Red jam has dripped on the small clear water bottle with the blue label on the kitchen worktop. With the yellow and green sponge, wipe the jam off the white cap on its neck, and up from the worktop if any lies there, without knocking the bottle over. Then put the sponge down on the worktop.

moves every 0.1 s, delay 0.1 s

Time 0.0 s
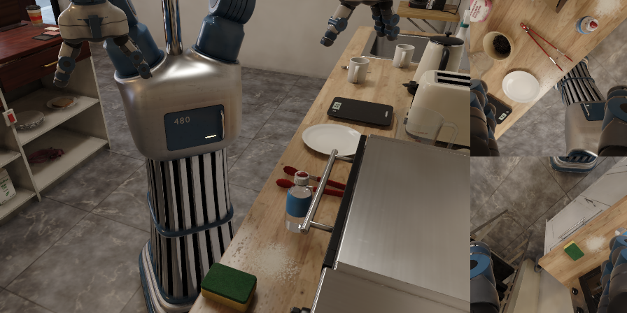C534 R441561408499600500593501537115t500428616i515570617m485570617e401487472 L561554439500600499407500463115t500572616i515429617m485429617e536492511

hold
R501502499500499500500 L498502500499500499500
R504505496499498499500 L494506501497499498500i500501500m500501500
R507508493499497499500t500502501i500498501m500498501 L491509501495498497500t500499500
R509511491498496499500t500504502i500496501m500496501 L489512501493498496500
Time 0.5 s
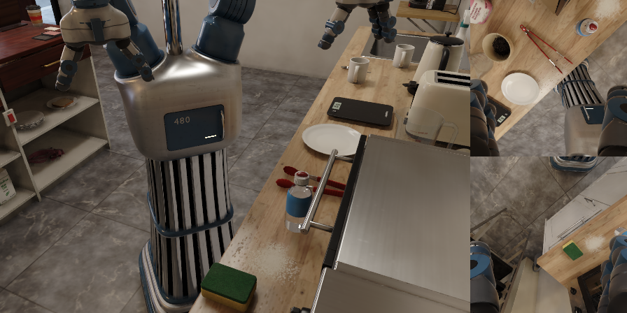C534 R442562407500600499592501539115t500428616i515570617m485570617e401488471 L559555439502600496407501462115t500572616i515430617m485430617e535491513

R512514489498495498500t500501500i500499500m500499500 L488514500492498495500t500498501i500501501m500501501
R513515488498494498500t500503501i500498501m500498501 L487516500492498495500t500499500i500501500m500501500
R514516487498493498500t500499499i500500499m500500499 L485517501491497495500
R515518485497493498500t500501500i500499500m500499500 L483519501490497494500i500500499m500500499
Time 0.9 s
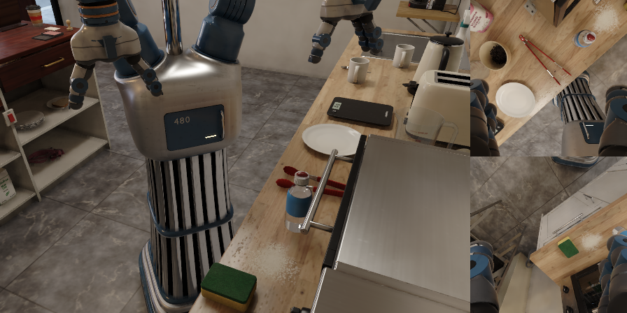C534 R448569402502600497589500546114t500431617i515568618m485568618e403491465 L554562439510598485409503459115t500570616i515431618m485431618e533487518

R516521485497493497500t500504502i500496501m500496501 L482521501489497493500t500499500i500501500m500501500
R517522485497493497500t500501500i500501500m500501500 L481522500489497493500t500496501i500502501m500502501
R517523484497492497500t500504501i500497501m500497501 L481523499488497493500t500499500i500501500m500501500
R518524483497492497500t500499498i500500499m500500499 L481524498488497492500t500496501i500503501m500503501
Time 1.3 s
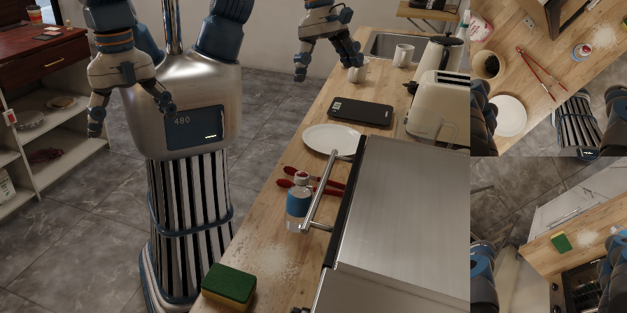C534 R455578395507600493583498556111t500433618i515567618m485567618e407496458 L546572438521593470411505454113t500568617i515432618m485432618e529484523

R514519487497493498500t500501500 L484520499490497494500t500501500i500499500m500499500
R508511492498496499500t500507502i500494501m500494501 L490512500494498497500t500497501i500502501m500502501
R504506496499498499500t500501499i500500499m500500499 L495506501496499498500t500501499i500501499m500501499
R504505497499498499500t500506501i500496501m500496501 L496505501497499498500t500498500i500502500m500502500
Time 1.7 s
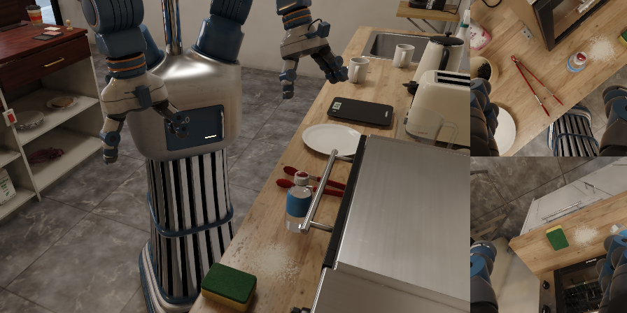C534 R460585390510599491578498563105t500436618i515564618m485564618e410502452 L541579437529587459413506450111t500567617i515433618m485433618e524483521

R504505497499498499500t500497498i500501499m500501499 L495506500497499498500t500494501i500505501m500505501
R503505496499498499500t500501500i500498500m500498500 L496506499497499498500t500490502i500507502m500507502
R503505496t500506501i500493501m500493501 L492513500t500502499i500499499m500499499e481499488
R504505496499498500500t500500499i500501500m500501500 L491518502500500500500e460498480
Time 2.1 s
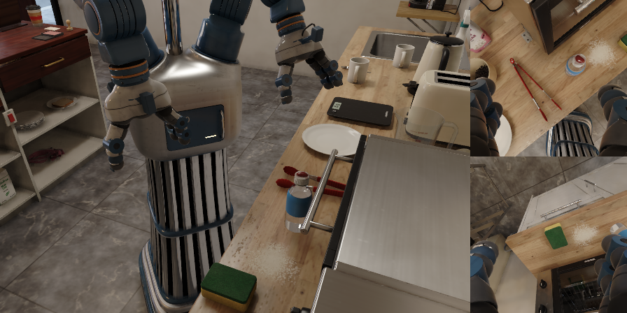C534 R462587388511599490576498565103t500437617i515562618m485562618e411504450 L539582437532584456414506449100t500561618i515438619m485438619e522483519

R504505496499498499500t500497498i500503499m500503499 L494508501498499499500e443497481
R504508495499497499500t500496498i500503499m500503499 L496501499495498496500t500503499i500498499m500498499e425502480
R507513493499496499500t500497499 L494504499493498495500e407516473
R510516492498495498500i500500499m500500499 L492509499492498495500e403531471
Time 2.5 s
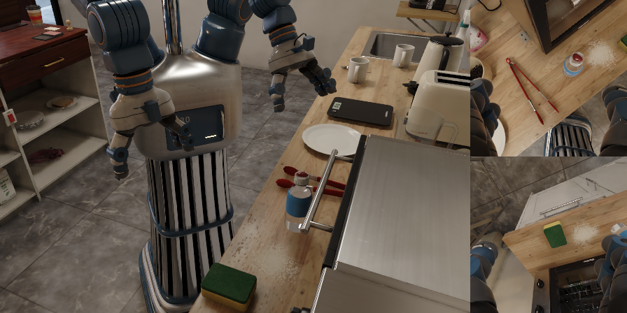C534 R464591386513599490573498568104t500436616i515563618m485563618e412506448 L536587437535581453415506448109t500567616i515435618m485435618e499482510

R511518490498495498500t500501500i500499500m500499500 L490511497491497494500e414542474
R513522488498493498500t500503501 L487518496489497493500t500498501i500502501m500502501e421555476
R516527487497492497500t500502500i500499500m500499500 L485524497488497492500t500498500i500502500m500502500e427565480
R516530487497492497500t500502500i500499500m500499500 L485527497487496491500t500498501i500502501m500502501e438568488
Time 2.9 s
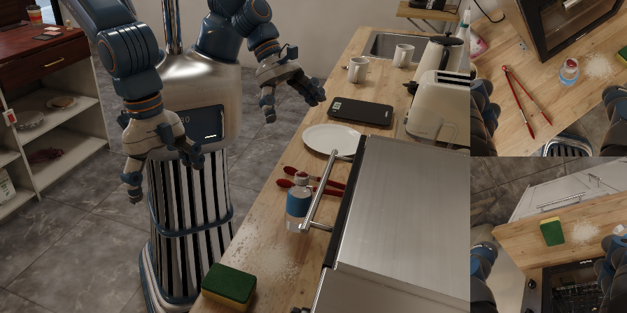C534 R470600381517598489566497575102t500437616i515562618m485562618e415513443 L531594436544570443418506443108t500566616i515435618m485435618e461500498

R514527488497492498500t500506501i500495501m500495501 L486525497488496492500t500494501i500505501m500505501e453560495
R509516493498495498500t500500499i500499500m500499500 L492516499493498495500t500500499i500500499m500500499e480529498
Rt500502500i500498500m500498500 L498506501t500499500i500501500m500501500e505496497
R501500501499500500500t500498499i500501499m500501499 L500501502499500500500t500503499i500498499m500498499e517481497
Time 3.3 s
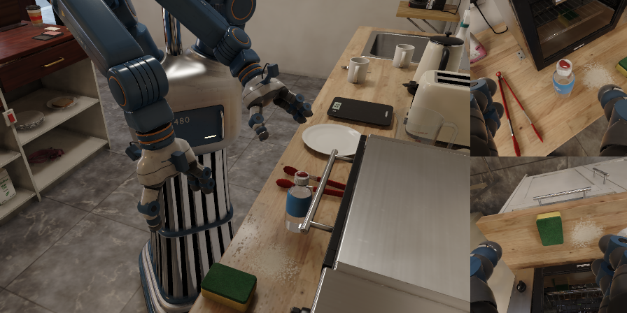C534 R474609377521597487559497580097t500440616i515560618m485560618e418523438 L526602434552557437421506440102t500563617i515438618m485438618e442522495

Lt500502499e519479497
Le520480497
R500501499t500501500 L498501499e516485497
R506511496499497499500t500501500i500499500m500499500 L493511498495498497500t500499500i500501500m500501500e492514496
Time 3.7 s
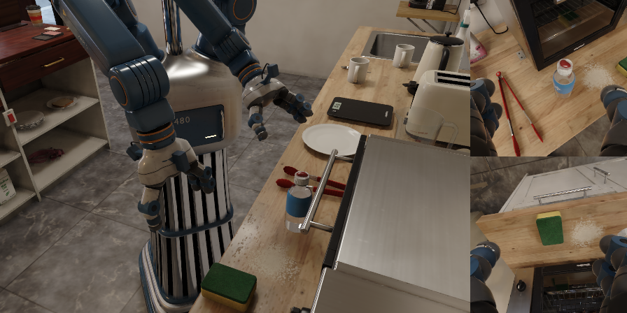C534 R475609377521597487559498580099t500439616i515560617m485560617e418523438 L526602434552557436421505439105t500565616i515437618m485437618e449514493

R512519493498494498500t500501500i500499500m500499500 L489519497491497495500t500499500i500501500m500501500e471541497
R508516494498495498500t500499500 L491515498494498496500e479531498
Rt500499500 Le500504497
R502501500t500501500 L499501501499500499500e507495496
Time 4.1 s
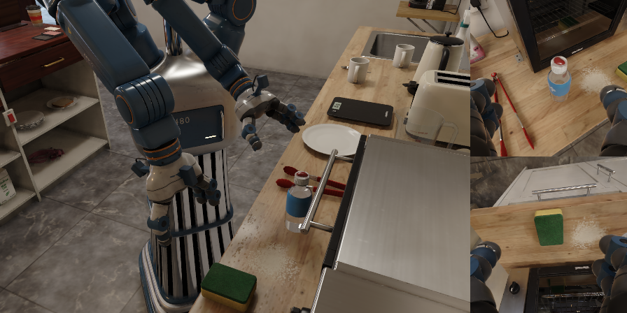C534 R478616374524596486554499584098t500439616i515560617m485560617e420529435 L523608433557549434423504437104t500564616i515438618m485438618e444523492

R507509499499497499500t500501500i500499500m500499500 L495510500495499497500e492517498
R509518494498495499500 L491517497492498495500e481535499
R504514494499496499500 L492514497e491522497
R502504498 L496505499498500499500e506499494
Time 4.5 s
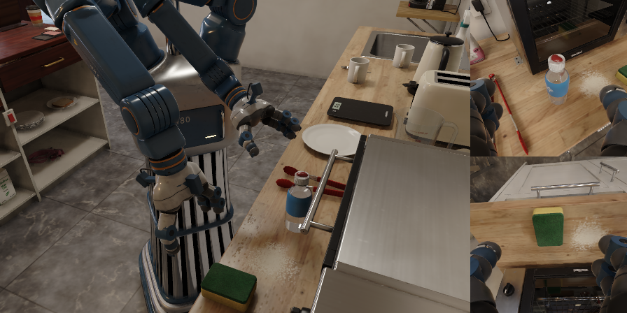C534 R480620373526596486550499586097t500440616i515559617m485559617e421533434 L520612432560541431424503435104t500564616i515438618m485438618e441529491

R503501501t500501500i500499500m500499500 L500502501498500500500e511492493
R506509499499497499500 L496508500495499498500t500497501i500502501m500502501e503507494
R506516495498495498500 L491514498494498496500t500499500i500499500m500499500e496519495
R503512495i500499500m500499500 L493510497496498496500t500497501i500502501m500502501e502510493
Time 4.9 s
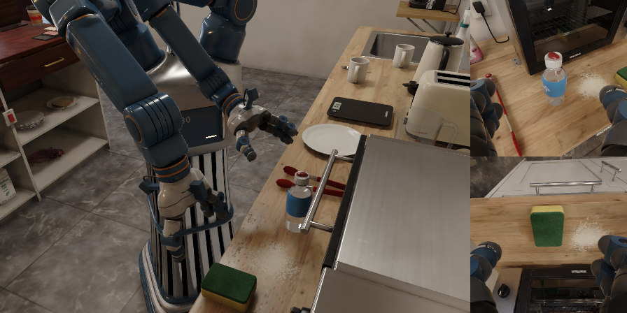C534 R482623373528595486547499588095t500441616i515559617m485559617e422536433 L519615432562536430425502434102t500563616i515438618m485438618e443530488

L498504499t500495501i500504501m500504501e513495490
R502501501t500501500 L500502501499500500500t500500499i500501500m500501500e515492490
R505507499499498500500i500499500m500499500 L498507501496500499500t500499500e504508493
R506513495499496499500 L494513498494499497500t500502499m500499499e494523496
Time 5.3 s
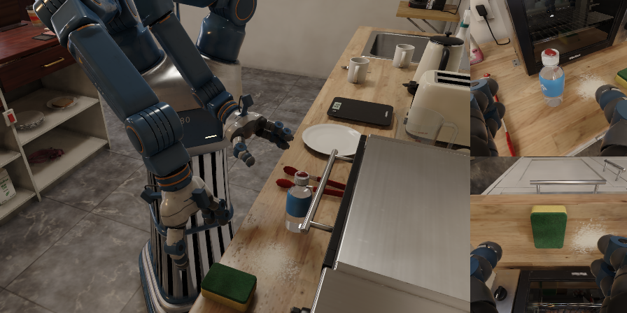C534 R483626372529595485545500589094t500441616i515558617m485558617e423540432 L518618432564532430426501433098t500560616i515440618m485440618e446531485

R505515494499496498500i500499500m500499500 L492514496495498496500e494525497
R504512495499497499500i500499500m500499500 L494511498496498497500i500500499e496518498
R504506499 L497506501497499498500e499510498
R502501501499499500500 L500501501e501503498
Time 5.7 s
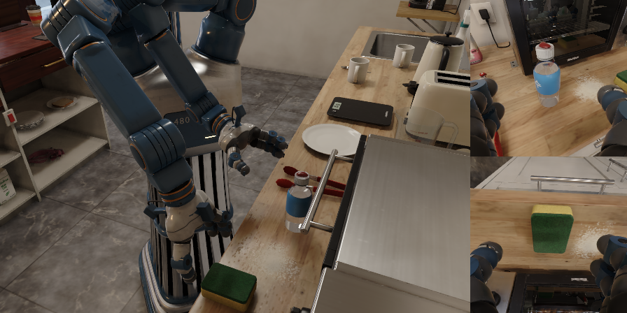C534 R486632369531594486540500592093t500441616i515557617m485557617e425547431 L515623430567524430428500431100t500562616i515440618m485439618e444540483

Le501501499
hold
R500500500t500501500i500499500m500499500 L500501500m500501500
R503500500 L502504499
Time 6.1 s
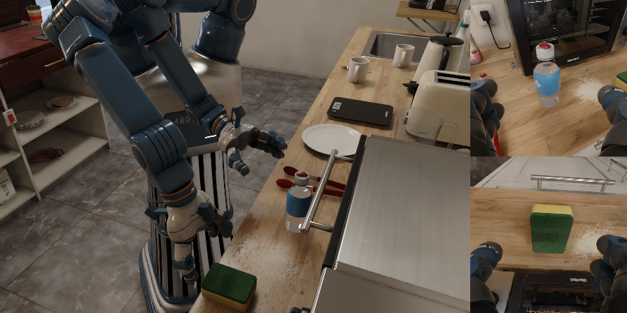C534 R486632369531594486540501592093t500441616i515557617m485557617e425547431 L515623430567523429428500431100t500562616i515440617m485439618e445541483

R505502499 L504508498499501500500i500501500m500499500e506508493
R506505498t500501500 L505511497498501499500t500497501i500503501m500502501e509512490
R507508497t500501500i500498500m500498500 L506514495498501498500t500498500i500502500m500502500e511514488
R508508497 L508515494498500498500t500497500i500502500e512519488
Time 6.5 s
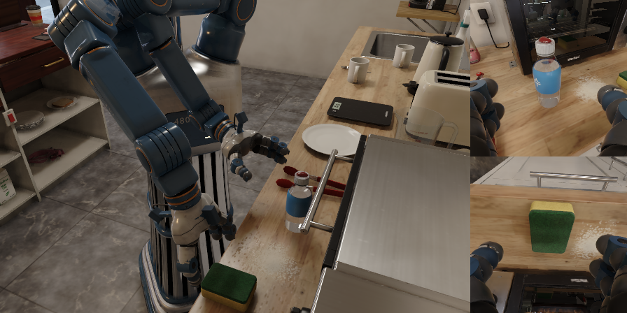C534 R488634368531594486540501592092t500442616i515557617m485557617e427549431 L517627429567521428427499432098t500561616i515441617m485440618e447544480

R509507497t500501500 L509516493498500498500t500494501i500505501m500505501
R509508498t500501500 L510517492498501498500t500499500i500501500m500499500
R509510498500501499500i500499500m500499500 L511517490497501498500t500496500i500504500m500503500
R508512498t500502500 L512516489497501498500t500500499i500501499m500501499
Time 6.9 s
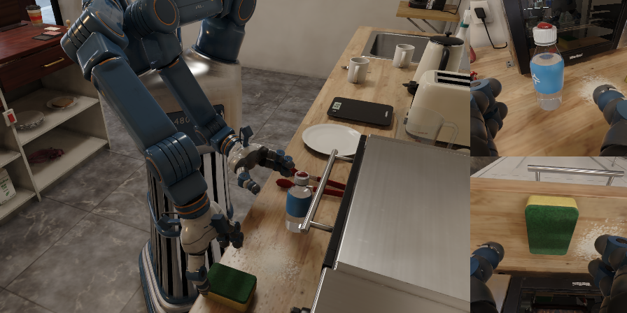C534 R492637367531594486540501592089t500443616i515555617m485555617e432555431 L521635425567516427426500432092t500557617i515444618m485442618e451553476

R507512498t500501500i500499500m500499500 L512514488497501497500t500498500i500501500m500501500
R507512499t500504501i500496501m500496501 L512512486498501497500t500492500i500506500m500506500
R506512499t500501500i500499500m500499500 L513510486498501498500t500499500i500501500m500500499
R504513499t500503500i500497500m500497500 L513508486497501498500t500497500i500503500m500503500e517513492
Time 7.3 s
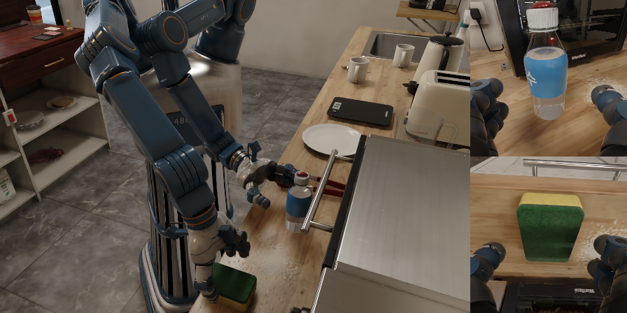C534 R495643366531594486541500591086t500445616i515553617m485553617e436561432 L527641420567511426426500433085t500554616i515447618m485445618e456564473

R502512499t500499500i500499500m500499500 L512507486497501498500t500501500e522511490
R501511499t500503500i500497500m500497500 L511506487498500498500m500502500e519508492
R501509499t500501500i500499500m500499500 L510504488m500502500e517506493
R500508500t500501500 L508502491499501499500t500498500i500502500e513505495
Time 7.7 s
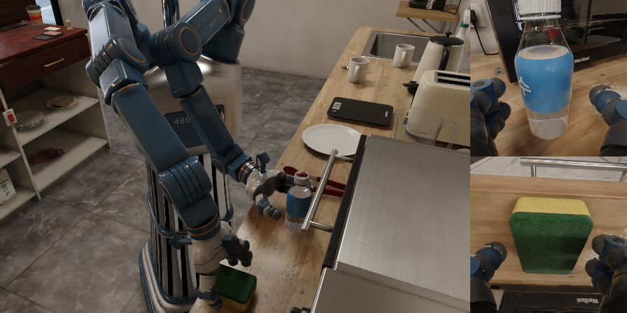C534 R496648366531594486541500591082t500446616i515552617m485552617e439568434 L532644413567506426425500433083t500553616i515448617m485447618e464569470

R500506500i500501500m500501500 L506501493498501499500t500501500i500500499m500499500
Lt500498500i500502500m500502500
L501500499t500500499i500499500m500501500
hold
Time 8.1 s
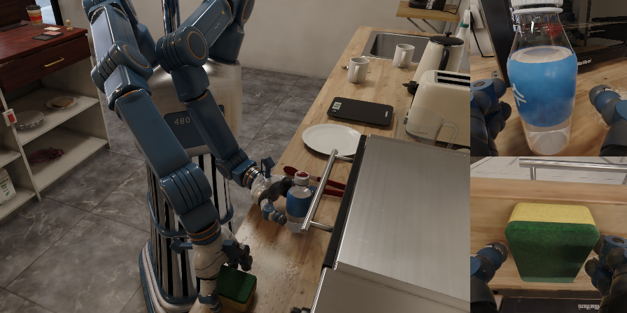C534 R496651366531594486541500591082t500447616i515552617m485552617e441571435 L534644411566504425425499434082t500553616i515449617m485448617e468571468

Lt500501500i500499500
hold
Ri500499500m500499500 Lt500499500i500501500
Rt500506500i500494500m500493500 Lt500493500i500506500m500506500
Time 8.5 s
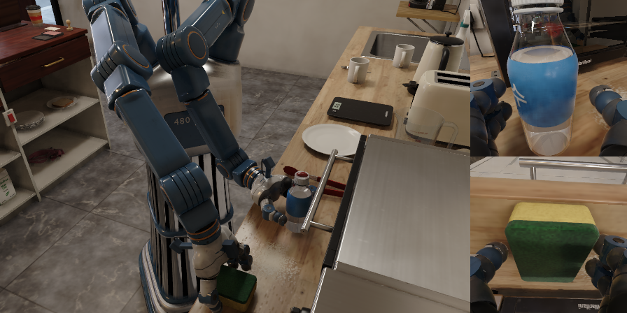C534 R496650366531594485541501591082t500447616i515552617m485552617e441571435 L534644411566504425425500434083t500553616i515448617m485448617e468571468

Rt500512500i500488500m500488500 Lt500488500i500512500m500512500
Rt500512500i500488500m500488500 Lt500488500i500512500m500512500
Rt500512500i500488500m500488500 Lt500489500i500512500m500512500
Rt500503500i500497500m500497500 Lt500497500i500503500m500502500
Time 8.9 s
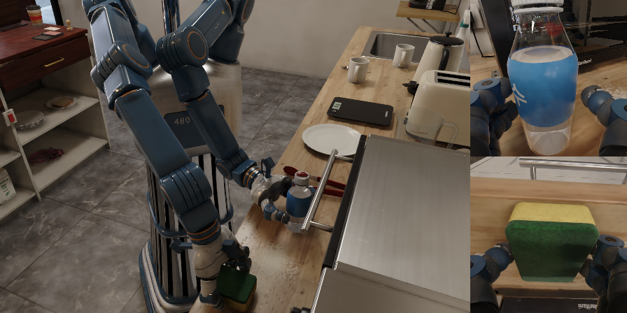C534 R496650366531594485541501591063t500457616i515543617m485542617e441571435 L534644411566504425425500434063t500543616i515458617m485458618e468571468

Rt500511498i500491499m500491499 Lt500489498i500508499m500508499
Rt500519494i500484496m500485496 Lt500498500i500501500m500501500
Rt500522492i500482495m500482495 Lt500492498i500507499m500507499
Rt500518494i500484496 Li500506499m500506499
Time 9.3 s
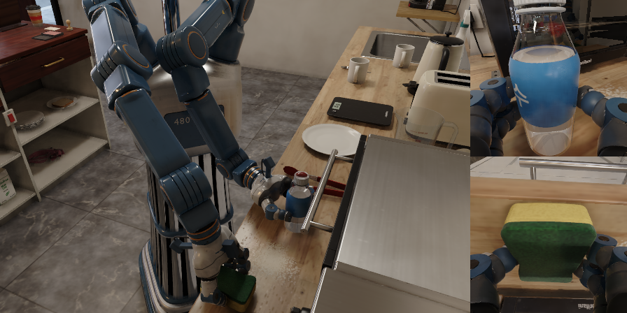C534 R496650366531594485541501591046t500466615i515535617m485534616e441571435 L534644411566504425425500434053t500537616i515462617m485462617e468571468

Rt500510497i500490498m500490498
Rt500503500i500494500m500495500 Lt500494499i500507499m500507499
Rt500501501i500497500m500497500 Li500506499m500506499
Rt500500501i500498500m500498500 Lt500495499i500505499
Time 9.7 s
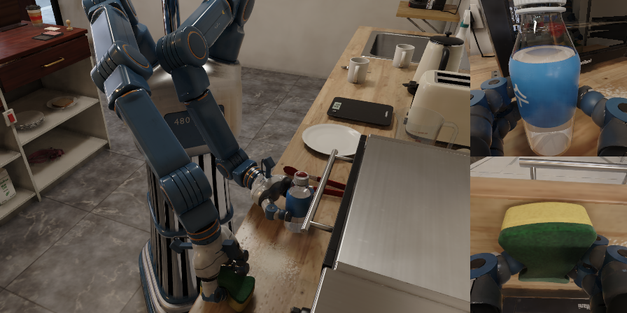C534 R496650366531594485541501591035t500472613i515530616m485529616e441571435 L534644411566504425425500434051t500536615i515463617m485463617e468571468

Rt500500501i500498500m500499500 Lm500505499
Rt500500501i500499501m500500501 Lt500496499i500504499m500504499
Rt500500501i500499500 Li500503499
Ri500499500m500499500 Lt500497500
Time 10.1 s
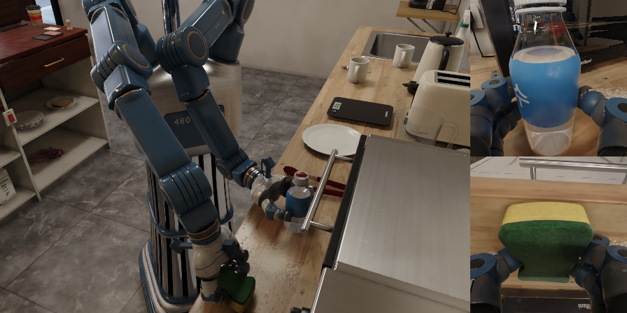C534 R496650366531594485541501591041t500468616i515532618m485531617e441571435 L534644411566504425425500434051t500536615i515463617m485463617e468571468

hold
Rt500502499
R501499501 Lt500496499
R501494501
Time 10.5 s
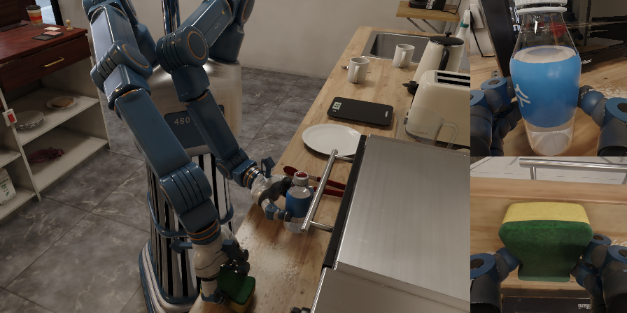C534 R496650366531594485541501591044t500466617i515533618m485532618e441571435 L534644411566504425425500434051t500537616i515463617m485463617e468571468

R501489501
R500485501
R500482502
R500479503
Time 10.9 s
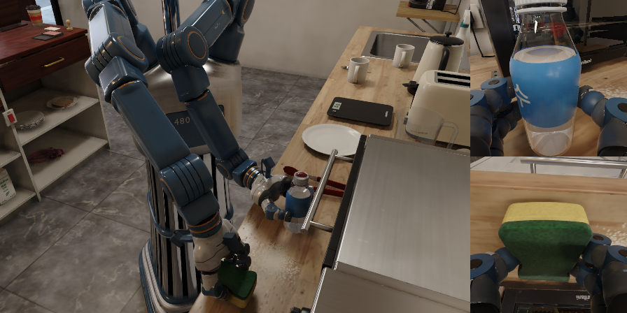C534 R496645366531594485541501591045t500465616i515533618m485532618e439567434 L534644411566504425425500434051t500537616i515463617m485463617e468571468

R500477504m500498500
R501475506
R503473508
R505472510
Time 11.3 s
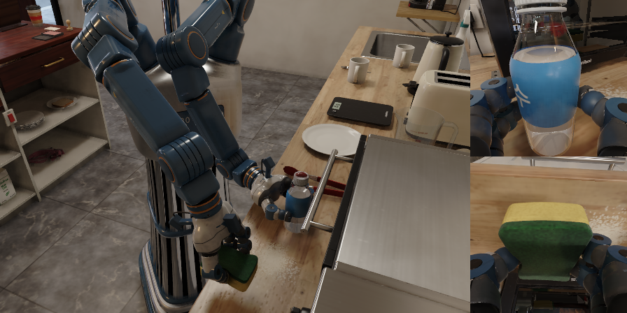C534 R497635368531594485541501591045t500465616i515533618m485533618e436556432 L534644411566504425425500434051t500537616i515463617m485463617e468571468

R506472512
R508473514
R510473516
R513474518
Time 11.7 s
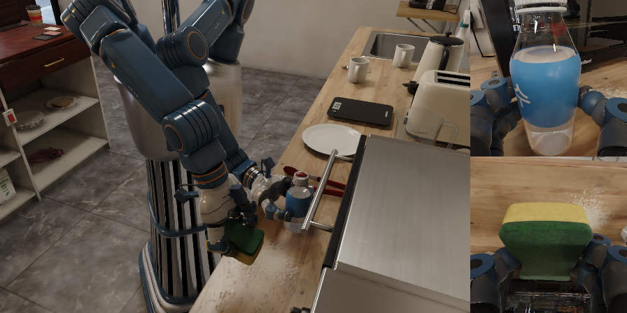C534 R500623373531594485541501591045t500465616i515533618m485533618e434544433 L534644411566504425425500434051t500537616i515463617m485463617e468571468

R515476520
R516480521
R516483521
R517486522
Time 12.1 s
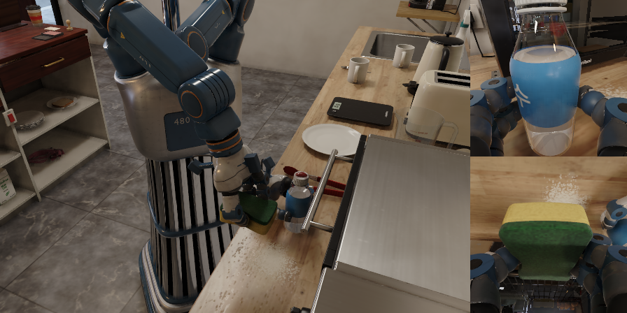C534 R506614382531594485541501591045t500465616i515533618m485533618e435533436 L534644411566504425425500434051t500537616i515463617m485463617e468571468

R519487522
R520489523
R519491524
R519495524
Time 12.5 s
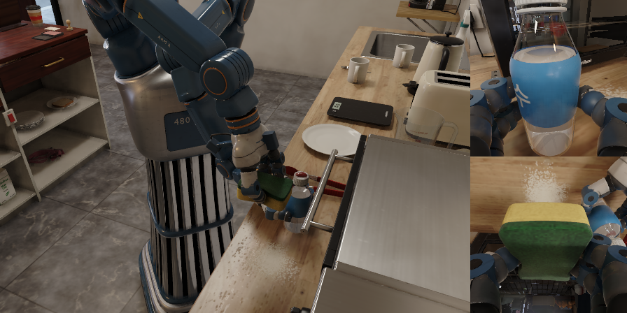C534 R515609392531594485541501591045t500465616i515533618m485533618e439527440 L534644411566504425425500434051t500537616i515463617m485463617e468571468

R519496523
R519497522
R519498521
R517499519
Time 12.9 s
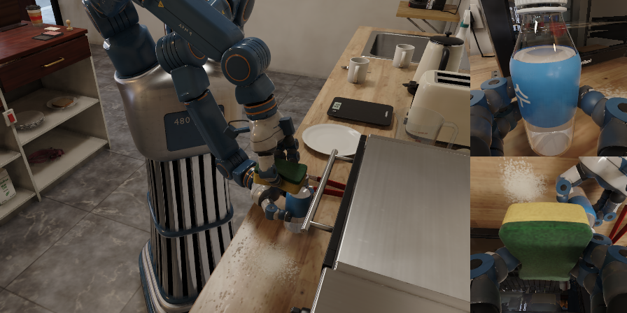C534 R523607401531594485541501591045t500465616i515533618m485533618e444523443 L534644411566504425425500434051t500537616i515463617m485463617e468571468

R515499518
R514499516
R513500515
R511500512
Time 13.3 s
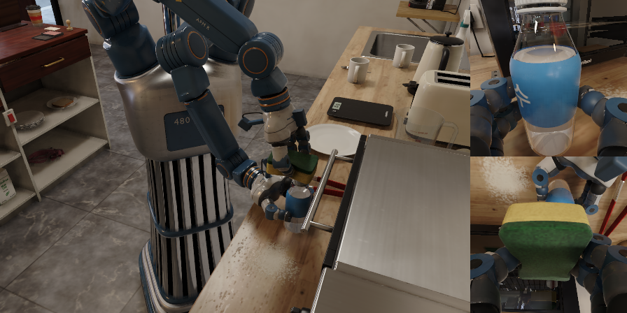C534 R529607409531594485541501591045t500465616i515533618m485533618e449521446 L534644411566504425425500434051t500537616i515463617m485463617e468571468

R508500509
R504500505
hold
hold
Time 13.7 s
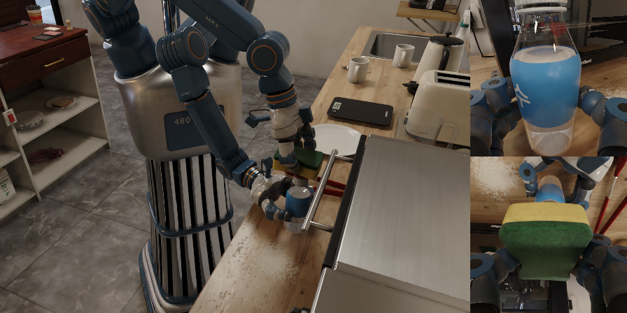C534 R532607412531594485541501591045t500465616i515533618m485533618e452521448 L534644411566504425425500434051t500537616i515463617m485463617e468571468

hold
R500500499
R501501499499500500500
R503503498
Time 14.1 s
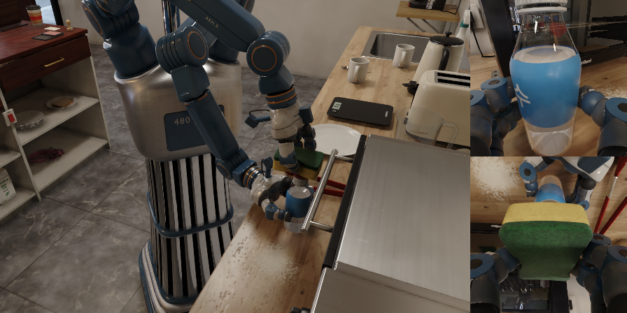C534 R532608412531594485541501591045t500465616i515533618m485533618e452521448 L534644411566504425425500434051t500537616i515463617m485463617e468571468

R504503499
R504503498
R504503498
R504504498
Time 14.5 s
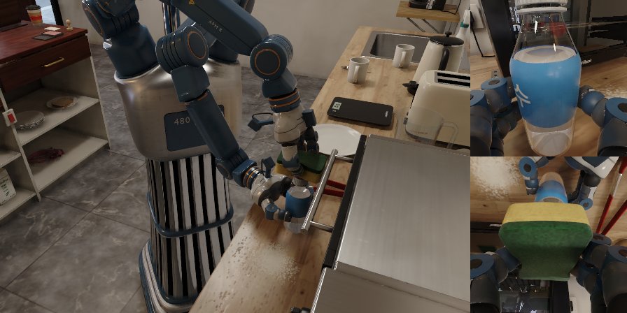C534 R534609411531594485541501591045t500465616i515533618m485533618e454523448 L534644411566504425425500434051t500537616i515463617m485463617e468571468

R504505498
R503505499
R502505499499500499500
R501506500
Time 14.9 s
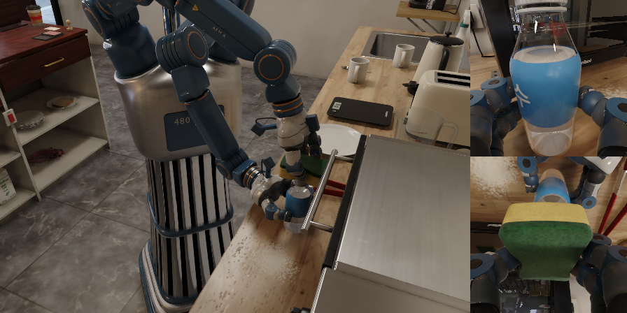C534 R536611410532594485541501591045t500465616i515533618m485533618e455526447 L534644411566504425425500434051t500537616i515463617m485463617e468571468

R501505500
R501504500
R501503500
R500502499
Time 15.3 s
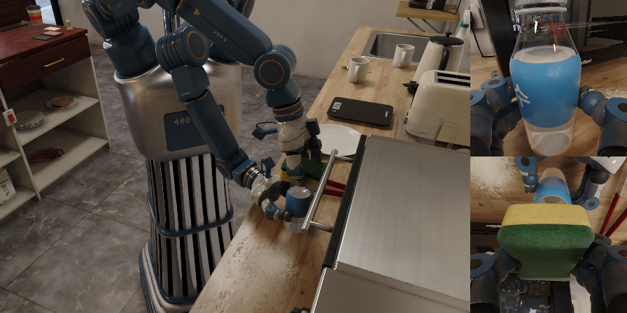C534 R536613410532593484541502591045t500465616i515533618m485533618e456527447 L534644411566504425425500434051t500537616i515463617m485463617e468571468

hold
hold
hold
hold
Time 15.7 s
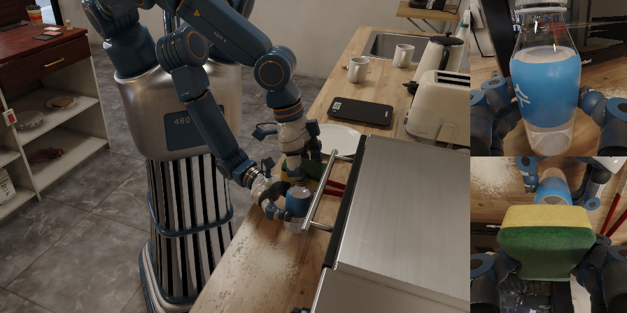C534 R536614410532593484541502591045t500465616i515533618m485533618e456527447 L534644411566504425425500434051t500537616i515463617m485463617e468571468

R498501502
R496500503
R494500504
R493500504
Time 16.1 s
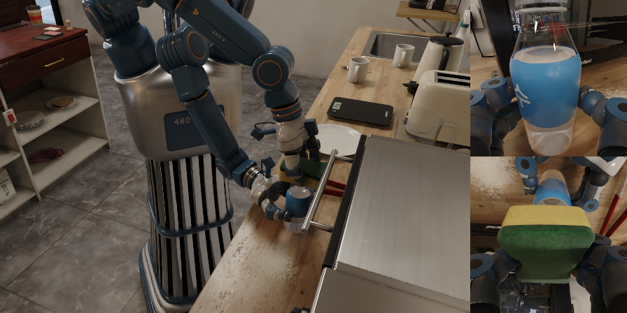C534 R535614410532593484541502591045t500465616i515533618m484533618e456526447 L534644411566504425425500434051t500537616i515463617m485463617e468571468

R493501505
R493501504
R493501503
R495501503
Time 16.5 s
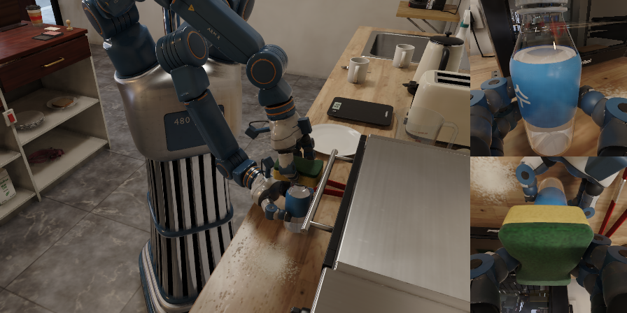C534 R532614412532593484541502591045t500465616i515533618m484533618e454524448 L534644411566504425425500434051t500537616i515463617m485463617e468571468

R499500501
R504500499
R507500498
R509500497
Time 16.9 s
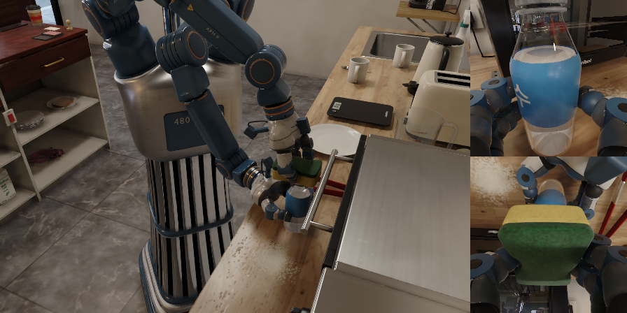C534 R533614412532593484541502591045t500465616i515533618m484533618e453523447 L534644411566504425425500434051t500537616i515463617m485463617e468571468

R510501497
R510501496 Lt500495499i500503500
R509500496
R506500497
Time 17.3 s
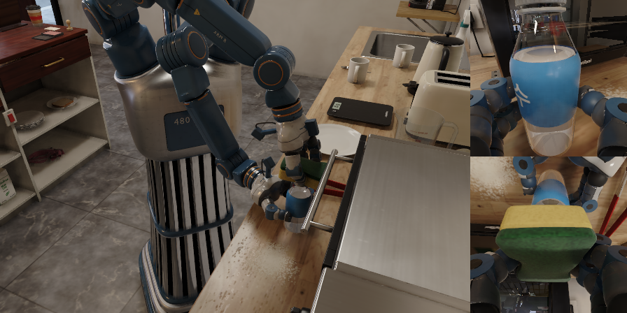C534 R536614410532593484541502591045t500465616i515533618m485533618e456527447 L535644411566504425425499434051t500537616i515463617m485463617e468571468

R502500500
R497500502
R493500503
R491500503 Lt500496499m500503500
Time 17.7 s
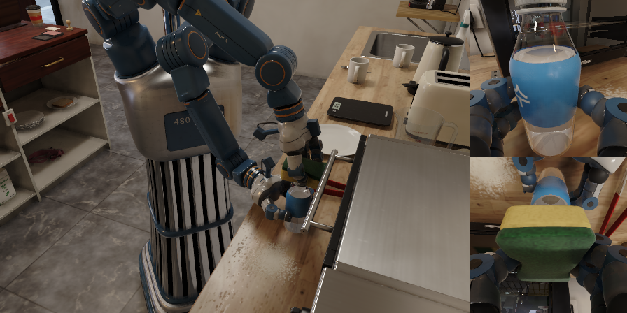C534 R536614410532593484541502591045t500465616i515533618m485533618e457527447 L534644411566504425425500434051t500537616i515463617m485463617e468571468

R490501504
R490501505
R492500504
R494500502
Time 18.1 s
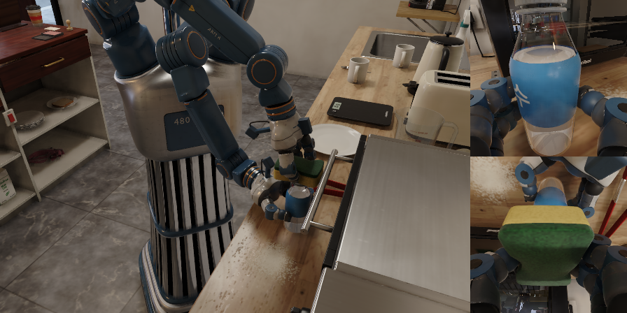C534 R532614412532593484541502591045t500465616i515533618m484533618e454524448 L534644411566504425425500434051t500537616i515463617m485463618e468571468

R497501501
hold
Lt500497499
hold
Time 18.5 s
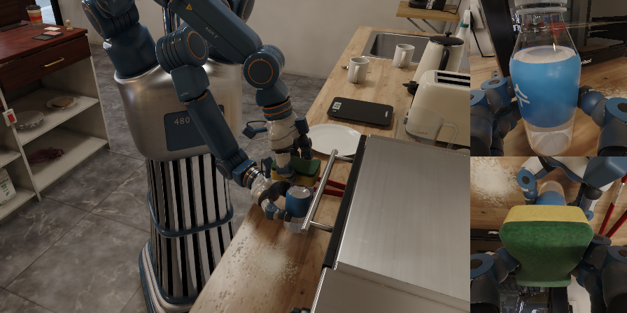C534 R531614412532593484541502591045t500465616i515533618m484533618e453523448 L534644411566504425425500434051t500537616i515463617m485463618e468571468

hold
hold
Lt500495499
hold
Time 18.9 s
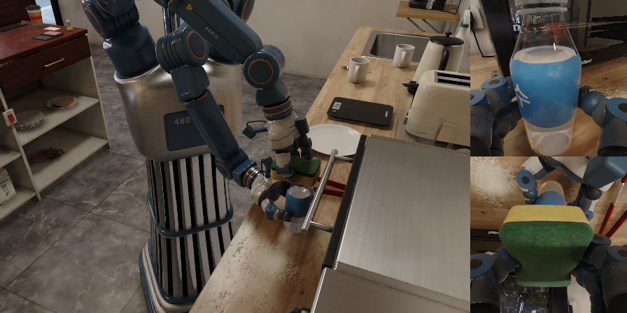C534 R531614412532593484541502591045t500465616i515533618m484533618e453523447 L534644411566504425425500434052t500537615i515463617m485463618e468571468

Lm500504499
hold
hold
R499497501
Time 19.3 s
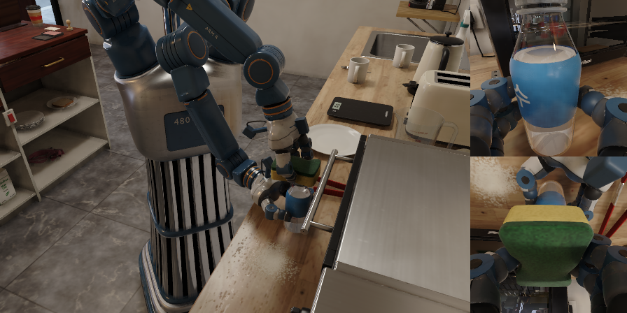C534 R531614412532593484541502591045t500465616i515533618m484533618e453523447 L534644411566504425425500434051t500537615i515463617m485463617e468571468

R498494501
R499490501
R499488501
R500487503
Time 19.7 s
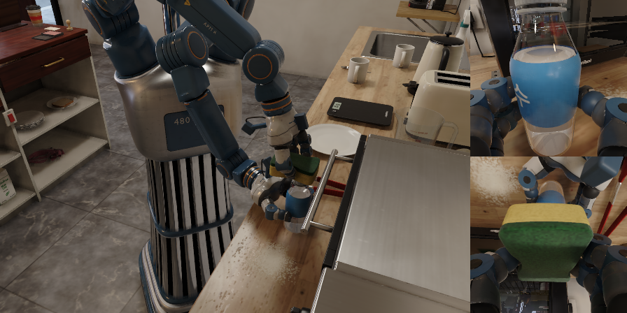C534 R531611413532593484541502591045t500465616i515533618m485533618e452521448 L534644411566504425425500434051t500537615i515463617m485463617e468571468

R500488504
R500489505
R499490505
R500491505
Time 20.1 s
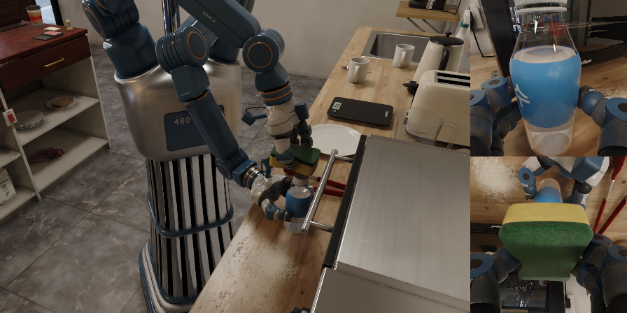C534 R531606414532593484541502591045t500465616i515533618m485533618e451518449 L534644411566504425425500434051t500537615i515463617m485463617e468571468

R500493504
R500496502
R500498501
hold
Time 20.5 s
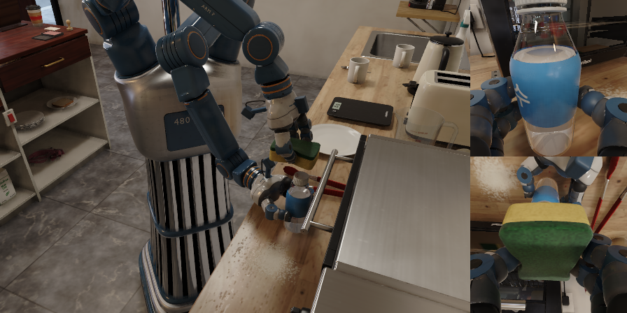C534 R531604415532593484541502591045t500465616i515533618m485533618e450516450 L534644411566504425425500434051t500537615i515463617m485463617e468571468

hold
hold
R501501499
R501504498
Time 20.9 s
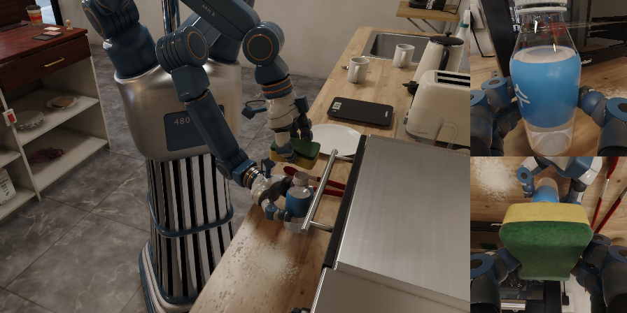C534 R531604415532593484541502591045t500465616i515533618m485533618e450516450 L534644411566504425425500434051t500537615i515463617m485463617e468571468

R501506497
R501507496
R502508496
R502509496
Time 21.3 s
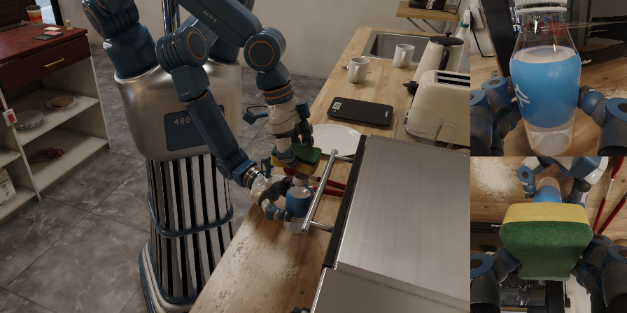C534 R532607414532593484541502591045t500465616i515533618m485533618e451518449 L534644411566504425425500434051t500537615i515463617m485463617e468571468

R502510496
R501510497
R501509498
R501509499
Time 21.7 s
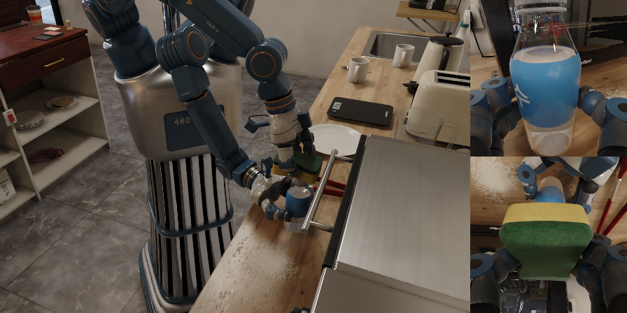C534 R532611412532593484541502591045t500465616i515533618m485533618e453522448 L534644411566504425425500434051t500537615i515463617m485463617e468571468

R501508499
R501506499
R502504499
R504502498
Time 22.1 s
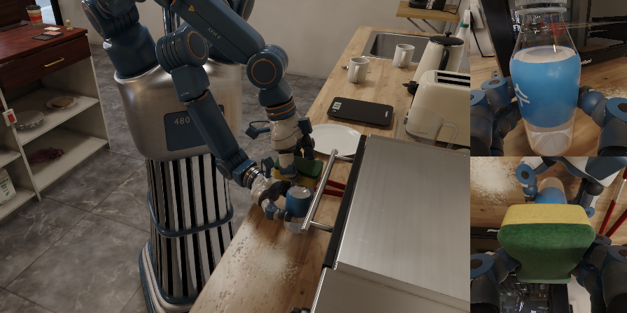C534 R533614412532593484541502591045t500465616i515533618m485533618e454524447 L534644411566504425425500434051t500537615i515463617m485463617e468571468

R506501497
R507501497
R508501497
R508501497
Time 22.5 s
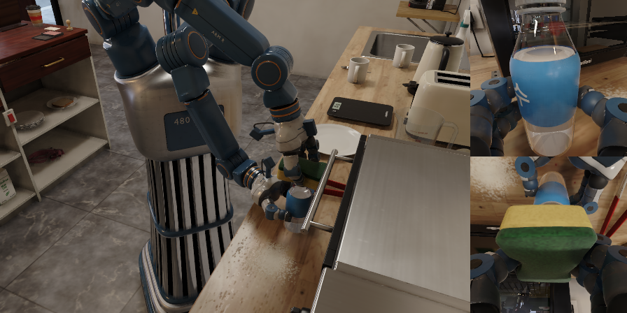C534 R535614410532593484541502591045t500465616i515533618m485533618e455526447 L535644411566504425425500434051t500537615i515463617m485463617e468571468

R507501498 Lt500496499m501503499
R505501499
hold
R498500502
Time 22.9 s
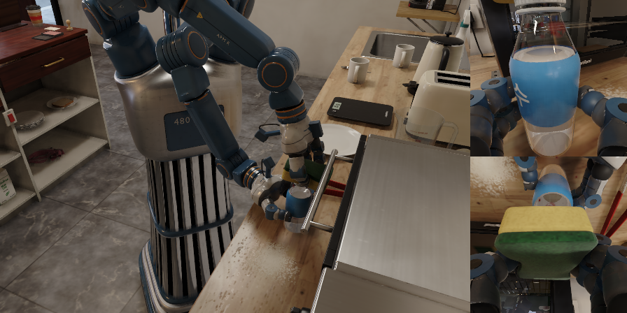C534 R538614409532593484541502591045t500465616i515533618m485533618e457529447 L534644411566504425425499434051t500537615i515463617m485463617e468571468

R495500503
R493500504 Li501504499m500504499
R492501504 Lt500495499
R492500504
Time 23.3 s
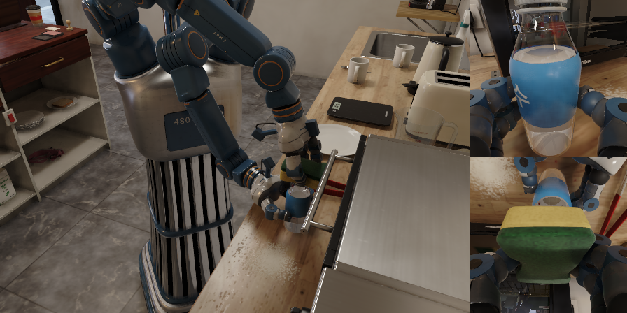C534 R536614410532593484541502591045t500465616i515533618m484533618e456527447 L534644411566504425425499434051t500537615i515463617m485463617e468571468

R493500503
R495501502
R499501501
R503501500
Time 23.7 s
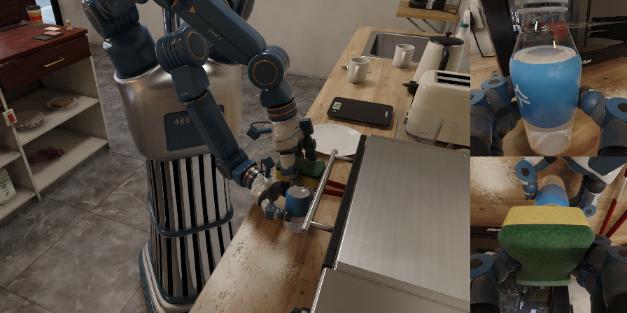C534 R534614411532593484541502591045t500465616i515533618m484533618e454525447 L534644411566504425425500434051t500537615i516463617m485463617e468571468

R505501499
R506501498
R507501498
R507501498 Li500504500m500504500
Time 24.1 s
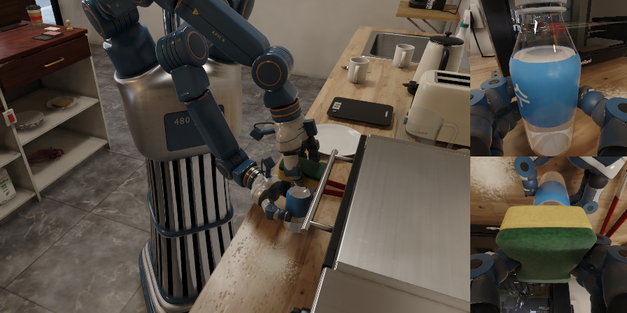C534 R536614410532593484541502591045t500465616i515533618m484533618e456526447 L534644411566504425425499434051t500537615i515463617m485463617e468571468

R507500497
R506500498
R503500500
R499500501 Lt500496499
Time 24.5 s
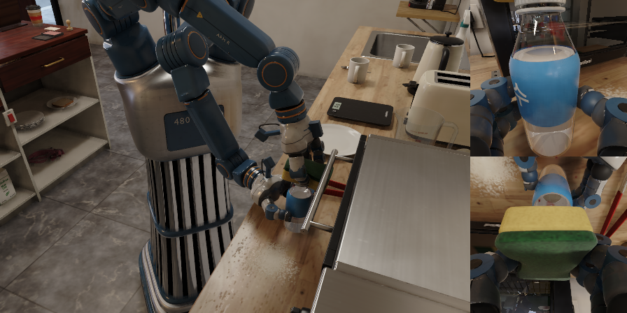C534 R538614409532593484541502591045t500465616i515533618m485533618e457529447 L534644411566504425425499434051t500536615i515463618m485463618e468571468

R496501502 Li500504499m500504499
R495501503 Lt500497499i500503499
R494501503 Lm500503499
R494500503
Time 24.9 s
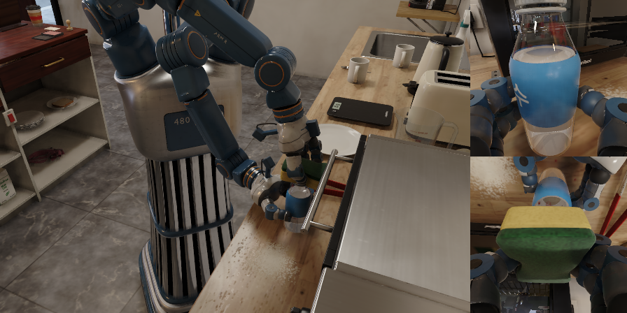C534 R536614410532593484541502591045t500465616i515533618m484533618e456527447 L534644411566504425425499434051t500537615i515463617m485463618e468571468

R494500503
R495501503 Lt500495499i500504499m500504499
R497499502 Lm500505499
R498496501
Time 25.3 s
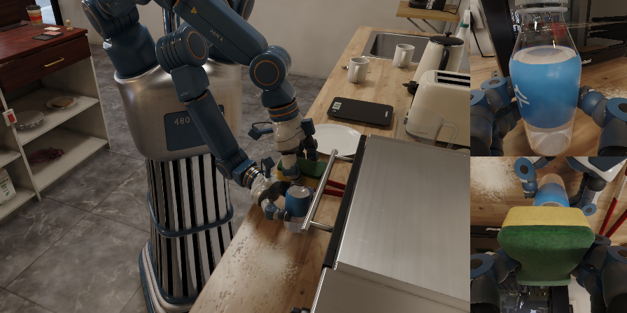C534 R534614411532593484541502591045t500465616i515533618m484533618e455525447 L534644411566504425425500434051t500537615i515463617m485463617e468571468

R498493502
R498490502
R497489503
R496489504
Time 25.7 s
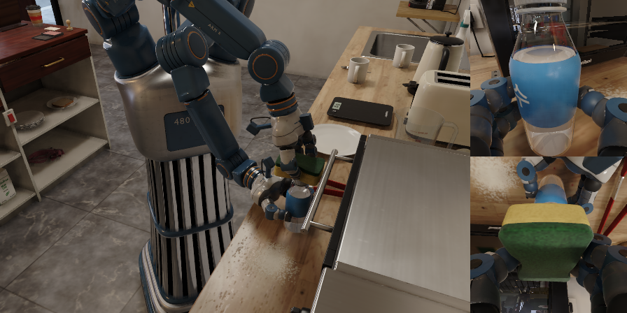C534 R533611412532593484541502591045t500465616i515533618m485533618e454523448 L534644411566504425425499434051t500537615i515463617m485463617e468571468

R497489505
R497490505
R497490505
R497491506
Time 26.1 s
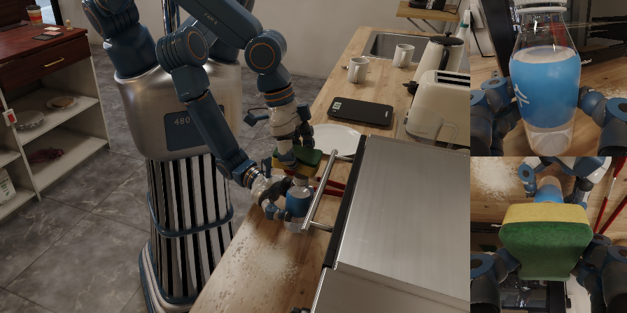C534 R532607414532593484541502591045t500465616i515533618m485533618e452519449 L534644411566504425425499434051t500536615i515463617m485463617e468571468

R498492505
R498494504
hold
hold
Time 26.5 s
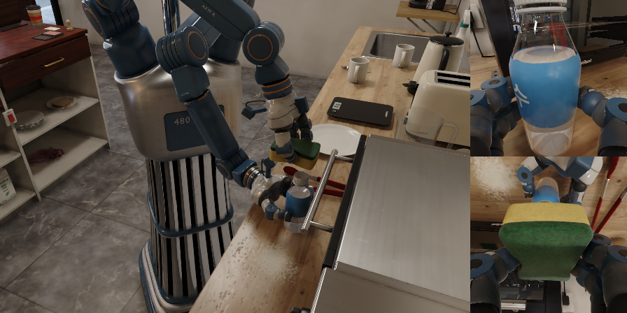C534 R531604415532593484541502591045t500465616i515533618m485533618e450516450 L534644411566504425425499434051t500536615i515463617m485463617e468571468

hold
hold
hold
hold
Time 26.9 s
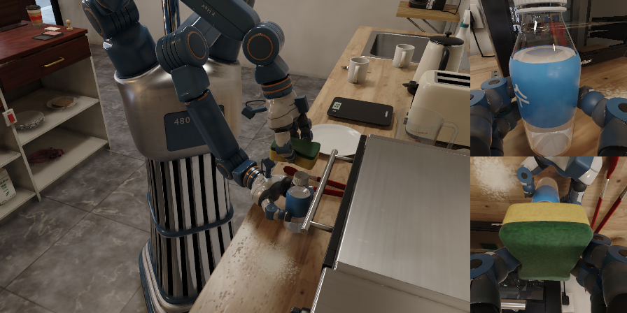C534 R531604415532593484541502591045t500465616i515533618m485533618e450516450 L534644411566504425425499434051t500536615i515463617m485463617e468571468

hold
hold
R499501500
R497503499
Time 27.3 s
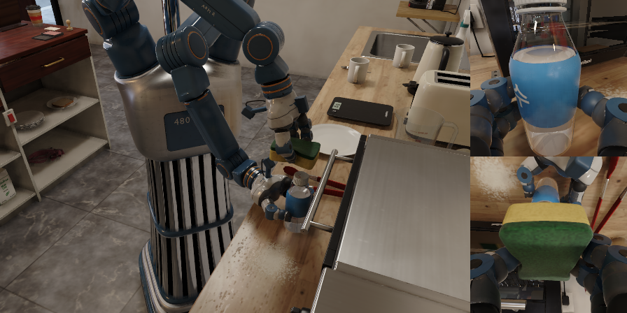C534 R531604415532593484541502591045t500465616i515533618m485533618e450516450 L534644411566504425425499434051t500536615i515463617m485463617e468571468

R496506498501500501500
R495508498
R495509498501500502500
R494509498
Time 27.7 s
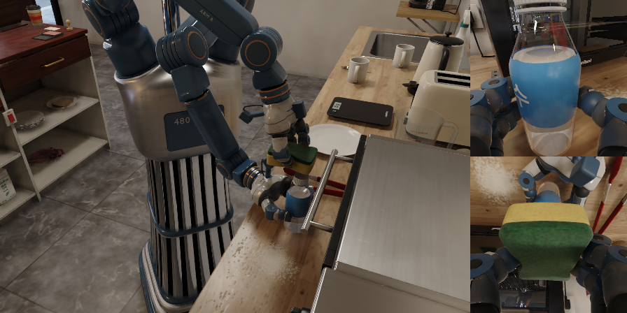C534 R529607414531594485541501591045t500465616i515533618m485533618e450517449 L534644411566504425425500434051t500536615i515463617m485463617e468571468

R495509498501500502500
R496509499
R497509499500500501500
R497509500500500502500
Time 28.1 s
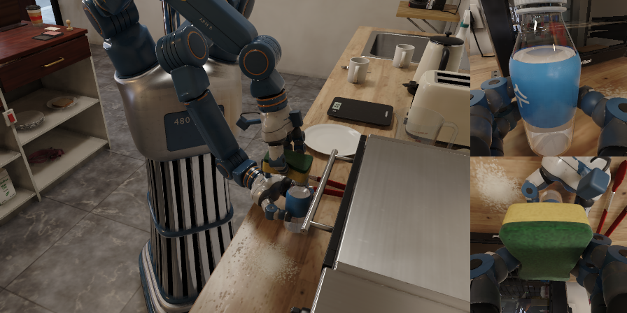C534 R527611414529595486541501591045t500465616i515533618m485533618e450520448 L534644411566504425425500434051t500536615i515463617m485463617e468571468

R498507499
R499505499501500501500
R500503499
R503502499
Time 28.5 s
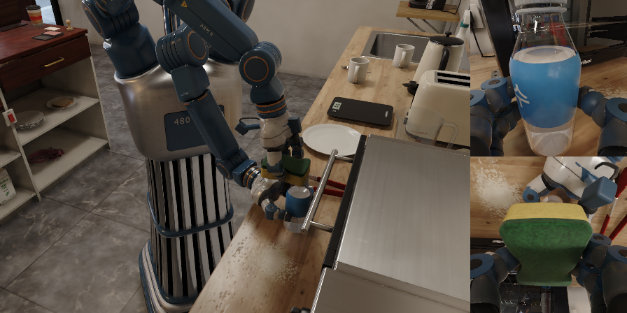C534 R527614413527595487540501591045t500465616i515533618m485533618e451522447 L534644411566504425425499434051t500536615i515463617m485463617e468571468

R505501498
R506500498
R505500499
R503501499
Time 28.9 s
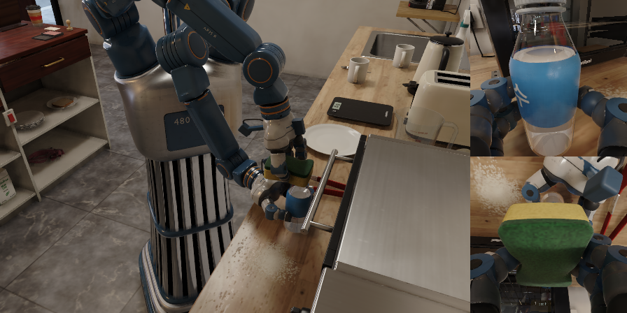C534 R529614412527595487541501591045t500465616i515533618m485533618e452523447 L534644411566504425425499434051t500536615i515463617m485463617e468571468

R500501500
R498500501
R497500502
R496500502
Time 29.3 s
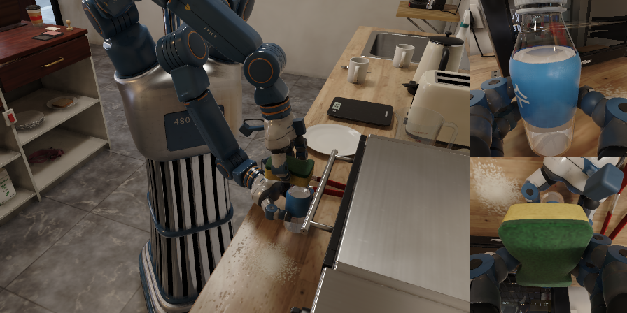C534 R528614412527595487540501591045t500465616i515533618m485533618e453523447 L534644411566504425425499434051t500536615i515463617m485463617e468571468

R496500502
R497500502i500498499
R499501501
R501501500
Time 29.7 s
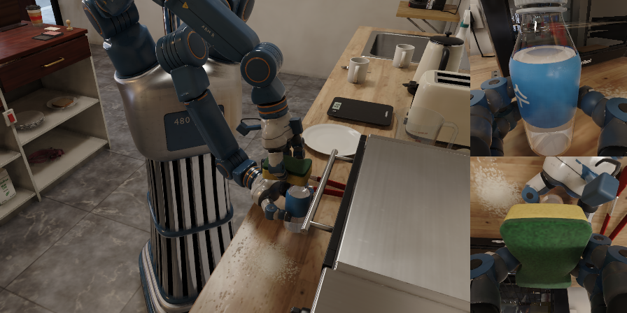C534 R527614413527595487541501591045t500465616i515533618m484533618e452522447 L534644411566504425425500434051t500536615i515463617m485463617e468571468

R503500499
R503500499
R503500499t500503500
R503500499
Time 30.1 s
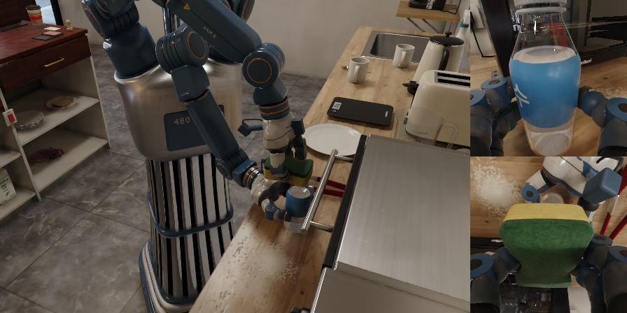C534 R528614413527595487541501591046t500465616i515534618m485533618e452523447 L534644411566504425425500434051t500536615i515463617m485463617e468571468

R502498500
R501495501
R501492501
R501491502
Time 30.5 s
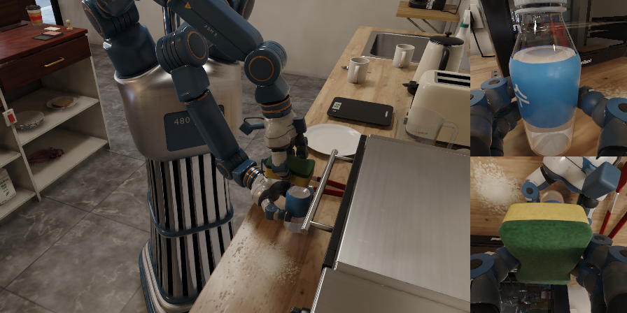C534 R529613412527596487541501591046t500464617i515534618m485533618e452523447 L534644411566504425425499434051t500536615i515463617m485463617e468571468

R501490502
R500490503
R500490505
R500489506
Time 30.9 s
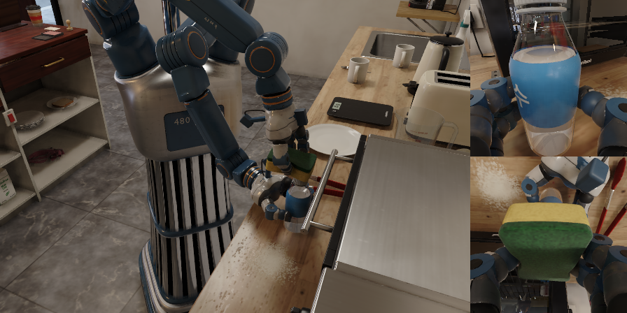C534 R529609413527595487541501591046t500464617i515534618m485533618e452521448 L534644411566504425425500434051t500536615i515463617m485463617e468571468

R500490505
R500492505
R501493504
R501494503
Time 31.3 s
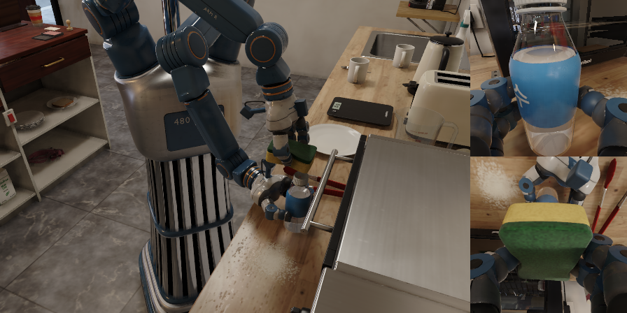C534 R529605416527595487540501591046t500464617i515534618m485533618e451518449 L534644411566504425425500434051t500536615i515463617m485463617e468571468

R500497502
hold
hold
hold
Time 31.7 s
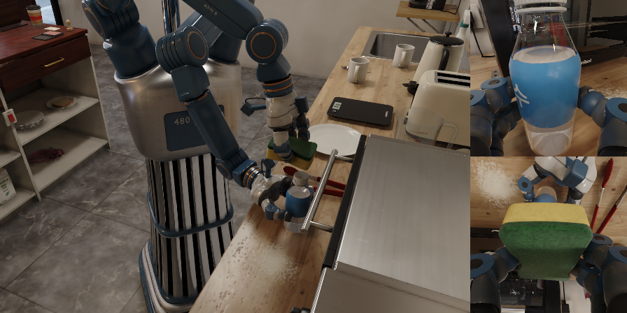C534 R529604416527595487541501591046t500464617i515534618m485533618e451517450 L534644411566504425425500434051t500536615i515463617m485463617e468571468

hold
hold
R499502500500500501500
R499504499
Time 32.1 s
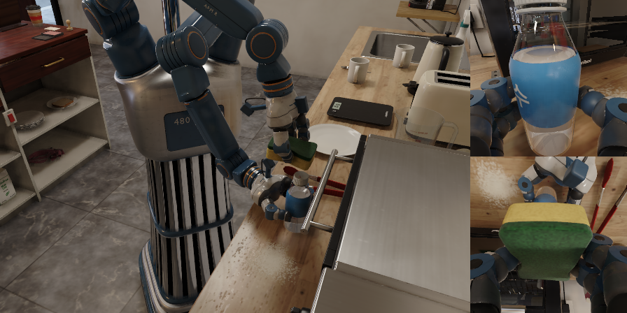C534 R529604416527596487541501591046t500464617i515534618m485533618e451517450 L534644411566504425425500434051t500536615i515463617m485463617e468571468

R499505498501500502500
R498506498501500503500
R498507498502500503500
R497508497502500504500
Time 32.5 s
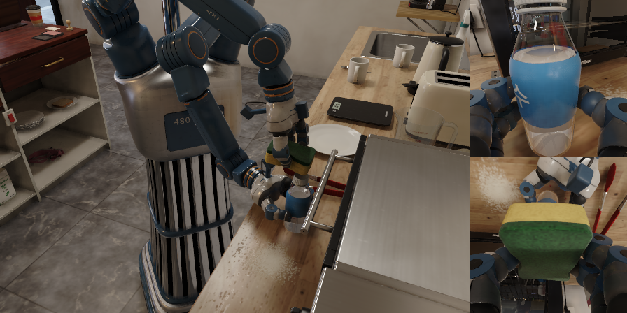C534 R529606415523597488540502591046t500464617i515534618m485533618e452519449 L534644411566504425425500434051t500536615i515463617m485463617e468571468

R497509497501501504500
R497509497501500503500
R497508497501500503500
R497507498502500503500
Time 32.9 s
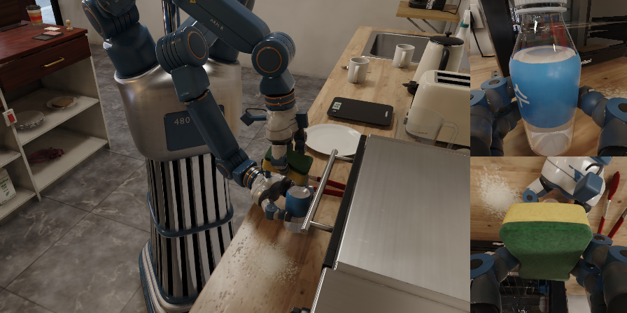C534 R528610413518598490541502591046t500464617i515534618m485533618e454523448 L534644411566504425425499434051t500537615i515463617m485463617e468571468

R498506499501500503500
R499504499
R500503502500500501500
R501502505
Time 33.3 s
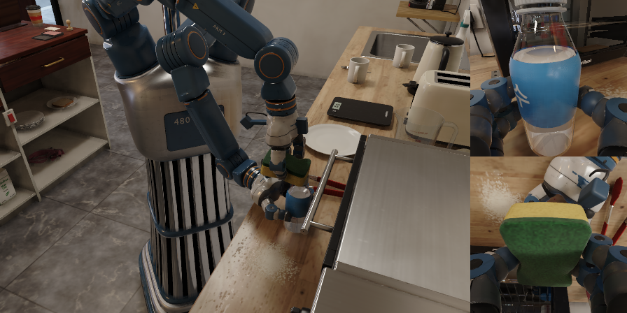C534 R527613413515599492541502591046t500464617i515534618m485533618e456525448 L534644411566504425425499434051t500537615i515463617m485463617e468571468

R500501506
R499500505
R498500503
R497500500
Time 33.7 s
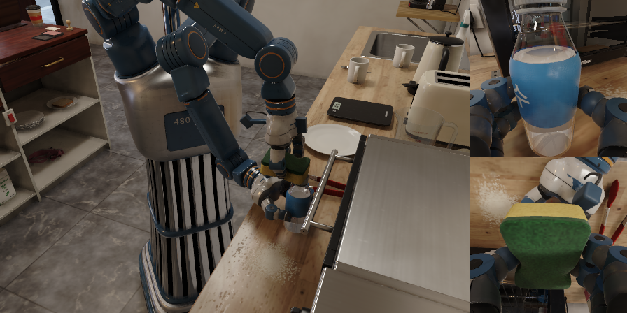C534 R527613415514599492541502591046t500464617i515534618m484533618e456525448 L534644411566504425425499434051t500536615i515463617m485463617e468571468

R496500497
R495499495
R496499493
R497500493
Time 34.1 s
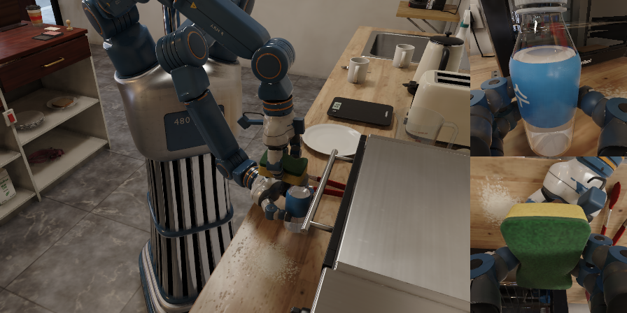C534 R525613413514599492540502591046t500464617i515534618m484533618e455524448 L534644411566504425425500434051t500537615i515463617m485463617e468571468

R498500494
R500500496
R502500499
R504500501
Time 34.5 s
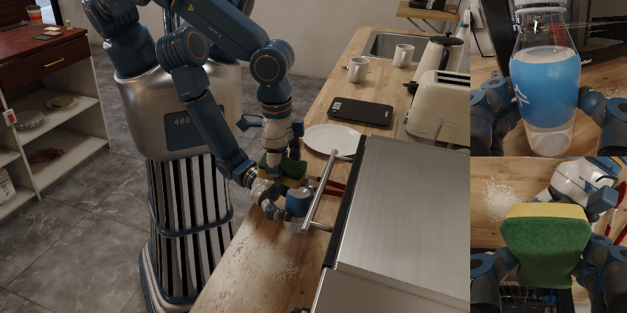C534 R525613411514599492541502591046t500464617i515534618m485533618e454526447 L534644411566504425425500434051t500537615i515463617m485463617e468571468

R504500504
R504500506
hold
hold
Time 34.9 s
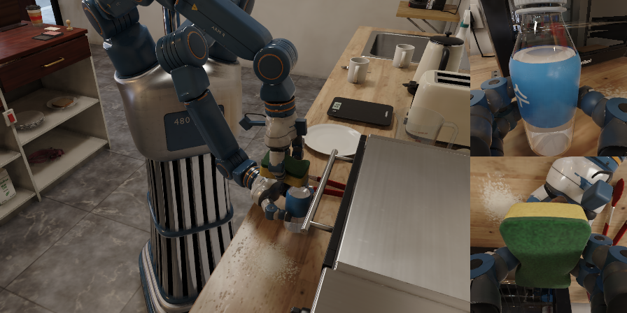C534 R527613412514599492541502591046t500464617i515534618m485533618e456526448 L534644411566504425425499434051t500537615i515463617m485463617e468571468

hold
hold
hold
hold
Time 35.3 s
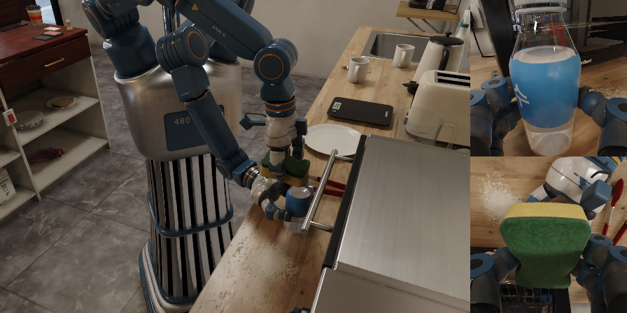C534 R526613412514599492541502591046t500464617i515534618m485533618e456526448 L534644411566504425425500434051t500536615i515463617m485463617e468571468

hold
hold
R501500504
R501501507
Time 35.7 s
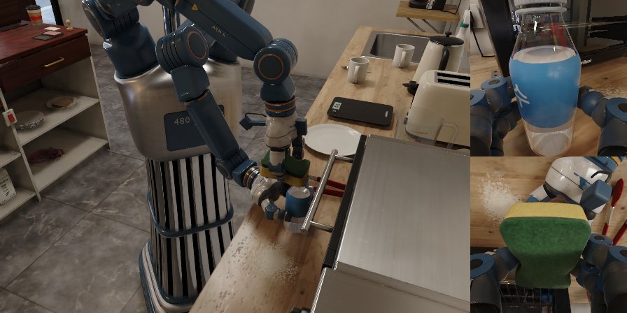C534 R526613413514599492541502591046t500464617i515534618m485533618e456526448 L534644411566504425425500434051t500536615i515463617m485463617e468571468

R500500507
R498500505
R496500502
R494500498
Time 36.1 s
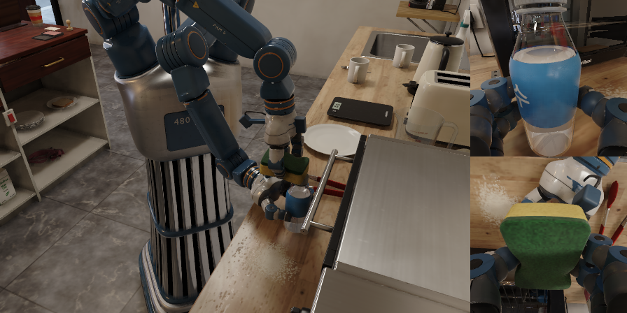C534 R526613415514599492541502591046t500464617i515534618m484533618e456524448 L534644411566504425425499434051t500536615i515463617m485463617e468571468

R494500495
R495500493
R498500493
R500500494
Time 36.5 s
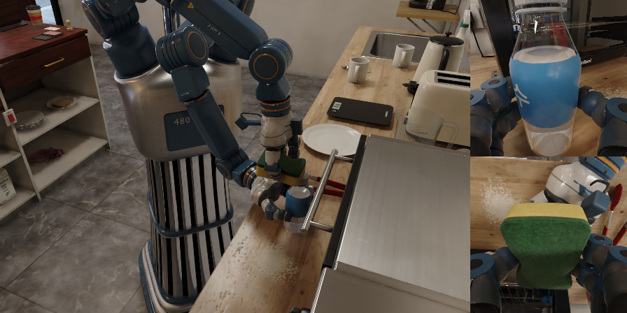C534 R524613413514599492541502591046t500464617i515534618m485533618e454524447 L534644411566504425425500434051t500537615i515463617m485463617e468571468

R502500497
R503500500
R504500503
R504500506
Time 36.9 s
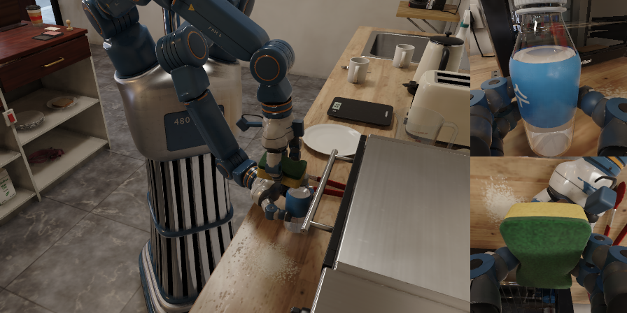C534 R525613412514599492541502591046t500464617i515534618m485533618e455525447 L534644411566504425425500434051t500536615i515463617m485463617e468571468

R501500506
R498500503
R495500502
R494499502
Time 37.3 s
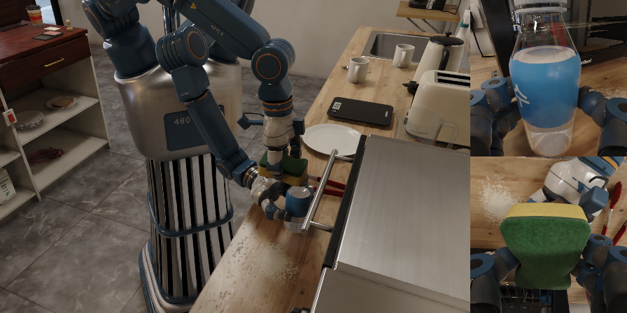C534 R525613413514599492541502591046t500464617i515534618m484533618e455525448 L534644411566504425425499434051t500536615i515463617m485463617e468571468

R495499502
R496500502
R498497501
R499494501
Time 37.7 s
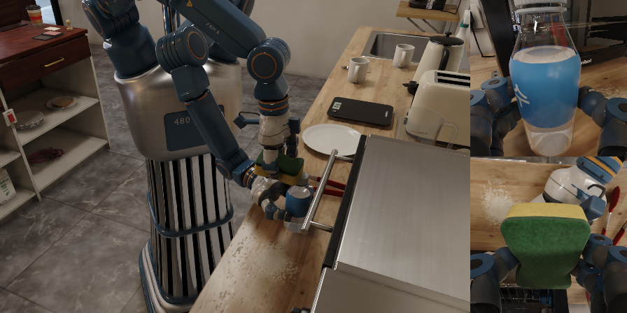C534 R523613414514599492541502591046t500464617i515534618m484533618e453523448 L534644411566504425425500434051t500536615i515463617m485463617e468571468

R500492502
R501491502
R502490502499500497500
R503490501498500494500
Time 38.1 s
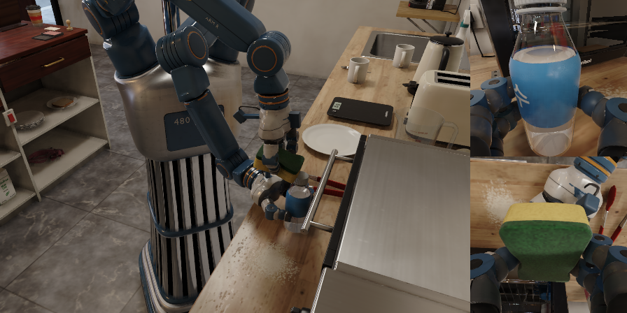C534 R524609415515599492541502591046t500464617i515534618m485533618e453521448 L534644411566504425425500434051t500536615i515463617m485463617e468571468

R505490500497500493500
R506491501497500493500
R507492501497500493500
R507493501497500493500
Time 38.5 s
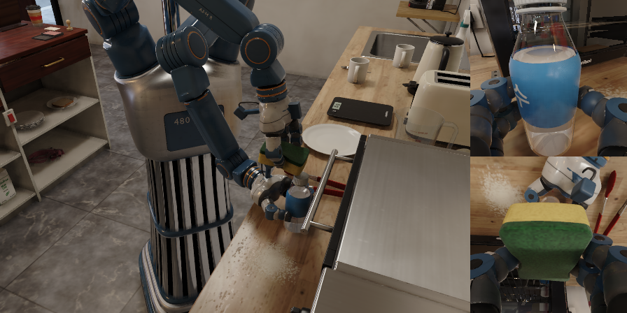C534 R526606415525596488541501591046t500464617i515534618m485533618e450517449 L534644411566504425425499434051t500537615i515463617m485463617e468571468

R506494501497500494500
R505495501498500496500
R503498501499500498500
hold
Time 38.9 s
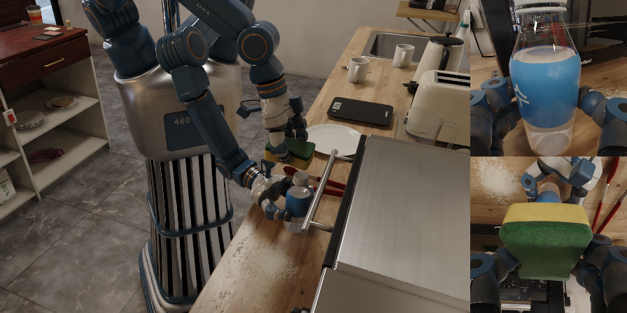C534 R528603415532593484541501591046t500464617i515534618m485533618e448515450 L534644411566504425425499434051t500537615i515463617m485463617e468571468

hold
hold
R501499499 Lt500492498i499508498m500508498
R501499498 Lt500488497i499511497m500511497
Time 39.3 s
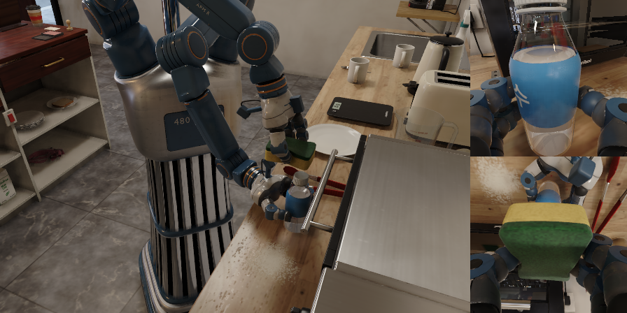C534 R528603415532593484541501591046t500464617i515534618m485533618e448515450 L534644411566504425425500434051t500536615i515463617m485463617e468571468

R501500496500499500500 L500498501
R502500495 L499496501t500488497
R503500495 L497495501500501500500i500510498m501510498
R503499495 L495494500500503500500t500489497
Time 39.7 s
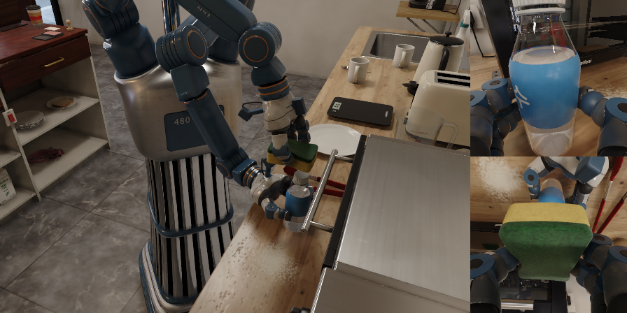C534 R529604413532593485540501592046t500464617i515534618m485533618e449516449 L534644411566505425425500434050t500536615i514464617m484464617e468571468

R503500494500499500500 L493495499500504500500i501510498m501509498
R504501493 L490496499500506500500t500490497
R504502493500499499500 L487498499500508500500t500490498i501509498
R504502493 L485498499500508500500e497498501
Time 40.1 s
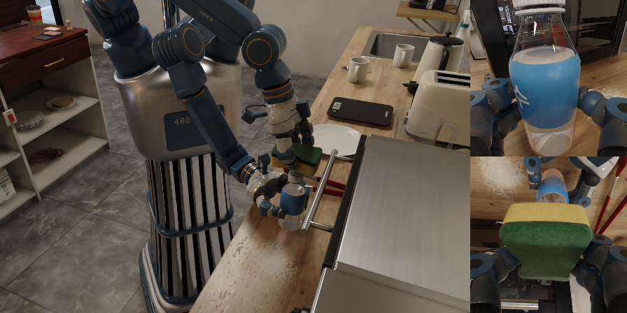C534 R531604410532593485539501592046t500464617i515534618m485533618e450519448 L531642411560505420420500440050t500536615i514464617m484464617e466569469

R504503492500499500500 L483499499499509500500m501508498e504497498
R504504492500498500500 L483499499499510500500
R503506493 L485500500500509500500t500491497
R503506493499499500500 L485500500500509500500t500491498i501508498
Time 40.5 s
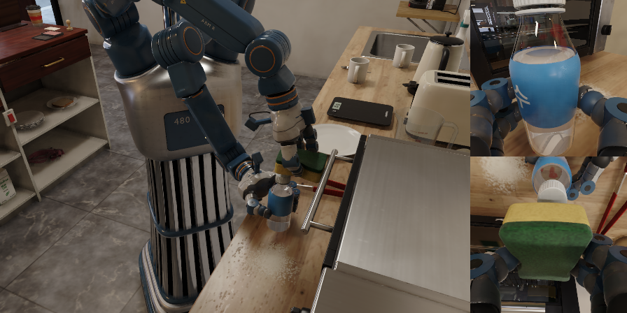C534 R533606406533593486537501593046t500464617i515534618m485533618e451523446 L523643410548505413412499452050t500536616i514464617m484464617e466568469

R503507494499499500500 L486500500500508499500m502507499
R503508496500499500500 L488501501500507500500e502500499
R503508496500499500500 L492502501500505500500e507500497
R503508497 L495502500500503500500e507500497
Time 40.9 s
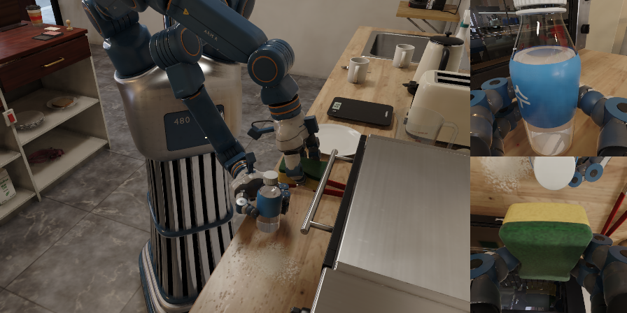C534 R534609404533593486536501593046t500464617i515534618m485533618e453528445 L518643410538505408408500462050t500536616i515464617m485464617e465569469

R502508498500499500500 L497502499t500492498e505501498
R500509499500498500500 L499501500
R499507500 L500500500
R499508501
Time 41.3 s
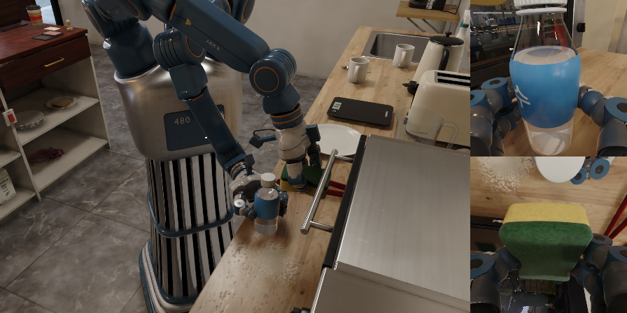C534 R535613403533593487534501594046t500464617i515534618m485533618e454532444 L517644409537505407407500463050t500536616i515464617m485464617e467569469

R500508501500499499500
R500507501
R499506500500499500500
R499506500 Li501507499m500507499
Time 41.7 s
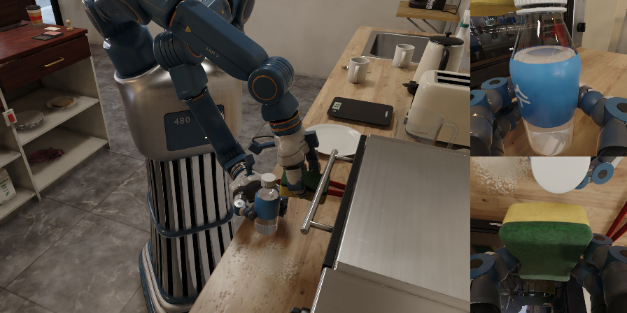C534 R535617403534593487533501594046t500464617i515534618m485533618e454534443 L517644409537505407407500463050t500536616i515464617m485464617e467569469

R500504501
R500503501
hold
hold
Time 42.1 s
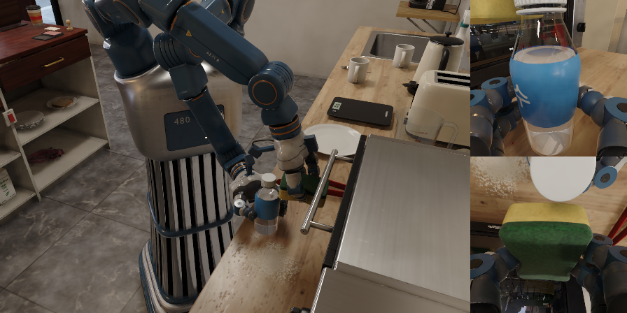C534 R535619403534593488532501595046t500464617i515534618m485533618e454535443 L517644409537505407407500463050t500536616i515464617m485463618e467569469

Lt500493498
Lm501506498
hold
hold
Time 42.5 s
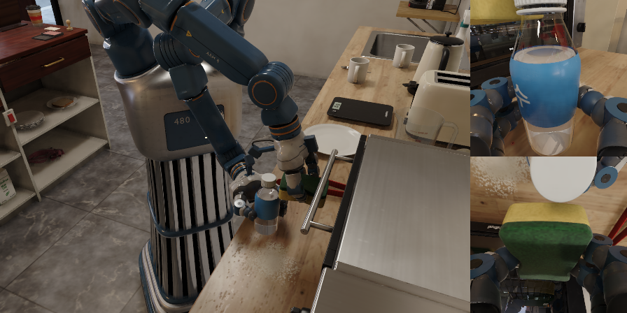C534 R535619403534593488532501595046t500464617i515534618m485533618e454535443 L517644409537505407407500463050t500536616i515464617m485463617e467569469

R499499501
hold
hold
Lt500492498i501507498m500507499
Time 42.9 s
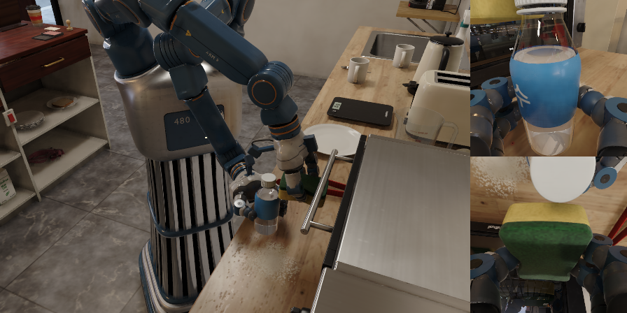C534 R535618403534593487532501595046t500464617i515534618m485533618e454535443 L517644409537505407407500463050t500536616i515464617m485463617e467569469

hold
hold
R499500505500498500500
R498500508500497500500
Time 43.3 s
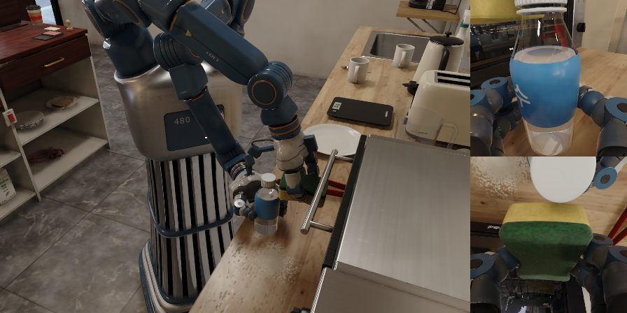C534 R535618403534593488532501595046t500464617i515534618m485533618e454535443 L517644409537505407407500463050t500536616i515464617m485463617e467570469

R496499507500497500500
R495499505
R496499504500499500500
R497499502500500500500
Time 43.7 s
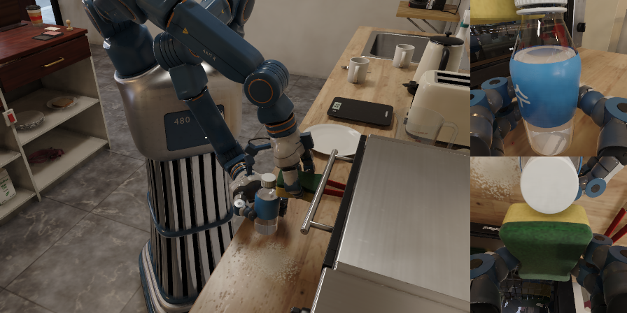C534 R533618406535593489529501596046t500464617i515534618m485533618e452533443 L517644409537505407407500463050t500536616i515464617m485463617e467569469

R496499496500505500500
R495499491500510500500
R497499491500512500500
R498499494500513500500
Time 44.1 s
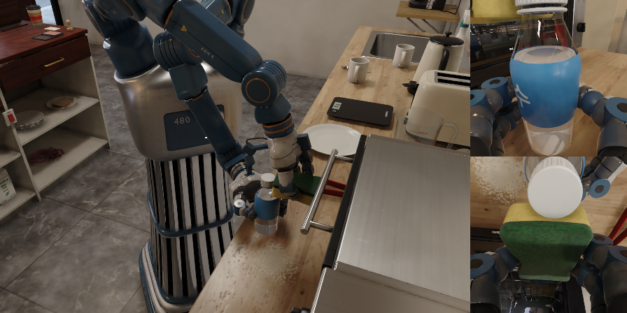C534 R531618403533593486538501593046t500464617i515534618m485533618e452532443 L517644409537505407407500463050t500536616i515464617m485463617e467569469

R500499499499513500500
R501500502499512500500
R501500502500512500500
R500500500500513500500
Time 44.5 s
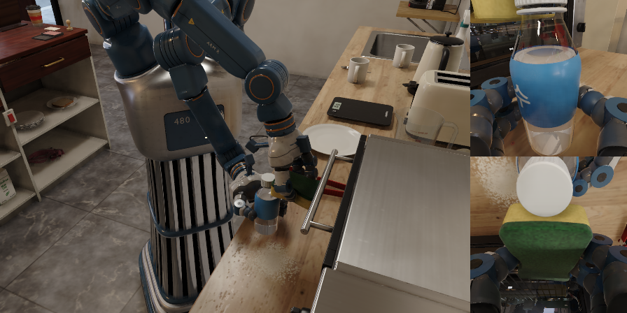C534 R532619403530593479554501584046t500464617i515534618m485533618e456529446 L517644409537505407407500463050t500536616i515464617m485464617e467569469

R497499496500513500500
R495499493500512500500
R491499490500512500500
R490500490500512500500
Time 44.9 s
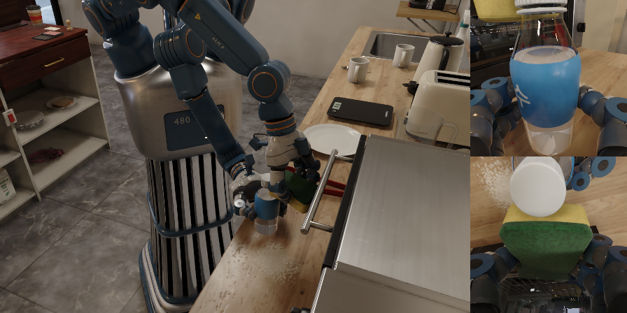C534 R530618400526593474569501572046t500464617i515534618m485533618e459528449 L517644409537505407407500463050t500536616i515464617m485464617e467569469

R491500491500512500500
R493500494500512500500
R496500498499513500500
R500499501499513500500
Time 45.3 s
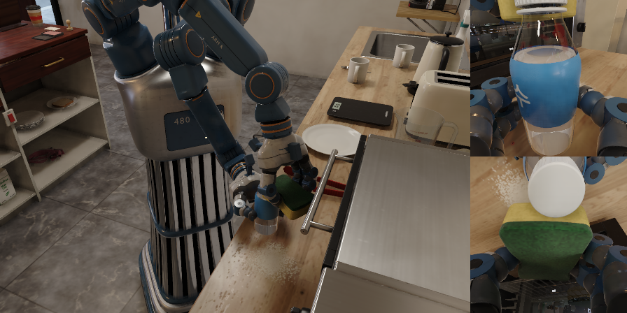C534 R527619396521593470582501558046t500464617i515534618m485533618e460527450 L517644409537505407407500463050t500536616i515464617m485464617e467569469

R502499502500512501500
R501499500500512501500
R497499498500513500500
R493500497500513500500
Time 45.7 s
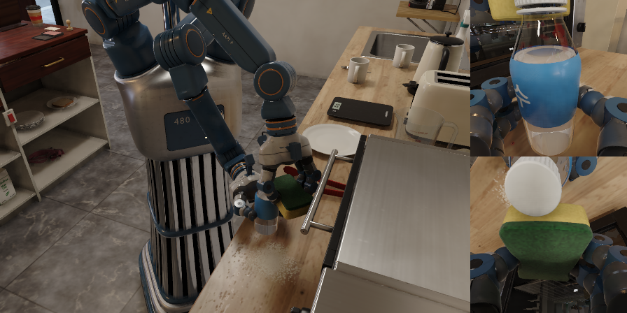C534 R527619396514593466591501541046t500464617i515534618m485533618e465527454 L517644409537505407407500463050t500536616i515464617m485464617e467569469

R489499496500512500500
R487499496500512500500
R486499496500512500500
R488500498500512500500
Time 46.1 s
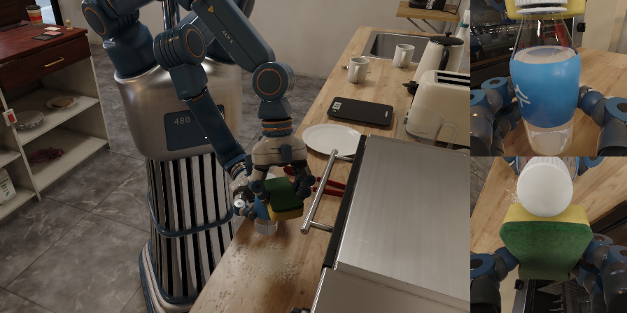C534 R522618394507593464597501523046t500464617i515534618m485533618e467526455 L517644409537505407407500463050t500536616i515464617m485464617e467569469

R493500500500512500500
R497500501500513500500
R501499500500513500500
R502499500500512500500
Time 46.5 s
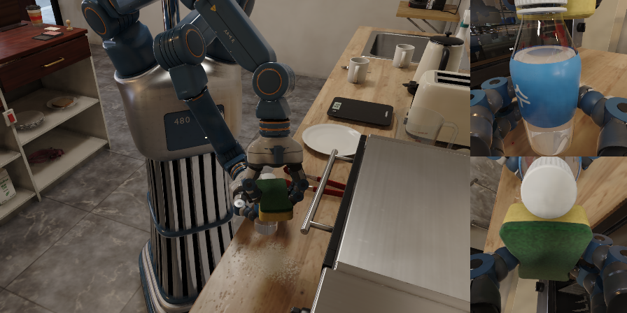C534 R519619394501593464600501504046t500464617i515534618m485533618e468526457 L517644409537505407407500463050t500536616i515464617m485464617e467569469

R500499500500512500500
R496500500500512500500
R491499501499513500500
R488500502499512500500
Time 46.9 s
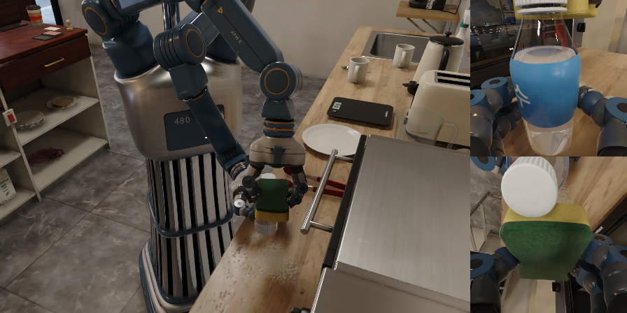C534 R519619394494593464599501486046t500464617i515534618m485533618e471529458 L517644409537505407407500463050t500536616i515464617m485464617e467569469

R491500502500507500500
hold
hold
hold
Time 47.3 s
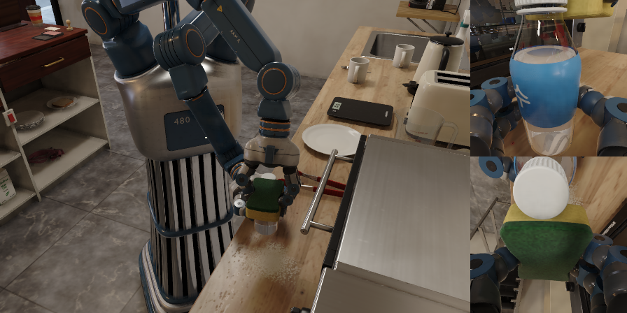C534 R516619394491593465597501477046t500464617i515534618m485533618e472528459 L517644409537505407407500463050t500536616i515464617m485463617e467569469

R507499501500495500500
R512499500500491500500
R509499500500489500500
R502499501500489500500
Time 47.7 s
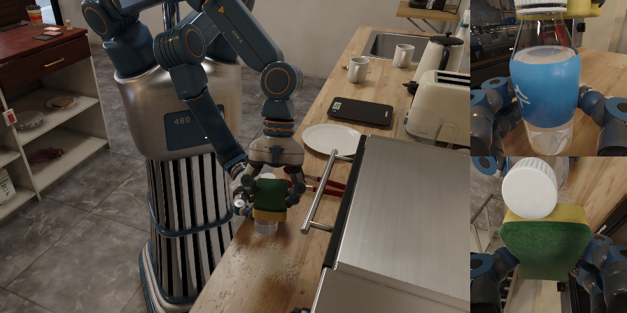C534 R519619394494593464599501485046t500464617i515534618m485533618e472529459 L517644409537505407407500463050t500536616i515464617m485464617e467569469

R497499502500489500500
R496498502500489500500
R500499501500489500500
R505499501500489500500
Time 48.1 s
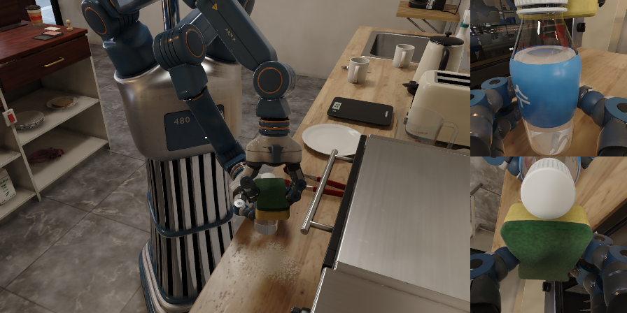C534 R518618394500593464600501502046t500464617i515534618m485533618e469526458 L517644409537505407407500463050t500536616i515464617m485463617e467569469

R511500503500489500500
R514499504500489500500
R512499504500489500500
R508500503500489500500
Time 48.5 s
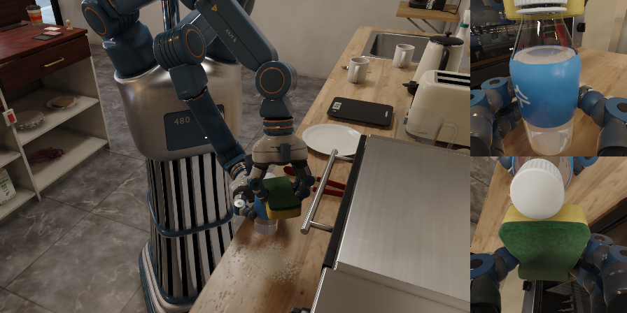C534 R523618395506593464598501519046t500464617i515534618m485533618e468526456 L517644409537505407407500463050t500536616i515464617m485464617e467569469

R502500502500489500500
R497500500500489499500
R497499500500489499500
R499499500500489500500
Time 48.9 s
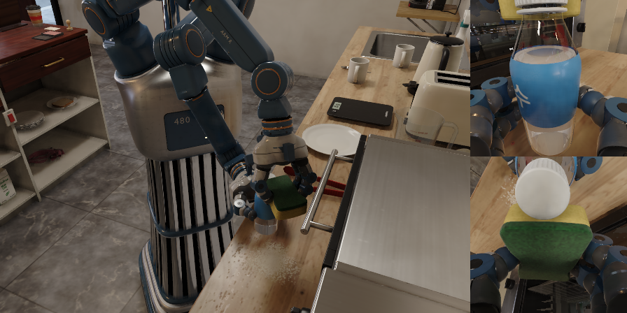C534 R524619396512593466594501535046t500464617i515534618m485533618e466526455 L517644409537505407407500463050t500536616i515464617m485463617e467569469

R505499503500489500500
R510500506500489500500
R512500509500489500500
R511500509500489500500
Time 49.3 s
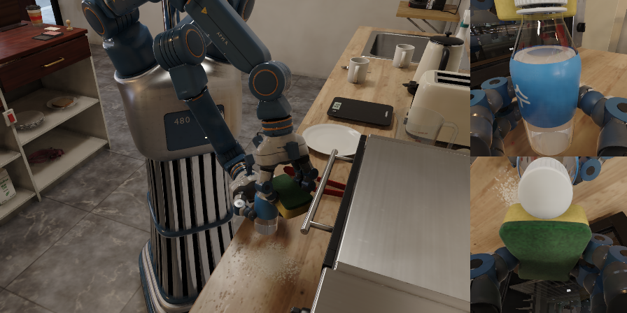C534 R527618397518593468586501551046t500464617i515534618m485533618e463526452 L517644409537505407407500463050t500536616i515464617m485464617e467569469

R507500506500489500500 Li500507499m501507499
R501499502500489500500
R497499499500489500500
R496499499500489500500
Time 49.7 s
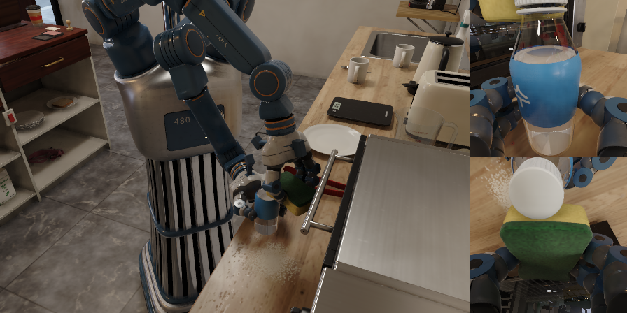C534 R529618399523593471577501564046t500464617i515534618m485533618e461527451 L517644409537505407407500463050t500536616i515464617m485463618e467569469

R499500501500489500500
R503500505500489500500
R506500510500489500500
R508500513500489500500
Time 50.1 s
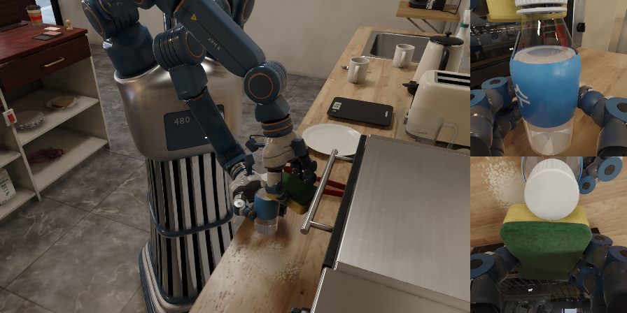C534 R529619400527593476565501576046t500464617i515534618m485533618e458527448 L517644409537505407407500463050t500536616i515464617m485463618e467569469

R507499511500489500500
R504499508500489500500
R500499502500489500500
R497499498501489500500
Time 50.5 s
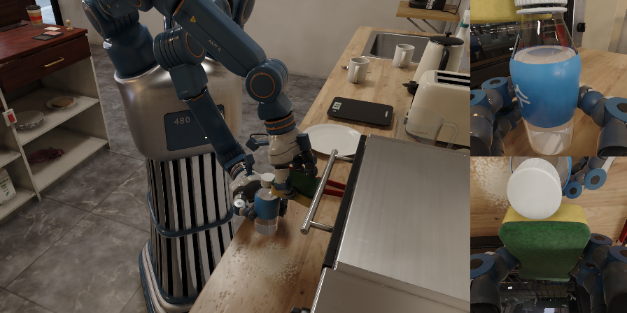C534 R532618404531593480551502586046t500464617i515534618m485533618e456528447 L517644409537505407407500463050t500536616i515464617m485464618e467569469

R497500498501489500500
R499500501500489499500 Lt500493498i500506499m501506498
R502499506500489499500
R503499510500490500500
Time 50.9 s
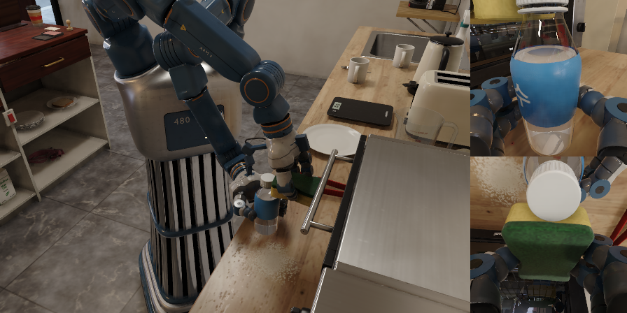C534 R531618404534593486536501593046t500464617i515534618m484533618e452531443 L517644409537505407407500463050t500536616i515464617m485463618e467569469

R502500508500494500500 Lt500492498
Lm500507499
Lt500491498
Li500507498
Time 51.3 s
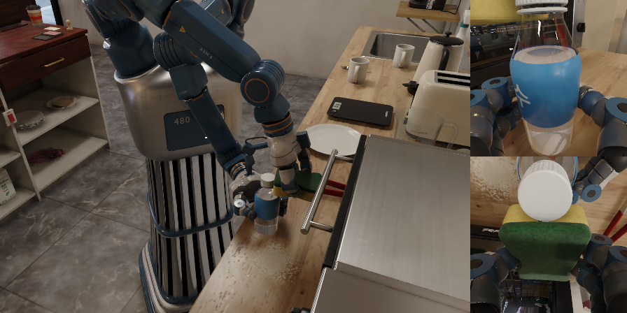C534 R532619406535593489528501596046t500464617i515534618m484533618e451532442 L517644409537505407407500463050t500536616i515464617m485463617e467569469

hold
hold
hold
R497501494499505501500
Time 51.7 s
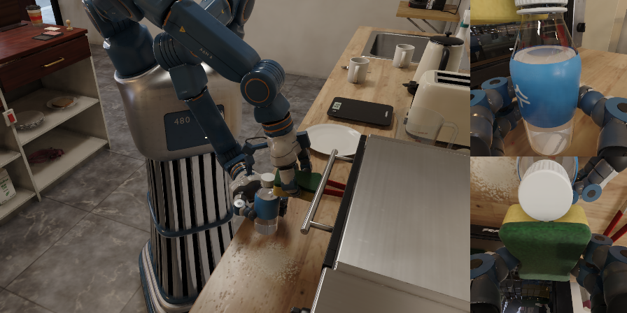C534 R532619406535593489529501596046t500464617i515534618m484533618e451532442 L517644409537505407407500463050t500536616i515464617m485463618e467569469

R496503489499510501500
R497505492500512500500
R498505498500513500500
R500503502500513500500
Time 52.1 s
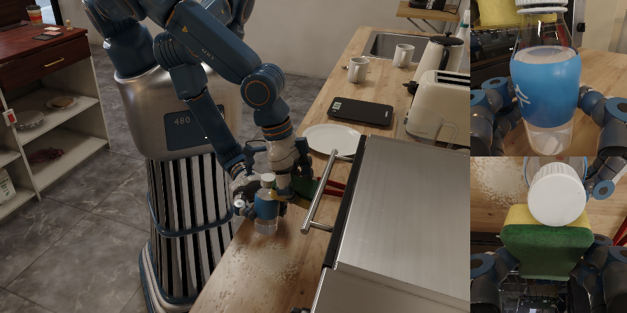C534 R531620403532593484542501591046t500464617i515534618m484533618e453532443 L517644409537505407407500463050t500536616i515464617m485463618e467569469

R501500502500512500500
R500500498500512500500
R497500494500513500500
R493500491500513500500
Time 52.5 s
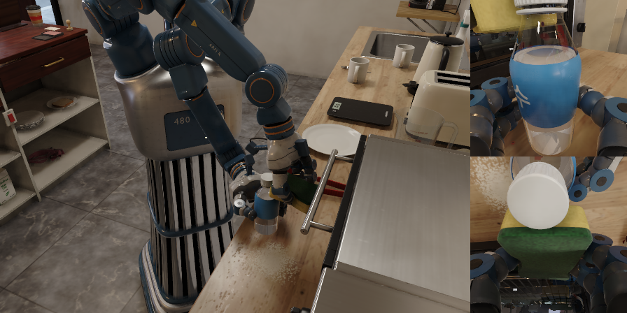C534 R531621403529593478558501581046t500464617i515534618m485533618e457529447 L517644410537505407407500463050t500536616i515464617m485463618e467569469

R491499490500512500500
R492499492499512500500
R494499495499513500500
R499499499500513500500
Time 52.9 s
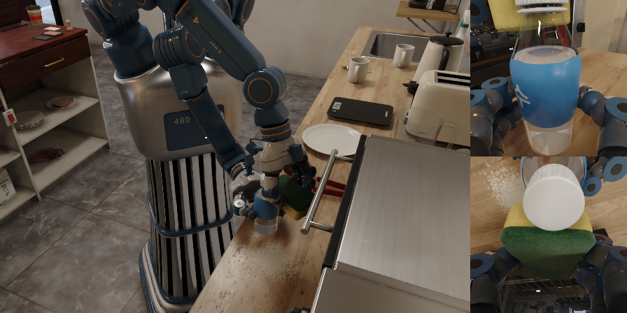C534 R528621399524593473573501569046t500464617i515534618m484533618e459528448 L517644409537505407407500463050t500536616i515464617m485463618e467569469

R502499501500512500500
R502500501500512500500
R498500498500512500500
R492500495500512500500
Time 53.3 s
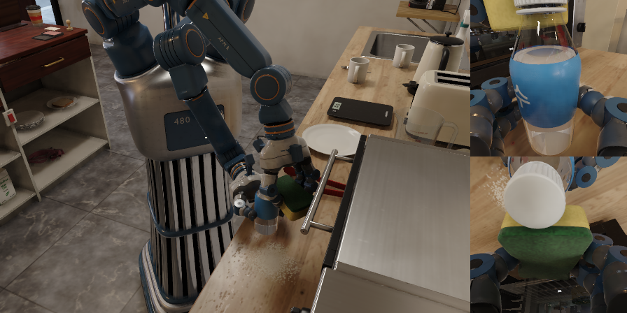C534 R528621398519593469585501553046t500464617i515534618m485533618e463528452 L517644409537505407407500463050t500536616i515464617m485463618e467569469

R488499494500513500500
R487499494500513500500
R488499496500512500500
R494499498500512500500
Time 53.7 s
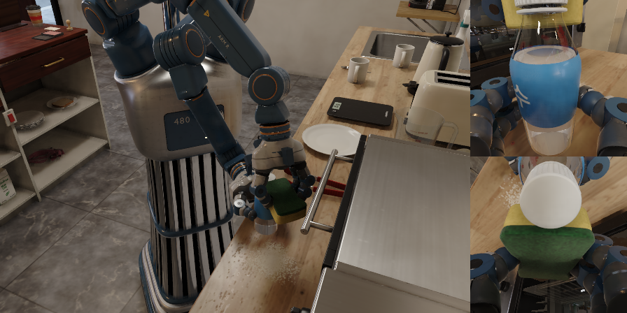C534 R523621395513593466593501536046t500464617i515534618m485533618e465527453 L517644409537505407407500463050t500536616i515464617m485463618e467569469

R499499499500511500500
R502498499500506501500
R503496497499500501500
R504491496500496500500
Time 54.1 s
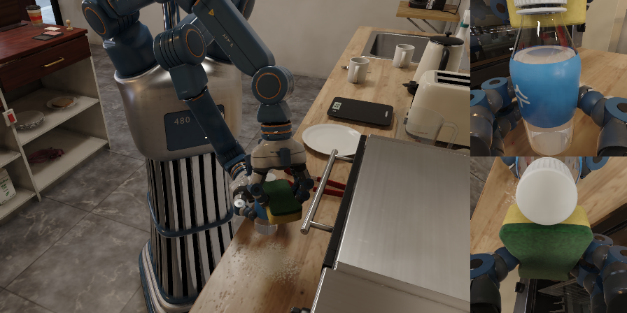C534 R523620395508593465597501525046t500464617i515534618m485533618e467527455 L517644409537505407407500463050t500536616i515464617m485463618e467569469

R505485496500494500500
R505481500500492500500
R504480505500489500500
R502483507501487501500
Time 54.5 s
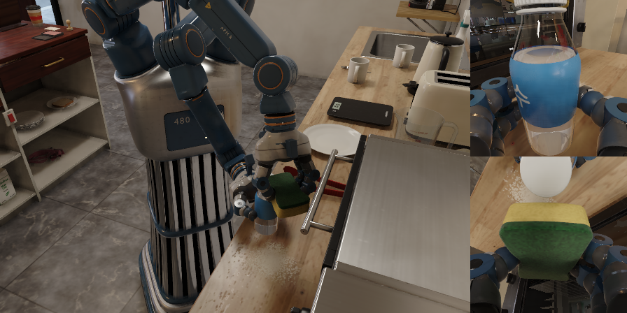C534 R525614394511593466594501535046t500464617i515534618m485533618e465526454 L517644409537505407407500463050t500536616i515464617m485463618e467569469

R501488507502486502500
R500491507503486502500
R499492508503486503500 Lt500492498i501506499
R498493508503485503500
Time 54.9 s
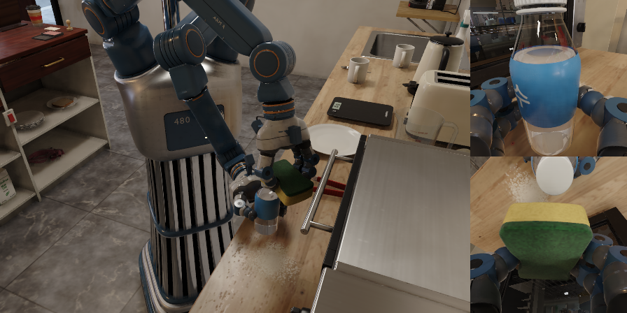C534 R525609397515595471584502553046t500464617i515534618m485533618e460522453 L517644409537505407407500463050t500536616i515464617m485463618e467569469

R497494508503485503500
R496495508503486502500
R494496508503486503500
R493496507503486503500
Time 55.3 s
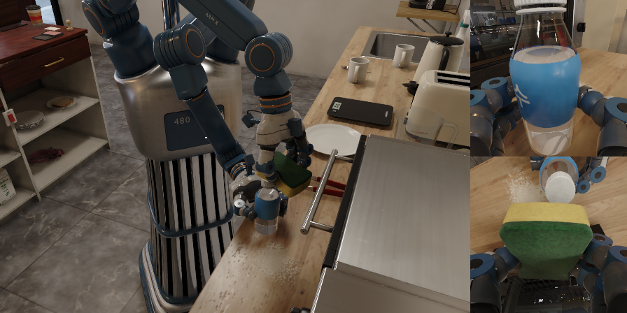C534 R524606400517596479570503571046t500464617i515534618m485533618e456521450 L517644409537505407407500463050t500536616i515463617m485463618e467569469

R492497507503486503500
R490498507503486503500
R489499507503486503500
R489498506503486502500
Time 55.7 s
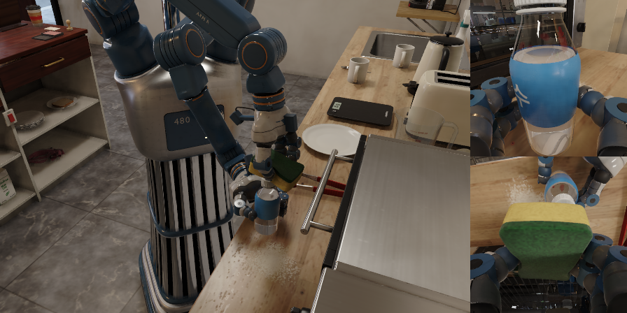C534 R520606403516598487553503585046t500464617i515534618m485533618e452521448 L517644409537505407407500463050t500536616i515463617m485463618e467569469

R491498506503487502500
R494499504502492502500
R498500502501497501500
hold
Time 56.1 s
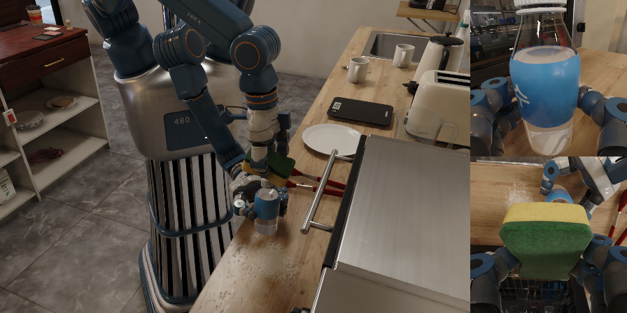C534 R517605405515599492540501592046t500464617i515534618m485533618e448520446 L517644409537505407407500463050t500536616i515463617m485463618e467569469

hold
hold
hold
hold
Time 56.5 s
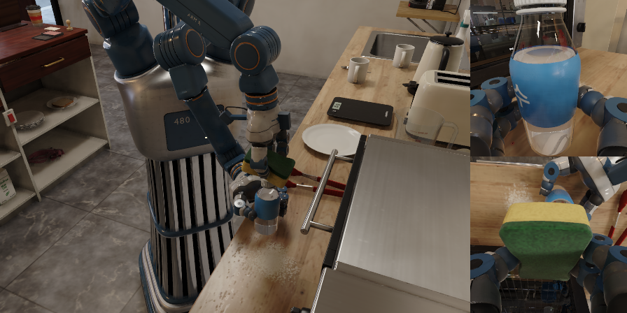C534 R517605405515599493540501592046t500464617i515534618m485533618e448521446 L517644409537505407407500463050t500536616i515463617m485463618e467569469

L499498501
L499496501
L501495500
L504496499500499500500
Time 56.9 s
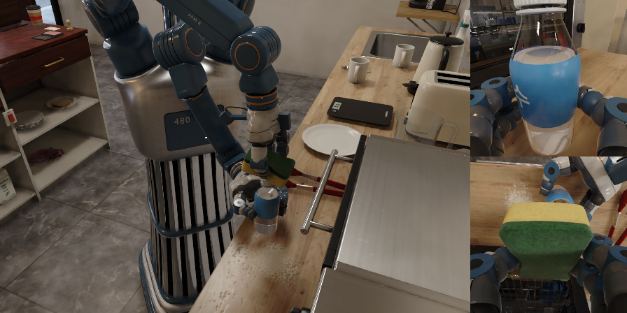C534 R517605405515599493540501592046t500464617i515534618m485533618e448521446 L517644409537505407407500463050t500536616i515463617m485463618e467569469

L507497499500497500500
L510498499500495500500
L512498499500493500500
L513498499499493500500
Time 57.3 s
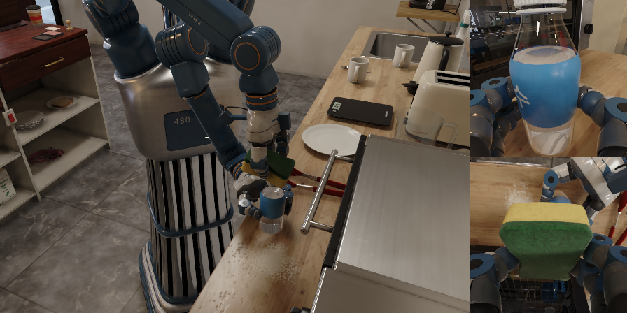C534 R517605405515599493540501592046t500464617i515534618m485533618e448521446 L520643409542505409409500458050t500536616i515463617m485463618e468568468

L514499498499492500500
L516499498500492500500
L517498497500492500500
L517499497500491500500
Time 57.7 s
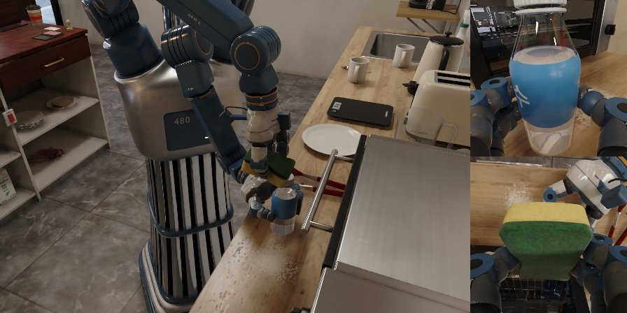C534 R517605405515599493540501592046t500464617i515534618m485533618e448521446 L527643408552504415415499448050t500536616i515463617m485463618e471567467

L515500497500492500500
L514499498500493500500
L512500499500493500500
L509500499500494500500e504503499
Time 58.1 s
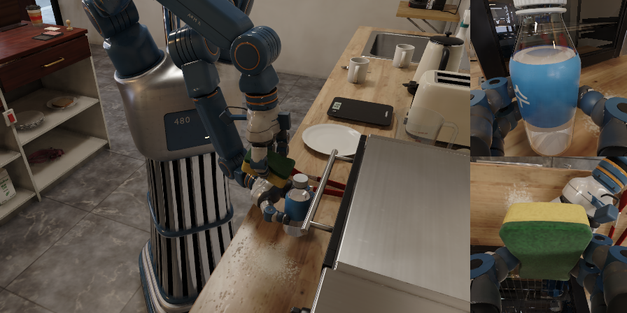C534 R517605405515599493540501592046t500464617i515534618m485533618e448521446 L534643406562504422421499438050t500536616i515463617m485463618e476567465

L507501499e501504500
L504501500500498500500
L502501501
L500501500
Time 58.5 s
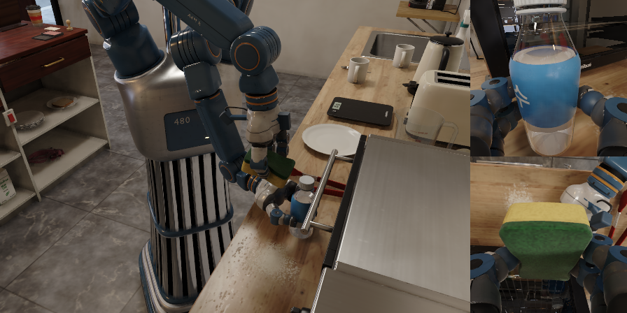C534 R517605405515599493540501592046t500464617i515534618m485533618e448521446 L537644406566505425425499434050t500536616i515463617m485463618e477568465

hold
hold
hold
L500499501
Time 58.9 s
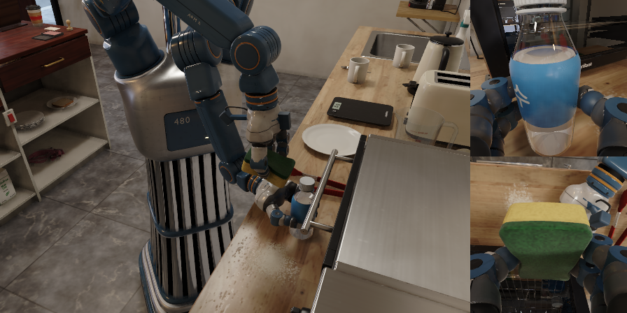C534 R517605405515599493540501592046t500464617i515534618m485533618e448521446 L537644406566505425425499434050t500536616i515463617m485463618e477569465

hold
L500498502
hold
hold
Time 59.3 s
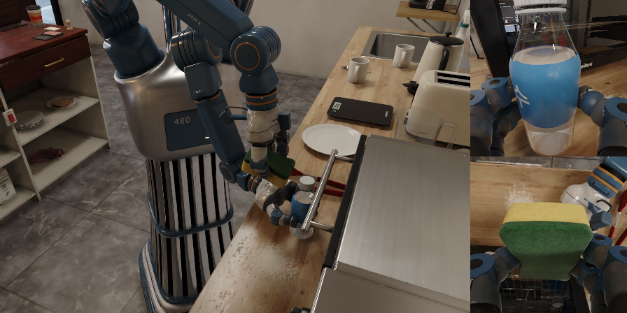C534 R517605405515599493540501592046t500464617i515534618m485533618e448521446 L537644406566505425425499434050t500536616i515463617m485463618e477569465

hold
hold
hold
L499500501
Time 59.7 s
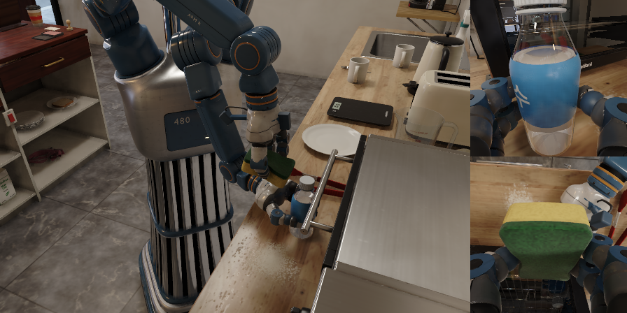C534 R517605405515599493540501592046t500464617i515534618m485533618e448521446 L537644406566505425425499434050t500536616i515463617m485463618e477568465

L499501501
hold
L500501501
hold
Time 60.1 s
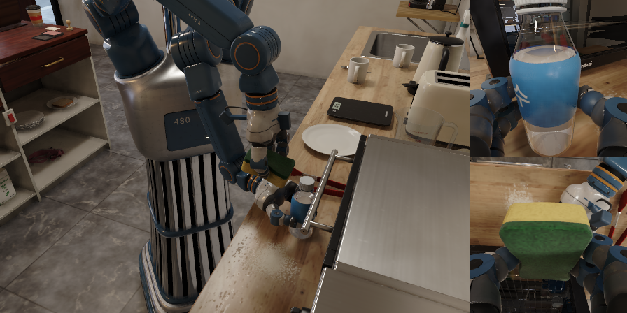C534 R517605405515599493540501592046t500464617i515534618m485533618e448521446 L537644406566504425425499434050t500536616i515463617m485463618e477569465

hold
L500501501t500494498i500505499m500505498
Lt500498500i500502500m500502500
Lt500501500i500499500m500499500
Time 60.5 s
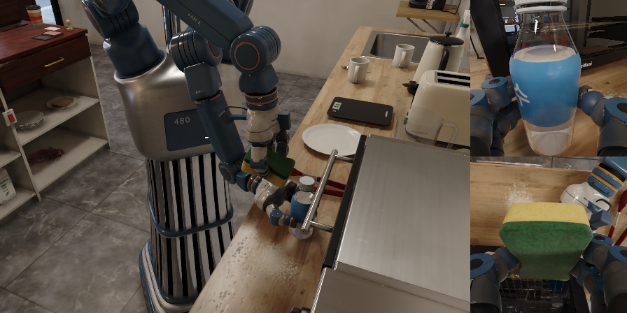C534 R517605405515599492540501592046t500464617i515534618m485533618e448521446 L537645406566504425425499434051t500536616i516463617m485463617e477569465

Lt500501500m500499500
Lt500502500i500498500m500498500
Lt500502500i500497500m500497500
Lt500506500i500494500m500494500
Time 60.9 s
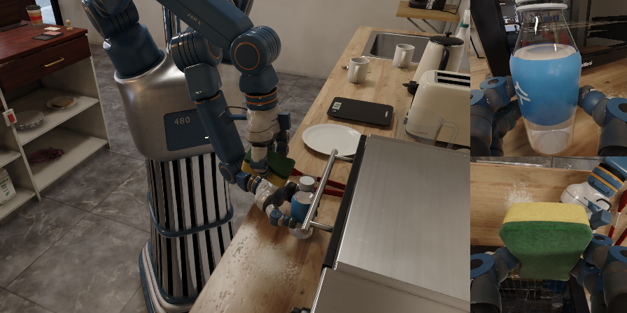C534 R517605405515599493540501592046t500464617i515534618m485533618e448521446 L537645406566505425425499434054t500539616i516462617m485462618e477569465

Lt500513500i500489500m499490500
Lt500516500i499485500m499485500
hold
hold
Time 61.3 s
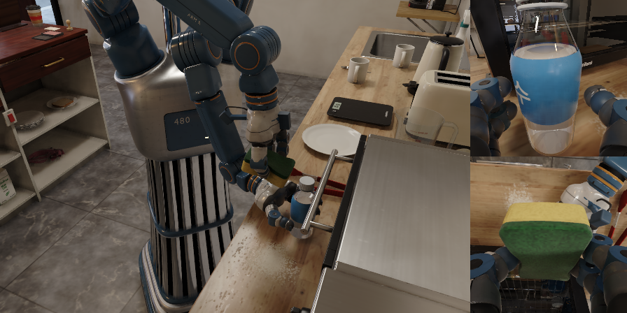C534 R517605405515599493540501592046t500464617i515534618m485533618e448521446 L537645406566505425425499434076t500550616i516452618m485452618e477569465

hold
hold
Lt500501500
hold
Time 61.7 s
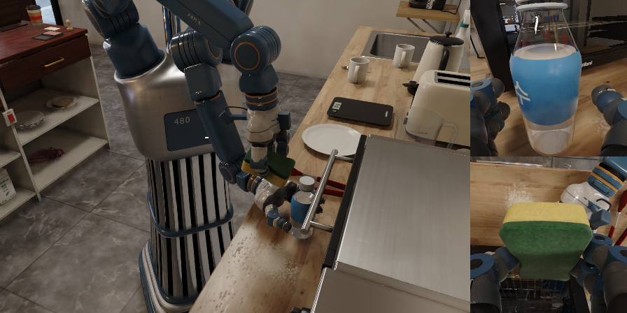C534 R517605405515599493540501592046t500464617i515534618m485533618e448521446 L537645406566505425425499434087t500555616i515446618m485446618e477569465

hold
L498499503
L496499505
L493498509
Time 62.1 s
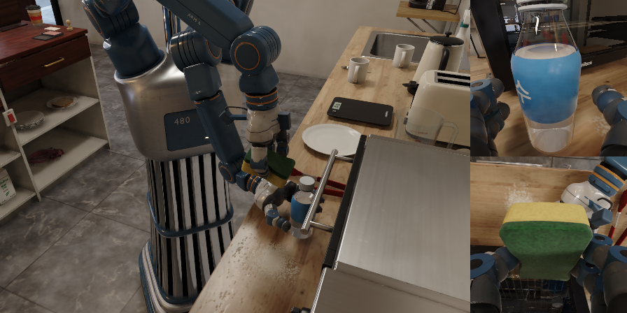C534 R517605405515599493540501592046t500464617i515534618m485533618e448521446 L536645407566505425425499434088t500556616i515446618m485446618e477569465

L490498513
L487497516
L485497518
L483495520
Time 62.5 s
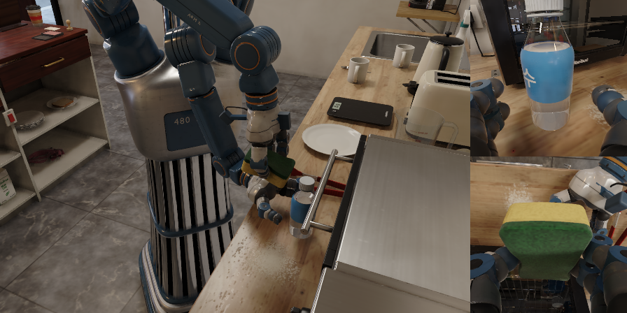C534 R517605405515599493540501592046t500464617i515534618m485533618e448521446 L531644413566505425425499434088t500556616i515446618m485446618e473567466

L481492521
L483490522501503500500
L485490522502507500500e484491506
L488489521502508500500e483492507
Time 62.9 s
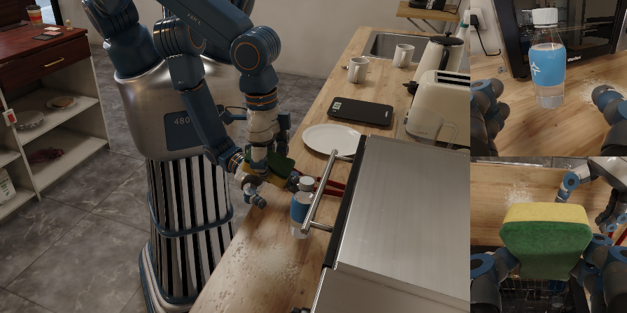C534 R517605405515599493540501592046t500464617i515534618m485533618e448521446 L524641422563506423422500437088t500556616i515446618m485446618e467563468

L491487521502508500500
L494485521502508501500
L497485521502508501500
L500484520503509500500
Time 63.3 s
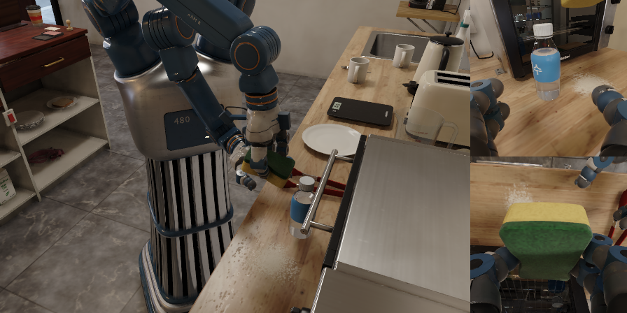C534 R517605405515599493540501592046t500464617i515534618m485533618e448521446 L520635431553509416415501447088t500556616i515446618m485446618e461558470

L504483520503509500500
L507483520502508500500
L509482519502508500500
L512481518502508501500
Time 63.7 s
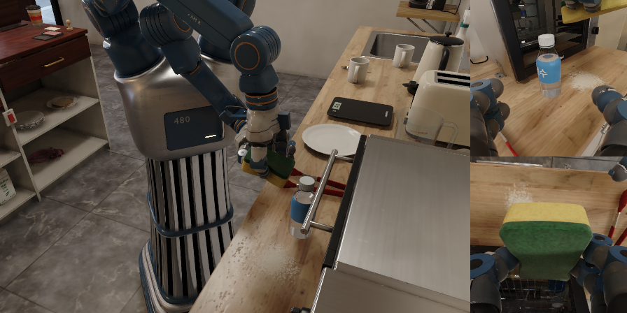C534 R517605405515599493540501592046t500464617i515534618m485533618e448521446 L521628440541513410409503459088t500556616i515446618m485446618e460555471

L514482517502508501500e505503497
L509488510e502504499
hold
hold
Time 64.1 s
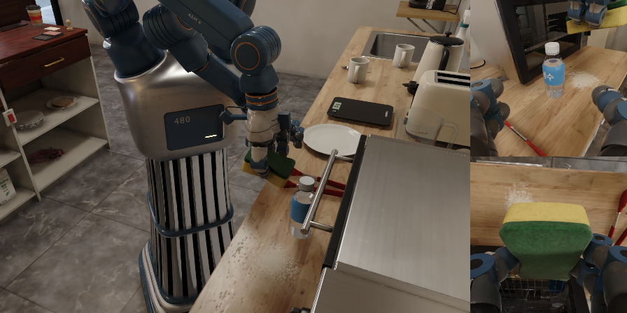C534 R517605405515599493540501592046t500464617i515534618m485533618e448521446 L526622446533516407406503467088t500556616i515446618m485445618e462556470

hold
hold
hold
L500500501e511494495
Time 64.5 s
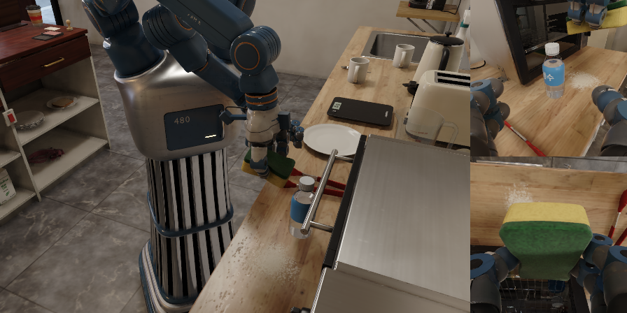C534 R517605405515599492540501592046t500464617i515534618m485533618e448521446 L526622445533515407406503467088t500556616i515446618m485445618e462556470

Le532485488
Le549477484
Le555477486
L501500500500501500500e555482490
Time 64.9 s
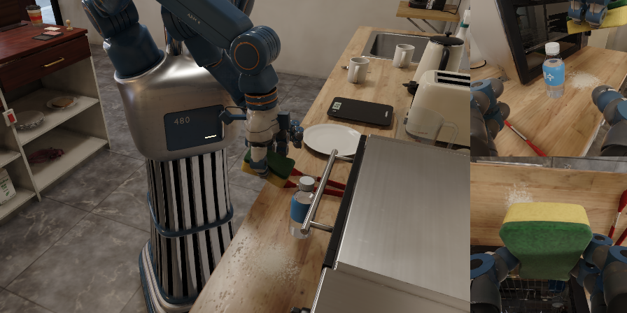C534 R517605405515599492540501592046t500464617i515534618m485533618e448521446 L526622446534515407406503466088t500556616i515446618m485445618e474550466

Le555486494
Le556489498
L500499500e555492502
Le553494505
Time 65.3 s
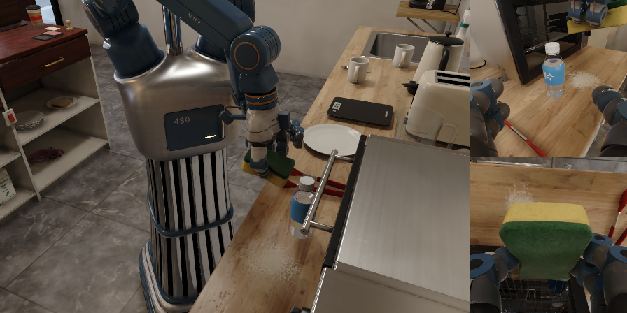C534 R517605405515599492540501592046t500464617i515534618m485533618e448521446 L526622446533515407406503467088t500556616i515446618m485445618e498543463

Le552497508
Le552500511
Le551503514
Le549507517
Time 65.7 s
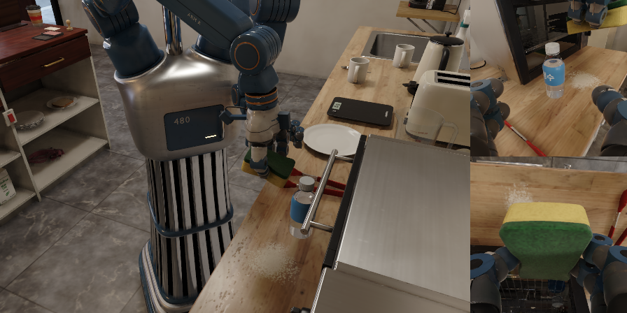C534 R517605405515599492540501592046t500464617i515534618m485533618e448521446 L526622445533515407406503467088t500556616i515446618m485445618e521542467

Le547508519
Le546510522
Le543514524
Le541515526
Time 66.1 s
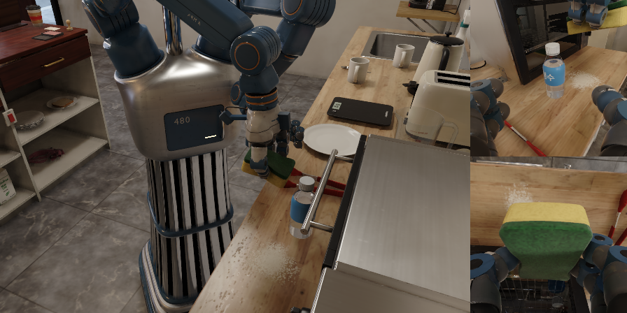C534 R517605405515599493540501592046t500464617i515534618m485533618e448521446 L526622445533515407406503467088t500556616i515446618m485445618e541546475

Le538518528
Le535521530
Le534523533
L500499502e529522533
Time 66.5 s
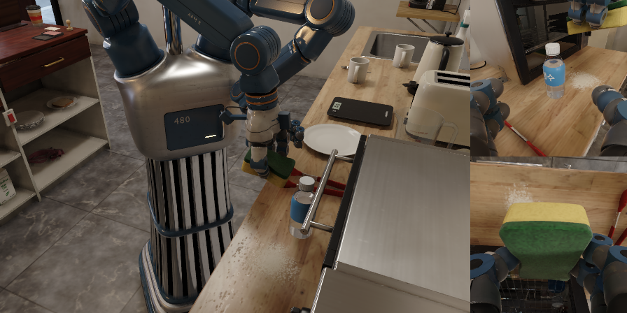C534 R517605405515599493540501592046t500464617i515534618m485533618e448521446 L526622445533515407406503467088t500556616i515446618m485445618e557553488

L503495503500502500500e520506524
L506493505501504501500e511489516
L509490507501506501500e508475513
R499500502 L511489509502506500500
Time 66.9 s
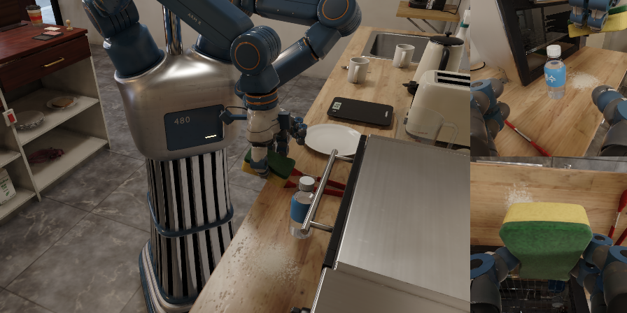C534 R517605405515599493540501592046t500464617i515534618m485533618e448521446 L528619447530516406405503470088t500556616i515446618m485445618e566556498

R499501506500503500500 L514487511502506500500
R498503510500505500500 L516486513502507501500
R498503512500507500500 L518484514502508501500
R498504514500509500500 L518484515502509501500
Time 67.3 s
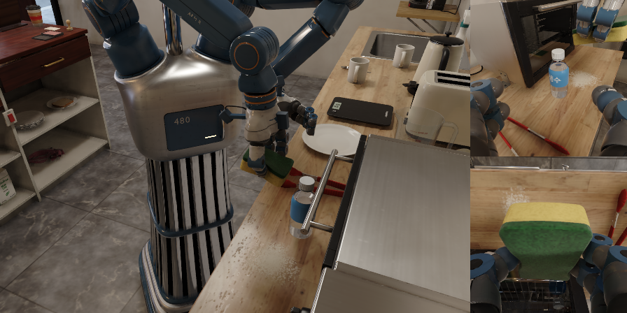C534 R516606407514599492544501590046t500464617i515534618m485533618e448519447 L534614452520519404402503480088t500556616i515446618m485445618e570542507

R497506516500510500500 L520485515502509501500
R497507518500511500500 L521485516503509500500
R498508519500512500500 L521484515503509500500
R500511519500512500500 L521484514502508501500
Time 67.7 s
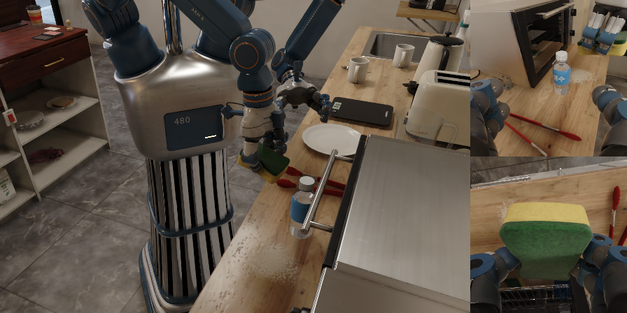C534 R515609414513599490558501581046t500464617i515534618m485533618e449515450 L543607459507523403400503494088t500556616i515446618m485445618e570524520

R502514519500513500500 L521486513502508501500
R504516519500514500500 L521488513503508500500
R505519517500514500500 L520488512502508500500
R506521515500514500500 L519488510502508501500
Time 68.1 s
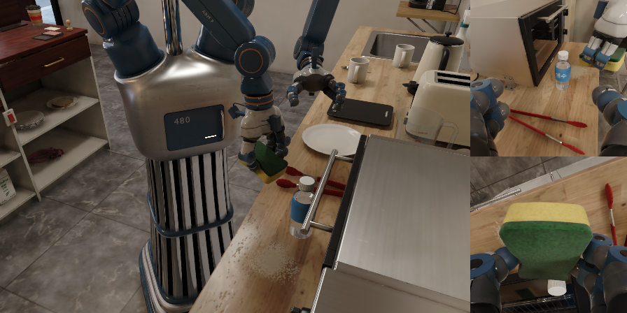C534 R516616422511599487573501568046t500464617i515534618m485533618e454513454 L552601465495527404400502506088t500556616i515446618m485445618e565511532

R507522512500514500500 L517489509502507501500
R508523510500512500500 L515491508502505500500
R508524507500507500500 L512493506501504500500
R508523503 L508495505501504500500
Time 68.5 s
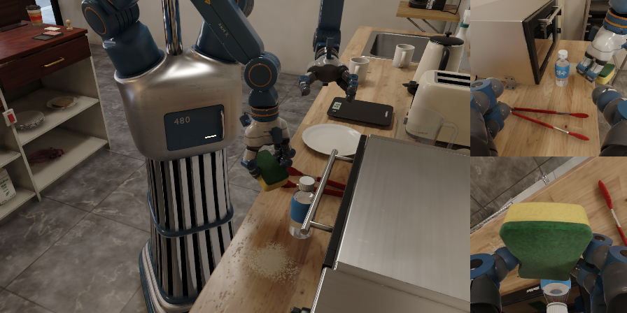C534 R519626427508599486585501553046t500464617i515534618m485533618e463517458 L558597469485529406401501515088t500556616i515446618m485445618e561505538

R508522501 L504497503
R507521499
R505519497 L500499500
R504518495
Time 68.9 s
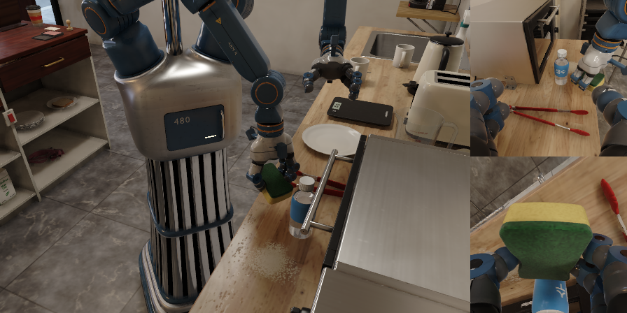C534 R523636427508599486585501552046t500464617i515534618m485533618e469525458 L560596470483530406402500518088t500556616i515446618m485445618e560503539

R504516495
R503514496
R502511496
R502508497
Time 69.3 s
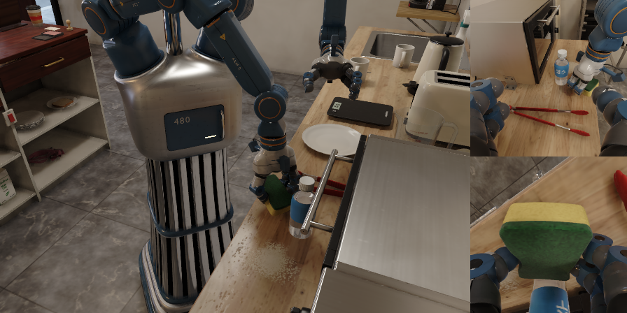C534 R524642425508599486585501552046t500464617i515534618m485533618e471532456 L560596469483530406402500518088t500556616i515446618m485445618e560503539

hold
hold
hold
hold
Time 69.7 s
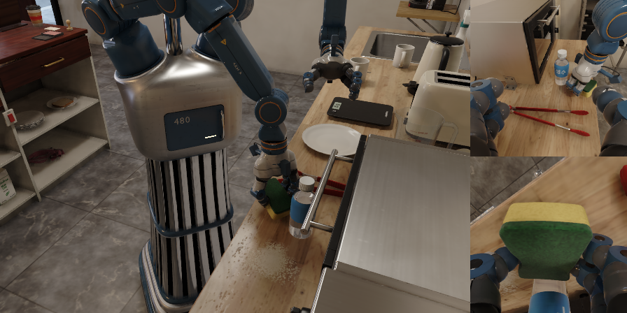C534 R525644425508599486585501552046t500464617i515534618m485533618e472534456 L560596469483530406402500518088t500556616i515446618m485445618e560503539

R500501499 L500500500
R500504499
R500506499
R500508499499500500500
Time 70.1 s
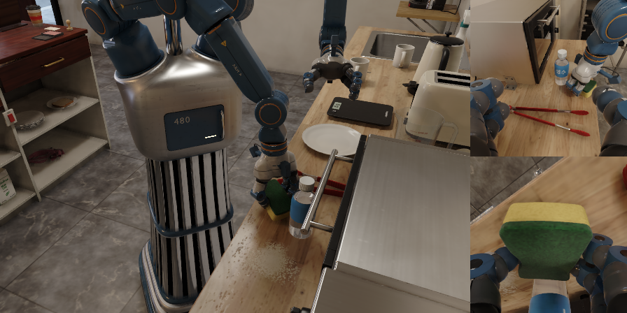C534 R525645424508599486585501552046t500464617i515534618m485533618e472535456 L560596469483530406402500518088t500556616i515446618m485445618e560503539

R500508500
R500507500
R500505499
R500505499
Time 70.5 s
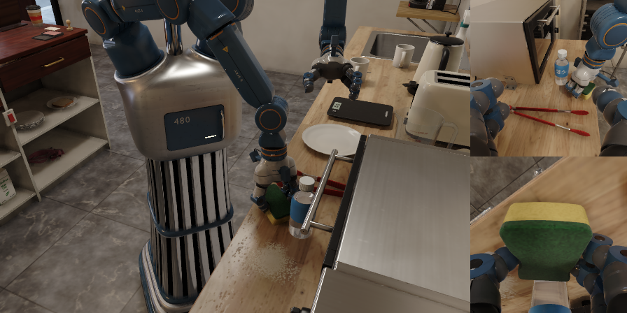C534 R525648424508599485585501552046t500464617i515534618m485533618e473538456 L560596469483530406402500518088t500556616i515446618m485445618e560503539

R502504501
R504502503
R506500504
R508499505
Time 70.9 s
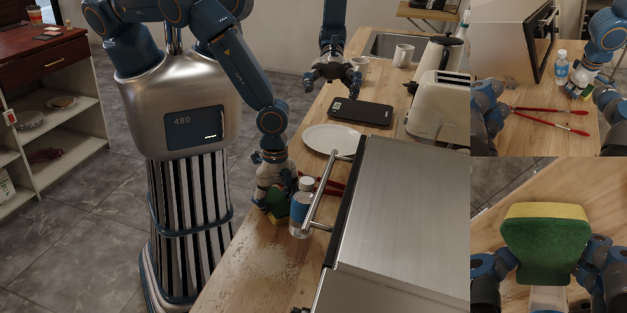C534 R526650424508599485585501552046t500464617i515534618m485533618e474539456 L560596469483530406402500518088t500556616i515446618m485445618e560503539

R509499505
R509500506
R509500506
R509500505
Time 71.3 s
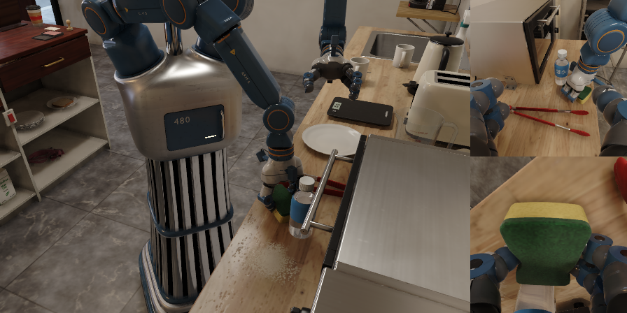C534 R530650427508599485585501552046t500464617i515534618m485533618e476540458 L560596469483530406402500518088t500556616i515446618m485445618e560503539

R507499504
R504499503
R500499500
R495500498
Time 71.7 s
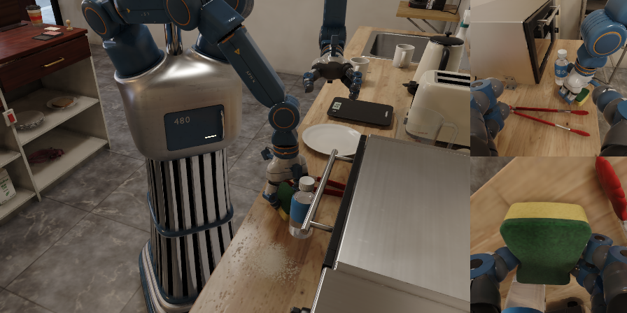C534 R532649428508599485585501552046t500464617i515534618m485533618e477541459 L560596469483530406402500518088t500556616i515446618m485445618e560503539

R492500496
R490499495
R490499494
R490500494
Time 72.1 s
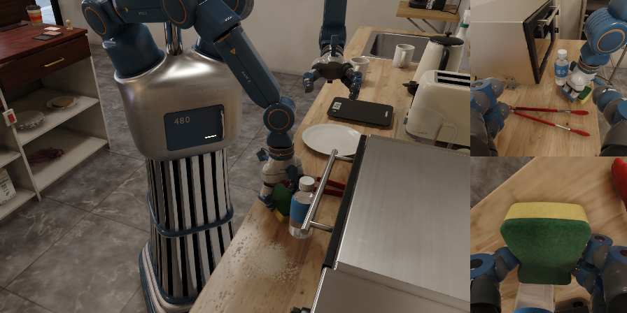C534 R529649426508598485585501552046t500464617i515534618m485533618e476540458 L560596469483530406402500518088t500556616i515446618m485445618e560503539

R491501496
R494500497
R499500499
R504500502
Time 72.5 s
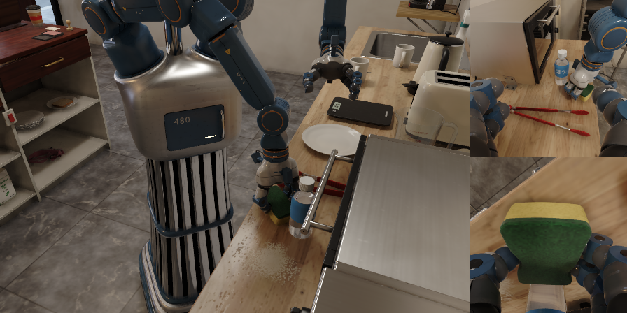C534 R526649424508599485585501552046t500464617i515534618m485533618e474539456 L560596469483530406402500518088t500556616i515446618m485445618e560503539

R508500505
R510499506
R509500506
R509500506
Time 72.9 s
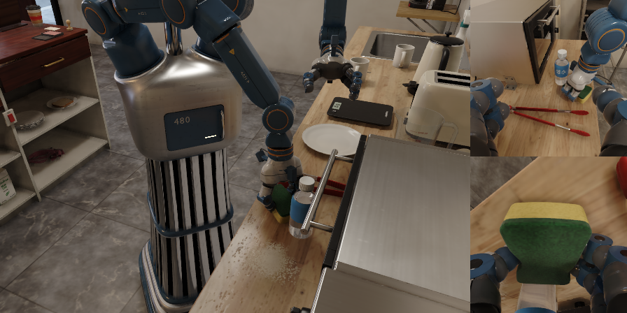C534 R529649426508599485585501552046t500464617i515534618m485533618e475540457 L560596469483530406402500518088t500556616i515446618m485445618e560503539

R508500505
R505500505
R500500504
R495500503
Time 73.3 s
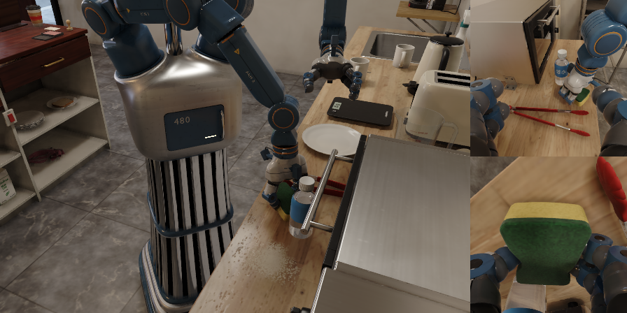C534 R532650429508599485585501552046t500464617i515534618m485533618e477541459 L560596469483530406402500518088t500556616i515446618m485445618e560503539

R491499503
R489499504
R490500504
R492500503
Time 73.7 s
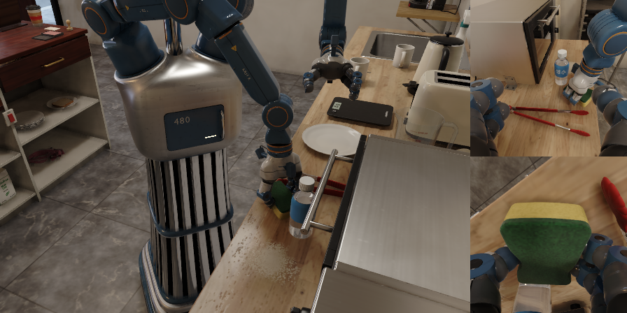C534 R528649430508598485585501552046t500464617i515534618m485533618e476538459 L560596469483530406402500518088t500556616i515446618m485445618e560503539

R494500501
R495500499
R494500498
R493500497
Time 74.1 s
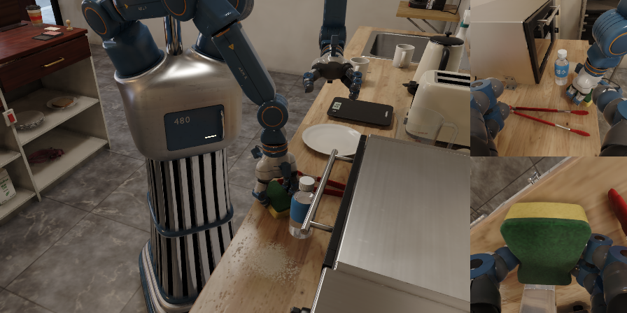C534 R526649430508598485585501552046t500464617i515534618m485533618e476537459 L560596469483530406402500518088t500556616i515446618m485445618e560503539

R494500497
R495499497
R496496498
R495492499
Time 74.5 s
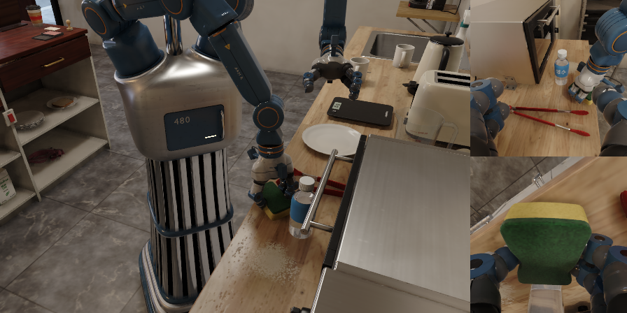C534 R523649429508599485585501552046t500464617i515534618m485533618e474536458 L560596469483530406402500518088t500556616i515446618m485445618e560503539

R494489499
R493487497
R491486495500498500500
R490485494499496499500
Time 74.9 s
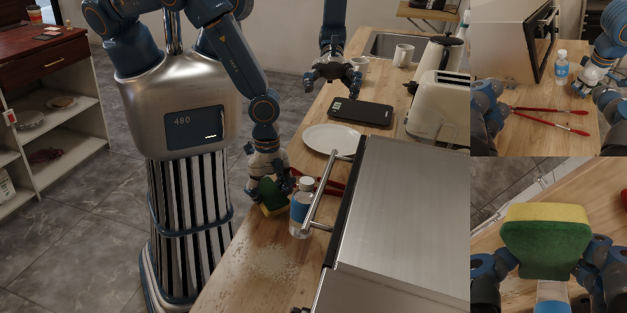C534 R521644428508598485585501553046t500464617i515534618m485533618e472532457 L560596469483530406402500518088t500556616i515446618m485445618e560503539

R489486492499495499500
R489488491499494499500
R489491490499495499500
R490492490499495499500
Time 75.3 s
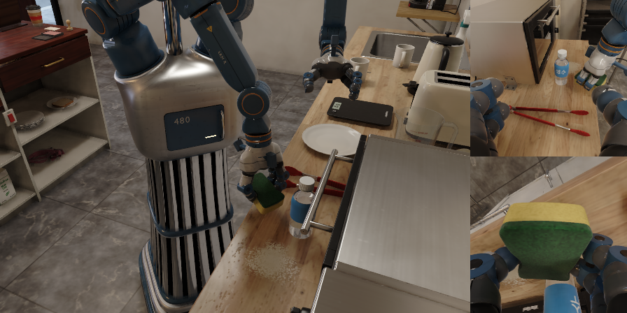C534 R516639424511598484581501559046t500464617i515534618m485533618e466526455 L560596469483530406402500518088t500556616i515446618m485445618e560503539

R491493491499496499500
R493495493499497500500
R495497496
hold
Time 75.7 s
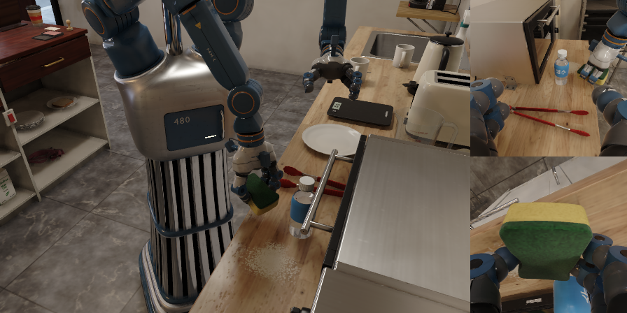C534 R512636420512598483577501563046t500464617i515534618m485533618e462524453 L560596469483530406402500518088t500556616i515446618m485445618e560503539

hold
hold
R502500503500498500500
R504501506500495500500
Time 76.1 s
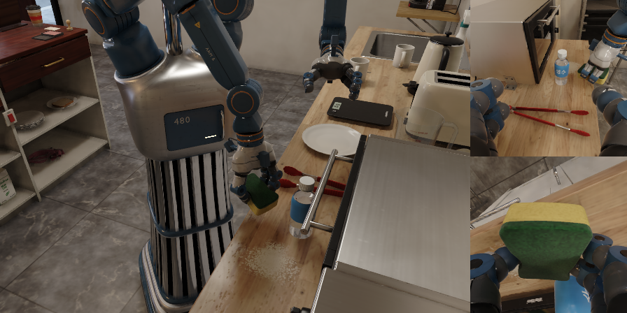C534 R512636420512598483577501564046t500464617i515534618m485533618e461523453 L560596469483530406402500518088t500556616i515446618m485445618e560503539

R505503509500492500500
R505504511500490501500
R506504512501489501500
R507504513501489501500
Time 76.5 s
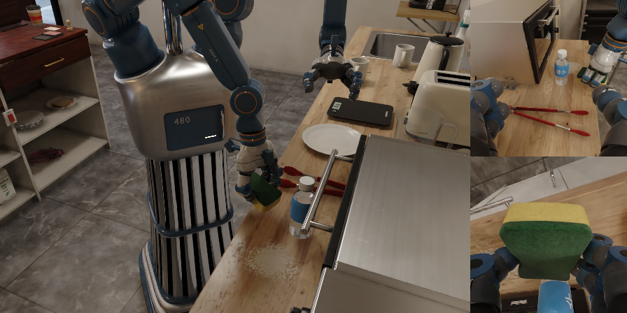C534 R515638424514598485568502573046t500464617i515534618m485533618e462524453 L560596469483530406402500518088t500556616i515446618m485445618e560503539

R507506512501488501500
R508507511501487501500
R507509509501486501500
R506510509501487501500
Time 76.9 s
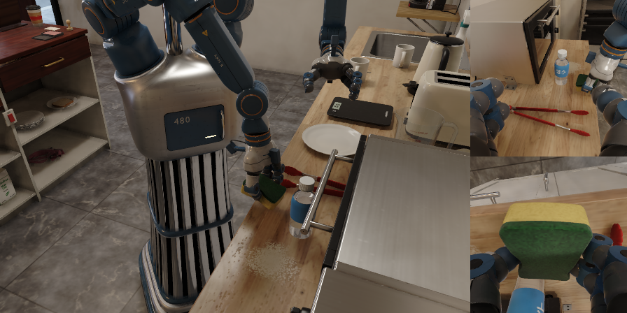C534 R518641429515598489553501585046t500464617i515534618m485533618e463527451 L560596469483530406402500518088t500556616i515446618m485445618e560503539

R505512507501489501500
R505512505500492500500
R504512504
R504510503
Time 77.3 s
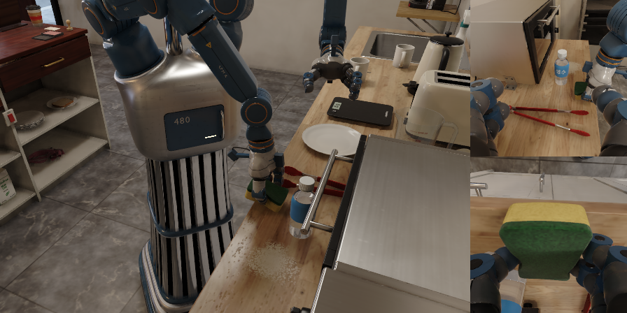C534 R520646432515599492540501592046t500464617i515534618m485533618e463533450 L560596469483530406402500518088t500556616i515446618m485445618e560503539

R504509502
R503507501
R504504499
R506501497
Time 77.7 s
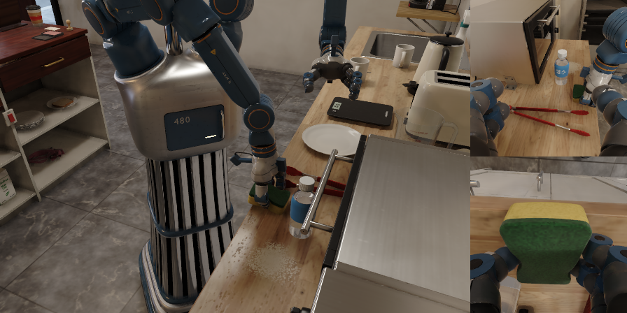C534 R522650432515599492540501592046t500464617i515534618m485533618e466536450 L560596469483530406402500518088t500556616i515446618m485445618e560503539

R509500496
R511500496
R511500495
R511500495
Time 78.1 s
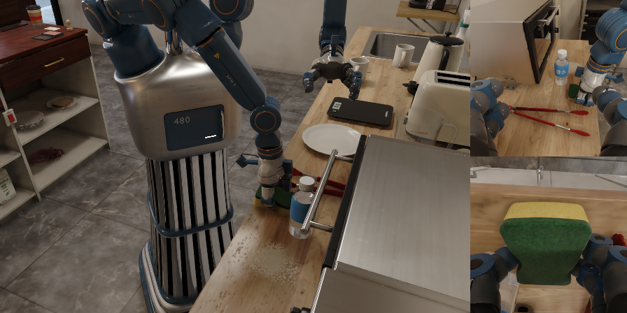C534 R526650431515599492540501591046t500464617i515534618m485533618e466539450 L560596469483530406402500518088t500556616i515446618m485445618e560503539

R510500496
R507501498
R501500500
R495499502
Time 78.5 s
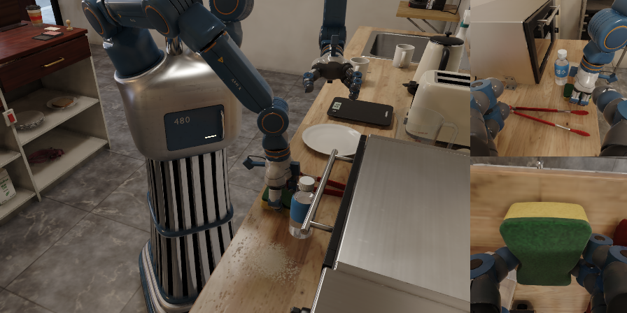C534 R529650429515599492540501591046t500464617i515534618m485533618e468542450 L560596469483530406402500518088t500556616i515446618m485445618e560503539

R491499503
R489499504
R488500505
R489500505
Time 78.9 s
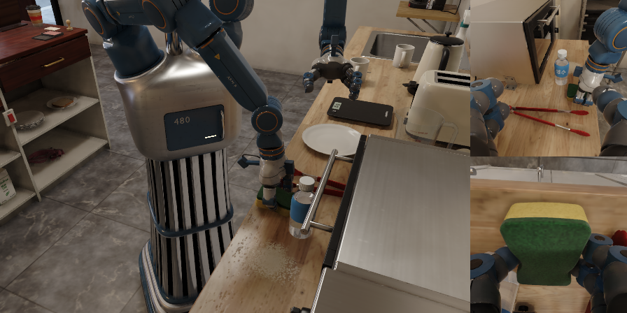C534 R525650431515599492540501591046t500464617i515534618m485533618e467540450 L560596469483530406402500518088t500556616i515446618m485445618e560503539

R490500505
R492501504
R499500501
R504500498
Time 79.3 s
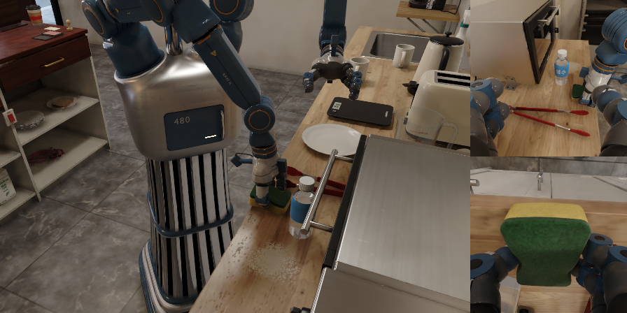C534 R522650432515598492540501591046t500464617i515534618m485533618e466537450 L560596469483530406402500518088t500556616i515446618m485445618e560503539

R508500496
R511500495
R512500495
R511500495
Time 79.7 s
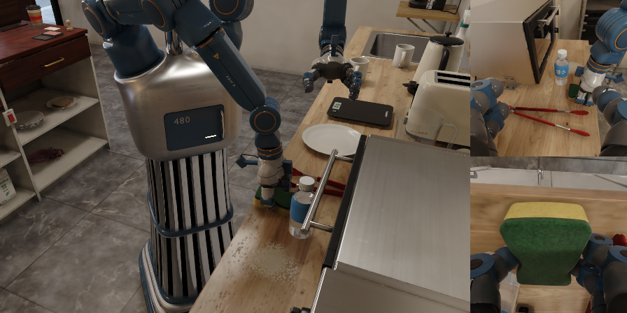C534 R526650430515599492540501591046t500464617i515534618m485533618e466539450 L560596469483530406402500518088t500556616i515446618m485445618e560503539

R510500496
R507501498
R502500500
R496500503
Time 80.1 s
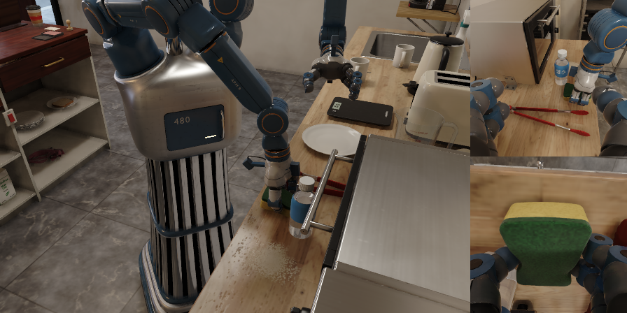C534 R529650429515599492540501591046t500464617i515534618m485533618e468542450 L560596469483530406402500518088t500556616i515446618m485445618e560503539

R491500504
R488500505
R487499506
R487499506
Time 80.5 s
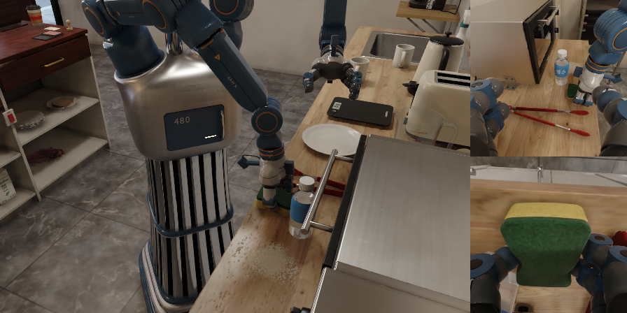C534 R525650431515599492540501591046t500464617i515534618m485533618e467540450 L560596469483530406402500518088t500556616i515446618m485445618e560503539

R489499505
R492499504
R495495501
R496492498
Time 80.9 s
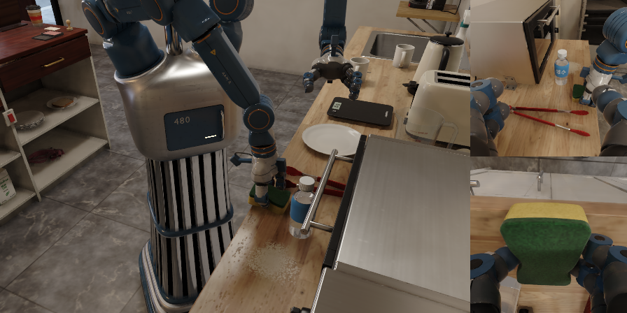C534 R521649432515598492540501591046t500464617i515534618m485533618e466536450 L560596469483530406402500518088t500556616i515446618m485445618e560503539

R496488495
R496485493
R494485490
R492487487500499499500
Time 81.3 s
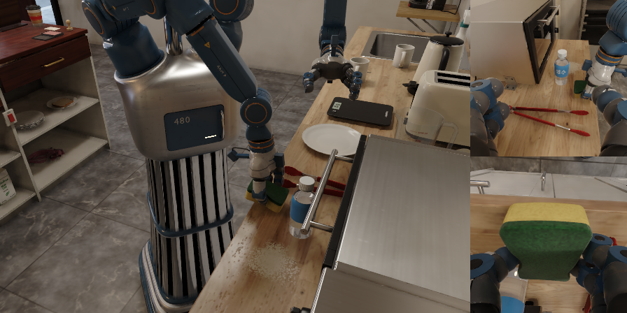C534 R520644430515599492540501591046t500464617i515534618m485533618e463533449 L560596469483530406402500518088t500556616i515446618m485445618e560503539

R491489485499500498500
R491490484499500497500
R491493484499500498500
R491494485499500498500
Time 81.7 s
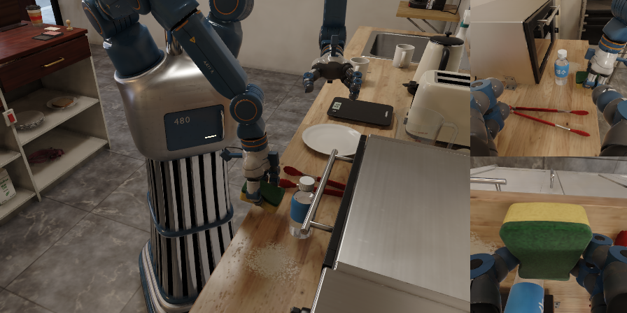C534 R516639423518598491540501592046t500464617i515534618m485533618e456530446 L560596469483530406402500518088t500556616i515446618m485445618e560503539

R493495487
R494497490499500499500
R497499494
hold
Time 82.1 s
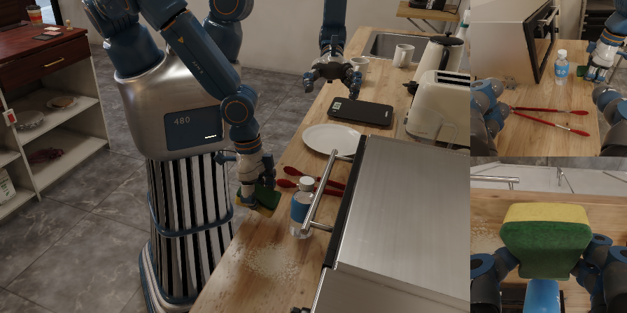C534 R513638418520597490540501592046t500464617i515534618m485533618e452529444 L560596469483530406402500518088t500556616i515446618m485445618e560503539

hold
hold
R498499496500500499500
R496499491
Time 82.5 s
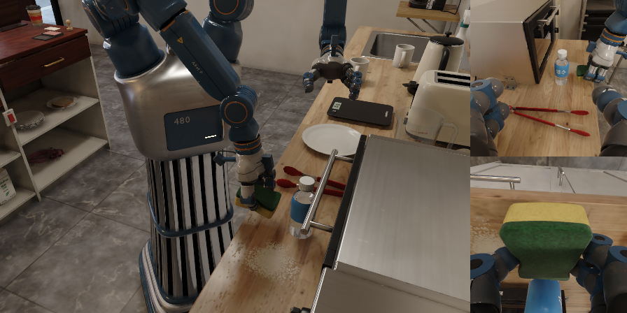C534 R513638418520597490540501592046t500464617i515534618m485533618e452529444 L560596469483530406402500518088t500556616i515446618m485445618e560503539

R494499487500500499500
R494498485499500498500
R493498483499500498500
R492497481499500498500
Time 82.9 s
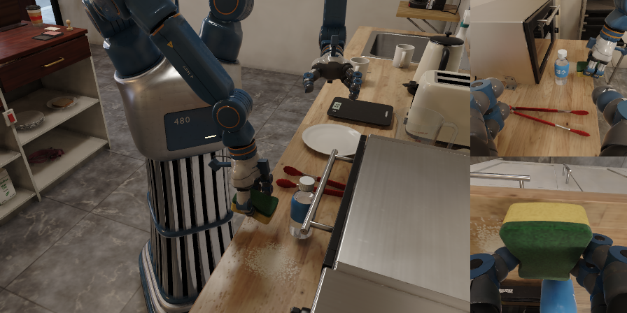C534 R511637411523597489540501592046t500464617i515534618m485533618e448531441 L560596469483530406402500518088t500556616i515446618m485445618e560503539

R491498478499500498500
R490499475499500497500
R490499473499500497500
R491499472499500497500
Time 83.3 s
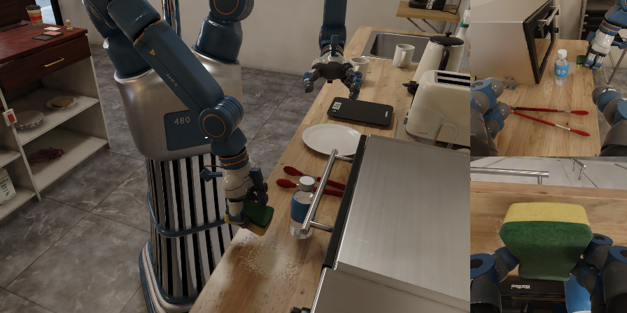C534 R507637401526596488540501592046t500464617i515534618m485533618e442534438 L560596469483530406402500518088t500556616i515446618m485445618e560503539

R491499470499500497500
R490499468499501497500
R490500467498501497500
R491501467498500497500
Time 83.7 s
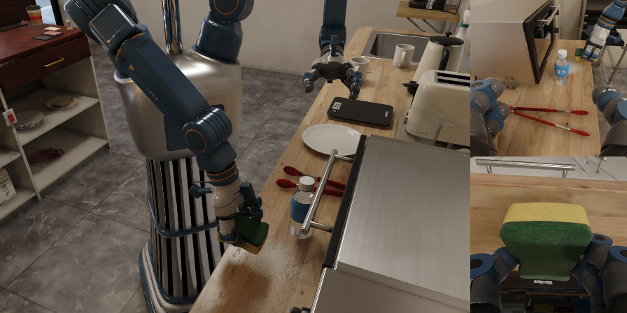C534 R503636388530594486541500591046t500464617i515534618m485533618e436541434 L560596469483530406402500518088t500556616i515446618m485445618e560503539

R492503470499500497500
R492506472499500498500
R492509475
R493511478
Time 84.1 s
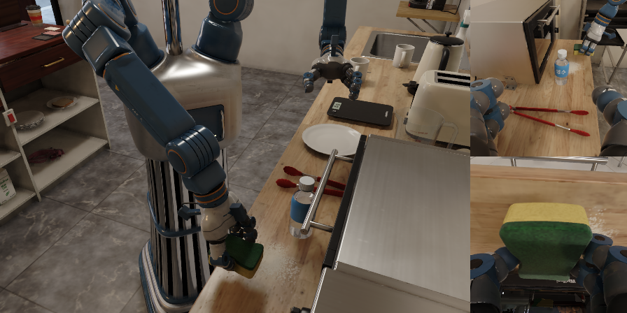C534 R499639374533593485540500591046t500464617i515534618m485533618e433551432 L560596469483530406402500518088t500556616i515446618m485445618e560503539

R495514482
R497516486
R499516490
R500515493
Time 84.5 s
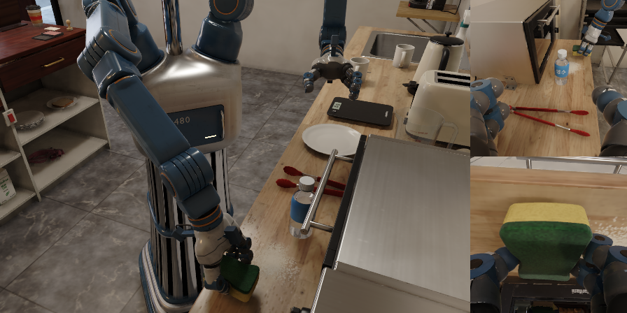C534 R497645367533593485540500591046t500464617i515534618m485533618e437563433 L560596469483530406402500518088t500556616i515446618m485445618e560503539

R501514495
R500511497
R500506498
hold
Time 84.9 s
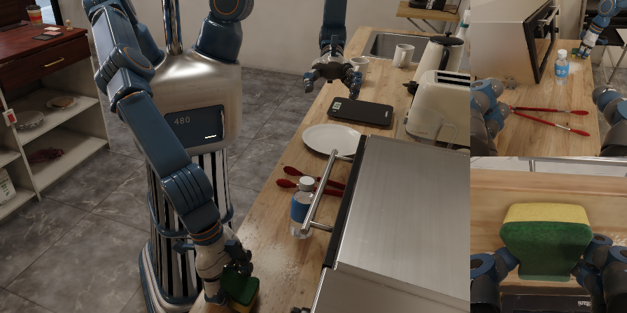C534 R497650365533593485540500591046t500464617i515534618m485533618e442573435 L560596469483530406402500518088t500556616i515446618m485445618e560503539

R500501500
hold
Rt500503499i500497500m500498499
Rt500497500i500503501m500504500
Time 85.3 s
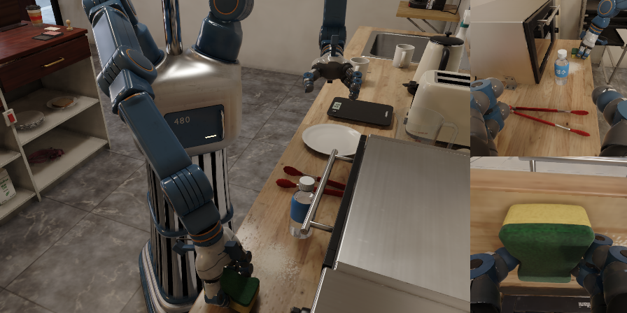C534 R498651365533593485540501591046t500464617i515534618m485533618e443574436 L560596469483530406402500518088t500556616i515446618m485445618e560503539

Rt500486500i500514501m500515500
Rt500479499i500521499m500522499
Rt500480499i500521499m500521499
Ri500519498
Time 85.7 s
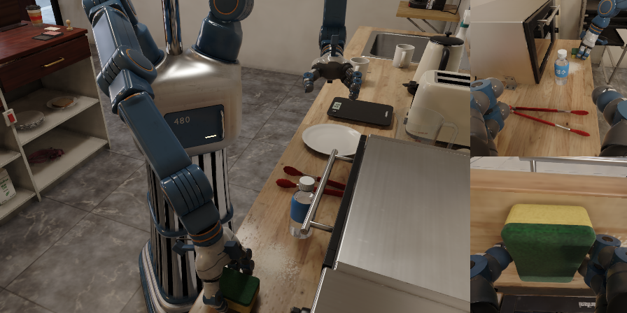C534 R497651365533593485541501591072t500451617i515545618m485546618e443574436 L560596469483530406402500518088t500556616i515446618m485445618e560503539

Rt500493499i501515497m500507499
hold
Ri500501500
Ri500496501
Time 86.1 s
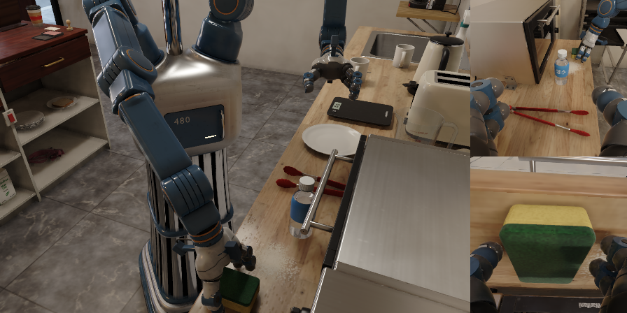C534 R498651365533593485541501591095t500442616i515561616m485556617e443574436 L560596469483530406402500518088t500556616i515446618m485445618e560503539

hold
Rt500501500
hold
R500498501
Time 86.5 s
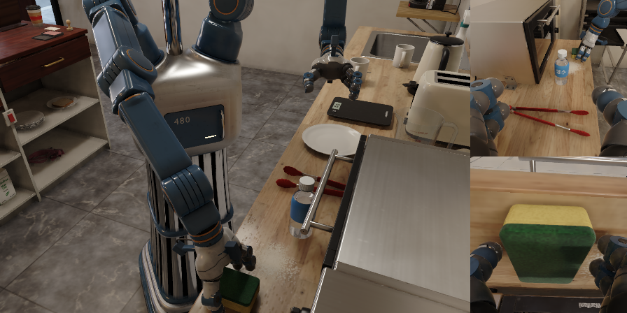C534 R498651365533593485541501591093t500442616i515557617m485556617e443574436 L560596469483530406402500518088t500556616i515446618m485445618e560503539

R498494501
R495488501t500499500
R493483502
R492480503i500501500m500501500
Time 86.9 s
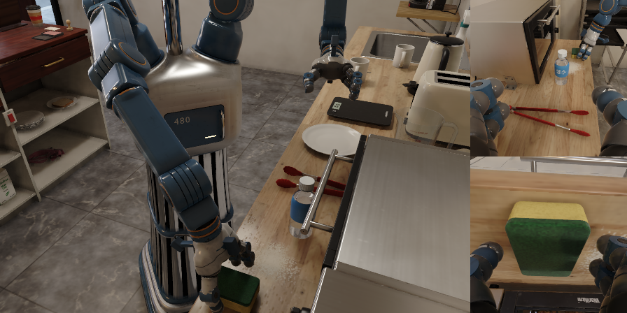C534 R496647365533593485541501591092t500442616i515557617m485556617e440570434 L560596469483530406402500518088t500556616i515446618m485445618e560503539

R491477504
R490476505
R487475507
R486474508t500499500m500501500
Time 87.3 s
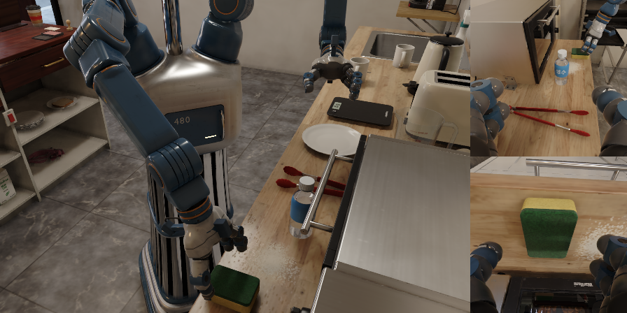C534 R492638367533593484541501591093t500441616i515558617m485557617e432558431 L560596469483530406402500518088t500556616i515446618m485445618e560503539

R484472509
R481472510i500501500m500502500
R480474512t500499500
R479475513t500499500
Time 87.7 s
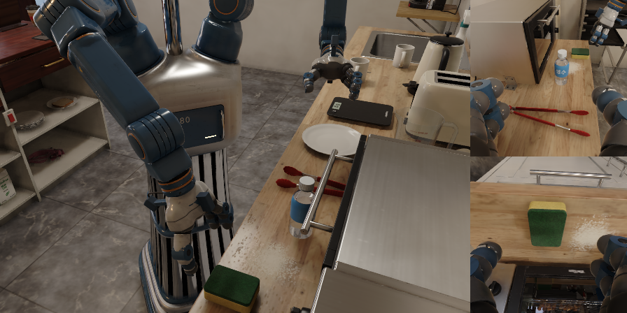C534 R485626371533593484541501591095t500441616i515558617m485558617e422543431 L560596469483530406402500518088t500556616i515446618m485445618e560503539

R478475514i500501500
R477476515t500499500i500501500m500501500
R478477515t500499500
R478478514t500499500i500501500m500501500
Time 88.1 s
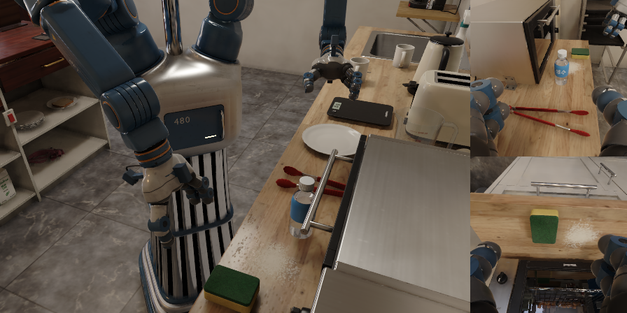C534 R475616377533593484541501591096t500440616i515559617m485559617e412530435 L560596469483530406402500518088t500556616i515446618m485445618e560503539

R479480513t500499500i500501500e477482511
R480482512t500499500m500501500
R482484511i500501500
R485485510
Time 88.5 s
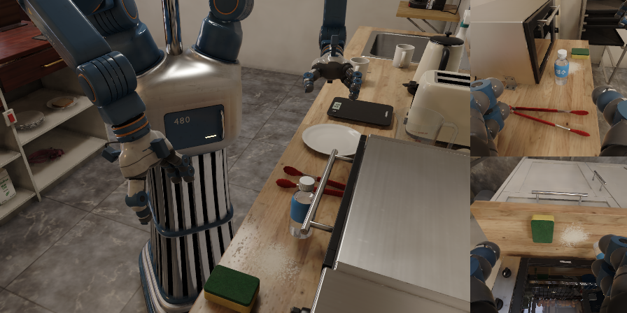C534 R466607382533593484541501591098t500439616i515559618m485560617e402521440 L560596469483530406402500518088t500556616i515446618m485445618e560503539

R488488509
R490491507
R494495504
hold
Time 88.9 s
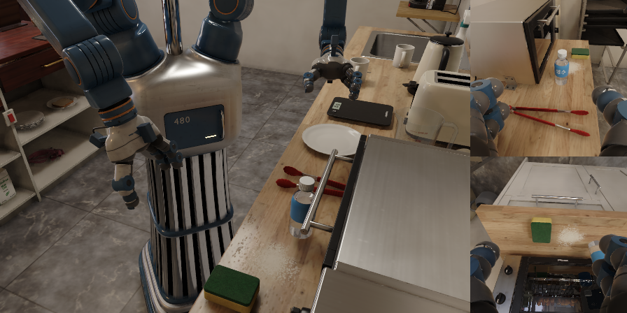C534 R461602386533593484541501591099t500438616i515560618m485560617e397516444 L560596469483530406402500518088t500556616i515446618m485445618e560503539

hold
hold
hold
hold
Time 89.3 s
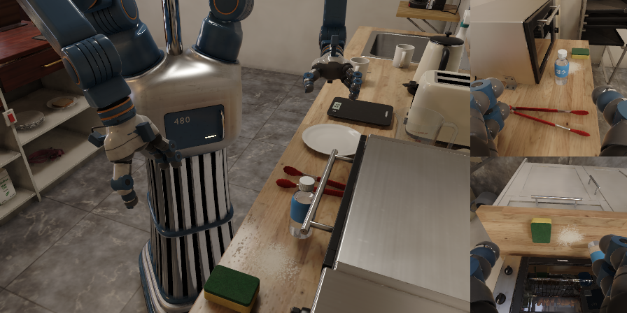C534 R461602386533593485541501591099t500438616i515560618m485560617e397515444 L560596469483530406402500518088t500556616i515446618m485445618e560503539

hold
hold
hold
hold
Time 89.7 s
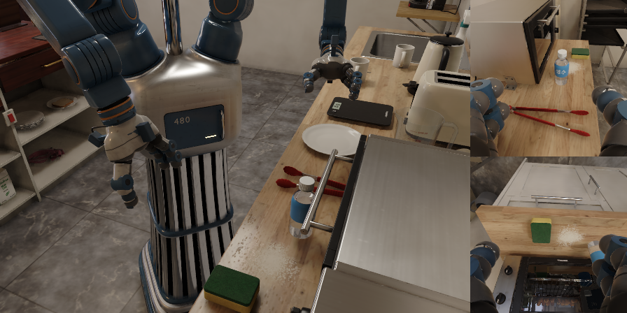C534 R461602386533593485541501591099t500438616i515560618m485560617e397515444 L560596469483530406402500518088t500556616i515446618m485445618e560503539

hold
hold
hold
hold
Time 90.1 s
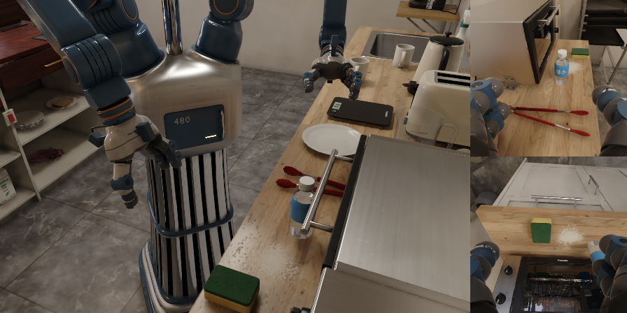C534 R461602386533593485541501591099t500438616i515560618m485560617e397515444 L560596469483530406402500518088t500556616i515446618m485445618e560503539

hold
hold
hold
hold
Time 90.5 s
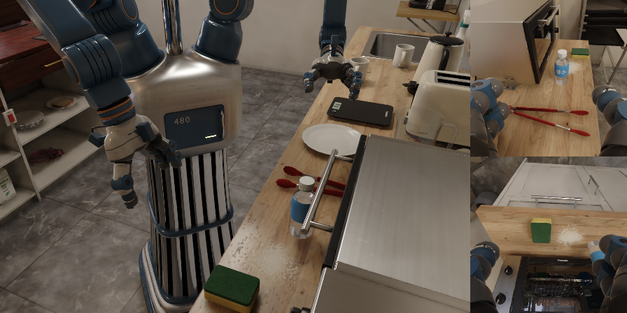C534 R461602386533593485541501591099t500438616i515560618m485560617e397515444 L560596469483530406402500518088t500556616i515446618m485445618e560503539

done
